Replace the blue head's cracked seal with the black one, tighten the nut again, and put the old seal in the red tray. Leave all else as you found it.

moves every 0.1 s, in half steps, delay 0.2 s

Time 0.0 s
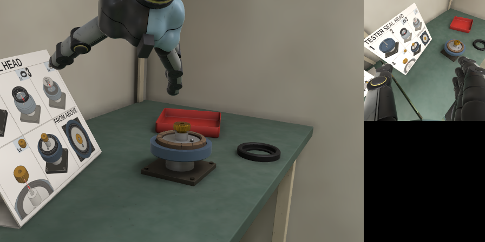C515 R476527428470565570594509531152t500408676i530590678m500590678r470590678e579403401

hold
Ri500503499r500503499
Ri500513494r500513494
Ri500521490r500521490
Ri500528482r500528482
Ri500521485r500521485
Ri500512490r500512490
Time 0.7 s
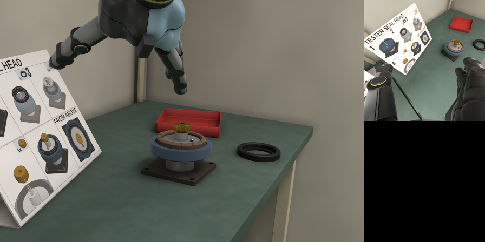C515 R476527428470565570594509531152t500408676i530606671m500590678r470606671e579403401

hold
Ri500508494r500508494
Ri500507494r500507494
R503500505t500504500m500497500
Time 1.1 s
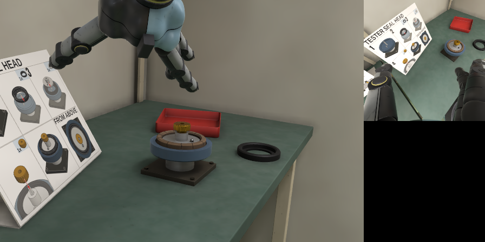C515 R476527428470565570594509531152t500407676i530618663m500590678r470618663e579403401

R507500514500498500500t500507500m500493500
R517500532499494498500t500510500m500490500
R525500548498490496500t500511500m500489500
R534500561498488496500t500510499m500490499
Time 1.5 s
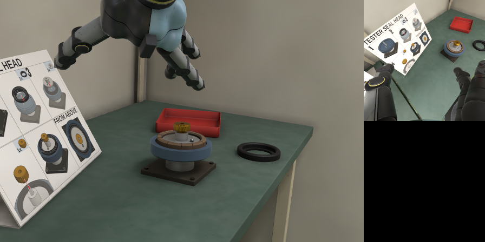C515 R477528429470565570594509532152t500411676i530625657m500587679r470625657e579403401

R536500571498486496500t500508499m500489499
R540502574500486496500t500507499m500489499
R540502574501486497500t500506500m500490500
R540502574499486498500t500507500m500495500
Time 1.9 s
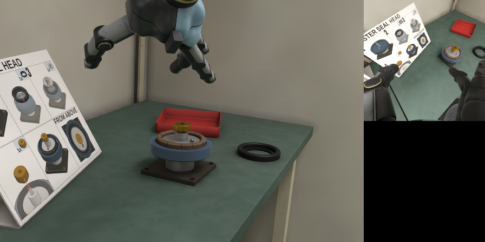C515 R482528441466566567592507540127t500423676i530625657m500573678r470625657e588401403

R541500576499486498500t500507500m500496500
R540500579501484497500t500502500
R540502579501484497500t500503501i500498502m500486501r500498502
R540502579501484497500t500499500i500500499m500499500r500500499
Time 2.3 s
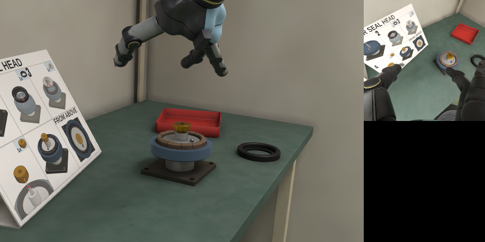C515 R491528458460567562586505550110t500431676i530625657m500564678r470625657e598399404

R541500578501486497500t500503500m500501500
R541500576501486497500t500503500i500501499m500501500r500501499
R539500572501486497500t500504500i500505496m500503500r500505496
R534500566502488499500i500505496r500505496
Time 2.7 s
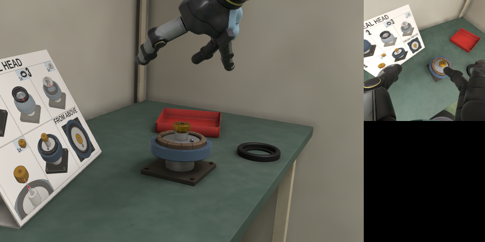C515 R499529475454567558580503560106t500432676i530621660m500560678r470621660e604398405

R528500555502490499500i500503497r500503497
R524502546502492499500
R522502541502492499500
R514500529i500503497r500503497
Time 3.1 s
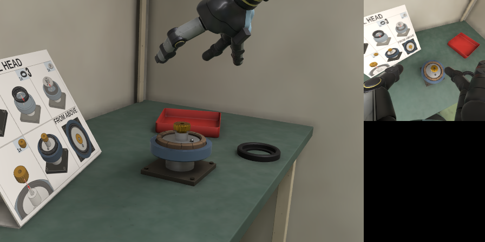C515 R506529487450568554575502567104t500434676i530624658m500562678r470624658e607397407

R508500516
R503500507500498500500
R504500509
R504500509502498499500
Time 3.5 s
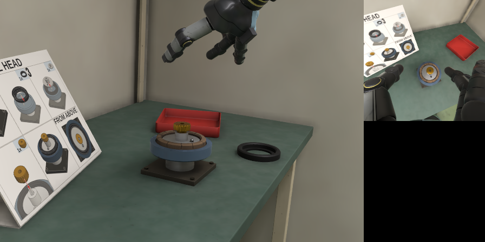C515 R508529493449567553573501569104t500435676i530622659m500562678r470622659e607398408

R504500509
R504500509500498500500
R506500508
R506500508500498500500
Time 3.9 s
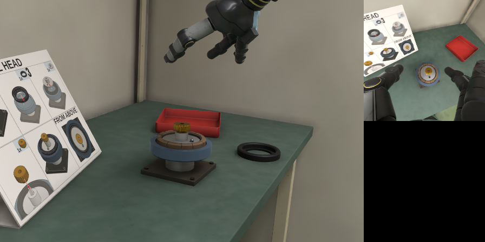C515 R509529495448567553572500570104t500435676i530622659m500562678r470622659e607398409

R504500509
R504500509
R504502509500498500500e506500513
R504500509e509500514
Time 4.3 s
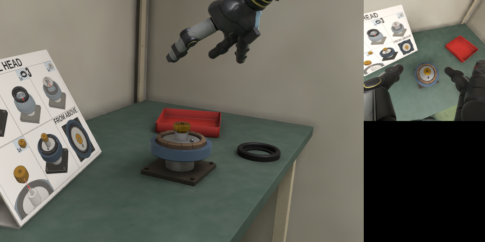C515 R510529496447567552571501571104t500435676i530622659m500562678r470622659e607398409

R506500513502498499500e510500515
R505502511e510502517
R505502511e510502517
R504502509500498500500e510500517
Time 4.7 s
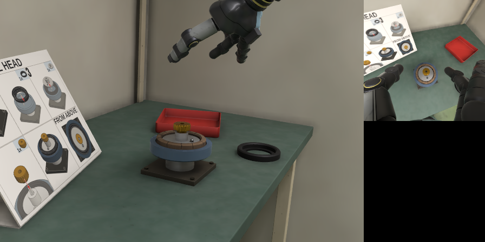C515 R511529498447567552570500571104t500435676i530622659m500562678r470622659e608398411

R505500511e511500519
R504500509500496500500e513500518
R504500509e514502515
R505498506e513502514
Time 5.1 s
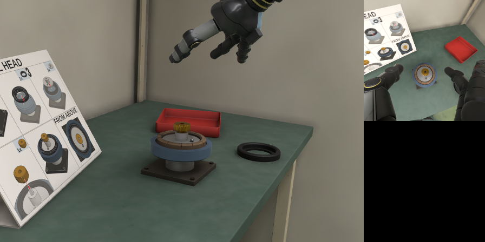C515 R511529499447567551570500572104t500435676i530622659m500562678r470622659e609398413

hold
R501498502
hold
hold
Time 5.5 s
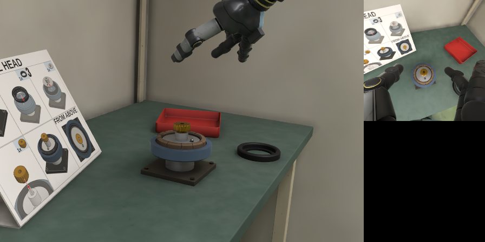C515 R512529500446567551569500573104t500435676i530622659m500562678r470622659e611398416

R500504500495506503500t500502500i500502498m500498500r500502498
R499506503488510503500t500506500m500494500
R497510504483514506500t500509500m500491500
R495510504480518505500t500511500m500489500e496502515
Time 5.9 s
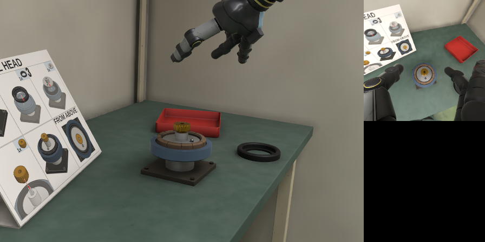C515 R512530500447568551571503571103t500435676i530622659m500561678r470622659e611398416

R498510505480518505500t500509500m500489500
R495510504480520505500t500507500m500488500
R496508502484516503500t500505500m500488500
R497504499490510502500t500506500m500490500
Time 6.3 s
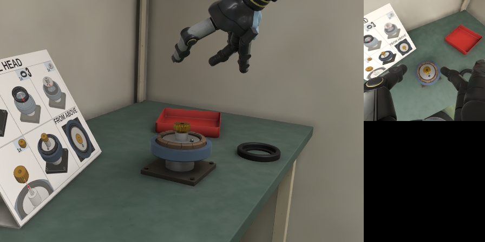C515 R512532501450573547578514561081t500445676i530621660m500549678r470621660e610398419

R500502500494506501500t500508500m500495500
R504504503496504500500t500510500m500497500
R499502503496504502500t500502499m500495499
R498502501t500509498i500500499m500482496r500500499
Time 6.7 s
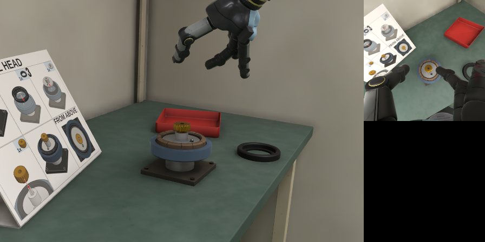C515 R511533501452575546582519555064t500452676i530621660m500539678r470621660e608399418

R501502502498504501500t500502500i500503497m500499500r500503497
R500502500497504499500t500501500m500502501
R500502500496504500500t500502501i500505496m500509502r500505496
R500502500i500505496r500505496
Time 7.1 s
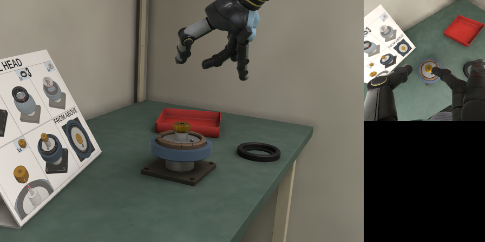C515 R511533502453575545583521552049t500458675i530619662m500530677r470619662e607399418

R501502502496504500500i500505496r500505496
R500502500
R497502499496504500500
hold
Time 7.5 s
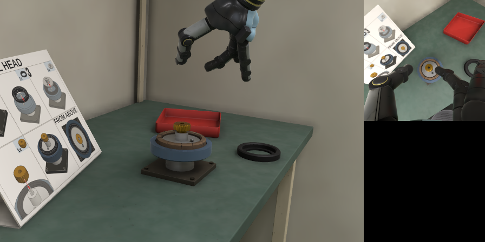C515 R511534502453576544584523549054t500460676i530624658m500537678r470624658e605399417

R499502503497504499500e502502508
R499504503497504499500e508502516
R499504503496504500500e511502523
R499504503496504500500e514502524
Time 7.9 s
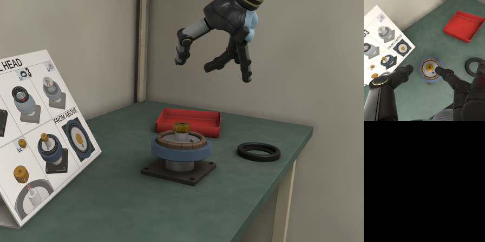C515 R511534502454577544585524548054t500460676i530625657m500537678r470625657e604399417

R501502502496504502500e515502522
R500500500496504502500e516502519
R501500497496504500500e517502516
R499502498496504500500e515504517
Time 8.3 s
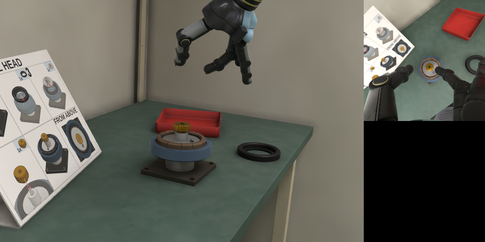C515 R511535502455578544586525544054t500460676i530625657m500537678r470625657e607399421

R500504500496502502500e511504519
R498504501496502502500e509502520
R500502500496504500500e511502519
R500502500e511504519
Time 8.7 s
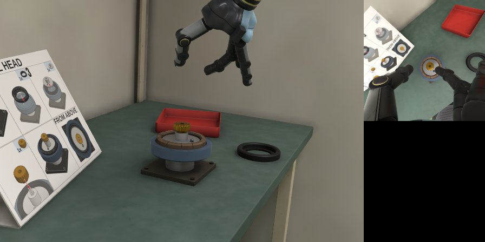C515 R511535502456579542587527541054t500460676i530625657m500537678r470625657e610400425

R501500502496504502500e513504518
R499500503e513504518
R498500501496504502500e511504515
R498502501e509504514
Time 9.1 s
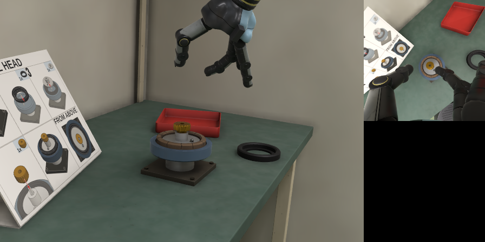C515 R511535502456580542588528538054t500460676i530625657m500537678r470625657e612400429

R498502501496504502500e506504513
Re507502514
R500502500496504500500
hold
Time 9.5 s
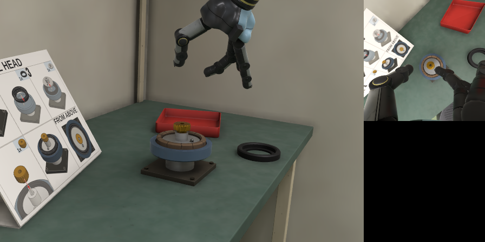C515 R510536502457580541589530535054t500460676i530625657m500537678r470625657e614401432

R500508504487514502500
R494518507471536505500
R490528511457558507500
R486536513452572505500
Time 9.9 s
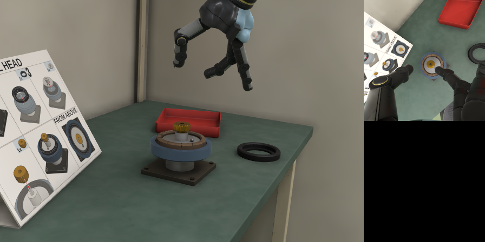C515 R510537502459583539591533526054t500460676i530625657m500537678r470625657e616402436

R485538511450580502500
R486542513451584499500
R487544515454586496500
R487544515461584492500
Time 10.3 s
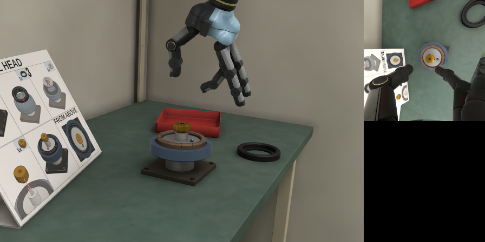C515 R508544505474593525587534464054t500460676i530625657m500537678r470625657e614409454

R486542513468578489500
R490540511474568488500
R491538509481558489500
R493536508487544491500
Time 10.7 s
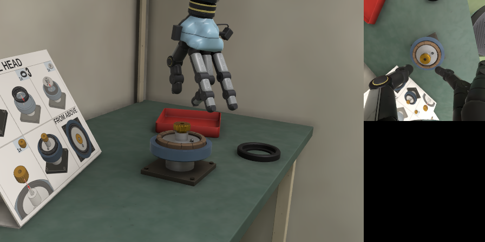C515 R506554507491599509551513415054t500460676i530625657m500537678r470625657e603418467

R494532505491532491500
R497528504495520494500
R499522503496512497500
R500514500499506498500
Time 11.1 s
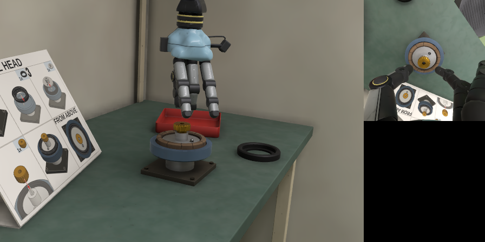C515 R504561509499600501524501403054t500460676i530625657m500537678r470625657e594425474

R501510502
R500504500500500500500
hold
hold
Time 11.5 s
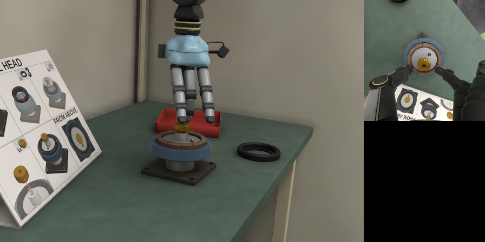C515 R504564509500600500520500402054t500460676i530625657m500537678r470625657e592427476

hold
hold
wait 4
R500502500500512500500
R500502500500526500500
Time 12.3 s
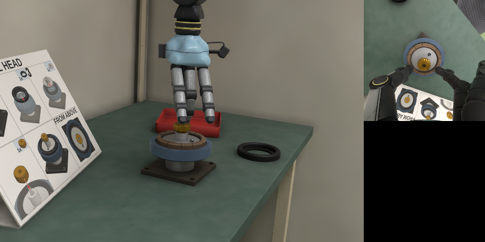C515 R504564509500600500520500402054t500460676i530625657m500537678r470625657e592427476

R499502498500548500500
R499502498500566500500e484492481
R497502499500584500500
R498504501500594500500
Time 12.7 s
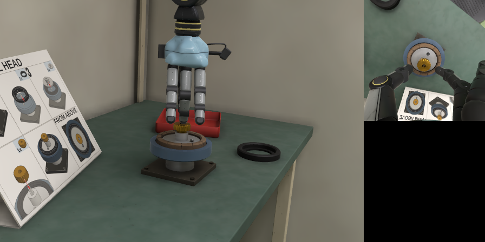C515 R504564509500600500501500400054t500460676i530625657m500537678r470625657e590426474

R500504500500596500500
R500504500501596502500
R501502502503598501500
R500502500500598500500
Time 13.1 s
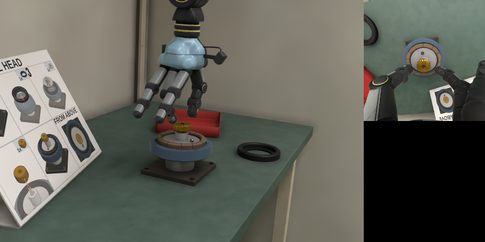C515 R504566509500600499434500425054t500460676i530625657m500537678r470625657e585424468

R500504500500598500500
R501504502500596500500
R500504500500596500500
R499504498500598500500
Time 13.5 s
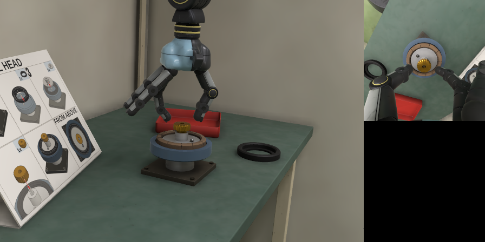C515 R504566509500600500401500487054t500460676i530625657m500537678r470625657e579422462

R500504500500598500500
R500504500500596500500
R500506500500596500500
R500506500500598500500
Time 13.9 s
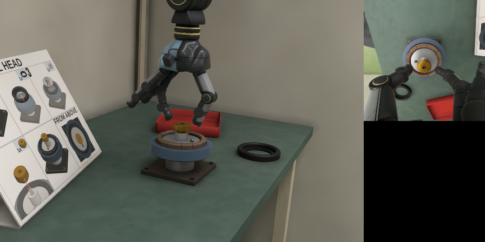C515 R504567509500600500417500555054t500460676i530625657m500537678r470625657e573421456

R500504500500600500500
R500504500500602500500
R500504500502602499500
R500506500502600499500
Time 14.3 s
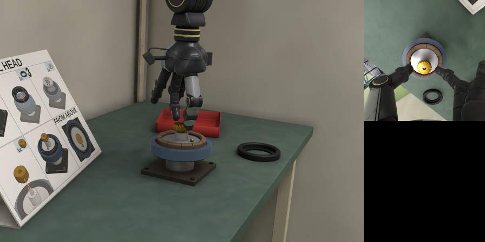C515 R504568509500600499474500597054t500460676i530625657m500537678r470625657e567421450

R499506498500598500500t500501500
R502510499500586500500
R502512499500566500500t500507498i500497502m500491498r500497502
R500512500500540500500t500502500i500499500m500498500r500499500
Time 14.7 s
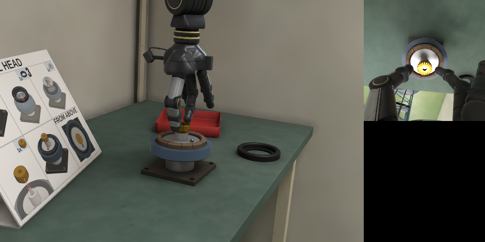C515 R504569509500600499545500589054t500460676i530625657m500537678r470625657e560422444

R500510500502520499500t500505500m500496500r500501500
R500506500t500504501i500502498m500497501
hold
R501500502500494500500t500505500i500501500m500496500
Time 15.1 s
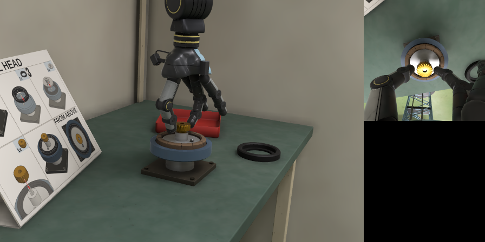C515 R504572509500600500567500574046t500464676i530623657m500533678r470624657e556423442

R500500500500488500500t500505500m500495500
R500500500500482500500t500506500m500499500
R500500500500478500500t500502500
R500500500498482501500t500509497i500498502m500485495r500497503
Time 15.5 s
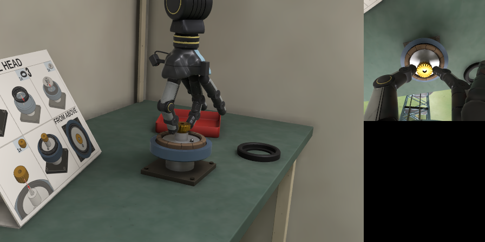C515 R504572509501600500562499578038t500469676i530625656m500530678r470625657e556423442

Rt500517494i500494505m500472490r500494505
R500500500500498500500t500524490i500492507m500463484r500493506
Rt500523491i500492507m500465485r500492506
Rt500524491i500492506m500464485r500492506
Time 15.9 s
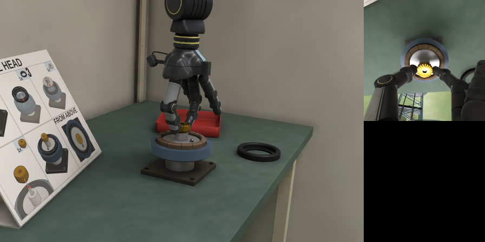C515 R504572509500600500554500584033t500471676i530622660m500528677r470621660e557423444

R500498500500492500500i500492506r500492506
R500498500500482500500i500493505r500492505
R500498500500472500500i500492505r500492505
R500498500500464500500r500492505
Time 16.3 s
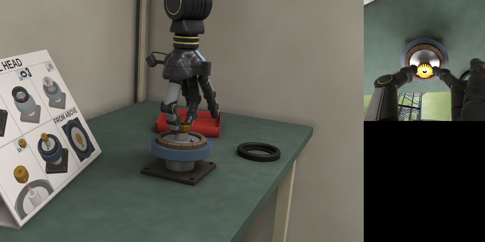C515 R504572509501600500551500586032t500472675i530612667m500527677r470612667e557423444

R500498500500456500500i500495503r500492505e521496521
R500498500498448501500i500495503r500492505
R500498500498436501500t500523492i500495503r500492504
R500498500500422500500
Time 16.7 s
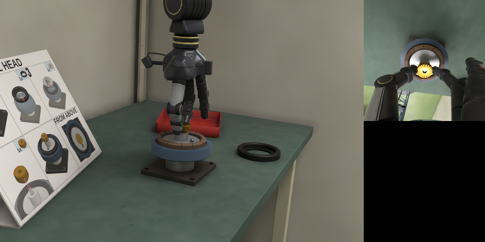C515 R504572509501600500526499596032t500472675i530605672m500527677r470603672e559423446

R500498500500410500500
R500498500498402501500t500523491r500497501
R498498501498398501500
R498500501500398500500
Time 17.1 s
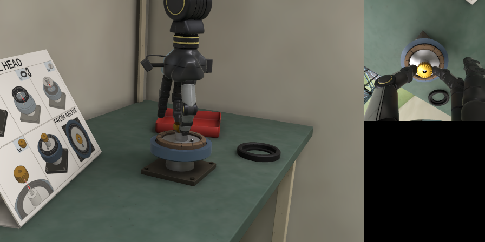C515 R504572509501600500478500597032t500472675i530601674m500527677r470596676e564422451

R498498501500398500500
R498498501500398500500
R498500501498398501500
R497500499500398500500
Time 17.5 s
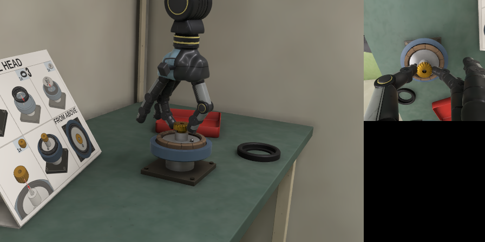C515 R504572509500600500413500549032t500471675i530601674m500526677r470594676e570423457

R497500499500396500500
R497500499500396500500
R497500499499398498500
R497500499499398498500
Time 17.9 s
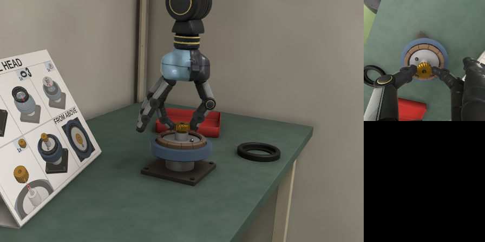C515 R504572509500600500401500486032t500471676i530601674m500526677r470594676e577424464

R497500499500398500500
R497500499498398501500
R497500499500398500500
R497500499500398500500e535522541
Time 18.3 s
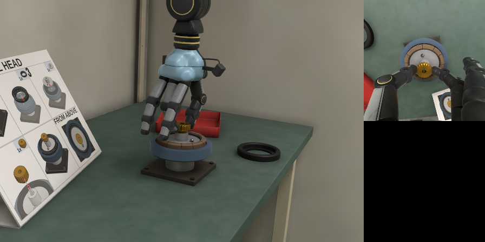C515 R504572509500600500444500417032t500471676i530601674m500526677r470594676e583426471

R499500498500400500500
R499500498499402498500
R497500499500402500500
R499500498500402500500
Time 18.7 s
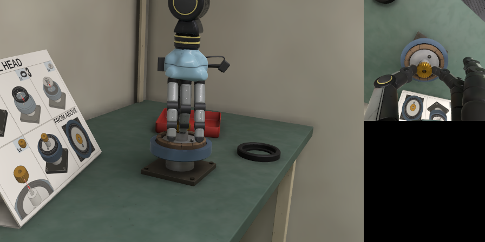C515 R504572509500600500514500401032t500471675i530601674m500526677r470594676e590431479

R499500498500402500500
R499500498500402500500
R499500498500414500500
R499500498500442500500
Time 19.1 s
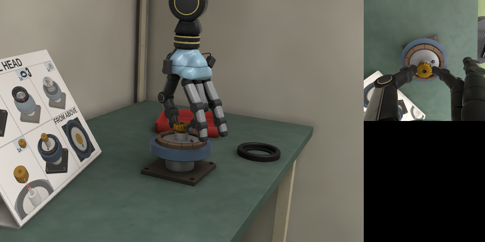C515 R504572509500600500576500435032t500471675i530601674m500526677r470594676e596436487

R499500498500466500500e512516516
R499500498500476500500
R499500498500480500500
R498500496500480500500e508512512
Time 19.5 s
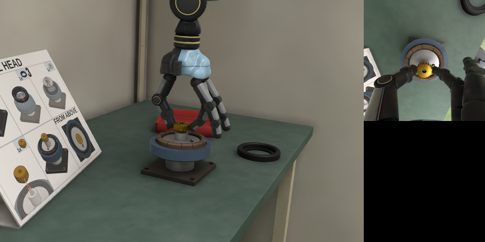C515 R504572509500600500595500469032t500471675i530601674m500526677r470594676e600440492

R500502496500478500500e524536533
R500502496498478501500e542564555
R500502496498478501500e551588569
R499500498500484500500t500512496m500482494e544586561
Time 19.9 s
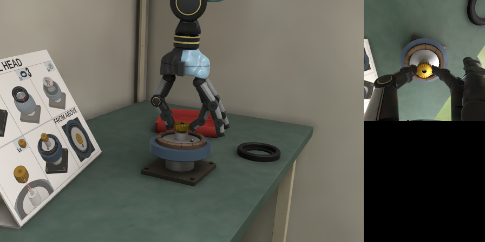C515 R504572509500600501599500484032t500471675i530601674m500526677r470594676e603444495

R499500498500490500500t500499500m500499500e529562542
Rm500501500e515534522
Rt500499500
R502502499500500500500t500499500
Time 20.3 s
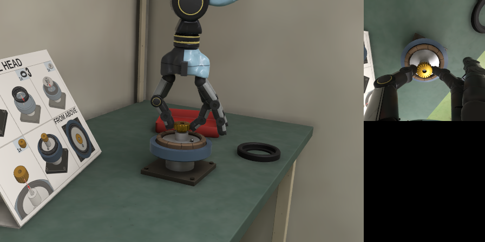C515 R504571509500600500600500494033t500471675i530601674m500527678r470594676e611459507

Rt500499500m500500499
R500500500t500496500m500503500
Rt500496500
Rt500496500m500503500
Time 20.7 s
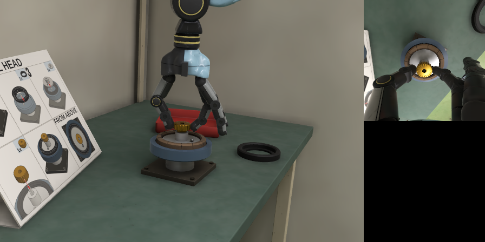C515 R504572509500600500600500495037t500469676i530601674m500529677r470594676e612461508

R500500500500520500500t500498500i500509495r500511494
R500500500500554500500i500514491m500501500r500520489
R501500497500582500500i500517488r500520489
R501500497500592500500r500515490e484464476
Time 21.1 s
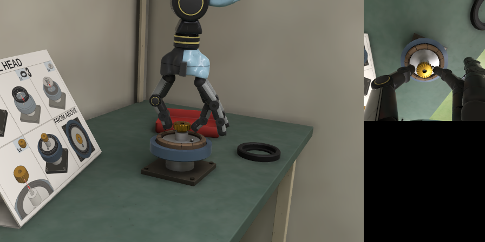C515 R504572509500600500599500485044t500465676i530605672m500532678r470599674e612460508

R500498500500592500500i500509493r500512491
R498498501501592502500i500506495r500509492
R499498498501592502500i500505496r500507494
R501500497500594500500i500505496e480466472
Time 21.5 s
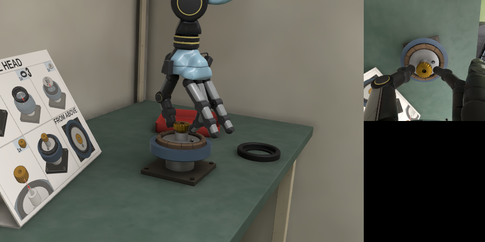C515 R504572509500600500569500428044t500465676i530616664m500532678r470619661e608453503

R501500502500596500500
R498500501500596500500i500505496r500501499
R500496500500596500500i500504496
R500498500501594502500
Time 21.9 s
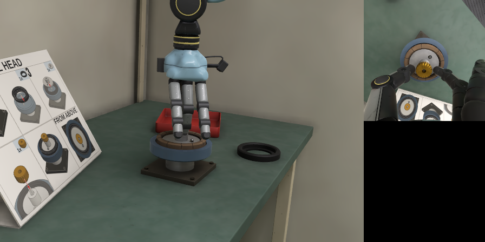C515 R504572509500600500507500400044t500465676i530621660m500532678r470624657e603445496

R501500502501596502500i500503497e476470469
R499498498500596500500i500503497
R500498500498596501500
R500500500500598500500
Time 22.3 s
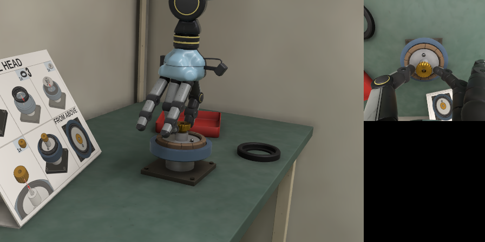C515 R504572509500600500441500419044t500465676i530621661m500532678r470624657e598437488

R500500500500600500500i500503497
R500498500500600500500e472478465
R500498500501598502500
R501498502501598502500i500503497
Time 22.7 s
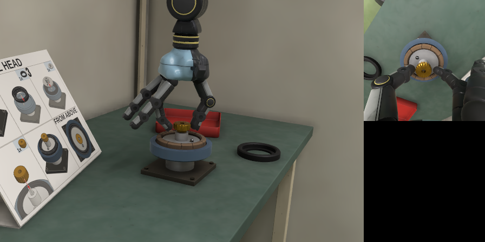C515 R503572509500600500402500478044t500465676i530620661m500532678r470624657e591432481

R500500500500600500500
R500500500500600500500i500503497
R500500500500600500500i500503497e472486469
R502498499500600500500i500503497
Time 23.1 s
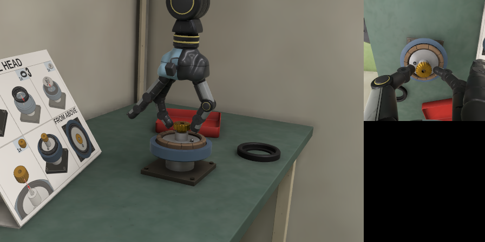C515 R504572509500600500413500548044t500465676i530618663m500532678r470624657e585428473

R500500500500600500500
R500500500500600500500i500505496
R500500500500600500500
R502498499502600499500
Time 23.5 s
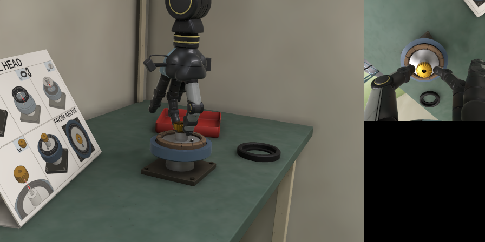C515 R504572509500600499467501595044t500465676i530616665m500532678r470624657e579425466

R502500499502598499500i500505496e475492470
R499500498501598502500i500504496
R501500502501580502500t500503500m500498500
R500500500500544500500t500505500i500503497m500496500
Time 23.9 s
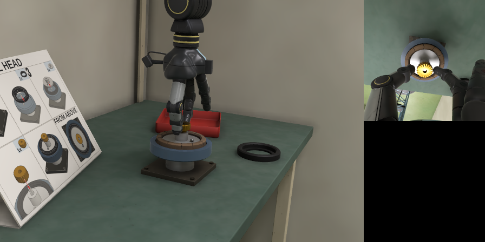C515 R504572509500600500538500592044t500465676i530621660m500532678r470624657e572423459

R499500498
Rt500505500m500496500
Rt500505500m500502500
R500500500500496500500t500507498i500503497m500490497r500498502
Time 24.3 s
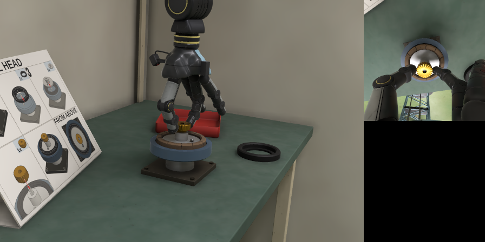C515 R504572509500600500563500577038t500469676i530621661m500530678r470624657e569423456

R500500500500478500500t500515495i500499500m500476492r500496504
R501500502500444500500t500522491i500496504m500463485r500493506
R500498500500416500500i500494505r500492506
R500498500500402500500t500523491i500494504r500492506
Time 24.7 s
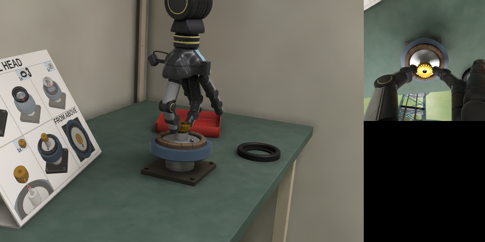C515 R504572509500600500554500584033t500471675i530618663m500528677r470622659e570423457

R500498500500400500500i500494504m500465486r500492506e532506534
R500498500500400500500i500495504r500492505
R498498501500400500500i500493504r500492505
R498498501500400500500i500493504r500492505e532512536
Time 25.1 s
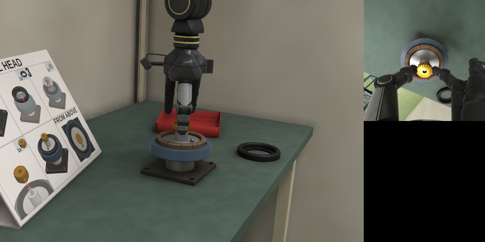C515 R504572509500600500487500599032t500472675i530610668m500527677r470613666e575424462

R498498501500400500500i500495503r500492505
R498498501500400500500i500495503r500492505
R498498501500400500500i500495503r500491504
R498498501499400498500i500496502r500493504e534520539
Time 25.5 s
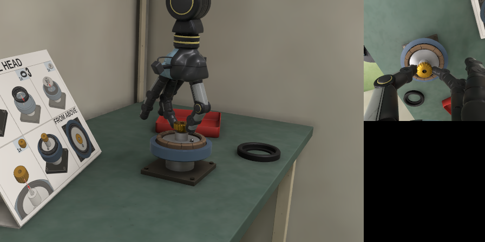C515 R504572509500600500424500565032t500471675i530604672m500527677r470603672e581426469

R498498501499400498500
R498498501498400501500
R497498499498400501500i500498500r500498500
R497498499499400498500
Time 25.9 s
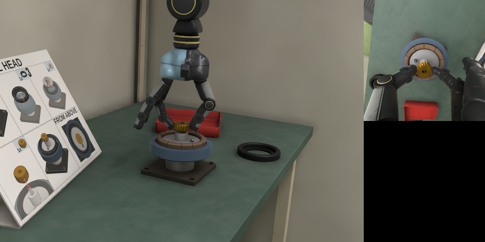C515 R504572509500600500400500507032t500471675i530600675m500526677r470596676e588429477

R497498499499400498500i500497501e531528541
R497498499500402500500i500497501
R497498499500404500500
R497498499500404500500e528532535
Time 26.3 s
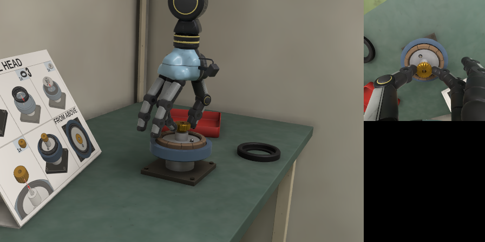C515 R504571509500600500426500432032t500471675i530597675m500526677r470594676e594434484

R497498499500404500500
R499498498500404500500e529536537
R499498498502404499500
R499498498500406500500
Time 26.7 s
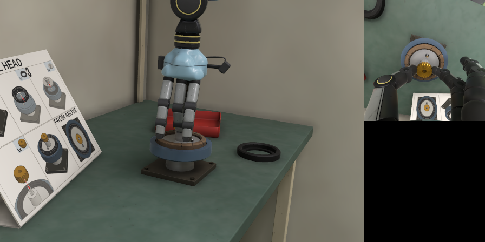C515 R504571509500600500487500401032t500471675i530595676m500526677r470594676e601441492

R499498498500406500500e522540532
R497498499500408500500
R499498498500408500500
R499498498502408499500e520540528
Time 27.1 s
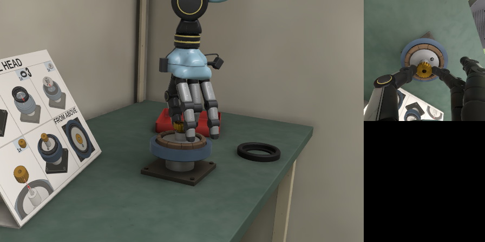C515 R504571509500600500553500415032t500471675i530595676m500526677r470594676e606448499

R499498498502408499500
R499498498500408500500
R499498498500422500500t500515496m500479493
R499498498500454500500t500503499m500496499
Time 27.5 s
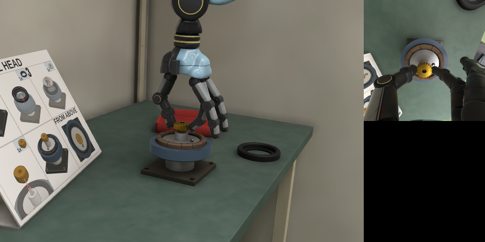C515 R504571509500600500594500466032t500471675i530595676m500526677r470594676e611457505

R499498498500482500500t500499500m500500501
Rm500501500e504508505
R501500497t500499500
Rt500499500m500500499
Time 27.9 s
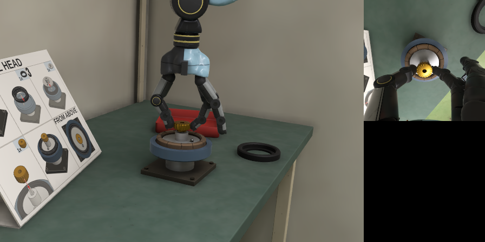C515 R504571509500600500600500496036t500470676i530595676m500529678r470594676e612461508

Rt500496500i500502499m500503499r500502499
R500500500
Rm500503500
R500500500500514500500i500512494r500512494
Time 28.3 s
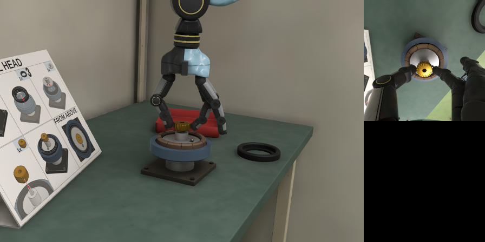C515 R504571509500600500600500496040t500467676i530595676m500530678r470595676e613461508

R500500500500548500500i500520489r500519489
R500500500500578500500i500520488
R499498498500592500500i500517488r500517489e484462476
R499498498500592500500i500511492r500513491
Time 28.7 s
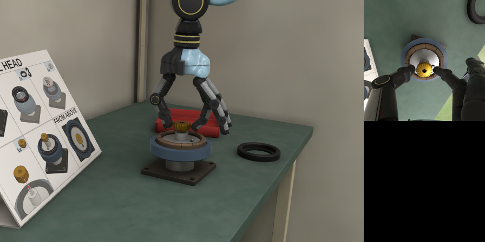C515 R504571509500600500596500474044t500465676i530610668m500532678r470608669e612459507

R500500500500592500500i500507494r500509493
R500500500500592500500e480462472
R500498500501594502500i500501499r500501499
R500500500501594502500i500505496
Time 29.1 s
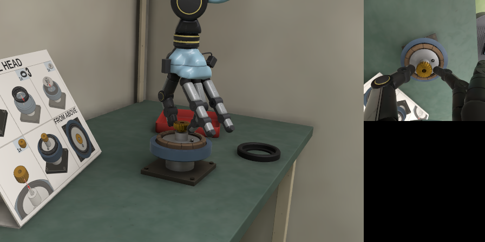C515 R504571509500600500559500419044t500465676i530623659m500532678r470623659e608451501

R499498498500594500500i500505496r500503497e476466469
R499498498500596500500i500503497r500504496
R501500502500596500500
R500498500500596500500r500503497
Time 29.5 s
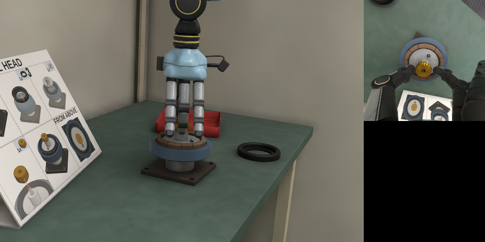C515 R504571508500600500494500400044t500465676i530625657m500532678r470621660e603443495

R498500501500596500500i500503497e474472468
R501500502500596500500
R503500501500598500500r500503497
R500498500501598502500
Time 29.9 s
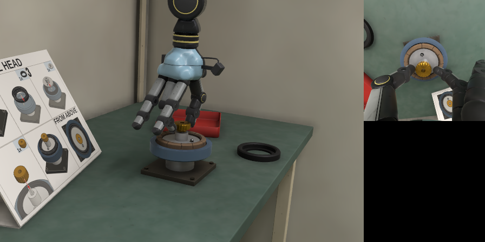C515 R504571509500600500431500428044t500465676i530622660m500532678r470620661e597436487

R499498498501600502500r500503497
R500498500500600500500r500503497e470478465
R500500500500600500500r500506494
R500500500500600500500
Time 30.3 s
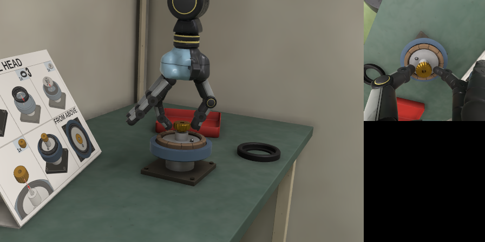C515 R504571509500600500400500492044t500465676i530622659m500532678r470618663e590431479

R500500500500600500500
R500498500500600500500e474486468
R500500500500600500500
R503498501501600502500
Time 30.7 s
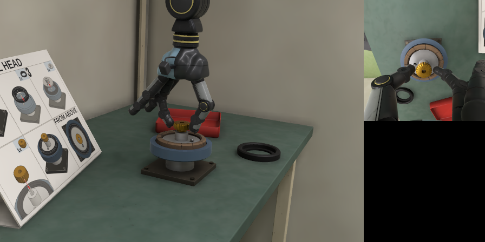C515 R504571509500600500421500561044t500465676i530622659m500532678r470619662e583427472

R500498500501600502500
R500500500500600500500
R500500500500600500500
R500500500500598500500e473492471
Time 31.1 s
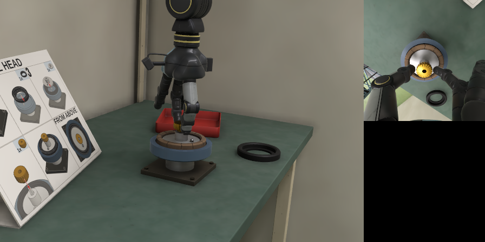C515 R504571509500600500482500598044t500465676i530622659m500532678r470619662e578424465

R502500499502596499500
R500500500502586499500t500502500i500502498m500498500
R499500498500552500500t500505500m500496500
R500500500500518500500
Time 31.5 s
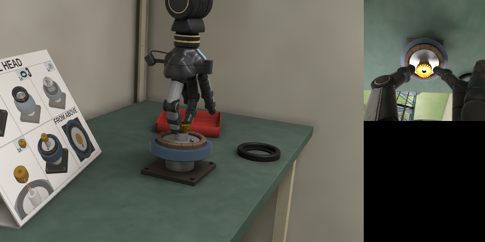C515 R504571509500600500550500586044t500465676i530622659m500532678r470619662e571423458

R503500501t500505500i500503497m500501500
Rt500501500m500499500
R500500500500496500500t500509497i500501499m500485496r500504497
R501500502500484500500t500517494i500498502m500470489r500500499
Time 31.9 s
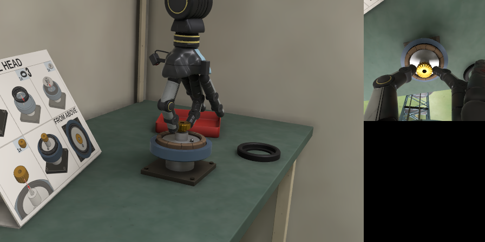C515 R504571509500600500563500578038t500469676i530621660m500531678r470619662e569422456

R500500500500452500500t500523492i500494505m500464485r500496503
R500498500500420500500t500522492i500492506r500492506e529504528
R500498500500404500500t500523492i500492506m500465486r500492506
R500498500500400500500i500493505r500492505
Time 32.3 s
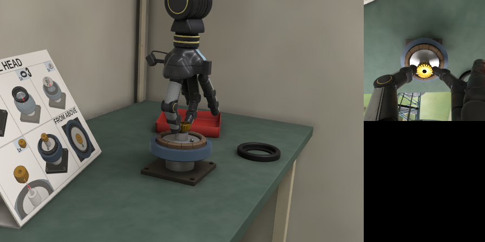C515 R504572509500600500544500590033t500471675i530618663m500527677r470618663e570423457

R500498500500400500500i500494504r500492505
R498498501500400500500i500495503m500465485r500492505e532510536
R498498501500400500500r500492505
R498498501500400500500i500496502r500492505
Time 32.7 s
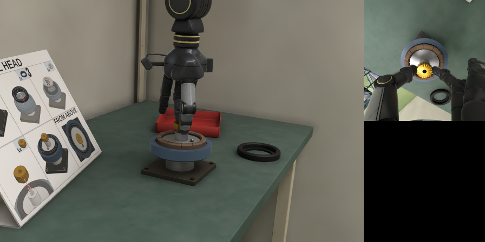C515 R504571509500600500473500596032t500471675i530609670m500527677r470608669e576424464

R498498501499400498500i500495502r500493503
R498498501497400499500e534518539
R498498501498400501500i500495503r500497501
R498498501500400500500i500493503r500497501
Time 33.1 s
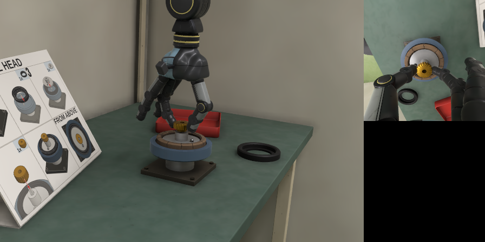C515 R504571509501600500416500554032t500471675i530603673m500527677r470598675e583426470

R497498499500400500500e531520538
R497498499500400500500
R499498498500400500500
R499498498500400500500e532530540
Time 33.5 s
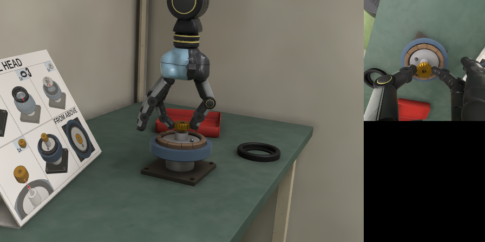C515 R504571509500600500401500484032t500470676i530595676m500526677r470595676e589430478

R497500499499402498500
R497498499499404498500
R497498499500404500500
R499500498500404500500e531536538
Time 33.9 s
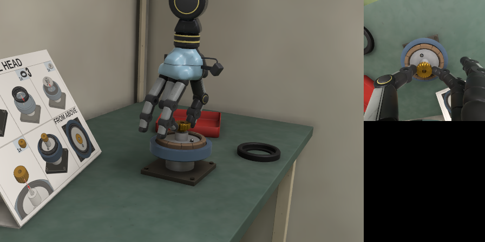C515 R504571509500600500436500423032t500470676i530595676m500526677r470595676e596436486

R499498498500404500500
R499498498499404498500
R499498498499404498500
R499498498500406500500e525540534
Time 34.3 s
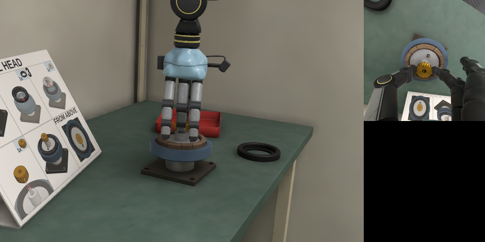C515 R504571509500600500501500400032t500470676i530595676m500526677r470595676e602442494

R499498498500408500500
R499498498500408500500
R499498498500408500500e520540528
R499498498500408500500
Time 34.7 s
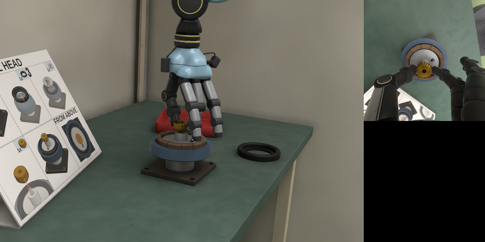C515 R504571509500600500564500423033t500471676i530595676m500526677r470595676e608450501

R499500498499408498500
R499498498499416498500t500517494m500476491e513538523
R499498498500448500500t500505499m500493498
R499500498500478500500t500499500m500499500
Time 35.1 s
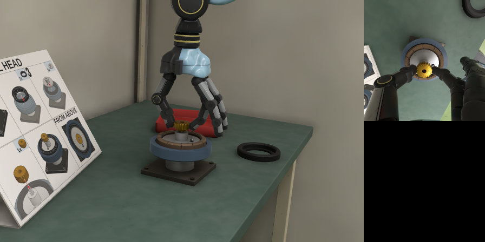C515 R504571509500600500598500479033t500471676i530595676m500527677r470595676e611458506

Rt500499500m500500499
Rt500499500m500500499
R502500499t500499500
Rt500496500m500502500
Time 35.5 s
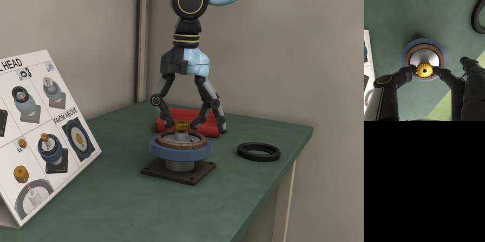C515 R504571509500600500600500496037t500469676i530595676m500529678r470595676e612462508

Rt500495500
R500500500500510500500m500503500
R500500500500542500500t500499500i500508496r500508496
R500498500501574502500i500519490r500519490e490470483
R499498498501588502500i500520489r500520489
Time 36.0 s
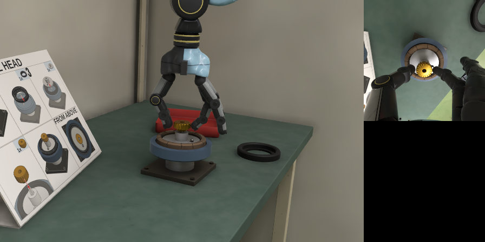C515 R504571509500600500599500490044t500465676i530595676m500531677r470595676e612461508

R500500500500592500500i500519488m500501501r500519488
R499500498500592500500i500512490r500513490
R500498500500592500500i500509492e483464473
R500498500501592502500r500505495
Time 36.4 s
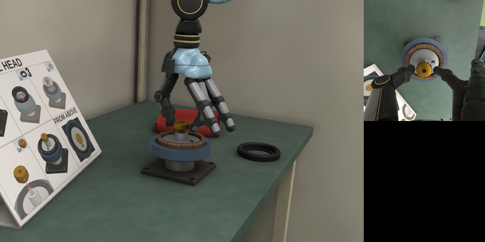C515 R504571509500600500574500432045t500465676i530617664m500533678r470617663e609454503

R500500500501592502500i500504497
R499500498500592500500r500502498
R499498498498594501500e477468471
R499500503498596501500
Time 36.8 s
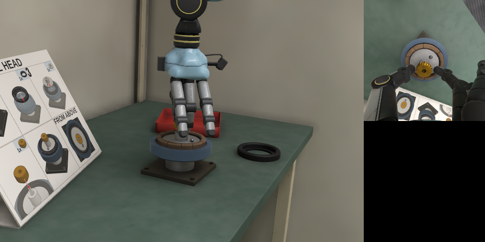C515 R504571508500600500516500401045t500465676i530625657m500533678r470623658e605446497

R501500502500596500500
R500498500500594500500e472468465
R499498498500594500500
R500500500501598502500e473472466
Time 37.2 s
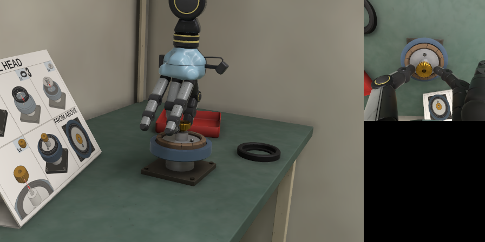C515 R504571509500600500449500414045t500465676i530625657m500533678r470625657e599439490

R500500500500600500500
R502498499500600500500
R500498500500600500500
R500500500500600500500
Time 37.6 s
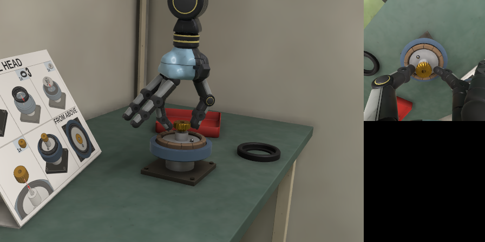C515 R504571509500600500405500469045t500465676i530625657m500533678r470625657e593433483

R498500501500600500500e471482467
R500500500500598500500
R500498500501598502500
R500498500501600502500
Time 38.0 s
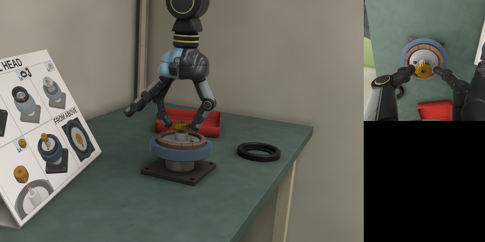C515 R504571509500600499409500541045t500465676i530625657m500533678r470625657e586428475

R502500499500600500500e471488467
R502500499500600500500
R502500499500600500500
R500498500500600500500
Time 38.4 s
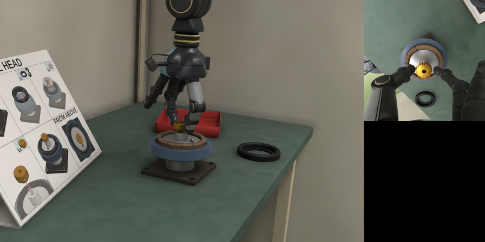C515 R504571509500600500459500591045t500465676i530625657m500533678r470625657e580425467

R500500500500600500500e472494469
R500500500500598500500
R500500500502592499500t500502500m500498500
R499498498502562499500t500505500m500494500
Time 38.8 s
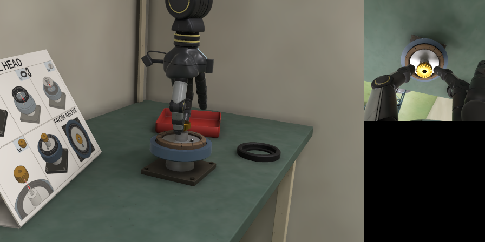C515 R504571509500600499531501595045t500465676i530625657m500533678r470625657e574423461

R499500498500528500500t500505500
Rt500505500m500494500
R501500502500498500500t500505500m500500499
R500500500500494500500t500504499m500493498r500499501
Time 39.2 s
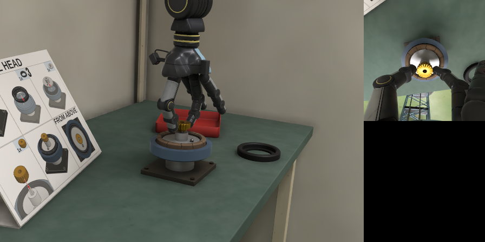C515 R504571509500600500564500577038t500469676i530625657m500530679r470625657e570422456

R500500500500492500500t500513496i500497503m500479493r500494505
R503500501500462500500t500520492i500493506m500466486r500493506
R500500500500428500500t500523491i500491508m500463484r500492506e524504526
R500498500500406500500t500524491i500492507m500463484r500492506
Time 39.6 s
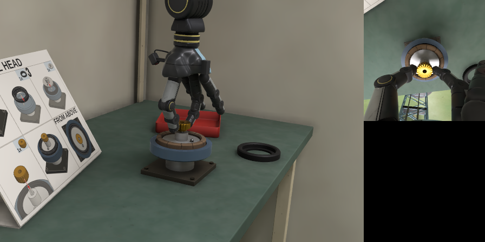C515 R504571509500600500559500581034t500471676i530624658m500528678r470622659e570422456

R500498500500400500500i500492506r500492506
R500498500500400500500i500492506m500464485r500492505
R500498500500400500500i500494504r500492505e532510536
R500498500500400500500i500494504r500492505
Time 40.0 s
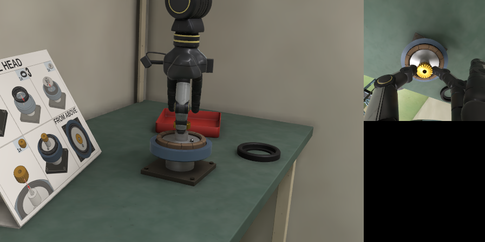C515 R504571509500600500496500600033t500471675i530613667m500528678r470613666e575423462

R498498501500400500500i500497502r500492505
R498498501500400500500i500497502r500492505
R498498501500400500500i500497502r500491504e534516539
R498498501500400500500i500498501r500493503
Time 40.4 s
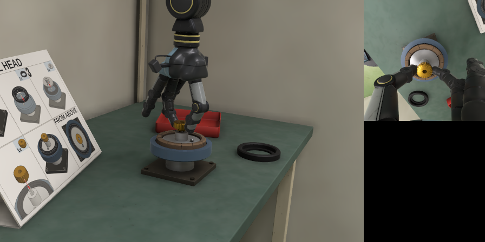C515 R504571509500600500431500572033t500471675i530607671m500527678r470603672e581425469

R498498501500400500500
R498498501500400500500
R498498501499400498500i500498501r500499501e532526540
R497498499499400498500
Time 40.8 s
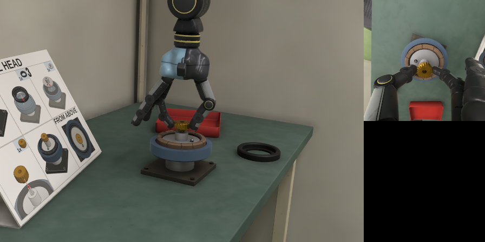C515 R504571509500600500400500508033t500471676i530605672m500527678r470596675e588429476

R497498499500400500500
R497498499500402500500i500497501
R497498499500402500500e531532541
R497498499499404498500
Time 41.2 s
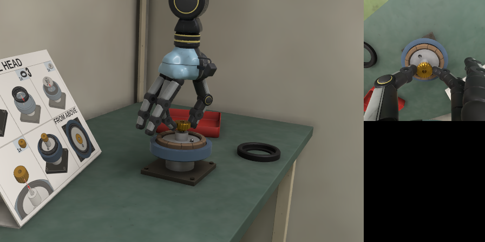C515 R504571509500600500421500439033t500471676i530603673m500527678r470595676e595434484

R497498499500404500500i500496502
R496498497500404500500i500495502
R498498496500404500500e528538535
R496498497499404498500
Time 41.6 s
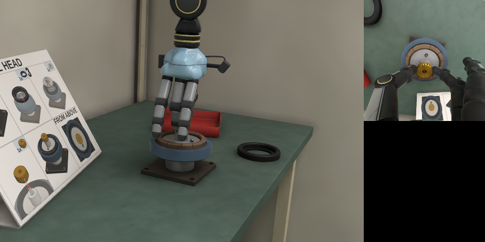C515 R504571509500600500478500402033t500471676i530599674m500527678r470595676e601440492

R498498496500406500500i500498501m500465485
R498498496500406500500e524538531
R498498496500408500500
R499498498499408498500
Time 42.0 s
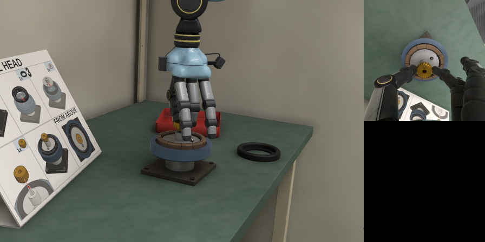C515 R504571509500600500545500411033t500471676i530595676m500527678r470595676e606448499

R498498496500408500500e517540527
R499498498500408500500
R501498497500410500500t500521492m500469488e517540525
R498498496500436500500t500509497m500487496
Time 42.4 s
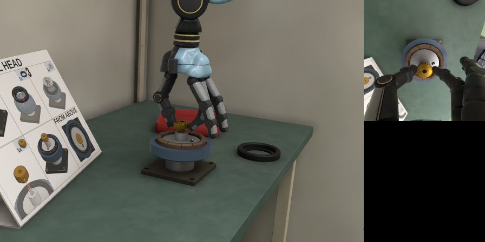C515 R504571509500600500591500459033t500471676i530594676m500527678r470595676e610456505

R501498497500470500500t500499500m500499500
Rm500501500
Rt500499500
hold
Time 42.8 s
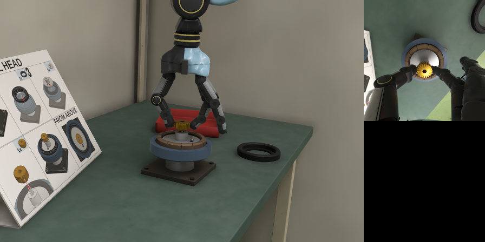C515 R504571509500600500600500495035t500470676i530594676m500528678r470595676e613462508

Rt500498500m500501500
Rt500496500m500504500
Rm500504499
Ri500504498r500504498
R500500500500502500500i500516491m500501500r500516491
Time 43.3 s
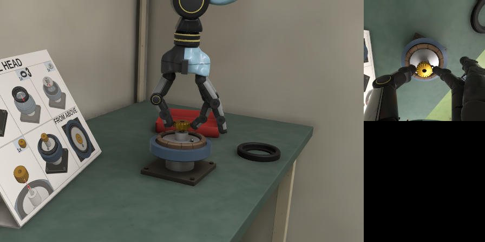C515 R504570509500600500600500495042t500467676i530594676m500531678r470595676e613461508

R500500500500530500500i500520489r500522487
R500500500500566500500i500520488r500522486
R499500498500586500500i500516489r500515489e485466478
R499500498500592500500i500510491r500509493
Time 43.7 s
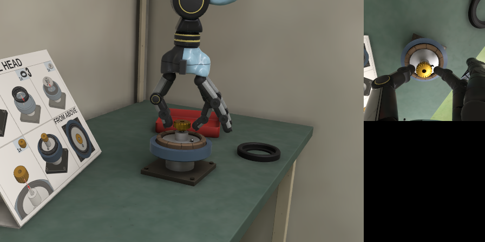C515 R504571509500600500598500481045t500465676i530610668m500533678r470611667e612460508

R499500498500592500500i500507494r500505496
R500498500501592502500r500503497e483462473
R500498500501592502500
R500500500500592500500r500502498
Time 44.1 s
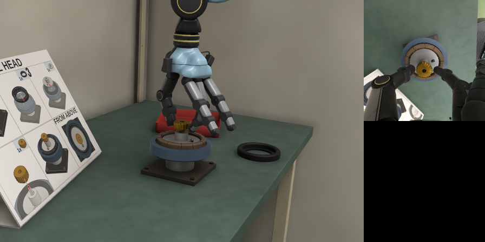C515 R504571508500600500565500424045t500465676i530623658m500533678r470624658e608452502

R497498499500592500500r500505496e477466471
R499498498500592500500r500505496
R501498502500594500500r500503497
R500500500501596502500
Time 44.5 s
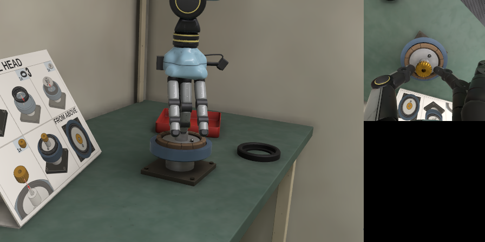C515 R504571508500600500512500401045t500465676i530625657m500533678r470622659e604445496

R500500500501596502500
R500498500500596500500e474472468
R498498501500596500500r500503497
R500500500500598500500
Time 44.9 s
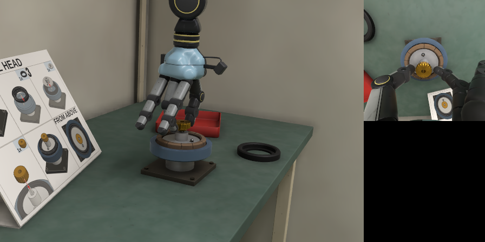C515 R504571509500600500439500421045t500465676i530624657m500533678r470622659e598437488

R500498500501600502500
R500500500501600502500
R500500500500600500500e474480468
R500500500500600500500
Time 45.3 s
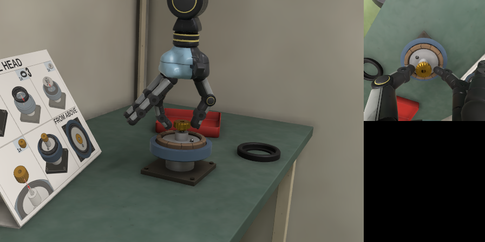C515 R504571509500600500402500482045t500465676i530624657m500533678r470622659e592432481

R503500501500600500500
R500498500501600502500
R500498500501600502500
R500500500500600500500
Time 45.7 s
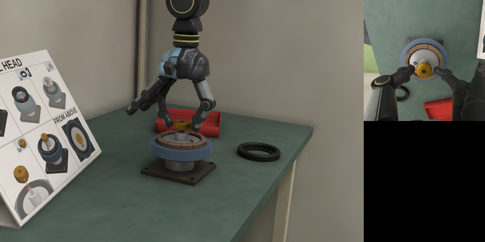C515 R504571509500600500415500552045t500465676i530624657m500533678r470622659e585428474

R500500500500598500500e473490471
R500500500500598500500
R503498501501600502500
R500498500501600502500
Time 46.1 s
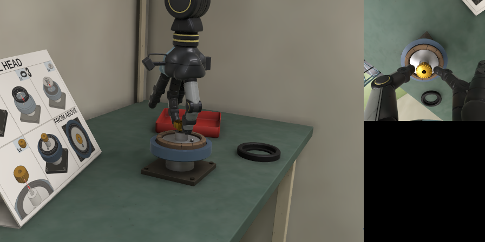C515 R504571509500600500471500596045t500465676i530624657m500533678r470622659e579425466

R501500497500598500500
R502502499500596500500t500501500r500503497
R500500500500574500500t500504500m500496500
R500498500500538500500t500505500m500495500e492498493
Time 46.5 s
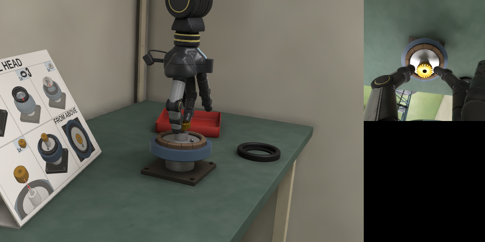C515 R504571509500600500542500591045t500465676i530624657m500533678r470622659e573423459

Rt500505500m500495500r500503497
Rt500505500m500499500
R499500498502496499500t500501499m500498499
R500500500502494499500t500510497i500498502m500484495r500501499
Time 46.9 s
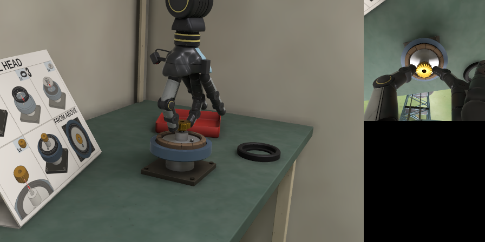C515 R504571509500600500564500577038t500468676i530624657m500530678r470621660e571422457

R500500500500472500500t500518494i500494505m500470489r500498502
R500500500500438500500t500523491i500491507m500463484r500494505
R500498500500410500500i500492507m500465485r500492506
R500498500500400500500t500523491i500492506m500464485r500492506e532508534
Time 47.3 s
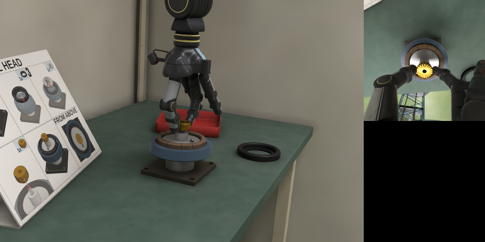C515 R504571509500600500552500585034t500471675i530621660m500528678r470619662e571422457

R500498500499400498500t500523492i500492506r500493505
R500498500500400500500i500492505r500494504
R498498501500400500500i500492505r500495503
R498498501498400501500i500493504e534514539
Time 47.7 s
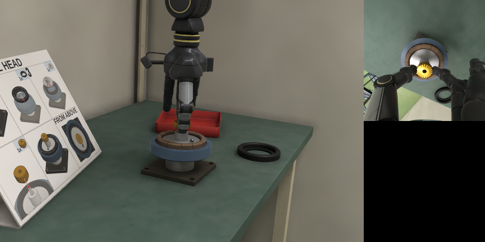C515 R504571509500600500483500599033t500471675i530611668m500527678r470611668e576424463

R498498501499400498500i500493504r500496502
R498498501500400500500i500494503m500465485r500496502
R497498499500400500500i500495503r500495503e534518539
R500498500497398499500i500496502r500495503
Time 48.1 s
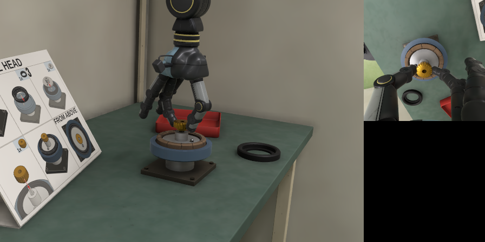C515 R504571509500600500422500562033t500470675i530603673m500527677r470605672e583426470

R498500501499398498500
R497498499500400500500
R499498498500400500500t500524491i500498501r500499500e534524539
R499500498500400500500
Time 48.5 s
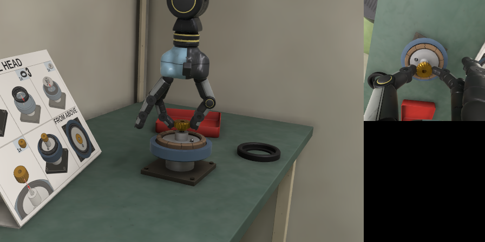C515 R504571509500600500400500494033t500470676i530598675m500527677r470600675e589430478

R499500498500402500500
R499498498499402498500i500499500r500498501
R497498499499404498500e530536539
R499498498499404498500
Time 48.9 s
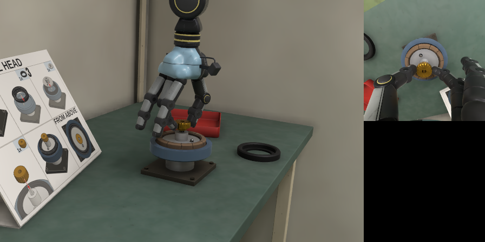C515 R504571509500600501429500429033t500470676i530597676m500527677r470599675e596435486

R499498498500404500500i500499500r500498501
R499500498500404500500
R499498498500404500500e528540535
R499498498499404498500
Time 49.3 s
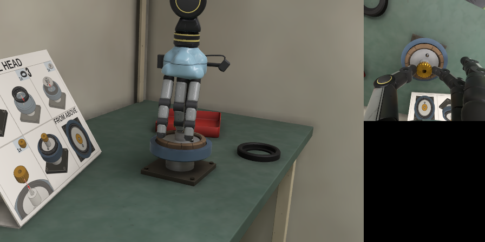C515 R504571509500600500492500400033t500470676i530595676m500527677r470597676e602442493

R499496498499406498500
R499496498500406500500
R500498500500408500500e524540531
R500498500500408500500
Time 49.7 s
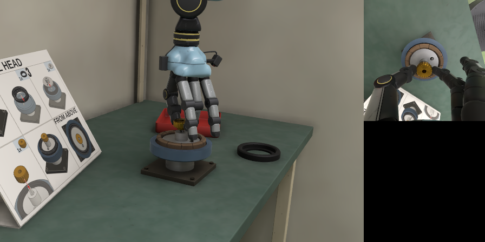C515 R504570509500600500557500418033t500470676i530595676m500527677r470596676e607449500

R500496500500408500500
R502494499500408500500e520538524
R500496500499430498500
R500498500500464500500
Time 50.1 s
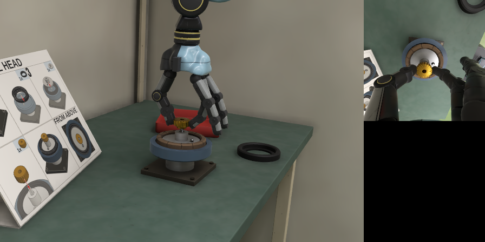C515 R504569509500600500596500472033t500471675i530595676m500527677r470596676e612457506

hold
R502498499500500500500
R500500500
R500498500
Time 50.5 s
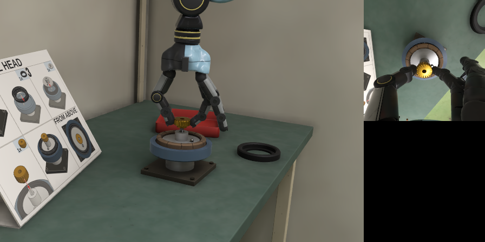C515 R504569509500600500600500496033t500471675i530595676m500527677r470596676e613461508

R500492500
R500484500
R499476498e506498499
R500472496500506500500e508496498
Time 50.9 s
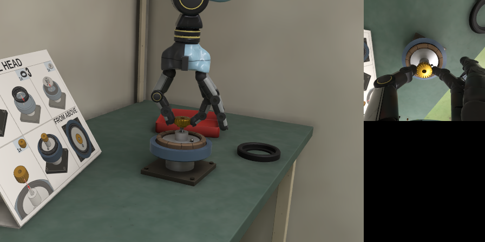C515 R504568509500600500600500495033t500471675i530595676m500527677r470596676e613461508

R502470495500516500500
R503476488500528500500
R505484478500544500500
R509494472500558500500
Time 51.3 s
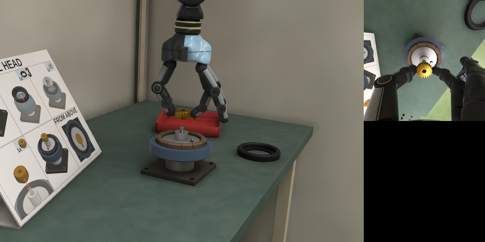C515 R504563508500600500599500488033t500471675i530595676m500527677r470596676e615459507

R508500470500568500500e494462474
R509506467500572500500
R509510467500572500500
R509512467500572500500
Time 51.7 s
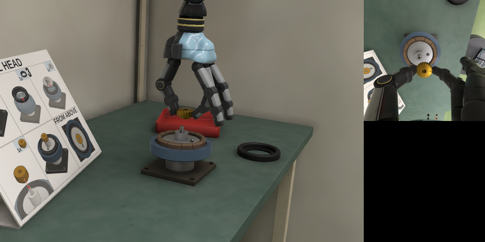C515 R506562502500600500585500447033t500471675i530595676m500527677r470596676e614451502

R510514466500574500500e485462469
R510518466498574501500
R509520467498574501500
R509522467500572500500
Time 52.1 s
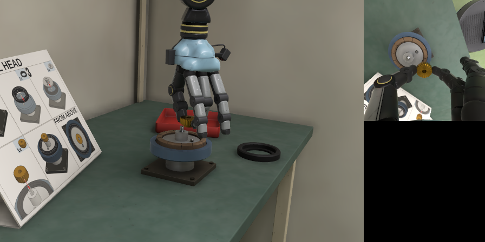C515 R508565495500600500546500411033t500471675i530595676m500527677r470596676e610443495

R509524467500572500500
R510526466500574500500e472470469
R509528467501574502500e470474470
R509532467500574500500
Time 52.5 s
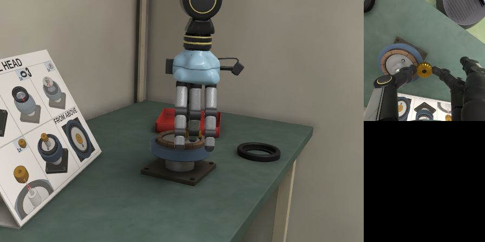C515 R510570488500600500495500400033t500471675i530595676m500527677r470596676e605435488

R509536467498572501500
R509538467500572500500
R510540466500574500500
R509542467500570500500
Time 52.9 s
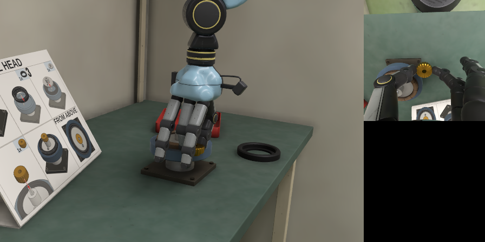C515 R511578482500600500444500417033t500471675i530595676m500527677r470596676e598430481

R509546472501562502500
R506548480501548502500
R504548485500532500500e463516502
R503542492500518500500
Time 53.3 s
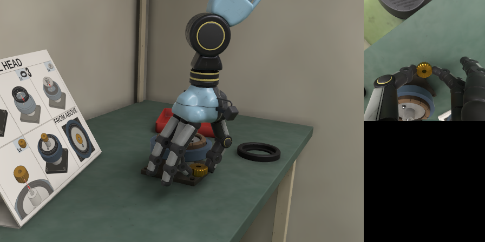C515 R513588475500600500412500453033t500471675i530595676m500527677r470596676e587428475

R501534497
R499522498
R500512500
R501506502t500512496m500482494
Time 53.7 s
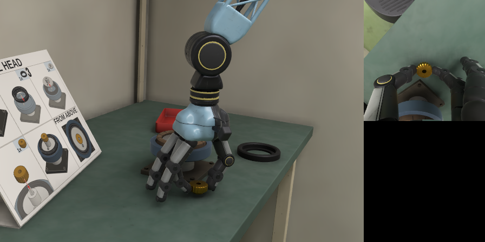C515 R514596474500600500407500463033t500471675i530595676m500527677r470596676e580431475

Rt500499500m500499500
Rm500501500
hold
Rt500500499
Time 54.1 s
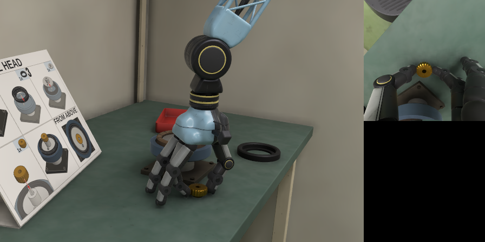C515 R514597474500600500407500463036t500469676i530595676m500528678r470596676e579432476

Rt500499500m500501500
Rt500496500i500502499m500505500r500502499
Rt500492500i500515492m500508500r500515492
Ri500517491r500520487
Rt500496500i500517490m500504500r500520487
Ri500515489r500514489
Ri500513490r500510492
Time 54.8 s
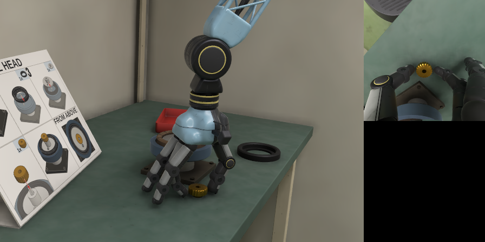C515 R514597474500600500407500463050t500462676i530606671m500535678r470608670e579432476

Ri500510492r500505495
Ri500506495
hold
hold
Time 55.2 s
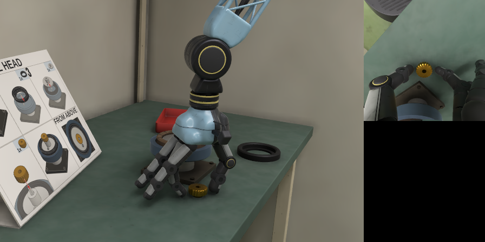C515 R514597474500600500407500463052t500461676i530622659m500537678r470619662e579432476

R500492500r500505496
R500482500500502500500i500501500
R500466504501512502500
R498452510501524502500t500501500m500498500r500504496
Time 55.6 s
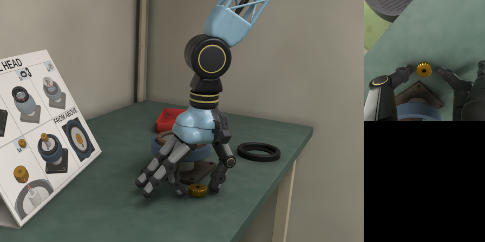C515 R514596474500600500407500463052t500461676i530624657m500537678r470620661e579432476

R495436518502542504500t500502500m500497500
R494428525503556505500t500509498i500496503m500486497r500499500
R494428529503566507500t500502500i500499500m500498500r500503497
R492432530503570507500t500506499i500498501m500492498r500503497
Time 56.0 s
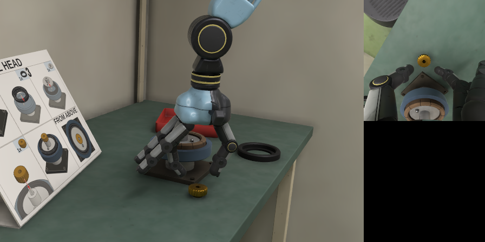C515 R513585477498600502401498485049t500462676i530625657m500535678r470621660e584426470

R490440531504574509500t500498501i500503498m500505501r500508493e515464448
R491444533502574510500m500504501r500505496e513470454
R491450533501574511500t500498501r500505496
R491456533502572513500
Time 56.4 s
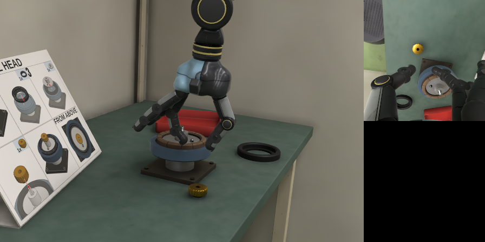C515 R511572483494600507407492536040t500466675i530625657m500529677r470622660e588416459

R490466531500572513500
R493470532500572513500r500501499
R492476535498572514500
R491482533499572516500
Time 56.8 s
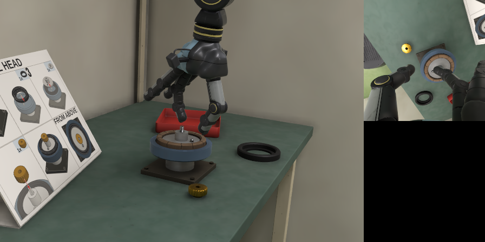C515 R509563490490599511439486578045t500464676i530624657m500533678r470623658e589412450

R493490532499572516500
R493496532497572517500
R490502531497572517500e485500492
R491508533496572520500e480504496
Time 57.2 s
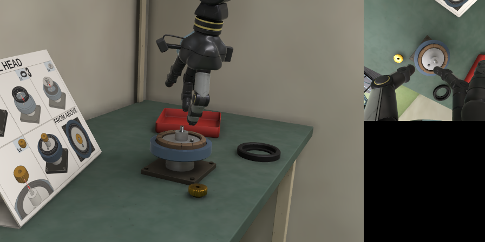C515 R507560497486598515489483598045t500464676i530624658m500533678r470623658e587410444

R493514532496570520500
R492518530494568520500
R492524526495560518500
R495528522496548515500
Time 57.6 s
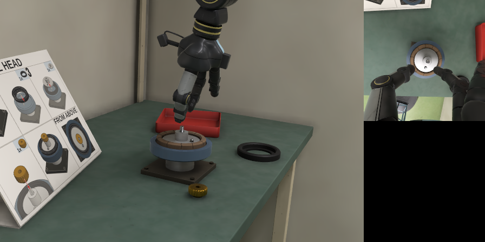C515 R506562504482596520541489591045t500464676i530624658m500533678r470623658e583411443

R498526514498532510500
R500522509499518507500
R499516503
R500510500
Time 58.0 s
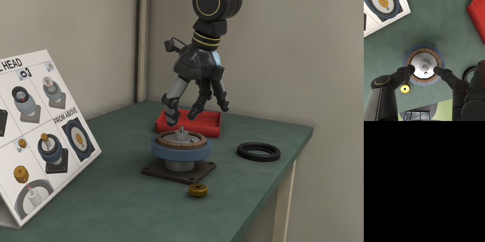C515 R505568508480595522568497574045t500464676i530624658m500533678r470623658e577413444

R500504500
hold
hold
hold
R500504500
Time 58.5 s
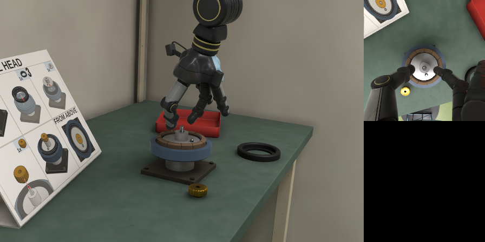C515 R504569508479595523569498573045t500464676i530624658m500533678r470623658e575414445

R500510500
R500518500
R503522501t500502500m500499500
R503526501t500501500
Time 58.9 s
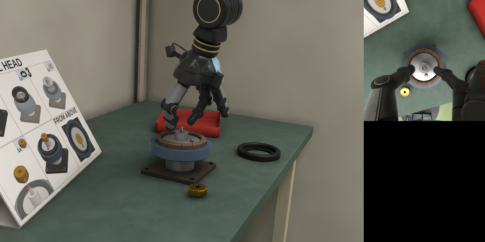C515 R504570508479595523569498573045t500464676i530624658m500533678r470623658e575414445

R503524501t500506499i500499501m500491498r500500499
R500520500t500501500i500501499m500499500r500502498
R500512500t500502500m500498500r500502498
Rt500508498i500498501m500489497r500501499
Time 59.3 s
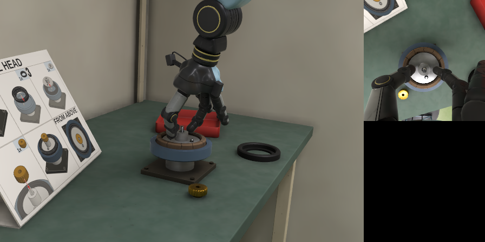C515 R505576509479595523569498573039t500467676i530624658m500529677r470622660e572417447

Rt500514496i500494505m500480494r500496503
Rt500511497i500491508m500484495r500492506
R500500500t500514496i500493505m500481494r500493505
Rt500516495i500495504m500478491r500496503
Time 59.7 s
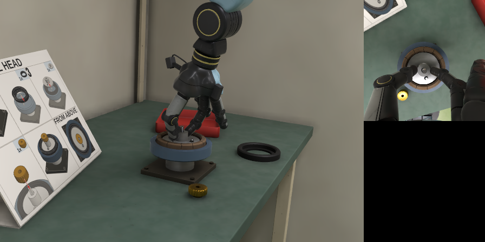C515 R505577509479595523569498573027t500472674i530617663m500523676r470617664e571417448

Rt500517495i500494504m500476491r500499501
Rt500517495i500492505
Ri500495503r500501499
Ri500495503
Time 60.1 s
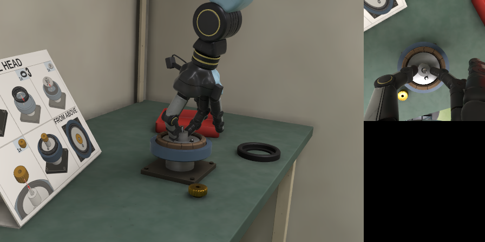C515 R505577508479595523569498573026t500473675i530610669m500522676r470608670e571417448

Ri500495503r500499500
R500496500r500497502
R500488500r500495503
R500476500m500475490r500494503
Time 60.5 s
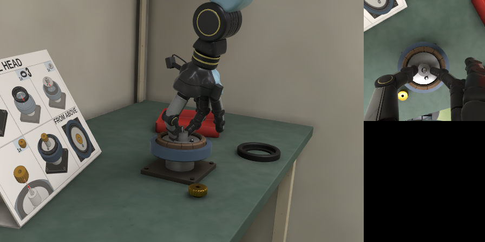C515 R505577508479595523569498573026t500473675i530603673m500522676r470608670e571417448

R500464500r500497501
R502452499i500499500r500497501
R499446503r500496502
R493452512i500499500r500494503
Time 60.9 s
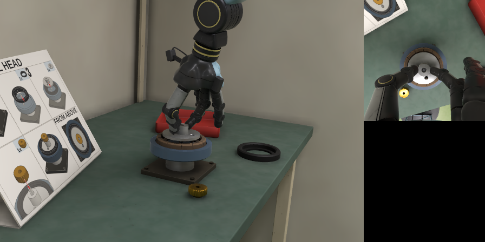C515 R505572508479595523569498573026t500474675i530602674m500523676r470602673e573415446

R481464525i500497501e512498506
R466486545e493514528
R455502564i500496502r500497501e475530545
R444518578e460544557
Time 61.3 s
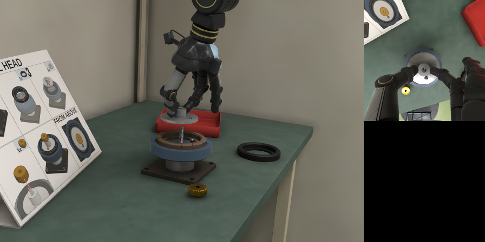C515 R502563512479595523569497573026t500474675i530599675m500523676r470597676e578413443

R438526583e455554564
R437530586e453560564
R438532585e454562562
R445540575e456564556
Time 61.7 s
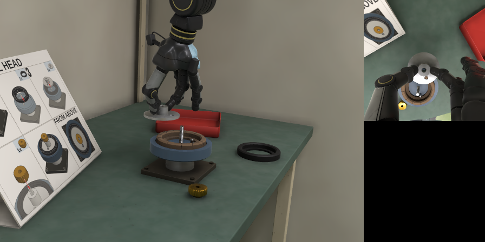C515 R490567528480595522569498573026t500474675i530596676m500523676r470594676e571421454

R454550562503502501500e460562550
R470566543e463558542
R482576526
R493578512
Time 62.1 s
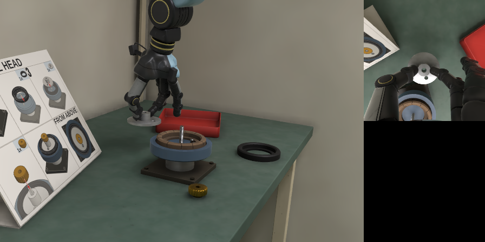C515 R479576542480595522569497572026t500474675i530596676m500523676r470594676e561434467

R497572504
R500556500
R501538497
R501520497
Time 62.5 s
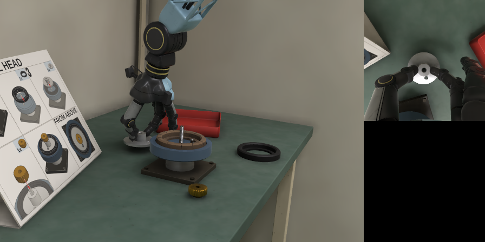C515 R478592545480595523569497572026t500474675i530596676m500523676r470594676e555445473

R502508499t500512496i500499500m500481493
Rt500504499m500493498
Rt500499500i500501500m500500501
R500502500i500501500m500501500
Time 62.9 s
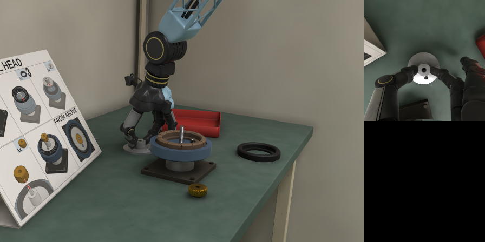C515 R477596545479595523569497572026t500473675i530595676m500523676r470594676e552448474

R500502500t500499500
Rm500501499
Rt500497500m500502500
Rt500494500i500509495m500506500r500510495
Rt500492501i500516491m500506501r500517491
Rt500492501i500521487r500517491
Rt500493501i500519487m500503501r500516490
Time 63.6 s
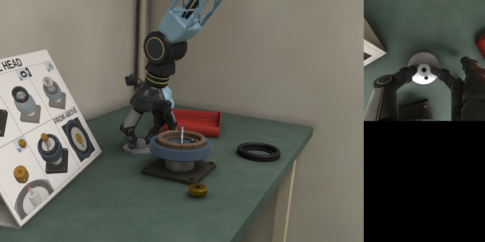C515 R478596545479595523569497572033t500470675i530597676m500526677r470595676e553448474

Rt500494501r500515489
Rt500495501i500508493r500512490
hold
Ri500503497m500501500
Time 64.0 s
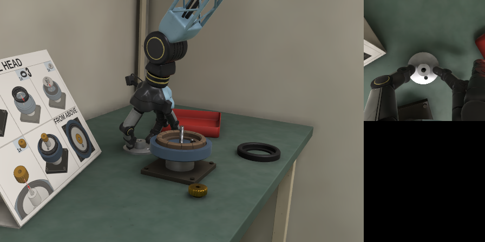C515 R478596545479595523569497572043t500465675i530620661m500531678r470616664e553447474

Rt500494501m500504500r500502498
R499496498t500490501m500507500
R501486497t500486500m500510500
R506472493504500503500t500486500m500511500
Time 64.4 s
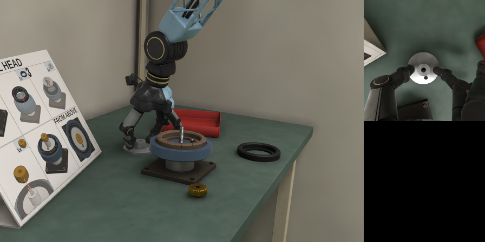C515 R478596545479595523569497572046t500463676i530624658m500533678r470624657e553447474

R511460486507502506500m500512500
R518452474512506507500t500492500m500512500
R523448465516508510500t500492500m500512500
R528450456519508513500t500490500m500512500
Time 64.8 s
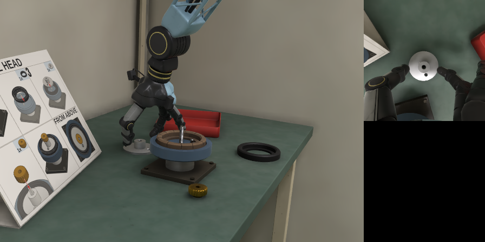C515 R479591543478594526570497572072t500449676i530624657m500544678r470624657e554443471

R532456456520508515500t500489500m500512500
R529464458519508513500t500488500m500512500
R526470461517508512500t500487500m500512500
R526474461517508512500t500486500m500512500
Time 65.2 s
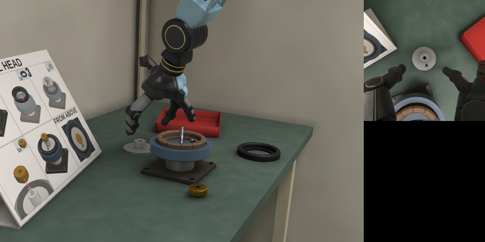C515 R484581536471588539574495567095t500440676i530624657m500558678r470624657e554431454

R529476459518508514500t500488500m500510500e475482415
R529476458520508515500m500506500e480484421
R533480458521508517500e481490427
R532482456521508517500t500499500e478496431
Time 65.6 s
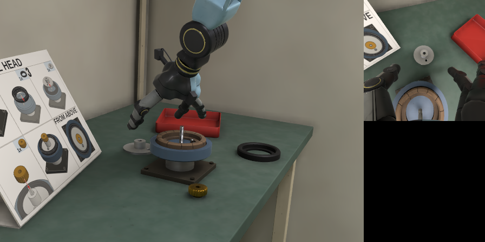C515 R490574528465579550578495563124t500426676i530624657m500572678r470624657e550425436

R531488454521508517500e475500439
R531492454521508517500e471506449
R532498456521508517500e468514460
R530502457519508517500e465522468
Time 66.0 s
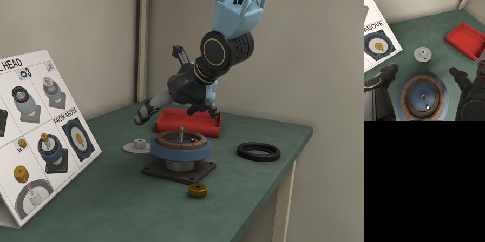C515 R497570519459566563582496558129t500422676i530624657m500575678r470624657e547423423

R528508460518506518500e460528477
R522512467516504515500e457532485
R517516479511502510500
R507516488507502506500
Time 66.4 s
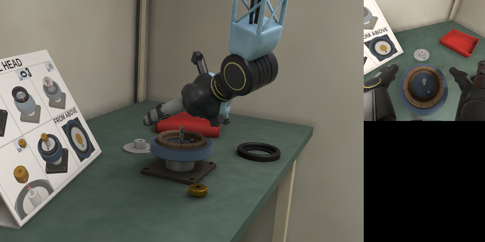C515 R503569510455552573585499553129t500422676i530624657m500575678r470624657e541426416

R502514495
R501510497
hold
hold
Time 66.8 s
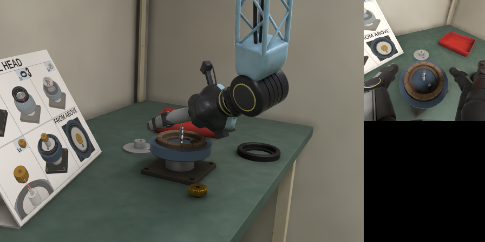C515 R505571507454545576586500552129t500422676i530624657m500575678r470624657e535431415

hold
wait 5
R500506500
R500514500
R501524502
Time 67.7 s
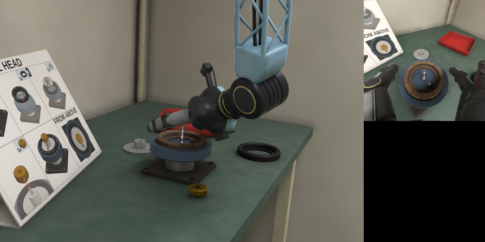C515 R506572507454545576586500552129t500422676i530624657m500575678r470624657e535431416

R501530502t500502500m500499500
R501532502t500503500m500497501
R501528502t500507501i500496503m500490502r500496504
R501520502t500500499i500501500m500499500r500501500
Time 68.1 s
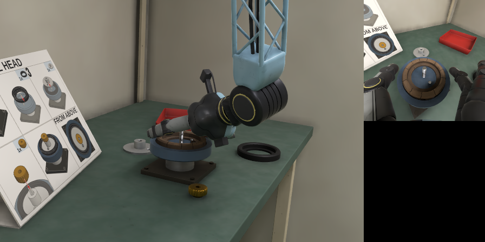C515 R506576507454545576586500552129t500422676i530624657m500575678r470624657e531435417

R500512500t500504501i500498502m500493501r500498502
Rt500508501i500494505m500489501r500494505
Rt500508501m500489501r500491508
Rt500509501i500492506m500488501r500492506
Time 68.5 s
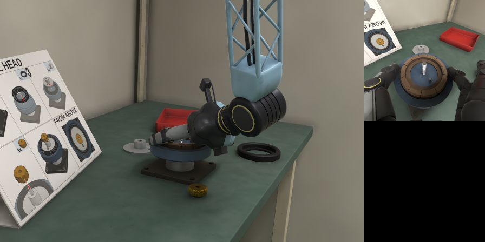C515 R506581508454545576586500552120t500426676i530623658m500569679r470624658e528439419

Rt500512501i500492506m500481501r500494504
Ri500492505r500495503
Rt500512501i500492505m500479500r500493505
Ri500492505r500492505
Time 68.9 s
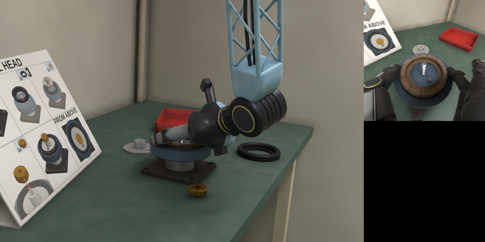C515 R506581508454545576586500552116t500429677i530614665m500568679r470612667e527439419

Rt500512501i500492505
Ri500492505r500498501
Ri500492504r500498501
R499502498
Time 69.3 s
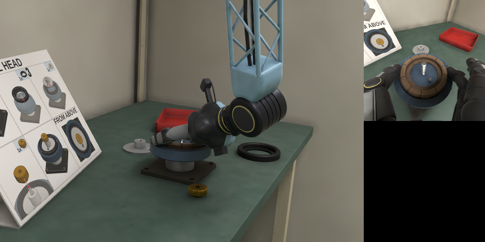C515 R506581508454545576586500552115t500430677i530605671m500568679r470604673e528439419

R499500498
R499494498i500497501r500497501e502496490
R499486498
R499474498
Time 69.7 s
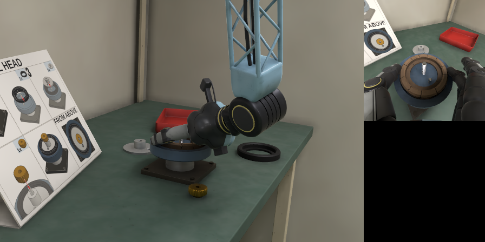C515 R506580508454545576586501552115t500430677i530597675m500568679r470602673e528439419

R502460499m500480500r500496502
R503448501
R502442504
R502446513
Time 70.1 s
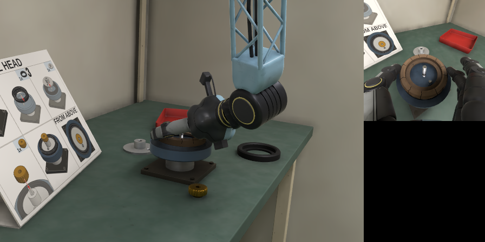C515 R505576507454545576586500552113t500430677i530595676m500566679r470599674e531435417

R502454528499498498500e544464499
R505470553498498496500
R507486574497496495500
R509502598497494493500
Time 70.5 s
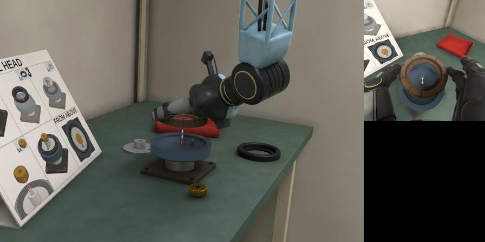C515 R506565510454546576585500552113t500430677i530595676m500566679r470596676e542425416

R510510608495494494500
R509512613495494494500e509518580
R509514613495494494500e508522578
R509514611497492493500
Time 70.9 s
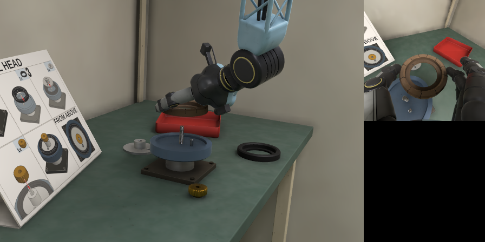C515 R507564529453550573583497555113t500430677i530595676m500566679r470596676e545426428

R510514610497492493500
R511512612495494494500
R509512613495494494500e528526582
R509512613495492494500e530530581
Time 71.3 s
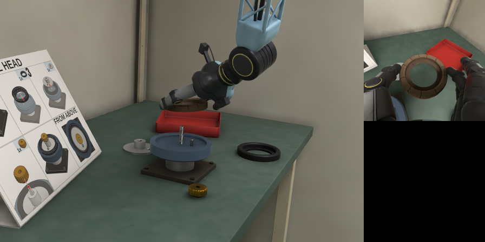C515 R508567549452554570581495559113t500430677i530595676m500566679r470596676e547431445

R509514611495492494500e536532585
R509514613495492494500
R509514611497492493500
R510514604497494495500
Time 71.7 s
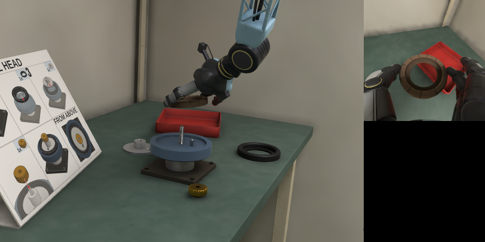C515 R510570572452558565578493563113t500430677i530595676m500566679r470596676e554437462

R508514591496494495500e546538573
R505514571496496497500e537534560
R503514547499496498500e527528543
R500512522e511518523
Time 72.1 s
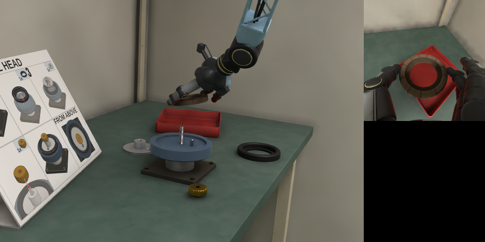C515 R512574597452563561574492567113t500430677i530595676m500566679r470596676e563444479

R499508507e500510509
R497504499e496504502
Re497502499
hold
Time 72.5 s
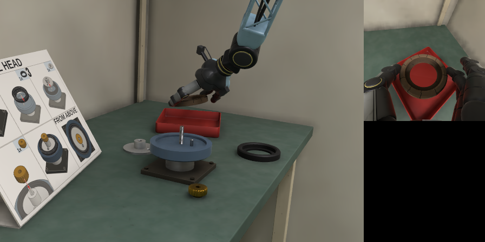C515 R512577604451564560572491569113t500430677i530595676m500566679r470596676e567448485

hold
R496502502
R494508507
R490518511
R489526514
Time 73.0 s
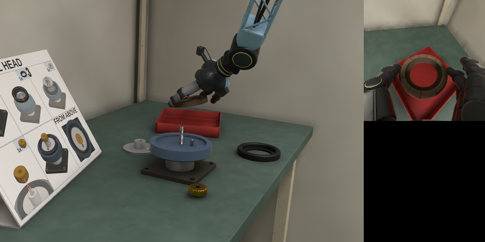C515 R512577604451564560572491568113t500430677i530595676m500566679r470596676e567449485

R487534515
R489540514e479538517
R492542511e477538513
R495540504e478534510
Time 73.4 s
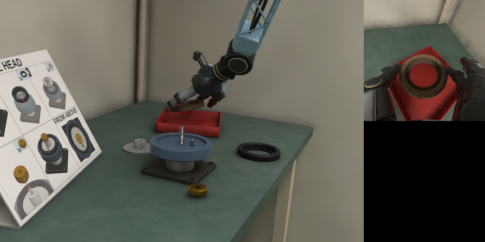C515 R509583606451564560572491569113t500430677i530595676m500566679r470596676e565454489

R498532501e484526508
R498524501e487518504
R500514500
R500508500t500509501m500486501r500499500
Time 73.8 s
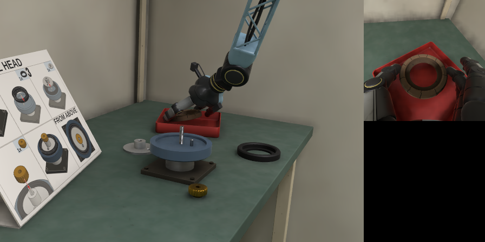C515 R508591608451564560572491569113t500430677i530595676m500566679r470596676e561461491

Rt500503500m500495500
Rt500499500m500501500r500501500
Rr500501500
hold
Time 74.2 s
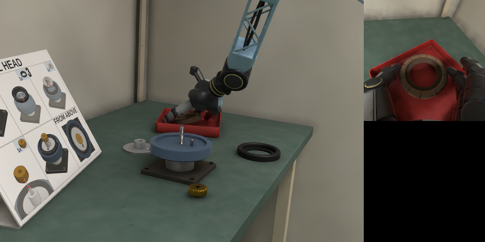C515 R508593608451564560572491568113t500430677i530595676m500566679r470596676e560463492

Rt500499500i500502499m500500501r500501499
Rt500496500i500514492m500505500r500514492
Rt500495500i500520489m500506500r500517490
Rt500496499i500518490m500505499r500516490
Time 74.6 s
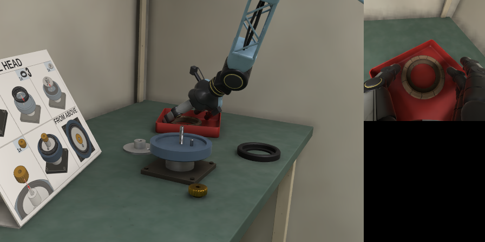C515 R508593608451564560572491568116t500428677i530595676m500567679r470597676e560462491

Ri500513491m500503499r500514489
Rt500500499i500511491r500512490
Ri500509493r500510492
Rt500497500i500507495m500504500
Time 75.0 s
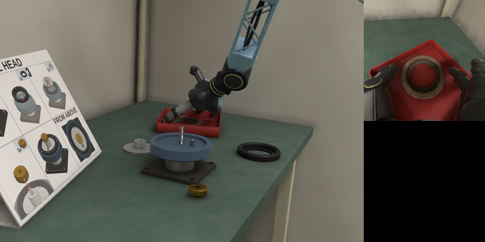C515 R508593608451564560572491568126t500424676i530615665m500573679r470614665e560462491

R500494500t500494500m500506500
R502486499
R503472496
R504460494497502499500i500501499
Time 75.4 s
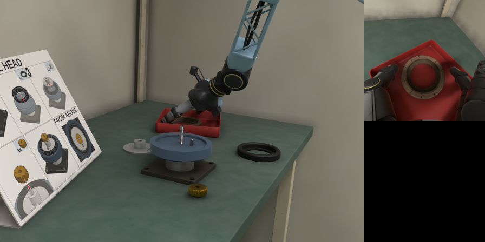C515 R508593608451564560572491568132t500421676i530624657m500577678r470624657e560462491

R512456483
R526460470495504498500i500502498
R540474450490506498500e524446471
R552484433488508497500e524442466
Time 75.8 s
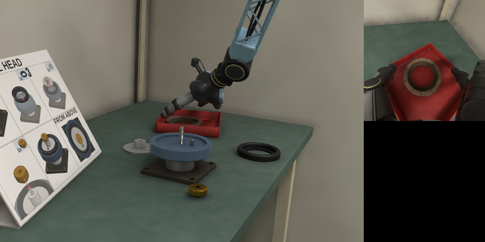C515 R509587607452564560573492568138t500418676i530623659m500579678r470624657e563456489

R562494422487508495500e523442465
R564498416486508493500e525444464
R568502415484510494500e527448463
R568502415484510494500
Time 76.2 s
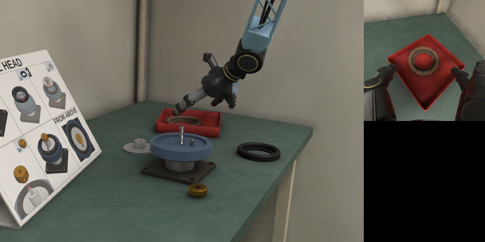C515 R520582594456569557577495564138t500418676i530623659m500579678r470624657e567444482

R568502415484510494500
R568502415486512493500
R570502414486512493500e524456462
R567502413486512493500e527458463
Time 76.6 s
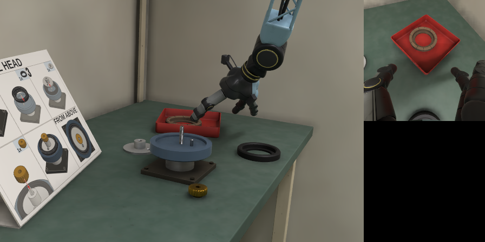C515 R534582576463576553581498559138t500418676i530623659m500579678r470624657e573434474

R568502415486512493500e530460466
R567504417486510493500e529464468
R559506428488510493500
R548510442490508494500
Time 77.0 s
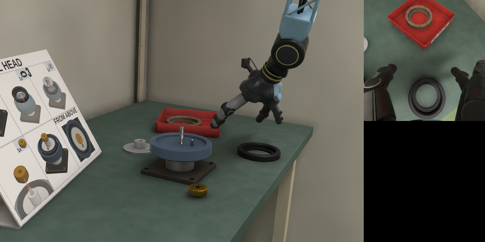C515 R549582558471582549586500551138t500418676i530623659m500579678r470624657e577425466

R530516461492506497500
R518516478
R509514491
R503510496499500498500
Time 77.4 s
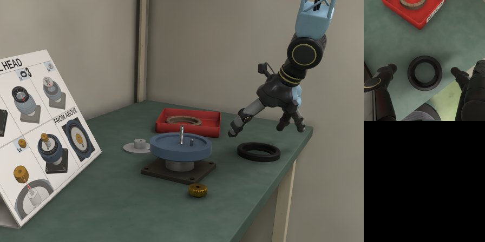C515 R559584546476586545589500546138t500418676i530623659m500579678r470624657e579421462

hold
hold
hold
R500504500
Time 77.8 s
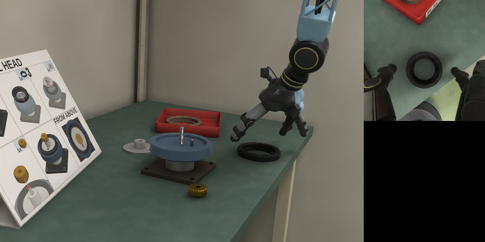C515 R560586545477586545589500546138t500418676i530623659m500579678r470624657e578422463

R500512500
R501522502
R501530502
R501536502
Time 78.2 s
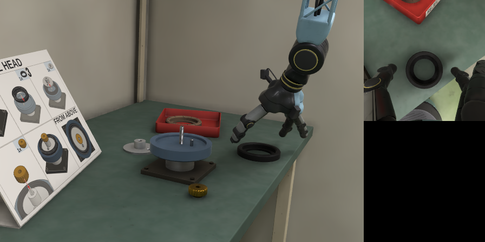C515 R560588545477586545589500546138t500418676i530623659m500579678r470624657e577423463

R501538502t500502500i500502498m500499500e465530519
R503534501t500506500m500495500e468528515
R500526500t500505500e475522512
R502516499t500504500m500496500e484514508
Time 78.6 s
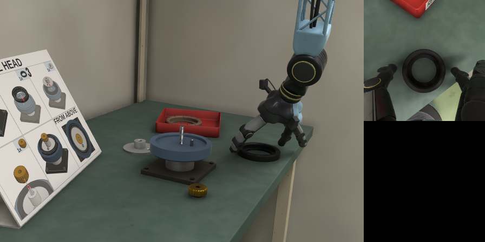C515 R560595545477587544589500546137t500419676i530622659m500579678r470624657e572428467

R502510499t500501500m500501500
Rt500501501i500502498m500495501r500499501
Rt500505502i500499501m500489502r500493506
Rt500508502i500494505m500486502
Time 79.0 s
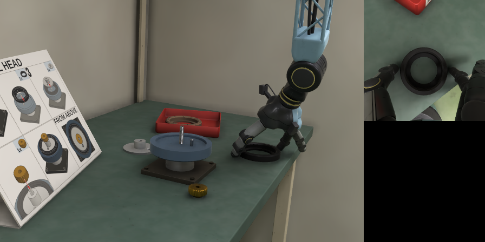C515 R560598545477586545589500546129t500423676i530622660m500575678r470624657e569432469

R499506498i500492507m500486501r500492506
Rt500508501i500491507m500487501r500492506
Rt500508501i500492506m500488501r500492506
Rt500509501m500489501r500492505
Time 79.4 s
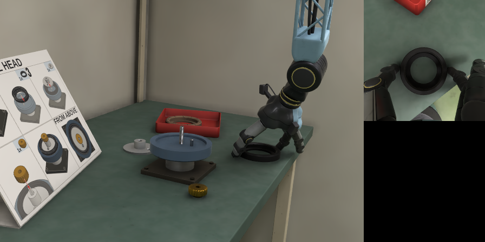C515 R560598545477586545589500546121t500424677i530616665m500569679r470617663e568432469

Ri500497502m500488501r500492505
Rt500509500r500492505
Rt500509500m500488500r500492505
R497506499
R497504499t500509500i500498501m500487500r500492505
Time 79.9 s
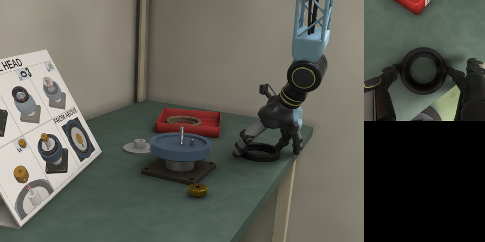C515 R561598546477586545589500546115t500428677i530608670m500566679r470609669e568431469

R497502499t500510501m500487501
hold
Rt500511501i500497502r500492505
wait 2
R497500499i500499500m500488500r500493504
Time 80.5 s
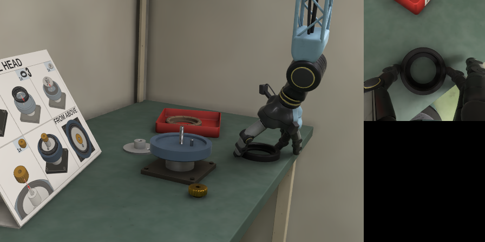C515 R561598546478587545589499545111t500429676i530606671m500564679r470608670e568431469

R497496499
R497488499
R495478498i500497501m500487500
R488466493i500495502r500494503
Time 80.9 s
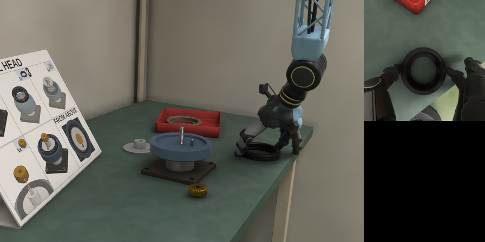C515 R561597545478587545589499545109t500431676i530603673m500563679r470607671e569431468

R481452487498496501500
R464440475498492501500i500495502m500488500r500496502
R448436465500490500500i500495502r500496502
R429436454500488500500
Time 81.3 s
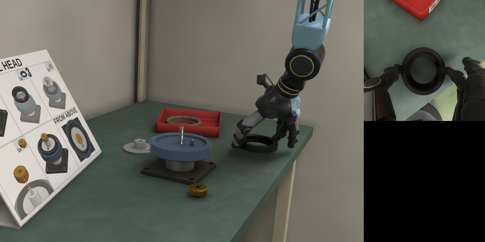C515 R557589543476587544588500547107t500432676i530599674m500562678r470600674e574426464

R420438449499486498500e527458441
R422440448499486498500e528464447
R421446447498486501500e529470455
R419454446498486501500e528476465
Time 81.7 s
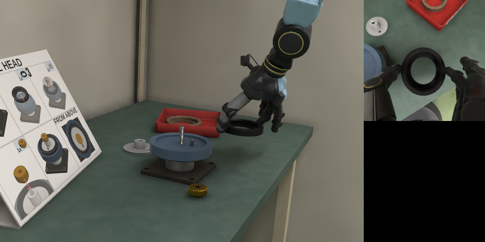C515 R543576534473587542584499555106t500432676i530595676m500562678r470597676e580416453

R420462447500486500500e523482474
R420468447501486502500e515486480
R419474446499486503500
R422482448498486501500
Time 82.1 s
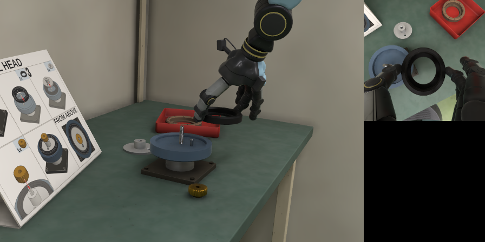C515 R526567523470587539578499562106t500432676i530594676m500562678r470596676e584410444

R426490451500486500500
R438506459501488502500
R454520469501492502500
R474538483498496501500e443520492
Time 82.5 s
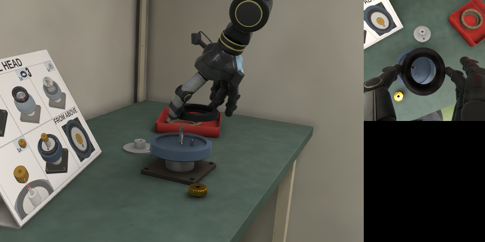C515 R511564512466587536572499570106t500432676i530594676m500562678r470596676e582409439

R488548493498496501500e434526492
R496552495e429528492
R496546495e438526490
R500524500e463516493
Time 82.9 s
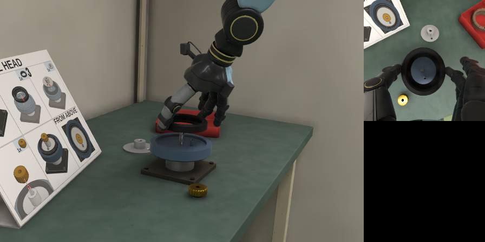C515 R506571509464587534569500572106t500432676i530594676m500561678r470596676e572412437

R504514500e478510495
Re490504498
R500502500e495502498
Re499502498
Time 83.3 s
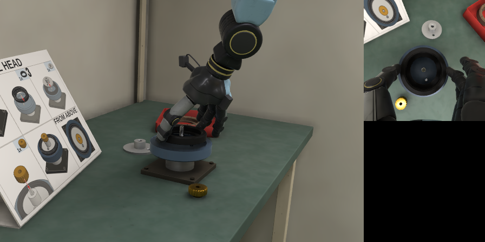C515 R505576509464587534569501572108t500432676i530594676m500563678r470596676e563416436

R500500500e500500500
Re500500500
Re500500500
Re500500500
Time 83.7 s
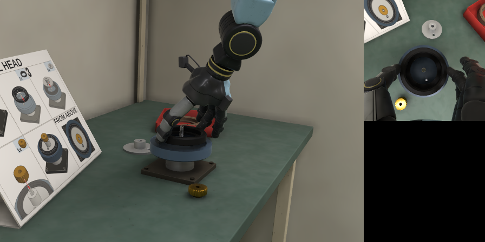C515 R505577509464587534569500572111t500431676i530594676m500565678r470596676e563417436

Re500500500
hold
R500500500
R500502500
R500504500
R500506500
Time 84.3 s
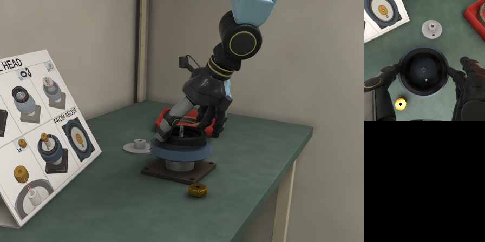C515 R505577509464587534569500572113t500430676i530594676m500566678r470596676e562417436

R500508500
R500508500
R500506500
R500504500
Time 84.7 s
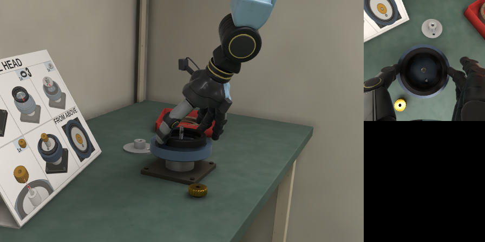C515 R505579509464587534569500572113t500430676i530594676m500566678r470596676e561418436

R500504500
hold
hold
R500504500t500505501m500492501
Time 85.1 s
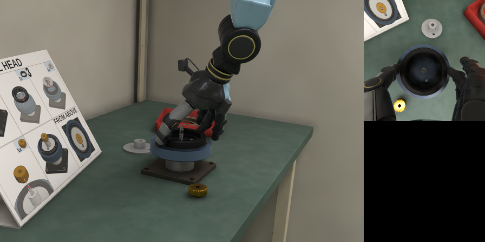C515 R505579509464587535569500572113t500430676i530594676m500566678r470596676e560418435

Rt500499500m500499500
Rm500501500
hold
Rt500500501m500501500
Rt500499500m500502500
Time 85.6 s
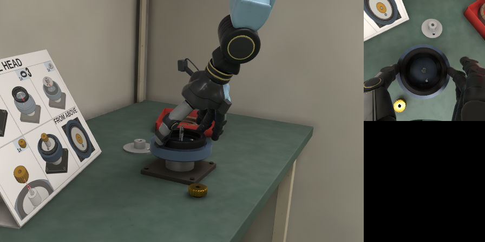C515 R505579509464587535569499572116t500428676i530594676m500567677r470596676e559418435

Rt500498501m500503501
Rm500504500
Rt500499500
Rt500502500m500503500
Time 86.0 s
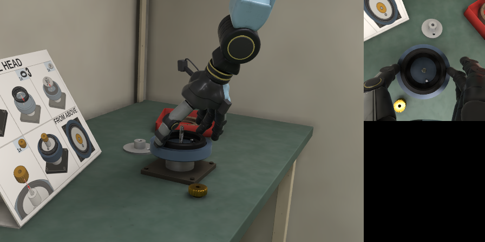C515 R505579509464587535569499572118t500426676i530594676m500568677r470596676e559418435

Rt500501499i500506497m500502500r500505497
Rt500501500m500501500
Ri500505498
R500498500m500499500
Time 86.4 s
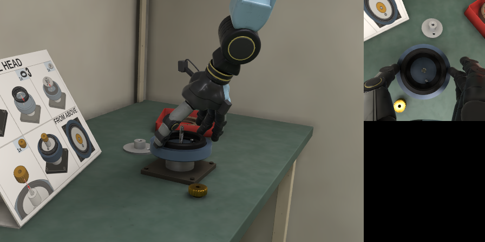C515 R505579509464587534569500572122t500426676i530595676m500571678r470597676e560418436

R500496500r500501500
R500492500
R499488498t500498499i500512493m500503500r500511493
R499482498t500497499i500516490m500504500r500516490
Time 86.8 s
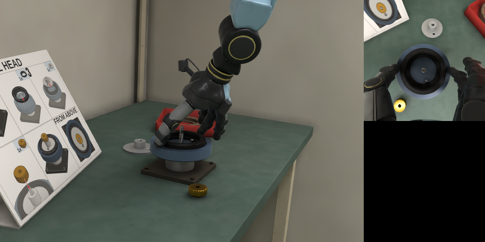C515 R505579509464587534569500572121t500426676i530600674m500571678r470601673e560418436

R500482500t500495499i500523484m500495500r500522484
R500484500t500499500m500490500
R500492500t500504500m500487500
Rt500507500m500488500
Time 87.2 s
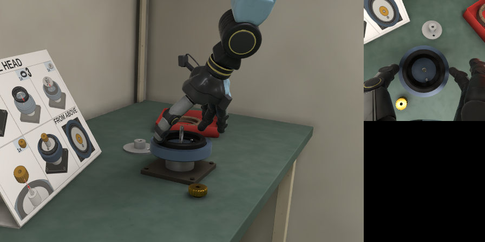C515 R505576508464587534569500572125t500425676i530612667m500573678r470614666e564416436

Rt500510500m500494501r500503497
Rt500510500m500494501
Rt500510500m500497500
R500502500t500509500
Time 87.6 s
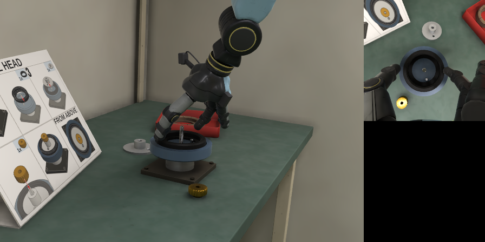C515 R505575508464587534569500572107t500429676i530624657m500558678r470622659e565415436

Rt500500501r500503497
Rt500504500i500497502m500489499r500502498
R502502499t500499500i500500499m500500501r500503497
R502504499t500504499i500501499m500502500
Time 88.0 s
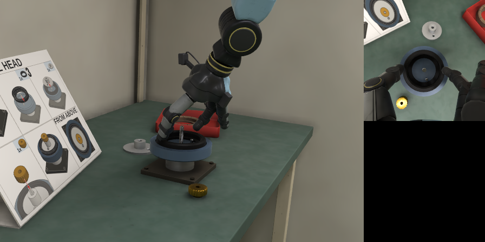C515 R505575508464587534569500572095t500438676i530624657m500555678r470621660e565416436

R500506500m500503501
R500508500t500505500m500504500r500505496
R500510500t500503500m500504500r500503497
R500512500500500500500m500505500r500505496
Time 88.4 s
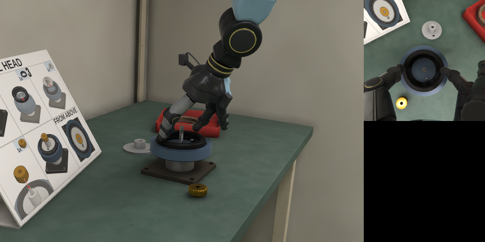C515 R505576508464587534569500572090t500439676i530625657m500553678r470620661e564416436

Rr500502498
R500510500m500506501
hold
Rm500506501
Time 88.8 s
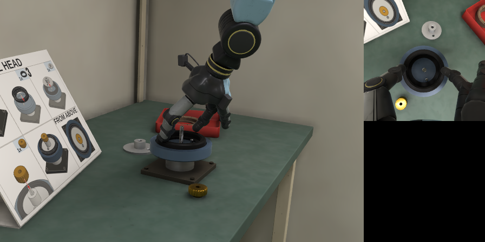C515 R505576508464586536569499572088t500442676i530625657m500553677r470624657e562416434

hold
R501508502t500498500m500509501
R501504502m500510501
R501498502m500511501
R500488504t500499500m500511501
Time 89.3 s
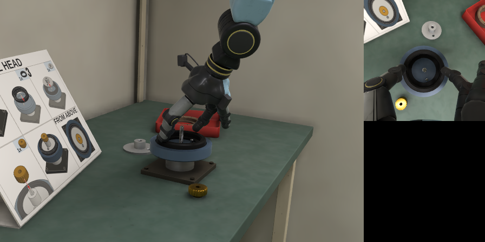C515 R505576508465586536569499572089t500441676i530625657m500554677r470625657e562416434

R496478506t500504500m500493500
R492478511497500499500t500508500m500490500
R487482515t500511500
R487484519497500499500m500492500
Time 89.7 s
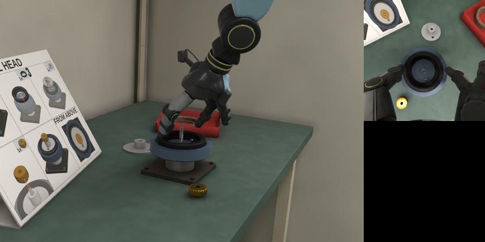C515 R505573509464587535569500572095t500442676i530625657m500560679r470625657e566415436

R485488520496500497500t500505500m500491500
R483492526498500496500t500504500m500489500
R480496527498500496500t500507500m500488500
R478496524496500497500t500510500m500488500
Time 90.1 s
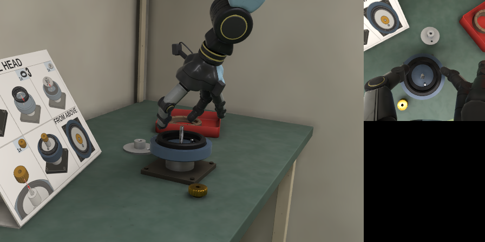C515 R502570513466588533570500572075t500450676i530625657m500549679r470625657e574414444

R475498536496500495500t500511500m500495500e522522556
R465506552495500494500t500505500m500495500e511534570
R451516561492498493500t500505500m500496500e501548581
R450524566492500493500t500505499i500498502m500490498r500498502e491558584
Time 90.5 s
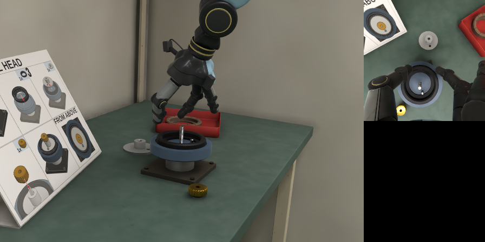C515 R497570520469590532570499572055t500460676i530625657m500538679r470625657e579417455

R450534568494500492500t500502500i500500501m500498500r500500499e482566579
R450542566495500494500t500501500r500500499
R454548562495500494500r500501499
R460550555495500494500
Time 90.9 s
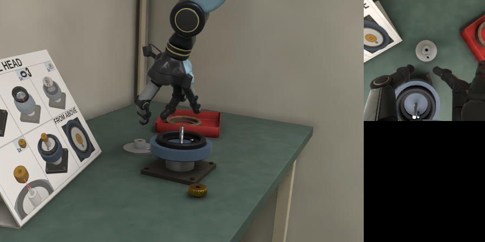C515 R486575533475593527569498572046t500463676i530625657m500532678r470623658e577429472

R468546540i500501499
R477540526499500498500
R489526514
R496516506i500502498
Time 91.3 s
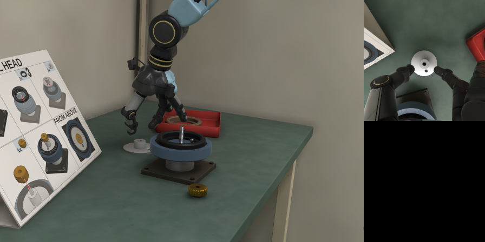C515 R478586543479595523569498572048t500463676i530623658m500534679r470625657e571444484

hold
hold
R500500500
hold
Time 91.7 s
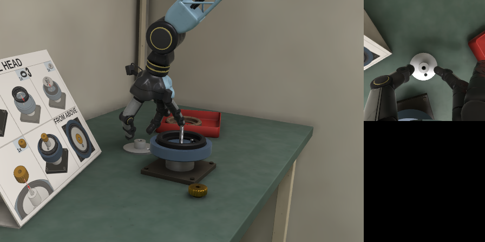C515 R477588545479595523569498572048t500463676i530623659m500534679r470625657e569447485

hold
R500504500
R500510500
R500518500
R499522498t500502500i500502498m500497500e495514509
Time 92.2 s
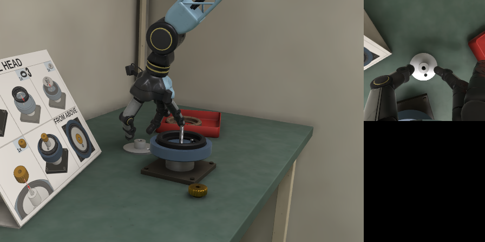C515 R477589545479595523569498572048t500463676i530623659m500534679r470625657e568447485

R499524498t500505500m500495500
R500524500500500500500t500502500m500496499
R500516500t500509498i500499500m500487496r500496504
R500510500t500502500i500503497m500499500r500500501
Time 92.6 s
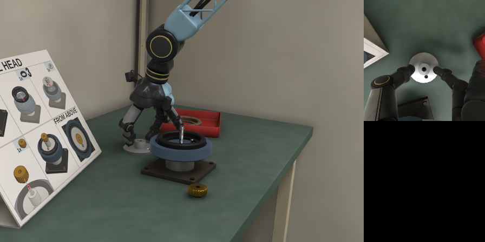C515 R477594545479595523569498572043t500465676i530622659m500531679r470625657e567450487

Rt500505499i500502498m500494499r500499501
Rt500499501i500503497m500505502r500501499
Rt500500501i500505496m500500501
Rt500503501m500497501
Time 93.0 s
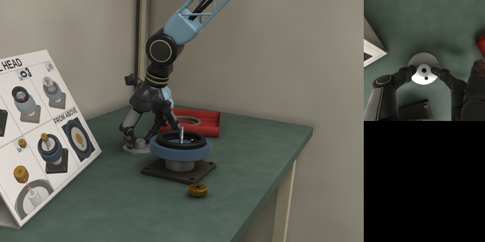C515 R477596545479595523569498572033t500469675i530620661m500526677r470623659e566451487

Rt500504500
Rt500505500m500495500
Rt500505500m500499500
Rt500504499m500494498
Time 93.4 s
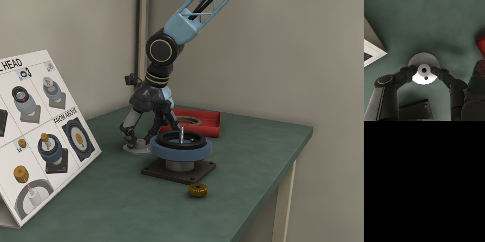C515 R477595545479595523569498572030t500471676i530622659m500525678r470622659e566451487

Rt500510497i500499501m500483494r500499501
Rt500517493i500495504m500472488r500495504
Rt500519493i500491507m500470487r500491507
Rt500519493i500491507m500470487r500491507
Ri500492506r500492506
Ri500492505r500492505
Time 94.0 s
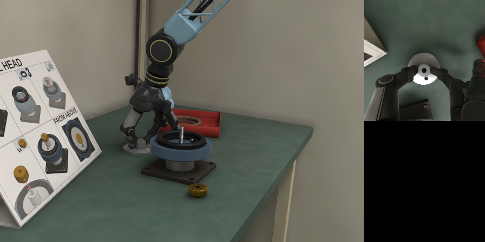C515 R477596545479595523569498572026t500474675i530617664m500523678r470616664e566451487

Ri500492505r500493505
Ri500493505r500494504
R500494500i500492505r500494504
R500486500i500494503r500498501
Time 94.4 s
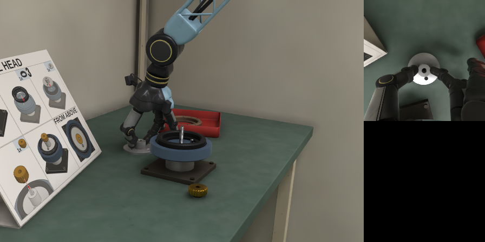C515 R477596545479595523569498572025t500474675i530607670m500523678r470608670e566451487

R500470500i500500499
R502456499i500500499r500500499
R506440493i500497501r500498501
R510434484i500494503r500497502
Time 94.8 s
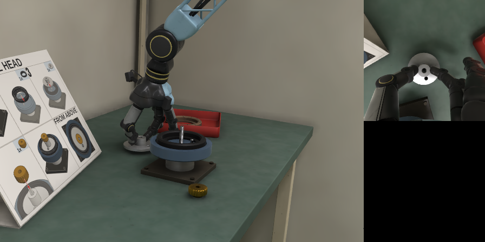C515 R477592545479595523569498572025t500474675i530602673m500523678r470604672e567450487

R518428474i500493503r500495503e536450474
R529428464499498498500r500497501e544444470
R538430453e545438461
R541436443e546436452
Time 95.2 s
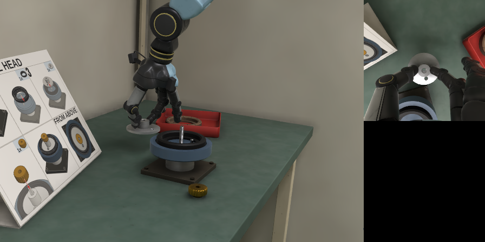C515 R480578541479595523569497572025t500474675i530596676m500523678r470601674e573441482

R547446436500498500500r500497501
R552454433r500495502
R554466428497498499500
R555478425497498499500
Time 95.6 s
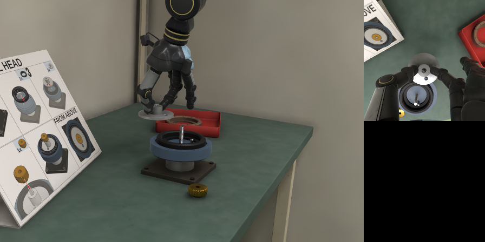C515 R489566529479595524568497573025t500474675i530594676m500523678r470598675e582428472

R554492428e534462455
R549502435499498498500
R535512452
R523516469
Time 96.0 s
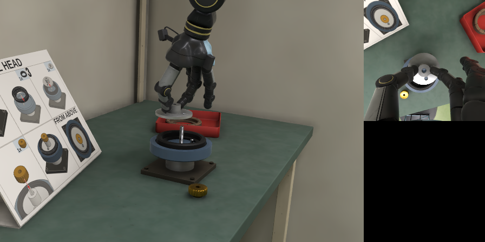C515 R501562514478595523567497574025t500474675i530594676m500522678r470595676e589417460

R511514486
R505510496
hold
hold
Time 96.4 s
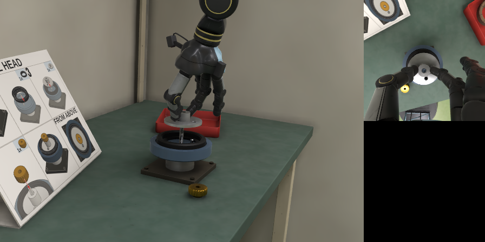C515 R505565509479595523567497574025t500474675i530594676m500523678r470595676e590414456

hold
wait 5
R500500500500498500500
R500502500
R499506498
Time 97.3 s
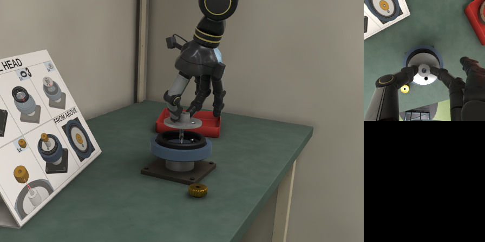C515 R505565509479595523567497574025t500474675i530594676m500523678r470595676e590415456

R499510498
R499512498
R500512500
R500508500
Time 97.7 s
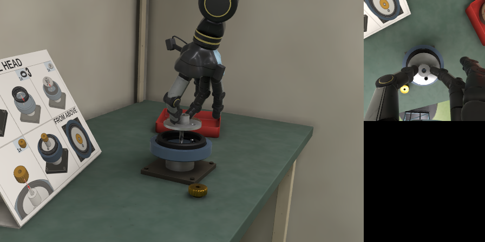C515 R505567508479595522566497575025t500474675i530594676m500523678r470595676e589415457

R500506500
hold
hold
hold
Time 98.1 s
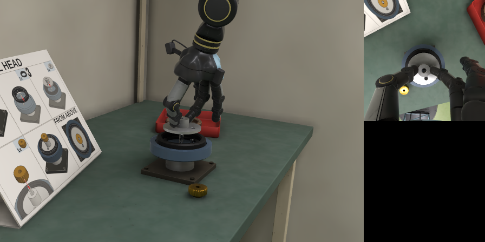C515 R505569509479595522566497575025t500474675i530594676m500522678r470595676e588416457

R500502500
R500508500
R500516500
R500522500
R500524500
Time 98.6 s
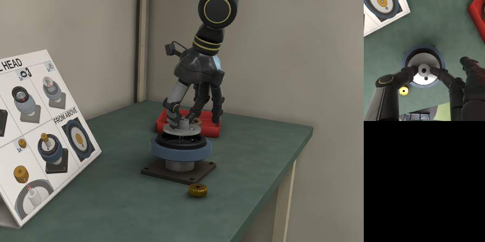C515 R505570509479595522566497575025t500474675i530594676m500522678r470595676e587416458

R502524499
R499520498
R500516500
R500510500
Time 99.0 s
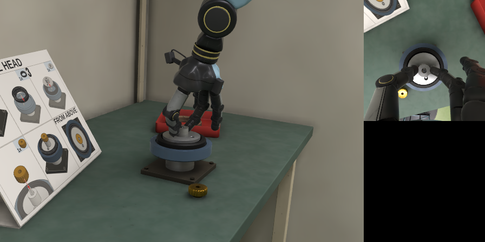C515 R505575509479595522566497575025t500474675i530594676m500522678r470595676e584418459

R502504499
R502504499
hold
hold
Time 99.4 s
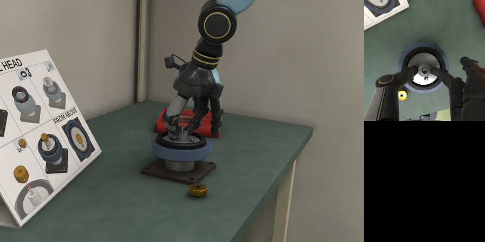C515 R504577508479595522566497575025t500474675i530594676m500523678r470595676e582419460

Rt500510497m500485495
Rt500501500m500499500
Rt500499500m500501500
hold
Rt500499500
R501504502500500500500t500498500m500500499
Rt500494500i500502499m500504499r500502499
Rt500488501i500515492m500510500r500515492
Rt500483500i500520489m500513500r500517491
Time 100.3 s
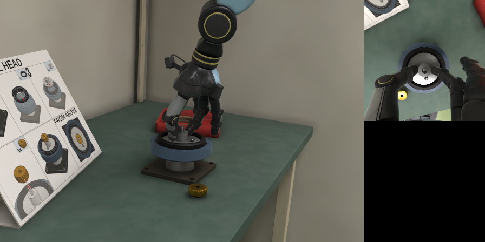C515 R504577508478595522566498575029t500473675i530594676m500525678r470595676e582419460

Rt500482501m500510501r500517490
Rt500484500i500515490m500505500r500516489
Rt500488500i500512491r500513490
R499502498t500491501r500510492
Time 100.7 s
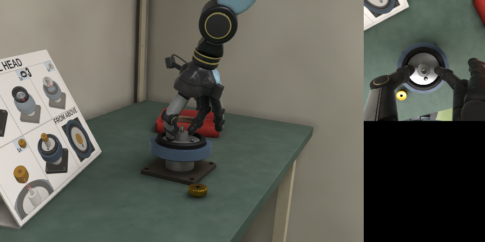C515 R505577509478595522566498575051t500462675i530612667m500536678r470610668e582419460

Ri500505495
R497500495
R497496495t500494501r500501499
R497486495t500495501i500502499
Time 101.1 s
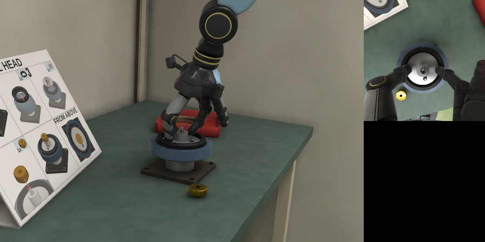C515 R505577509478595522566498575058t500457675i530623659m500538678r470623658e582419460

R498470496t500495502e522490496
R498454496t500497501e533482491
R502444495500502500500t500504500e536476478
R505450482503506501500t500508499e523472460
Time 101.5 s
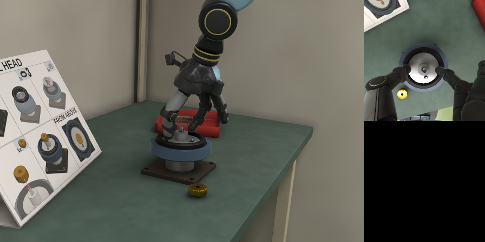C515 R504574508478595522566497575061t500453676i530625656m500538678r470624657e584418459

R511474462504510505500
R511498457506512504500t500505500
R508510465505512502500
R505514473504508503500e477494471
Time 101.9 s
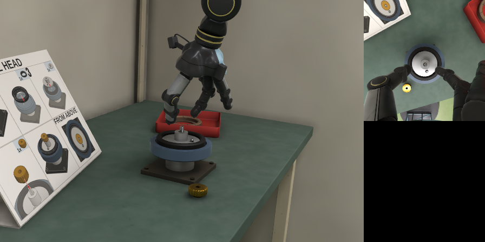C515 R505565506478595524568497573058t500457676i530625657m500538678r470624657e589413451

R507516477504508503500e480496476
R509516478504508503500e475496472
R506516475504506503500e468496464
R506516475503506501500e466498461
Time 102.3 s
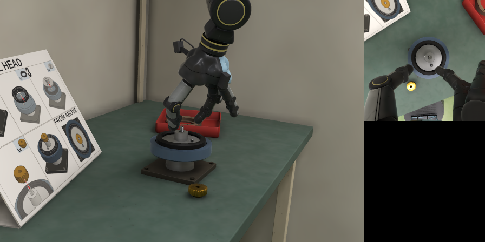C515 R507567499478593529574497567054t500460676i530625657m500538678r470624657e584411444

R507514477503508501500
R504512480503506501500
R504510485503504501500
R504508489503504501500
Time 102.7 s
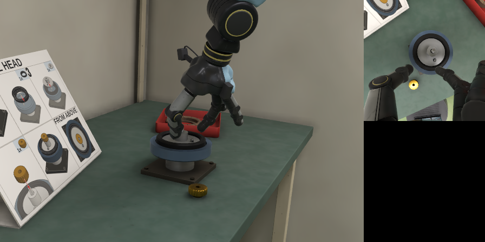C515 R509571494478592532578497563054t500460676i530625657m500538678r470624657e577410436

R502508490501504502500
R503508488501504502500
R505512487
R504512485500502500500
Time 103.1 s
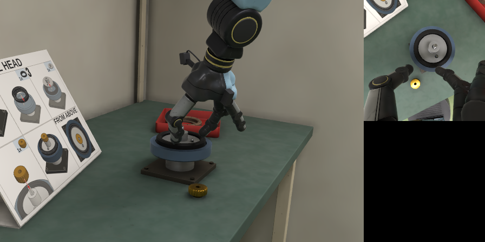C515 R509573491478591534580497561054t500460676i530625657m500538678r470624657e572410430

R501508488503504501500
R503504492
R503506488504504503500
R503508488503504501500
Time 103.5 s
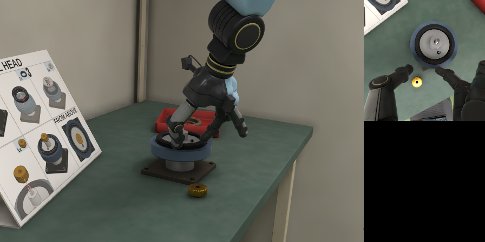C515 R510575489478591535581497559054t500460676i530625657m500538678r470624657e566411422

R502508490503504501500
R502504490503504501500
R503506488503504501500
R504508489501504502500
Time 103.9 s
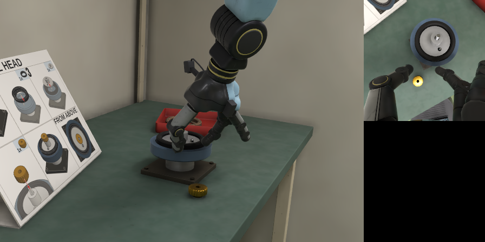C515 R511576486478590537582497557054t500460676i530625657m500538678r470624657e558414412

R502510490501504502500
R504508489503504501500
R505514482504504503500e464522448
R507520472504508505500e456530435
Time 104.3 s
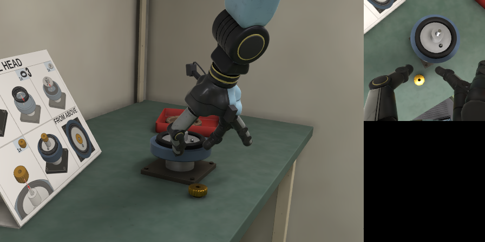C515 R511578484477590538584498554054t500460676i530625657m500538678r470624657e553416404

R509528467504510505500e449538425
R507528463506510504500e450542424
R508530465506510504500e457542432
R510532469504510505500e460540444
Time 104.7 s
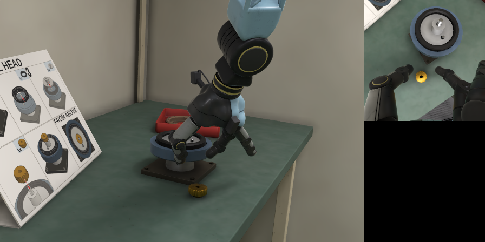C515 R513582479477588542587499550054t500460676i530625657m500538678r470624657e545422392

R508528479504506505500e468532464
R504518489e481518487
R501508497500500500500e494506501
R500504500
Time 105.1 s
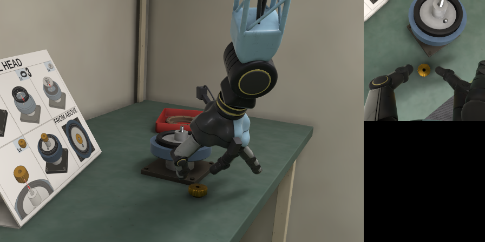C515 R514588473477586546590500544054t500460676i530625657m500538678r470624657e537429381

hold
hold
hold
R501504502
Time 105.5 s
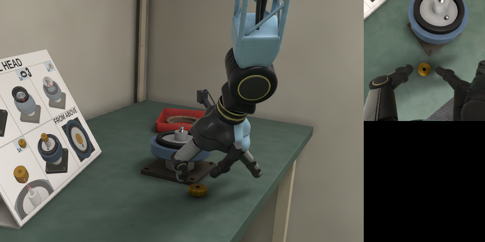C515 R514589473477586546590500544054t500460676i530625657m500538678r470624657e536430381

R501512502e491506509
R501522502e485512516
R502528504t500502500m500499500e478518519
R502530504t500501500e475522518
R501528502t500505499i500498502m500494499r500498502e476520516
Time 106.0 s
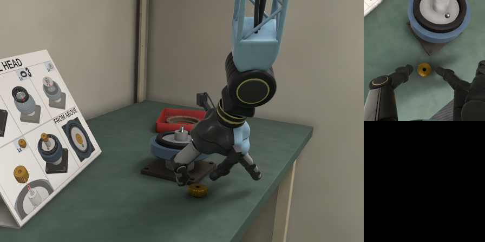C515 R515591473477586546590500544054t500460676i530625657m500538678r470624657e534432383

R500520500t500502500i500499500m500499500r500501500e485514514
R502512499m500499500e493506512
Rt500506499i500499501m500493499r500499501
Rt500510498i500497502m500485497r500494505
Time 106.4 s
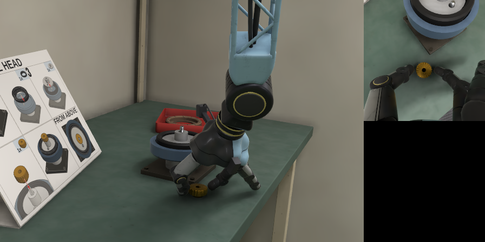C515 R515597473477586546590500544048t500463676i530624658m500534677r470624658e529436386

Rt500512497i500495504m500483496r500490508
Rt500500501i500504496m500503502r500502498
Rt500501500i500506495m500500501r500505496
Rt500505500i500501499m500493499r500501499
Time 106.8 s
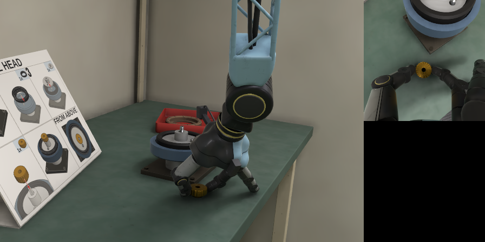C515 R515597473477586546590500544036t500468675i530618662m500527676r470619662e529436387

Rt500510498i500493506m500483495r500493505
Rt500511497i500493506m500483494
R501502502t500513497i500492506m500483495r500492506
Ri500492506r500492505
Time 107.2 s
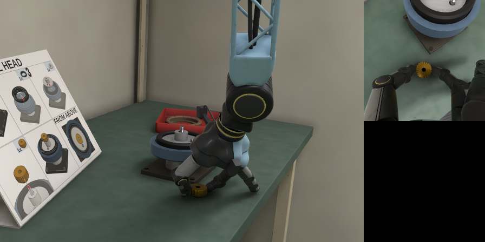C515 R515597473477586546590500544035t500468675i530620661m500527677r470620661e529436387

Ri500493505r500492505
Rr500492505
R498500501i500499500r500492505
R498494501
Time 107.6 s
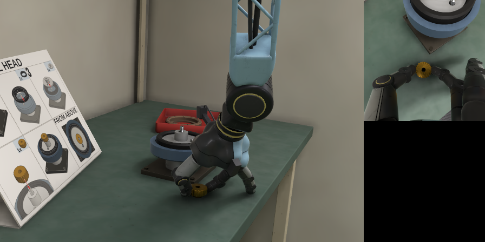C515 R515597473477586546590500544034t500468675i530609670m500526677r470613666e529436387

R500484500r500492505e517482507
R501468502r500492505e537462513
R500452504t500510497i500505497m500486495r500492505
R496438515t500509497m500488496r500492504
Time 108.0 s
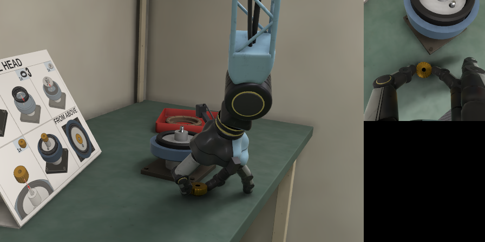C515 R515596473478586546590499544034t500469675i530603674m500526677r470607670e531434387

R492432530t500510497m500486495r500492504
R486434555t500511497m500483495
R480438574t500512497
R476440585
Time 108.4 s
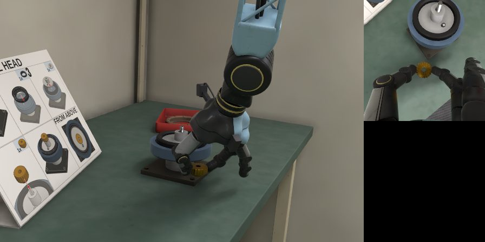C515 R514584476477586546590500544034t500469675i530606671m500527677r470598675e543423391

R476444589
R478448588
R478456584
R482470564501500502500
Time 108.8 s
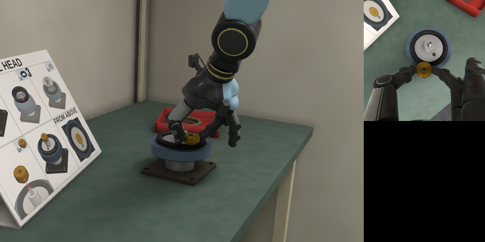C515 R510574491478586546590500544034t500469675i530607671m500527678r470595676e554416405

R488486544
R493498523
R497506508
hold
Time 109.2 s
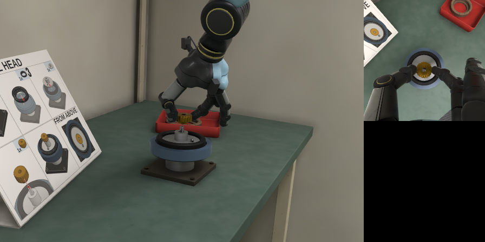C515 R505566507477586546590500544034t500470675i530607671m500527678r470595676e559414416

hold
hold
hold
hold
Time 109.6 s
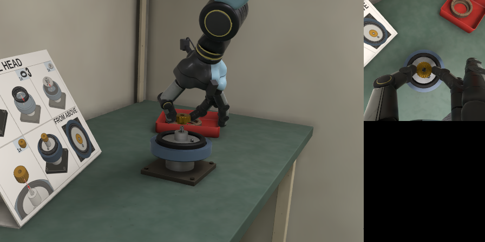C515 R505567508477586546590500544034t500470675i530607671m500527678r470595676e558415417

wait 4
R502500499
R502504499
R501508502
R501510502
R500512500
R502512499
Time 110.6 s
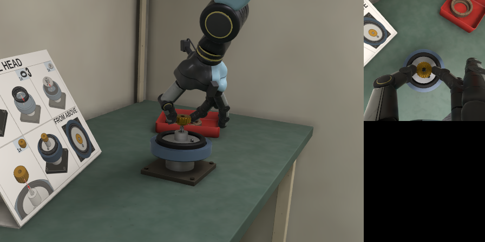C515 R505568508477586546590500544034t500470675i530607671m500527678r470595676e557415417

R500510500
R500506500
hold
hold
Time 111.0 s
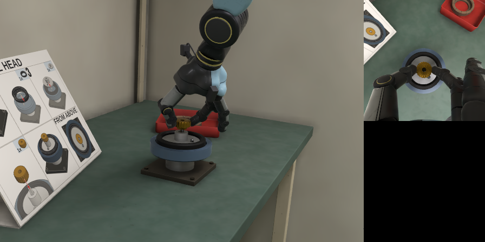C515 R505570508477586546590500544034t500470675i530607671m500527678r470595676e555416418

R500500500t500508498m500486496
Rt500503499m500495499
Rt500499500m500501500
hold
Rt500499500m500501500
Rt500499500
Rt500497500m500502500
Rt500492500i500506496m500508500r500510495
Rt500491500i500507495m500510500r500517491
Rt500494500i500513490m500507500r500520488
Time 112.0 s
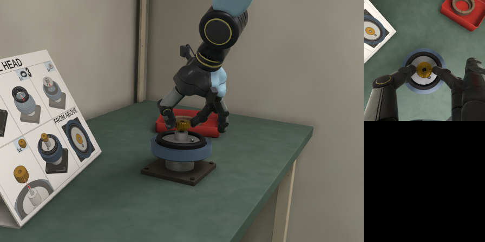C515 R505571508477586546590500544039t500467676i530607671m500530678r470595676e554417418

Rr500516489
Ri500509493r500514490
Ri500508493r500510492
Ri500505496
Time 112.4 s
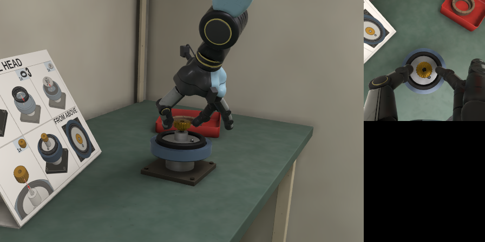C515 R505571508477586546590500544055t500460676i530616664m500538678r470614665e554417418

Ri500504496r500503497
R500500500502492495500
R500500500503480488500i500502498
R500498500504462476500i500504496
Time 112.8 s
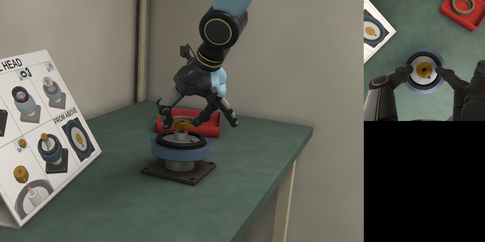C515 R505571508477586546590500544055t500460676i530623658m500538678r470624658e554417418

R501498502505446469500
R502498504504438467500
R501500502504438467500i500503497
R499498503505438469500
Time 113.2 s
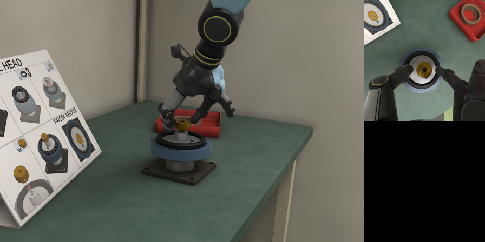C515 R505570508479588543575486565055t500460676i530622660m500538678r470624657e557416422

R498498501503440470500i500503497e534496548
R499498503502442472500
R498500501501442473500
R501500502501440473500i500503497
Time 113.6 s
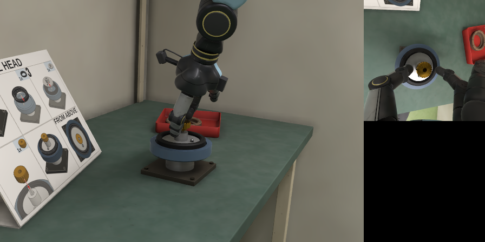C515 R505570508482591538534470589055t500460676i530621660m500538678r470624657e565414432

R501500502501438475500
R499500503501438475500
R498500501501436475500i500503497
R498500501499432474500
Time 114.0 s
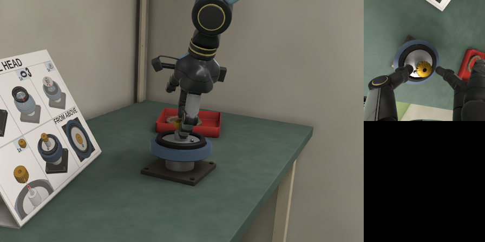C515 R505570508484593532487466593055t500460676i530620661m500538678r470624657e572414442

R499500503499426474500i500503497
R501500502500424476500i500503497
R499500503498422477500i500503497
R498500501498422477500i500503497
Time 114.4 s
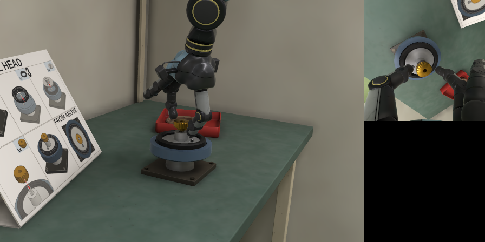C515 R505570508488596526438472574055t500460676i530619662m500538678r470624657e579416452

R499500503497420479500i500503497e537524560
R498502501495420480500i500504496
R502500504496420482500
R499502503494418483500i500506495
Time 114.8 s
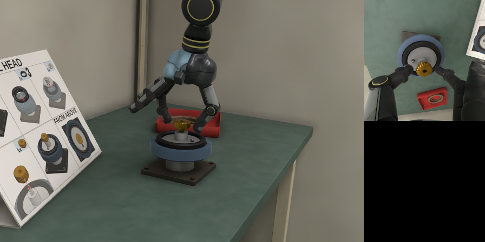C515 R504570508491598519405486527055t500460676i530616664m500538678r470624657e585420463

R500500500494416483500
R499500503493416486500e535540559
R499500503492416488500i500505496
R501502502490418489500i500505496
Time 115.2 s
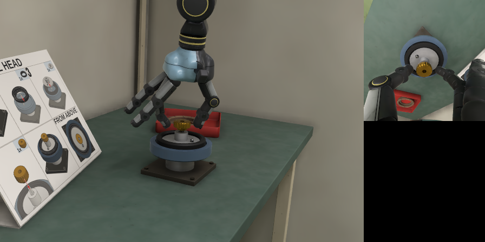C515 R504570508495599511405498469055t500460676i530617664m500538678r470624657e592426475

R501502502491420491500i500505496
R498502501492432493500i500505496
R498500501494454496500
R498500501497476499500
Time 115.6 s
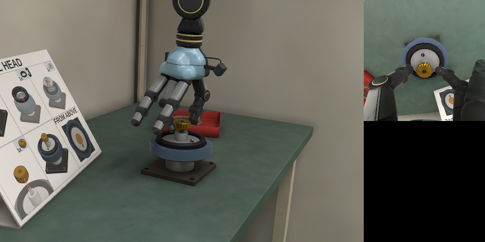C515 R504570509498600503440501420055t500460676i530621660m500538678r470624657e598435486

R500500500499490498500i500502498
hold
hold
hold
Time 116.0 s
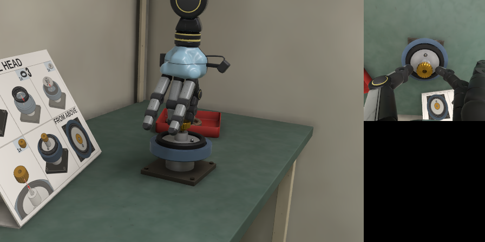C515 R504570509500600500460500408055t500460676i530623659m500538678r470624657e600438490

Rt500503500i500502498m500496500
Rm500495499r500500501
Rt500510498i500499501m500484496r500496504
Rt500502500i500502498m500498500r500501500
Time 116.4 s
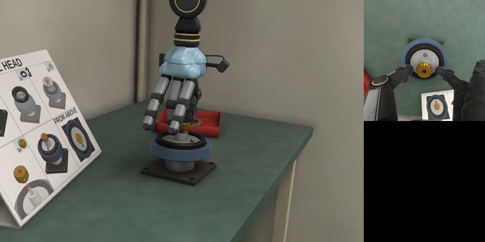C515 R504570509500600500460500408053t500461676i530623659m500537678r470624657e599438490

Rt500505499i500502498m500493499r500499501
Rt500498501i500503497m500506502r500502498
Rt500499501i500504496m500503501
R499500498t500499501m500504501r500503497e504504505
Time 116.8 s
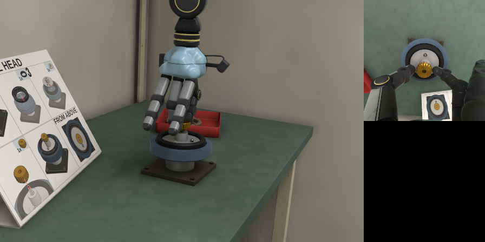C515 R504570509500600500460500408040t500466675i530622660m500529677r470623658e599438490

Rt500502500i500503497m500496500r500502498
R499500498t500505500
hold
Rt500505500m500496500r500503497
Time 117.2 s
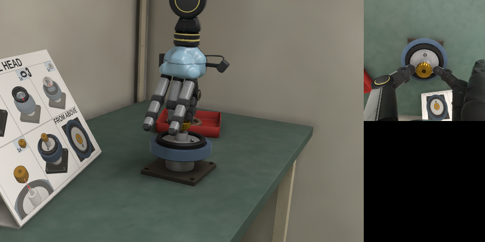C515 R504570509500600500460500409042t500465676i530621660m500531678r470622660e600439490

Rt500499500m500496500
Rt500499500m500500501
Rt500509498i500502498m500488497r500502498
Rt500519494i500499501m500475490r500499501
Rt500526491i500495504m500465484r500495504
Ri500493505r500493506
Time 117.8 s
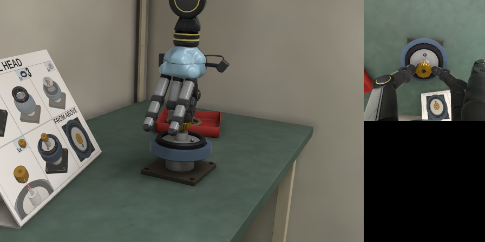C515 R504570508500600500460500409036t500467676i530620661m500527678r470621661e600439490

Rt500525491i500492506m500466485r500492506
Ri500492505r500493505
Ri500492505r500495504
R499498498500502500500i500493504
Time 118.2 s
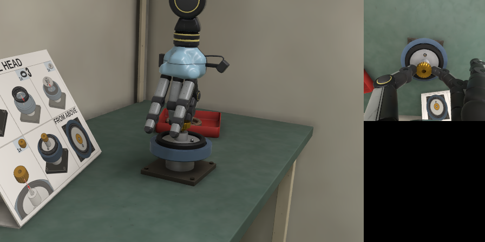C515 R504570509500600500460500408032t500470675i530612667m500525677r470612668e600439490

Ri500493504
R500498500500504500500i500493504
R500498500501514502500i500494503r500499500
R499498498501530502500
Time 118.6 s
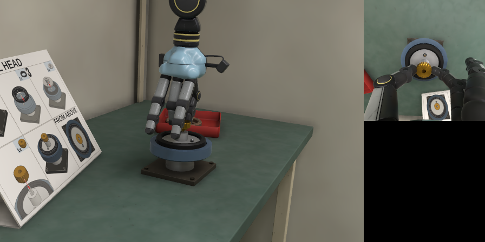C515 R504570509501600500459500409032t500470675i530604672m500525677r470608670e600439490

R499498498500554500500i500497501r500498501
R500498500500576500500i500496501r500495503
R499498498500592500500i500496501r500493504
R500498500500598500500e473474466
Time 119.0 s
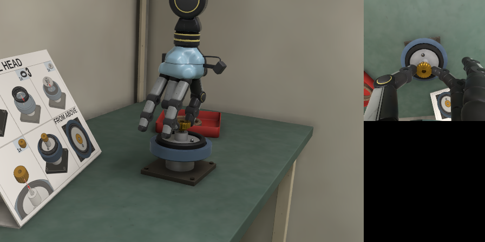C515 R504570509500600500435500424032t500470675i530598675m500525677r470607671e598437488

R500498500500598500500
R500498500500598500500
R500498500500600500500r500498501
R502498499501602502500e471478463
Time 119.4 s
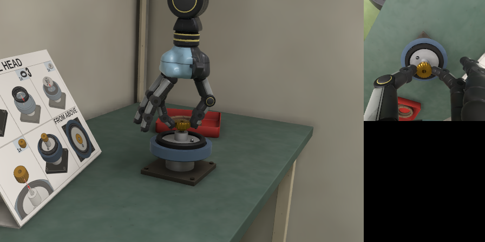C515 R504571509500600500401500484032t500470675i530594676m500526677r470600674e592431481

R502498499501602502500
R502498499500602500500
R500498500500602500500
R502498499500600500500e471488467
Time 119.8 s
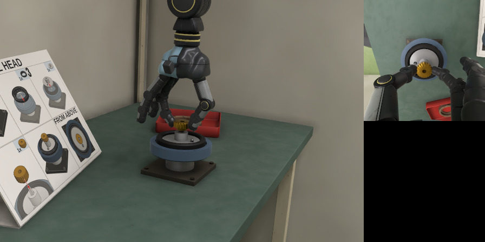C515 R504571509499600500416500555032t500471675i530594676m500526678r470599675e585427473

R501498497500600500500
R502498499500602500500
R501498497500602500500
R501498497500602500500e472492469
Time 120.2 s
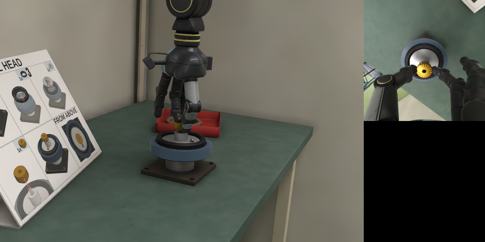C515 R504571509500600500475500597032t500471675i530594676m500526678r470599675e579424466

R501498497500600500500
R501498497500600500500
R503498496500602500500t500523492m500464484r500499500
R503498496500602500500
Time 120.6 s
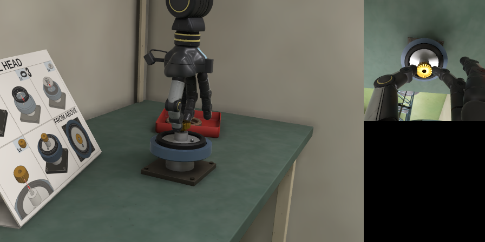C515 R504571509499600500547500588032t500471675i530594676m500526678r470599675e573422459

R503498496499602498500e473498471
R500498496499600498500r500497501
R500498496500600500500
R500498496500602500500
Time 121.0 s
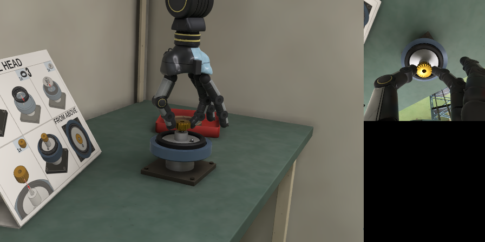C515 R504571509500600500594500533032t500471676i530594676m500526678r470598675e567422452

R500498496500602500500
R500498496500588500500
R500498496500560500500e486500485
R500498496500540500500
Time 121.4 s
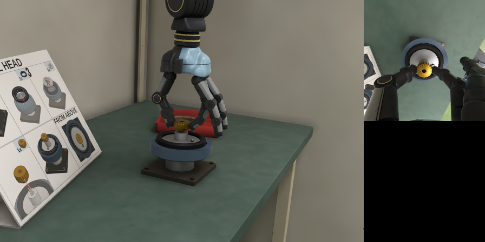C515 R504571509500600500595500470032t500471676i530594676m500526678r470595676e560422446

R500498496500532500500
R500498496500530500500
R500498496500528500500
R500500496499530498500e471508472
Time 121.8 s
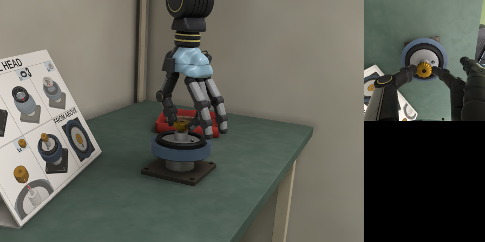C515 R504571509500600500578500437032t500471676i530594676m500526678r470595676e558422443

R500500496499530498500e451514453
R500500496500530500500e439520441
R500500496500530500500e434524436
R500500496499530498500e431532433
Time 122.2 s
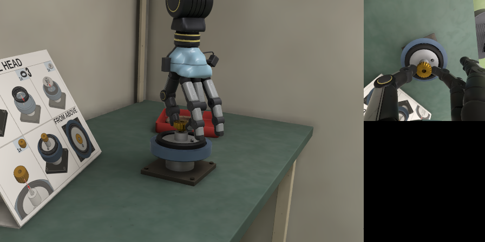C515 R504571509500600500560500420032t500470676i530594676m500526678r470595676e552424437

R500500496499532498500e427542431
R500500496500532500500e422552429
R500500496500530500500t500518494m500473489e422558429
R498500496500518500500t500506498m500490497e442546448
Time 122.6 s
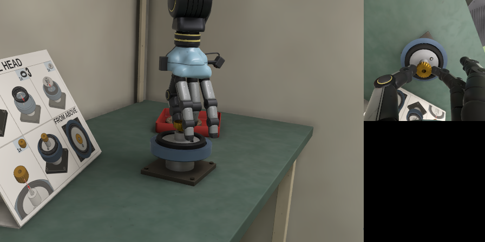C515 R504571509500600500539500408032t500470676i530594676m500526678r470595676e538430424

R498498496499508498500t500499500m500501500
hold
R498500496500500500500m500501500
Rt500500499
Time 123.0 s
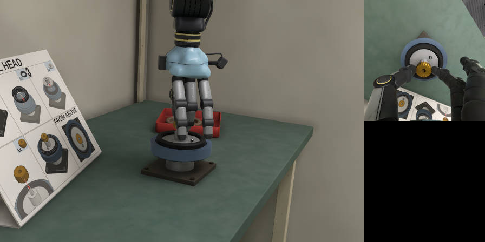C515 R504570509500600500527500404035t500468676i530594676m500527678r470595676e527439414

Rt500498500i500502499m500503500r500502499
Rt500496500i500511495m500506500r500511494
Rt500496500i500520489r500519489
Rr500520488
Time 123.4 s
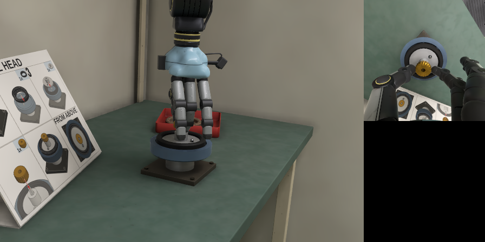C515 R504570508500600500528500404039t500466676i530595675m500528678r470596676e527439414

R503500501500494500500t500499500i500516490r500518488
R503500501500462500500t500501500i500512491r500512491
R501500502500426500500i500509492r500508494
R501500502500406500500r500504496e530476526
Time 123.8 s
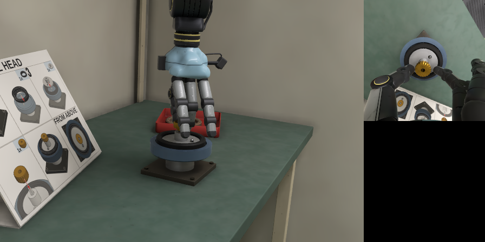C515 R504571508500600500532500405047t500463676i530617663m500533678r470618662e527438414

R501500502500402500500i500503497r500503498
R500498500500402500500i500503497
R503498501500400500500i500503497
R503500501500400500500i500503497
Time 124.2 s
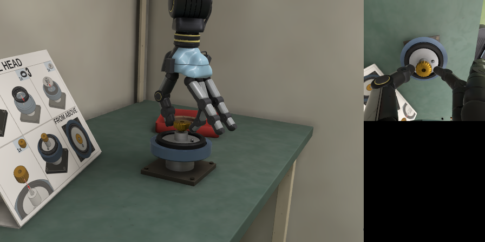C515 R504571508500600500584500445046t500464676i530618663m500533678r470624657e533434419

R500500500500400500500i500504497
R498498501500400500500
R500498500500398500500
R500500500500398500500i500505496
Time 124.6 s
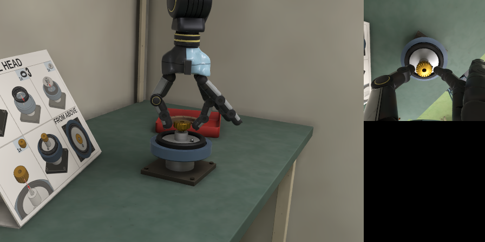C515 R504571509500600500599500515046t500464676i530617664m500533678r470625657e541429426

R501500502500400500500i500505496
R500500500500400500500i500504496
R500500500498400501500
R500500500498400501500i500503498
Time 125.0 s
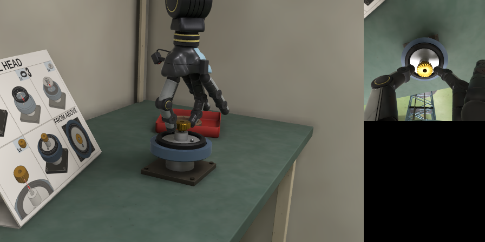C515 R504571509501600500563499578046t500464676i530623659m500533678r470625657e548425433

R501498502500400500500i500504496
R502498499500400500500i500504497
R500500500500400500500i500501499
R500500500498398501500
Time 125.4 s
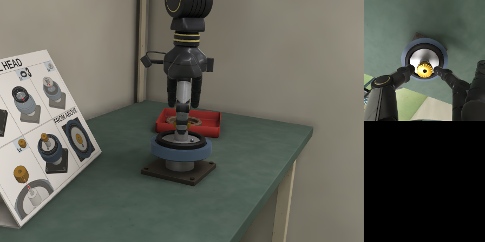C515 R504571509500600500494500600046t500464676i530624657m500533678r470625657e555423440

R500498500498398501500
R500498500500400500500i500502498
R500500500500400500500
R500500500500400500500
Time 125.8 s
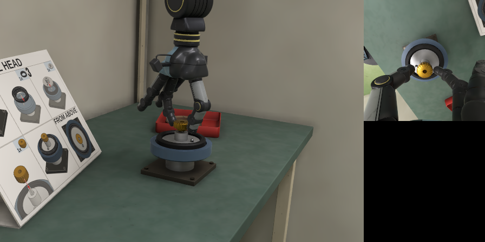C515 R504571509500600500428500570046t500464676i530622660m500533678r470625657e561422446

R501500502500400500500
R502500499500400500500
R499500498499400498500
R500500500499400498500
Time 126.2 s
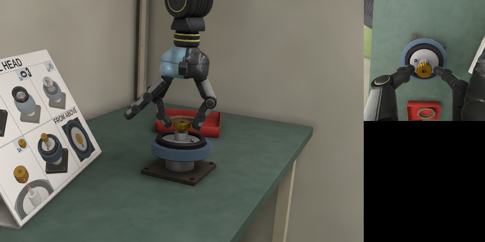C515 R504571509500600500400500504046t500464676i530622659m500533678r470625657e567422453

R500500500500398500500
R502500499500400500500
R502498499500402500500
R500500500498424501500t500504500i500502498m500496500
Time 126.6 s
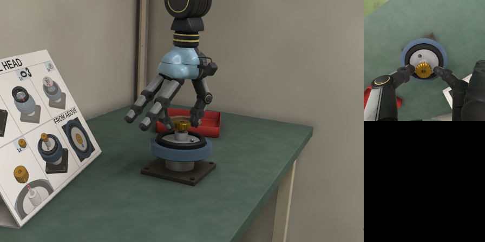C515 R504571508500600500424500435046t500464676i530623659m500533678r470625657e573423459

R501500502498460501500t500506500m500495500
Rm500495500
R499500498t500506500m500495500
R499500498500504500500t500500499m500495500
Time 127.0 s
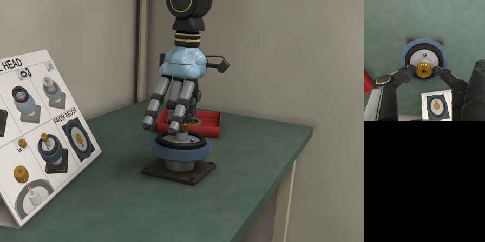C515 R504571509500600500460500409039t500467676i530622660m500530678r470625657e578424464

Rt500502500m500499500
R499500498500524500500t500510497i500501499m500487496r500497503
R500500500500560500500t500520494i500498502m500474490r500493506
R500500500500588500500t500527490i500494505m500465484r500493506e467492467
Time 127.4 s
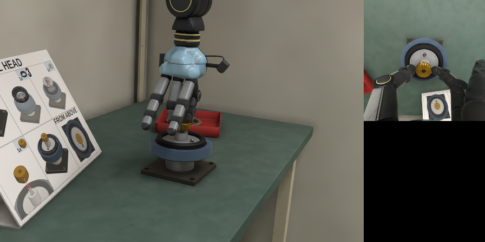C515 R504571508500600500457500410037t500467676i530622660m500528679r470625657e578424464

R499500498500598500500i500492506r500492506
R499500498500600500500i500491507m500465485r500492506
R500500500500602500500i500493505m500465485r500492506
R500498500500602500500i500493504r500492505
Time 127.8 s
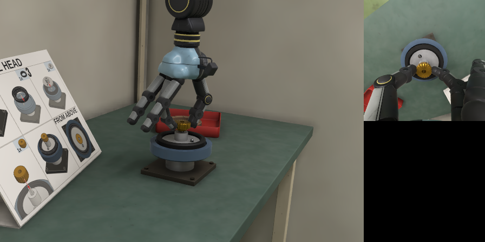C515 R504571508500600500412500452033t500470676i530615665m500526677r470616664e573422459

R500498500500600500500i500496502r500492505
R500500500500600500500i500495503r500492505
R500500500500600500500i500493504r500492505
R502500499500600500500
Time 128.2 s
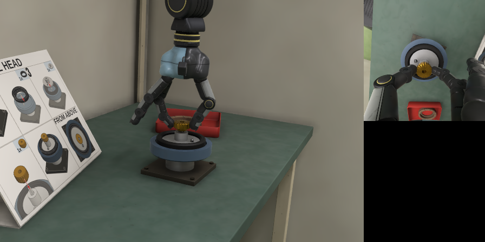C515 R504571509500600499403500523033t500470676i530607670m500526678r470607670e567422453

R502500499500600500500
R502500499499602498500i500496502m500464484
R502500499499602498500
R502500499500600500500
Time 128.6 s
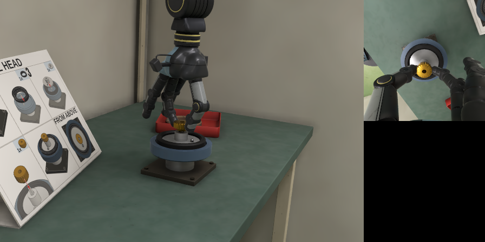C515 R504571509499600500443500582033t500470675i530601674m500527678r470600674e561422446

R503500496500600500500i500498501
R503500496499600498500
R503500496499600498500
R503500496500602500500
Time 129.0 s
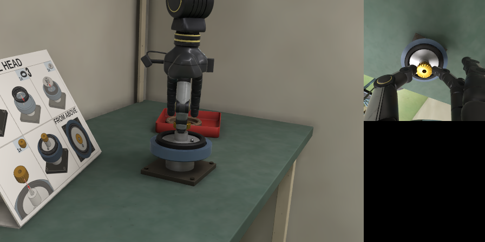C515 R504571509499600500513500599033t500471675i530598675m500527678r470600675e555423440

R503500496500602500500
R502500495499600498500
R502500495499600498500
R502500495500600500500e462518463
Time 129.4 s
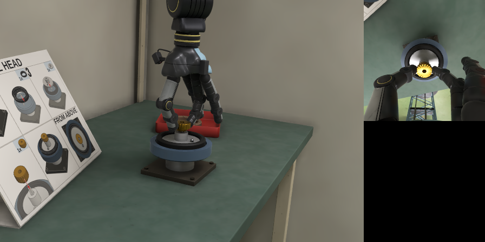C515 R504571509500600500576500565033t500471675i530598675m500527678r470600675e548425434

R502500495498600501500
R501502493498600501500
R501502493500602500500
R501500493500600500500
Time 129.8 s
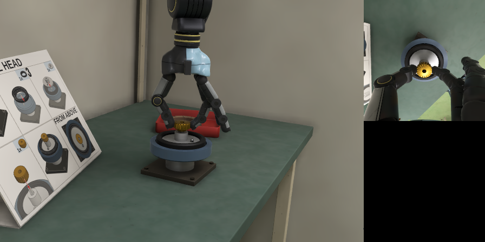C515 R504571509500600500600500497033t500470675i530598675m500527678r470600675e540429426

R499502494500598500500
R499502494498596501500
R499500494500596500500
R499502494500590500500t500519494i500499500m500472489e461534465
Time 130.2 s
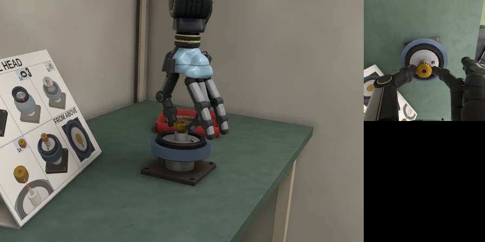C515 R504571509500600500573500431033t500470676i530598675m500526678r470600675e533434420

R497502495500558500500t500506498m500490497
R497502495500524500500t500500499i500501500m500501500e478522482
Rt500500499i500501500
R498502496499500498500m500501500
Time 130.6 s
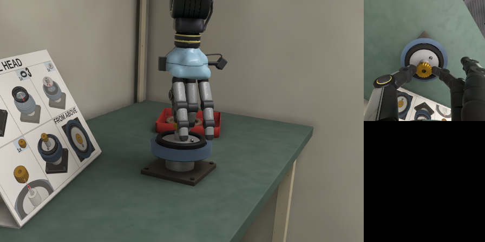C515 R504571509500600501528501404034t500469676i530596676m500526678r470600675e526439413

Rt500501500m500501500
Rt500499500m500503500
R501500497500492500500t500498500m500504500
R502500499500460500500t500498500
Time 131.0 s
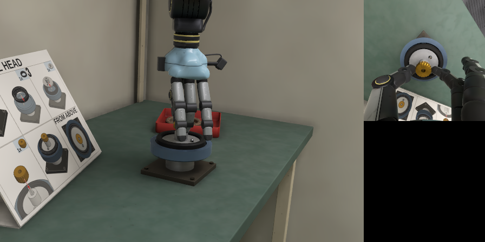C515 R504571509500600500527500404038t500466676i530598676m500528678r470600675e525441412

R500500500498426501500
R501500502498406501500
R501500502500402500500i500511494m500501500r500510494
R503498501500402500500t500501500i500519488m500501500r500514491
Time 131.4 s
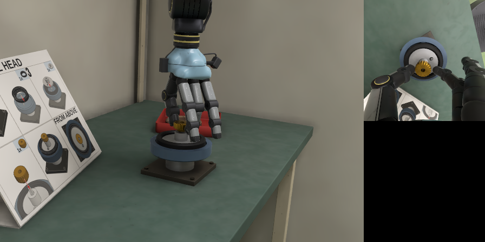C515 R504571508500600500559500419044t500465676i530598676m500532678r470600675e528438414

R501498502500404500500i500519487r500515491
R501498502500404500500i500516488m500501500r500513490
R500500500501402502500i500510492r500512490
R502500499500400500500i500507494r500509492
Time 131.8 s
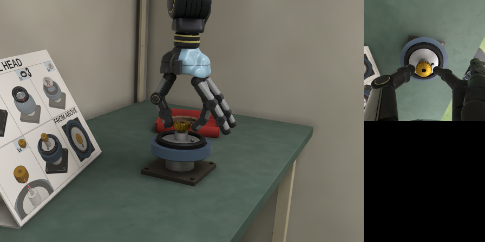C515 R504571509500600500597500477044t500465676i530615665m500532678r470613666e535432422

R501498502500398500500r500506495e532482529
R498498501500398500500i500502498
R500498500500400500500
R503500501498400501500i500501499
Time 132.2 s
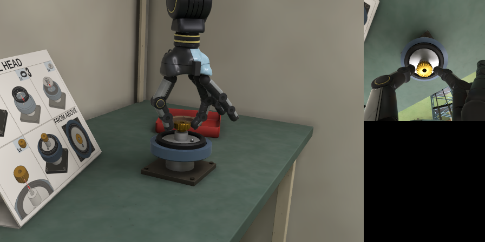C515 R504571509500600500587499549044t500465676i530623658m500533678r470624657e542428428

R500500500498400501500
R500500500500400500500
R500498500500400500500
R500498500500400500500
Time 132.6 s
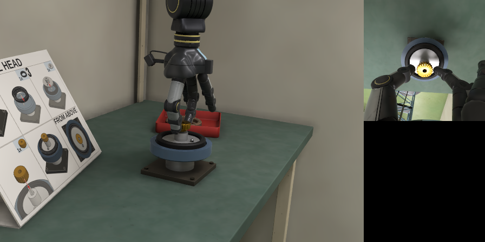C515 R504571509500600500532500595044t500465676i530624657m500533678r470624657e549425435

R501498502500398500500
R500500500500398500500
R500500500498400501500
R500500500498400501500
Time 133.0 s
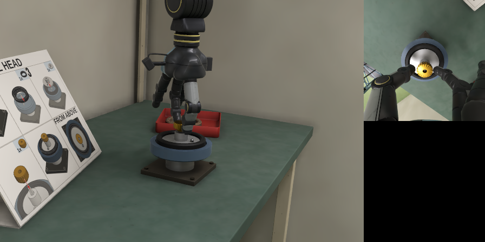C515 R504571509500600501460500591044t500465676i530624657m500533678r470624657e556423442

R500498500500400500500
R500498500500400500500
R500500500500400500500
R502500499500400500500
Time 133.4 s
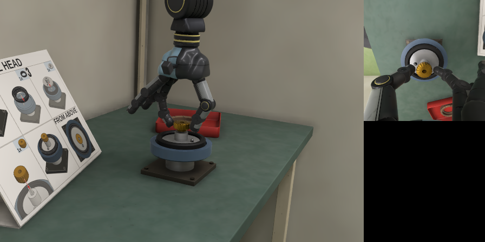C515 R504571509500600500409500541044t500465676i530624657m500533678r470624657e563422448

R502500499500400500500
R500500500499400498500
R500500500499398498500
R500500500500400500500e525504526
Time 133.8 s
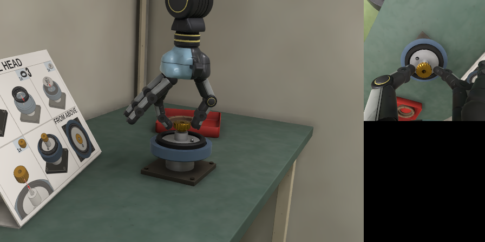C515 R504571508500600500405500469044t500465676i530624657m500533678r470624657e569422455

R502500499500402500500
R500500500500422500500t500503500m500497500
R500500500500456500500t500505500m500495500
R500500500
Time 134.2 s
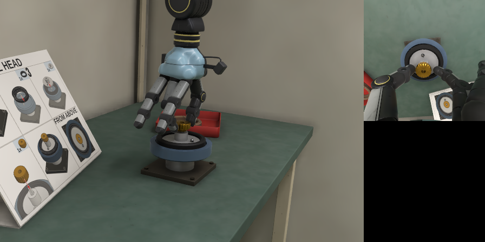C515 R504571508500600500442500418044t500465676i530624657m500533678r470624657e574423461

Rt500505500m500495500
Rt500499500m500495500
R499500498498504501500t500499500m500495500
R499500498500522500500t500508498i500498502m500489497r500498502
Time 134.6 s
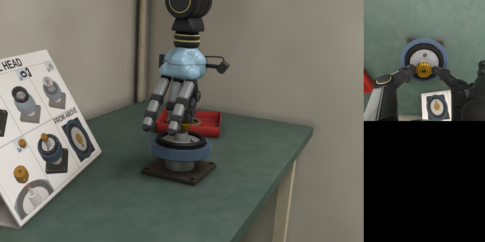C515 R504571509500600500459500409036t500468676i530624657m500528678r470624657e576423462

R500500500500556500500t500519494i500495505m500478491r500493506
R500500500500584500500t500527490i500493506m500466484
R500500500500598500500i500492506m500467485r500492506
R500498500500602500500t500526491i500492506m500467485r500492506
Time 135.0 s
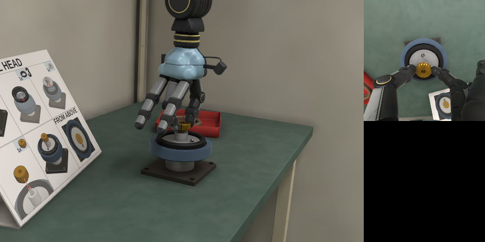C515 R504571508500600500437500423033t500469676i530622659m500525678r470621660e574423461

R500498500500602500500t500525491i500492506r500492506
R500498500500600500500i500492505r500492505
R500498500500600500500i500492505m500466485r500492505
R502498499500600500500i500492505r500492505
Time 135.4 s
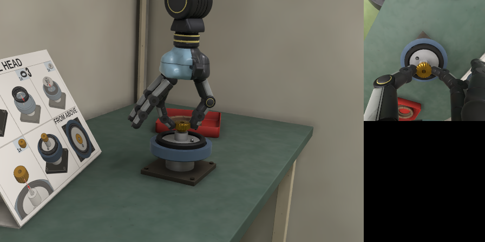C515 R504571509500600499401500485032t500470675i530613667m500525677r470612667e569422455

R502500499500600500500i500492505r500492505
R502500499502600499500i500492505r500492505
R502500499502602499500i500493504r500494503
R501500497500602500500
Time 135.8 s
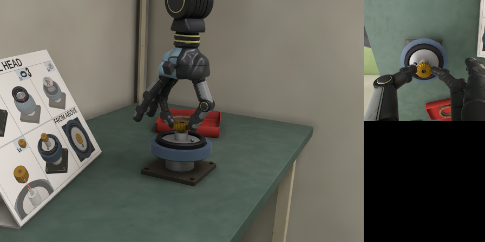C515 R504571509499600500416500555032t500470675i530603672m500526677r470602673e563422449

R503500496500600500500
R503500496499600498500r500498501e463508464
R503500496499600498500
R503500496500600500500
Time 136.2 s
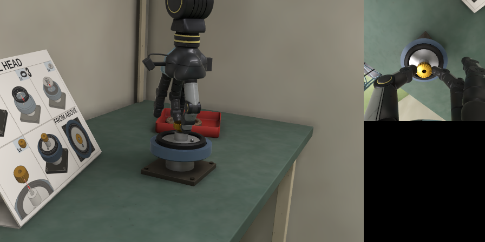C515 R504571509500600501475499597032t500471675i530598675m500526678r470598675e557423442

R503500496500600500500
R503500496498602501500
R503500496498602501500
R503500496500600500500
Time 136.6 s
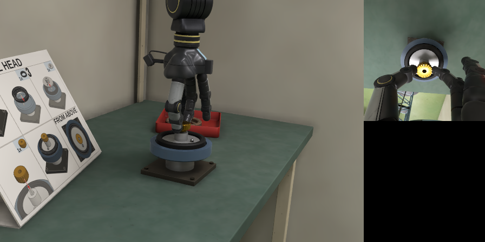C515 R504571509500600501546500589032t500471675i530598675m500527678r470596676e550425435

R502500495499600498500
R502500495497600499500
R502500495498602501500e460522463
R502500495500602500500
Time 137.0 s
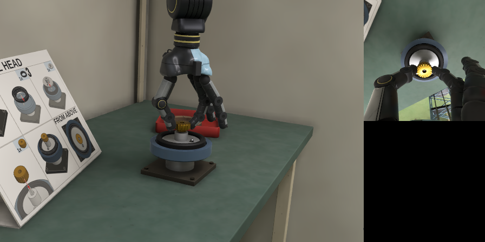C515 R504571509500600500594500535032t500471675i530598675m500526678r470596676e543427429

R501502493500600500500
R501502493500598500500
R499502494498598501500
R499502494498598501500
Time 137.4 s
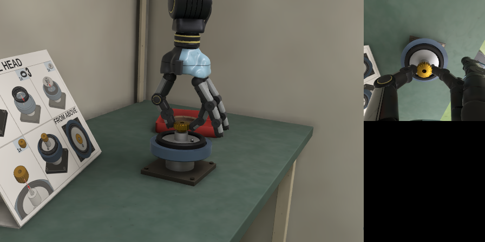C515 R504571509500600500593500463032t500471675i530598675m500526678r470596676e535432422

R499502494500596500500
R499502494500592500500t500519494m500471489r500499500
R499502494500562500500t500507498m500488497e469530473
R497502495500528500500t500500499m500501500r500501500
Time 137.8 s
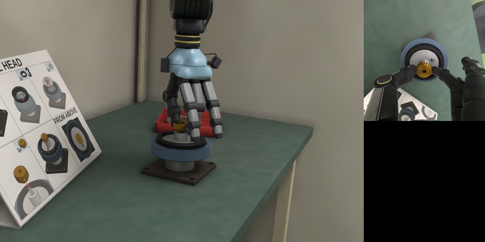C515 R504571509500600500547500412032t500471675i530598675m500526677r470596676e528438415

Rt500500499r500501500e486514489
Rt500501500
Rt500501500m500501500
Rt500499500m500503500
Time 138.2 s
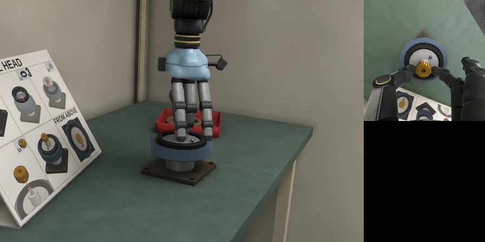C515 R504571509500600501527501404036t500468676i530598675m500527678r470596676e524442411

Rt500498499m500504500
R502500499t500497499
R502500499497496499500
R502500499500464500500
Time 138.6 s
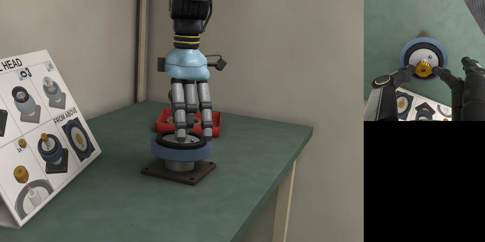C515 R504572508500600501528501404041t500466676i530598675m500530678r470596676e523443410

R501500502500428500500t500501500
R503498501500408500500i500508496m500501500r500508496
R501498502500404500500i500511494r500512493
R500500500500402500500i500515491m500501500r500519488
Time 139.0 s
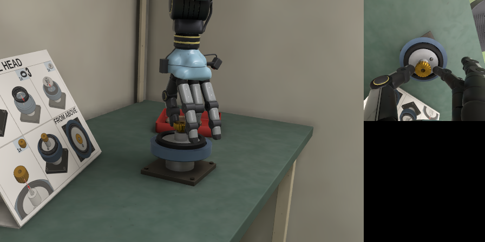C515 R504572508500600500558500418043t500464675i530598675m500531678r470596676e526440413

R501498502500402500500t500500501i500517488m500501500r500518487
R501498502500402500500i500515489r500515489
R500500500500402500500r500510492e533478528
R500500500500400500500i500506494r500506495
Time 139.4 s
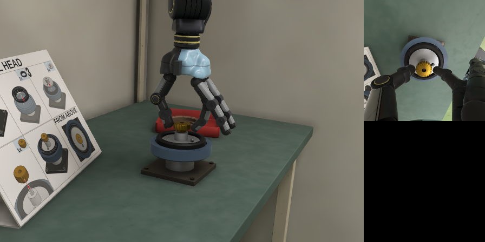C515 R504572509500600500597500476044t500465675i530615665m500532678r470616664e533433420

R500500500500400500500i500503497r500504497
R501498502500400500500i500504497
R502498499498400501500i500503497
R500498500498400501500i500504496
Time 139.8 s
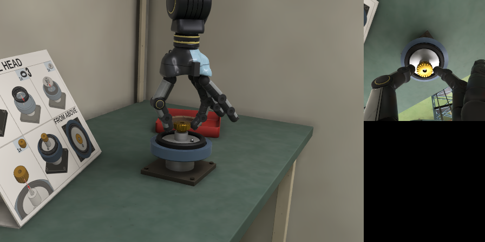C515 R504572509500600500588499547044t500465676i530620661m500532678r470624657e540429427

R501498502500400500500i500502498
R500498500500398500500
R500500500500398500500
R501500502500400500500
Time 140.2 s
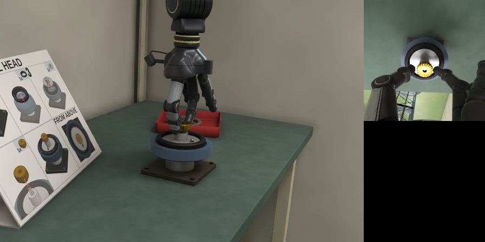C515 R504571509500600500534500594044t500465676i530624657m500532678r470625657e548425434

R500500500498400501500
R499498498498400501500e526494527
R500500500500400500500
R500500500500400500500
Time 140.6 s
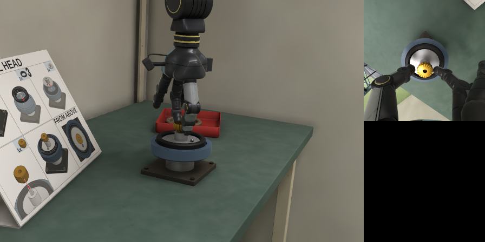C515 R504571509500600500462500592044t500465676i530625657m500532678r470625657e555423441

R500500500500400500500
R501498502500398500500
R500498500500398500500
R500500500500400500500
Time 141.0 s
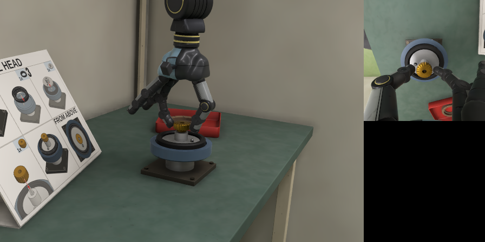C515 R504571509500600500410500543044t500465676i530625657m500532678r470625657e560422446

R502500499500400500500
R502500499499400498500
R500500500499400498500
R500500500500400500500
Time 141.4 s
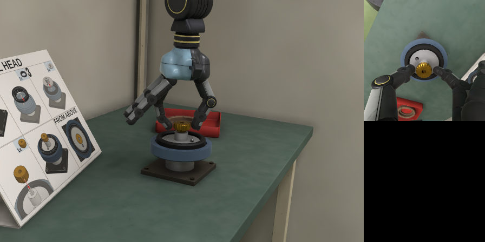C515 R504571508500600500404500470044t500465676i530625657m500532678r470625657e567422453

R500500500498402501500
R502498499500418500500t500503500m500498500
R500500500500452500500t500505500m500495500
Rt500505500
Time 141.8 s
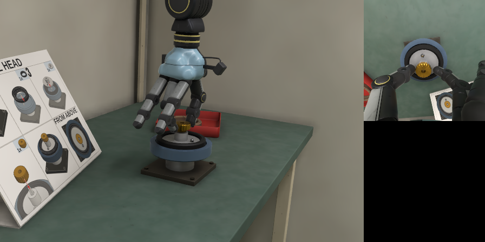C515 R504571508500600500447500415044t500465676i530625657m500532678r470625657e573423460

Rt500501500m500496500
Rm500496500
R500500500500504500500m500496500
R500500500500518500500m500495500
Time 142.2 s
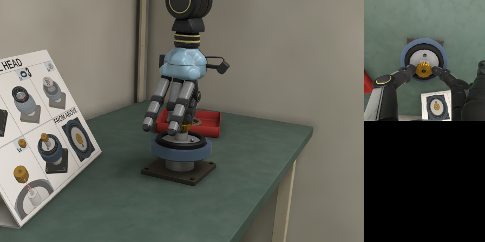C515 R504571508500600500459500409037t500467676i530625657m500528678r470625657e575423461

R500502500500552500500t500509498i500498502m500490497r500499501
R498502501500582500500t500518494i500493506m500477491r500495504
R498500501500598500500t500526490m500466484r500492507
R500500500500602500500t500525491i500492506r500492507
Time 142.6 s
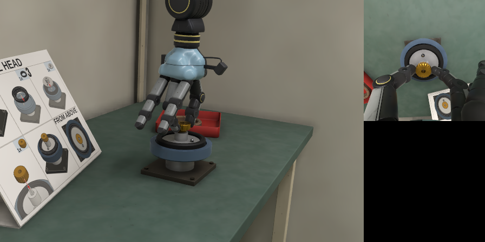C515 R504571508500600500438500422035t500468676i530624657m500526678r470624657e574423460

R500500500500602500500t500525491i500492506m500466484r500492506
R500498500500600500500i500492506m500466485r500492506
R500498500500600500500i500492505r500492505e468498464
R502500499500600500500i500492505r500492505
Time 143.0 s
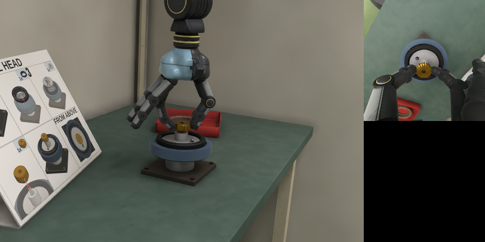C515 R504572509500600500401500483033t500469675i530615665m500525677r470614666e568422454

R502500499500600500500t500524492i500492505r500493504
R502500499500600500500i500492505r500492504
R502500499502602499500i500492505r500493504
R502500499499602498500i500493504r500493504
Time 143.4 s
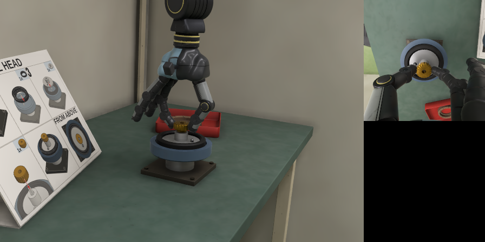C515 R504572509499600500415500553033t500470675i530605671m500526677r470606671e561422448

R504500498500600500500t500523492r500494503
R504500498500600500500
R503500496500600500500
R503500496499600498500i500499500m500464484r500498501
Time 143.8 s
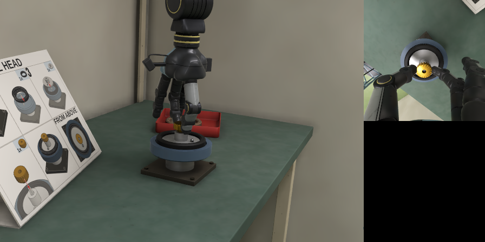C515 R504572509499600500473500596033t500470675i530598675m500526678r470597675e555423441

R503500496499600498500
R503500496499600498500e462516463
R505500496498602501500i500498501r500499500
R502500495500602500500
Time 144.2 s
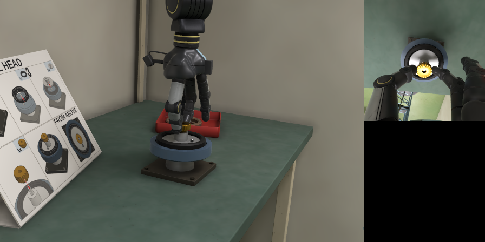C515 R504572509500600500545500590033t500470675i530597676m500526678r470595676e549425435

R502500495500600500500
R502502495500600500500
R501502493498600501500
R501502493498600501500
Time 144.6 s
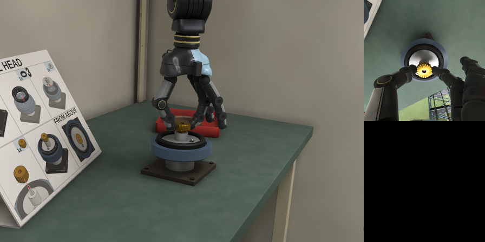C515 R504572509500600501593500536033t500470675i530595677m500526678r470594676e541429427

R501502493497600499500
R501502493499600498500e457532461
R499502494500598500500
R498502492500598500500
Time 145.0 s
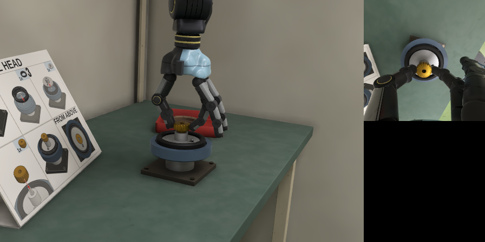C515 R504572509500600500594500465033t500470676i530595677m500526678r470594676e534433421

R499502494498596501500
R497502495498594501500t500520493m500469487
R497502495500566500500t500508498m500486496
R497502495500530500500t500499500m500500501
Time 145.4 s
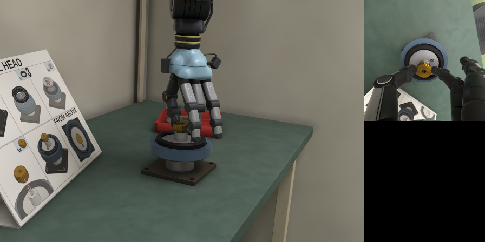C515 R504572509500600500548500412033t500470676i530595677m500526678r470594676e526440414

Rm500501500
hold
Rt500501499m500501499
Rt500499500m500502500
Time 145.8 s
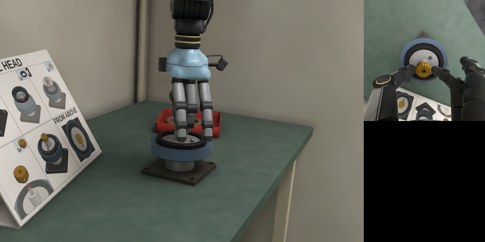C515 R504572509500600500527500404037t500467676i530595677m500527678r470594676e524442411

R502502499499500498500t500497500m500504500
hold
R500500500500498500500t500497499
R500500500500468500500t500499500
R503500501500432500500t500501500i500512493m500502500r500513494e520478519
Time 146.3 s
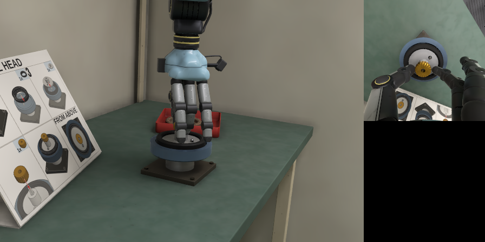C515 R504572508500600500528500404041t500465676i530595677m500530678r470594676e523443411

R503498501500408500500i500517491r500520489
R500498500500402500500i500520489r500523486
R500498500500402500500i500518488r500518487
R501500502500404500500r500512491
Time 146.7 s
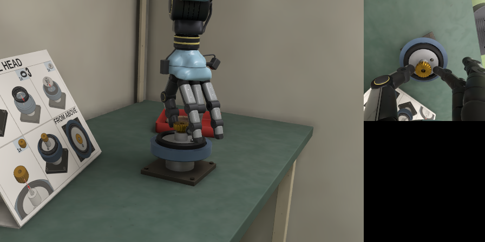C515 R504572508500600500564500423045t500464676i530603672m500532678r470604672e527439414

R501498502500404500500i500508493r500507494
R500498500500402500500
R500498500498400501500i500504496r500502498
R501500502498400501500i500505496
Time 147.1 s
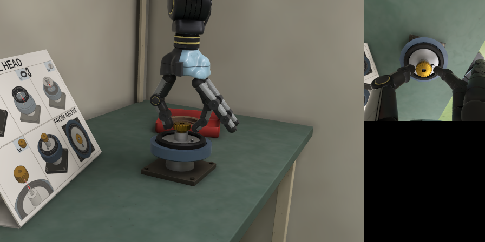C515 R504572509501600500598500483044t500465676i530620661m500533678r470623659e535433421

R501498502500400500500e533482531
R500500500500398500500
R500498500500398500500i500501499
R501500502500400500500
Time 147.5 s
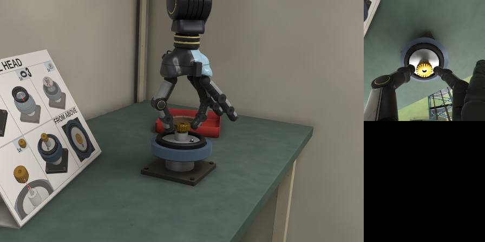C515 R504572509500600500585500553044t500465676i530623658m500533678r470624657e542428428

R500498500498400501500
R499498498498400501500
R501500502500400500500
R502500499500400500500
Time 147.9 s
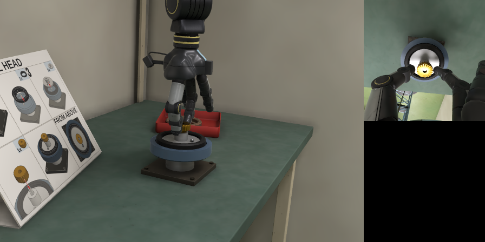C515 R504572509500600500527500596044t500465676i530625657m500533678r470624657e549425435

R500500500500400500500
R500498500498400501500
R500500500498398501500e528496526
R500500500500398500500
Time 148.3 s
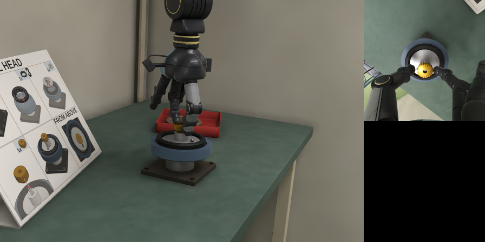C515 R504572509500600500455500589044t500465676i530625657m500533678r470624657e556423442

R500500500500400500500
R500498500500400500500
R503498501500400500500
R499500498500400500500
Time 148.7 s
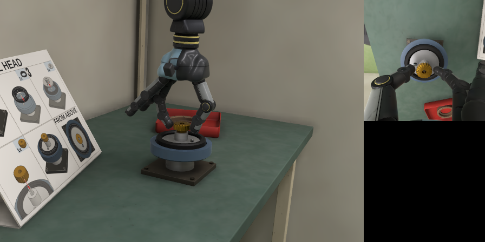C515 R504572508500600500407500536044t500465676i530625657m500533678r470624657e562422448

R500500500500400500500
R500500500500398500500
R502500499499400498500
R502500499499402498500
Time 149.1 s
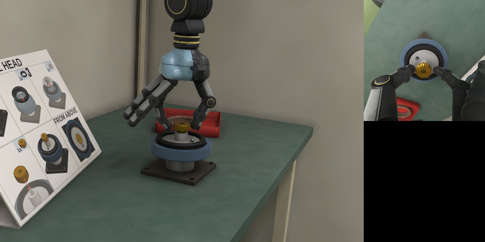C515 R504572508500600500407500464044t500465676i530625657m500533678r470624657e568422454

R500500500500416500500t500502500m500498500
R500500500498448501500t500505500m500495500
hold
R498500501500498500500t500505500m500495500
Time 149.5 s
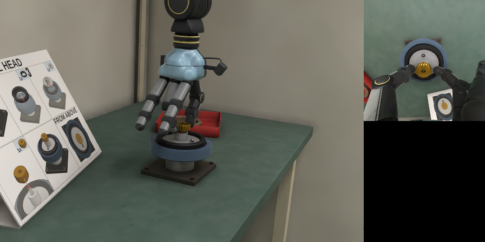C515 R504572508500600500452500413044t500465676i530625657m500533678r470624657e574423460

Rt500499500m500495500
R499500498500504500500t500501500m500499500
R499500498500516500500t500511497i500497503m500485495r500496503
R500500500500548500500t500521493i500493506m500473489r500493506
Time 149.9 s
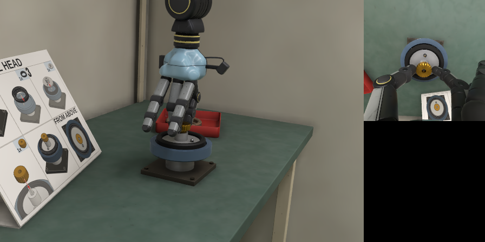C515 R504571509500600500459500409037t500468676i530625657m500528678r470624657e575423461

R500500500500580500500t500526491i500493506m500466485r500493506
R500500500500598500500i500492506r500492506
R500500500501602502500t500525491i500492506m500466485r500492506
R500500500501602502500i500492506r500492506
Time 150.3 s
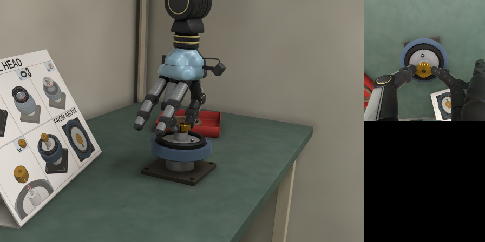C515 R504572509500600500433500426033t500470676i530619662m500526677r470619662e572423459

R500500500500602500500i500492505r500492505
R500500500500602500500t500524491i500492505r500492505
R501500497500602500500i500493504r500492505
R501500497500602500500i500492505r500492505e465500464
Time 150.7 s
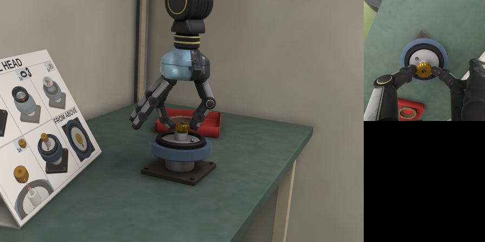C515 R504572509500600500400500491032t500470675i530611668m500526677r470610668e566422453

R502500499500602500500i500493504r500492504
R501500497500602500500
R501500497500602500500
R501500497500602500500i500498501r500496501
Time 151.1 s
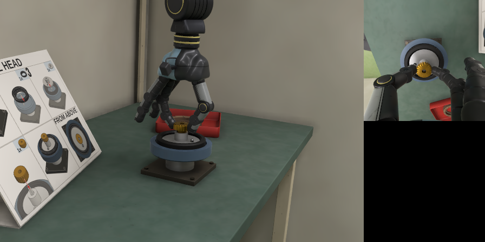C515 R504572509500600500415500553032t500471675i530603673m500526677r470602673e560422446

R501500497500602500500
R503500496499602498500
R503500496499602498500
R501500497500602500500
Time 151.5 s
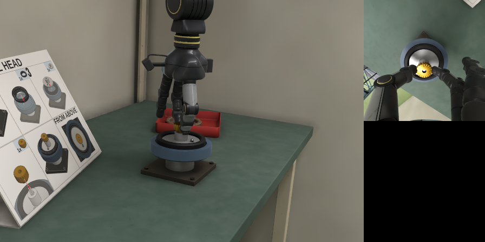C515 R504572509499600500483499599032t500471675i530599675m500526677r470595676e553424439

R503500496500604500500
R503500496498604501500
R502500495498602501500e460518463
R502500495500602500500
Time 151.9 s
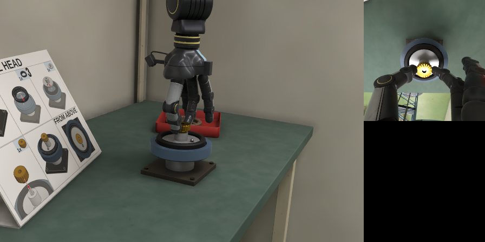C515 R504572509500600501546500589032t500471675i530598675m500526677r470594676e546426433

R502502495499602498500
R500502496500598500500
R500500496500592500500
R500500496500582500500
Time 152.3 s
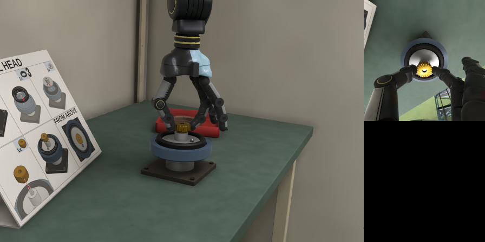C515 R504572509500600500597500525032t500471675i530598675m500526677r470594676e538430425

R501502497498570501500
R501500497498558501500
R502500499500548500500
R502500499500534500500
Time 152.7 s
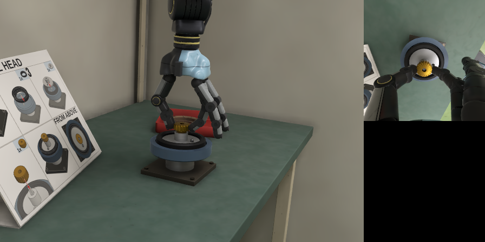C515 R504572509500600501596500472032t500471675i530598675m500526677r470594676e533434419

R504500503500518500500
hold
hold
Rt500517494i500499500m500474490
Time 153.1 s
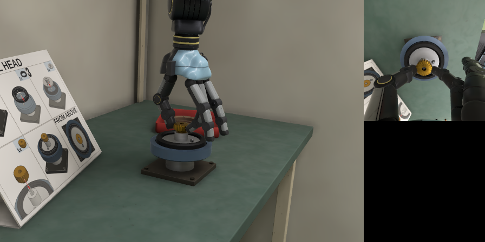C515 R504572508500600500583500445031t500471675i530598675m500525677r470594676e530436417

R506500504t500506498m500491497
Rt500499500i500501500m500500501
Ri500501500m500501500
R504500505500498500500m500501500
R504496503t500500499
R504486503t500498500i500501499m500503500r500502499
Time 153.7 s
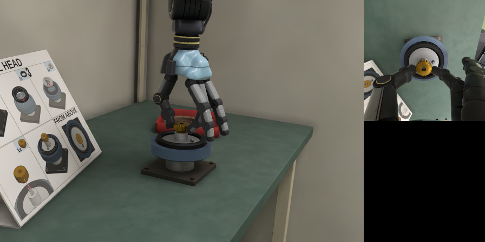C515 R504572508500600500583500444035t500468676i530599675m500527678r470594676e530436417

R504476500502496499500t500494500i500510494m500508500r500512495
R505464497506488504500t500489500i500515491m500512500r500520489
R507454492509478509500t500487500i500516490m500513500r500517490
R513448490515464513500t500487500i500515490m500512500r500516489
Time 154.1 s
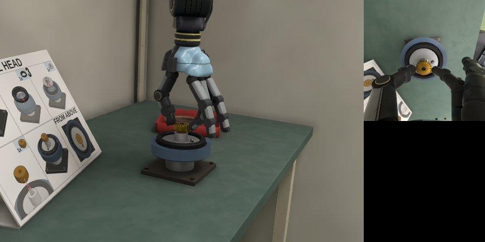C515 R504569508500600500584500445040t500466676i530600674m500530678r470597675e531434417

R515450486523454516500t500488500i500512491m500512500r500512491e584430471
R518456482527450516500t500488500i500509492m500512500r500509493e588432467
R518458482529450515500t500488500m500512500r500506495
R519460484533450513500t500488500m500512500r500504497
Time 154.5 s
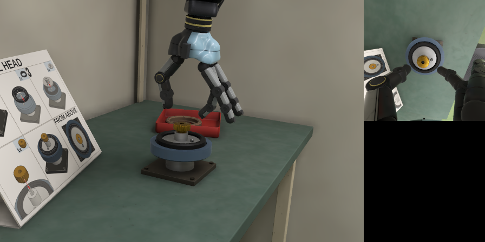C515 R506560507490599510594513467068t500453676i530619662m500544678r470618662e545422412

R519460484536450511500m500509500
R516466483533456509500i500501499r500501499
R512474488525468506500
R507484492517480503500
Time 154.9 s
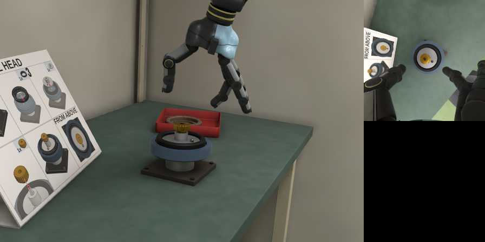C515 R510551504474593526596525508095t500440676i530624657m500558678r470625657e567409410

R504486494514484502500
R504486494514484502500
R506488495514484502500
R506488495514484502500
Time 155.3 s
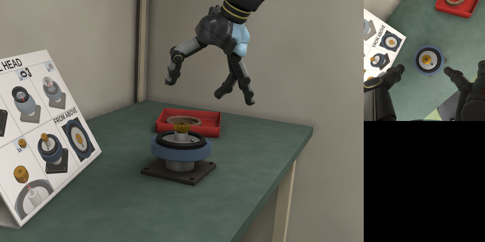C515 R511547502465588533592525530099t500438676i530624657m500560678r470624657e581403411

R505490496512488501500
R504492498507494501500
R501494497503496501500
R501496497503496501500
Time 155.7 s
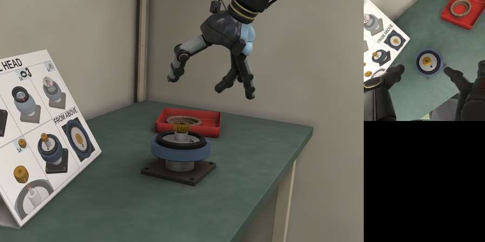C515 R512544501461584538588522542099t500438676i530624657m500560678r470624657e590401414

R504496498504496500500
R504496498504496500500
R502496499504496500500
R502498499
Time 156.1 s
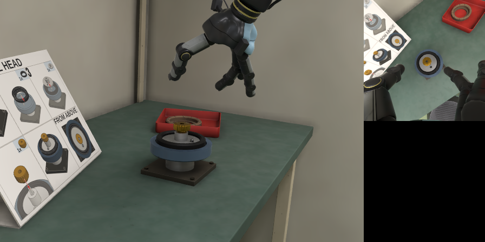C515 R513543501459583539587522545099t500438676i530624657m500560678r470624657e593401415

R502500499503496501500
R501498497504496500500
R503496501504496500500e526498518
R501494497504496500500e526498517
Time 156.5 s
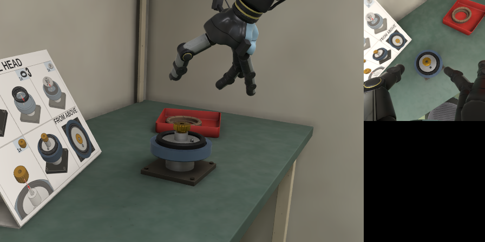C515 R513543500458582540585520548099t500438676i530624657m500560678r470624657e595400416

R502494499504496500500e525498515
R502494499504496500500e523498511
R504496498504496500500
R501498497504496500500
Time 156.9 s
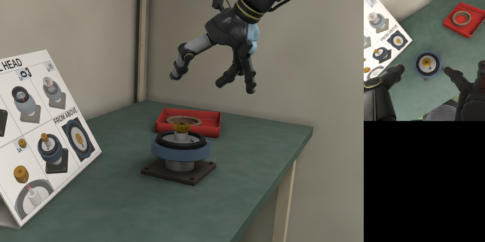C515 R513542500457580542584519551099t500438676i530624657m500560678r470624657e600400419

R501498497504496500500
R502496499503496501500
R502494499503496501500
R500494500504496500500
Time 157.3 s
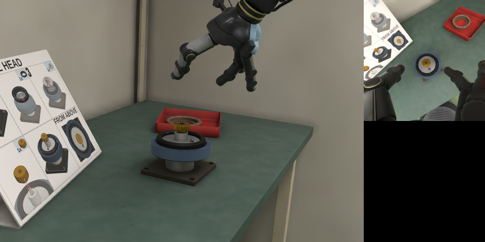C515 R514541500456579543583516554099t500438676i530624657m500560678r470624657e603400421

R501494497504496500500
R501496497504496500500
R502496499504496500500
R502498499504496500500
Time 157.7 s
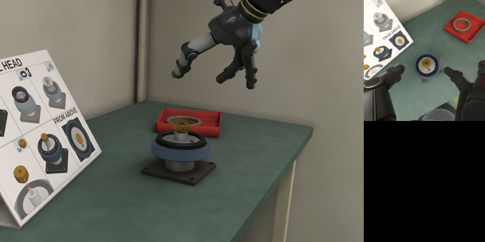C515 R514540499455578544581515556099t500438676i530624657m500560678r470624657e605399421

R502496499503496501500
R502494499505494502500
R505488497513490500500
R507484492521484499500e515496484
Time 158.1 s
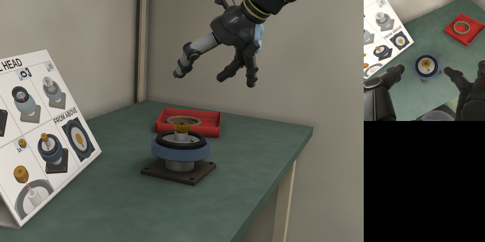C515 R514540499453576545579514559099t500438676i530624657m500560678r470624657e607399422

R506482490524480500500e512496479
R505484491521482499500e507496483
R505490496515488499500e506498488
hold
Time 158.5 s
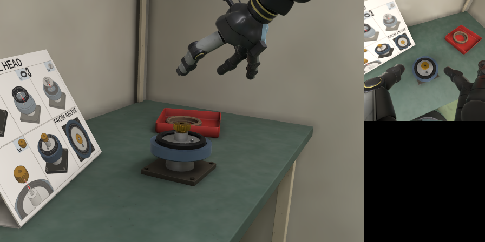C515 R515537498450571549574507567099t500438676i530624657m500560678r470625657e610399419

hold
hold
R500500500
hold
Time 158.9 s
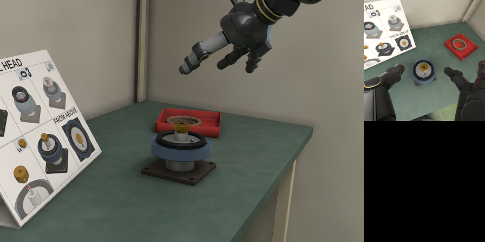C515 R516535498446567551569500572099t500438676i530624657m500560678r470625657e611398418

hold
hold
hold
hold
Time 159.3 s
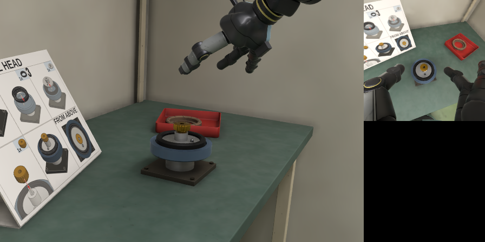C515 R516535497446567551569500572099t500438676i530624657m500560678r470625657e611398418

hold
hold
hold
hold
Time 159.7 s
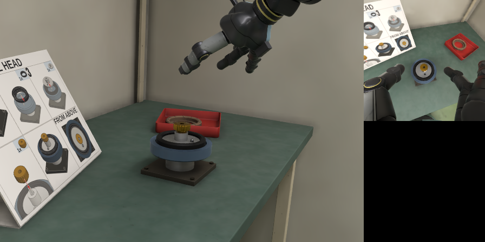C515 R516535497446567551569500572099t500438676i530624657m500560678r470625657e611398418

done
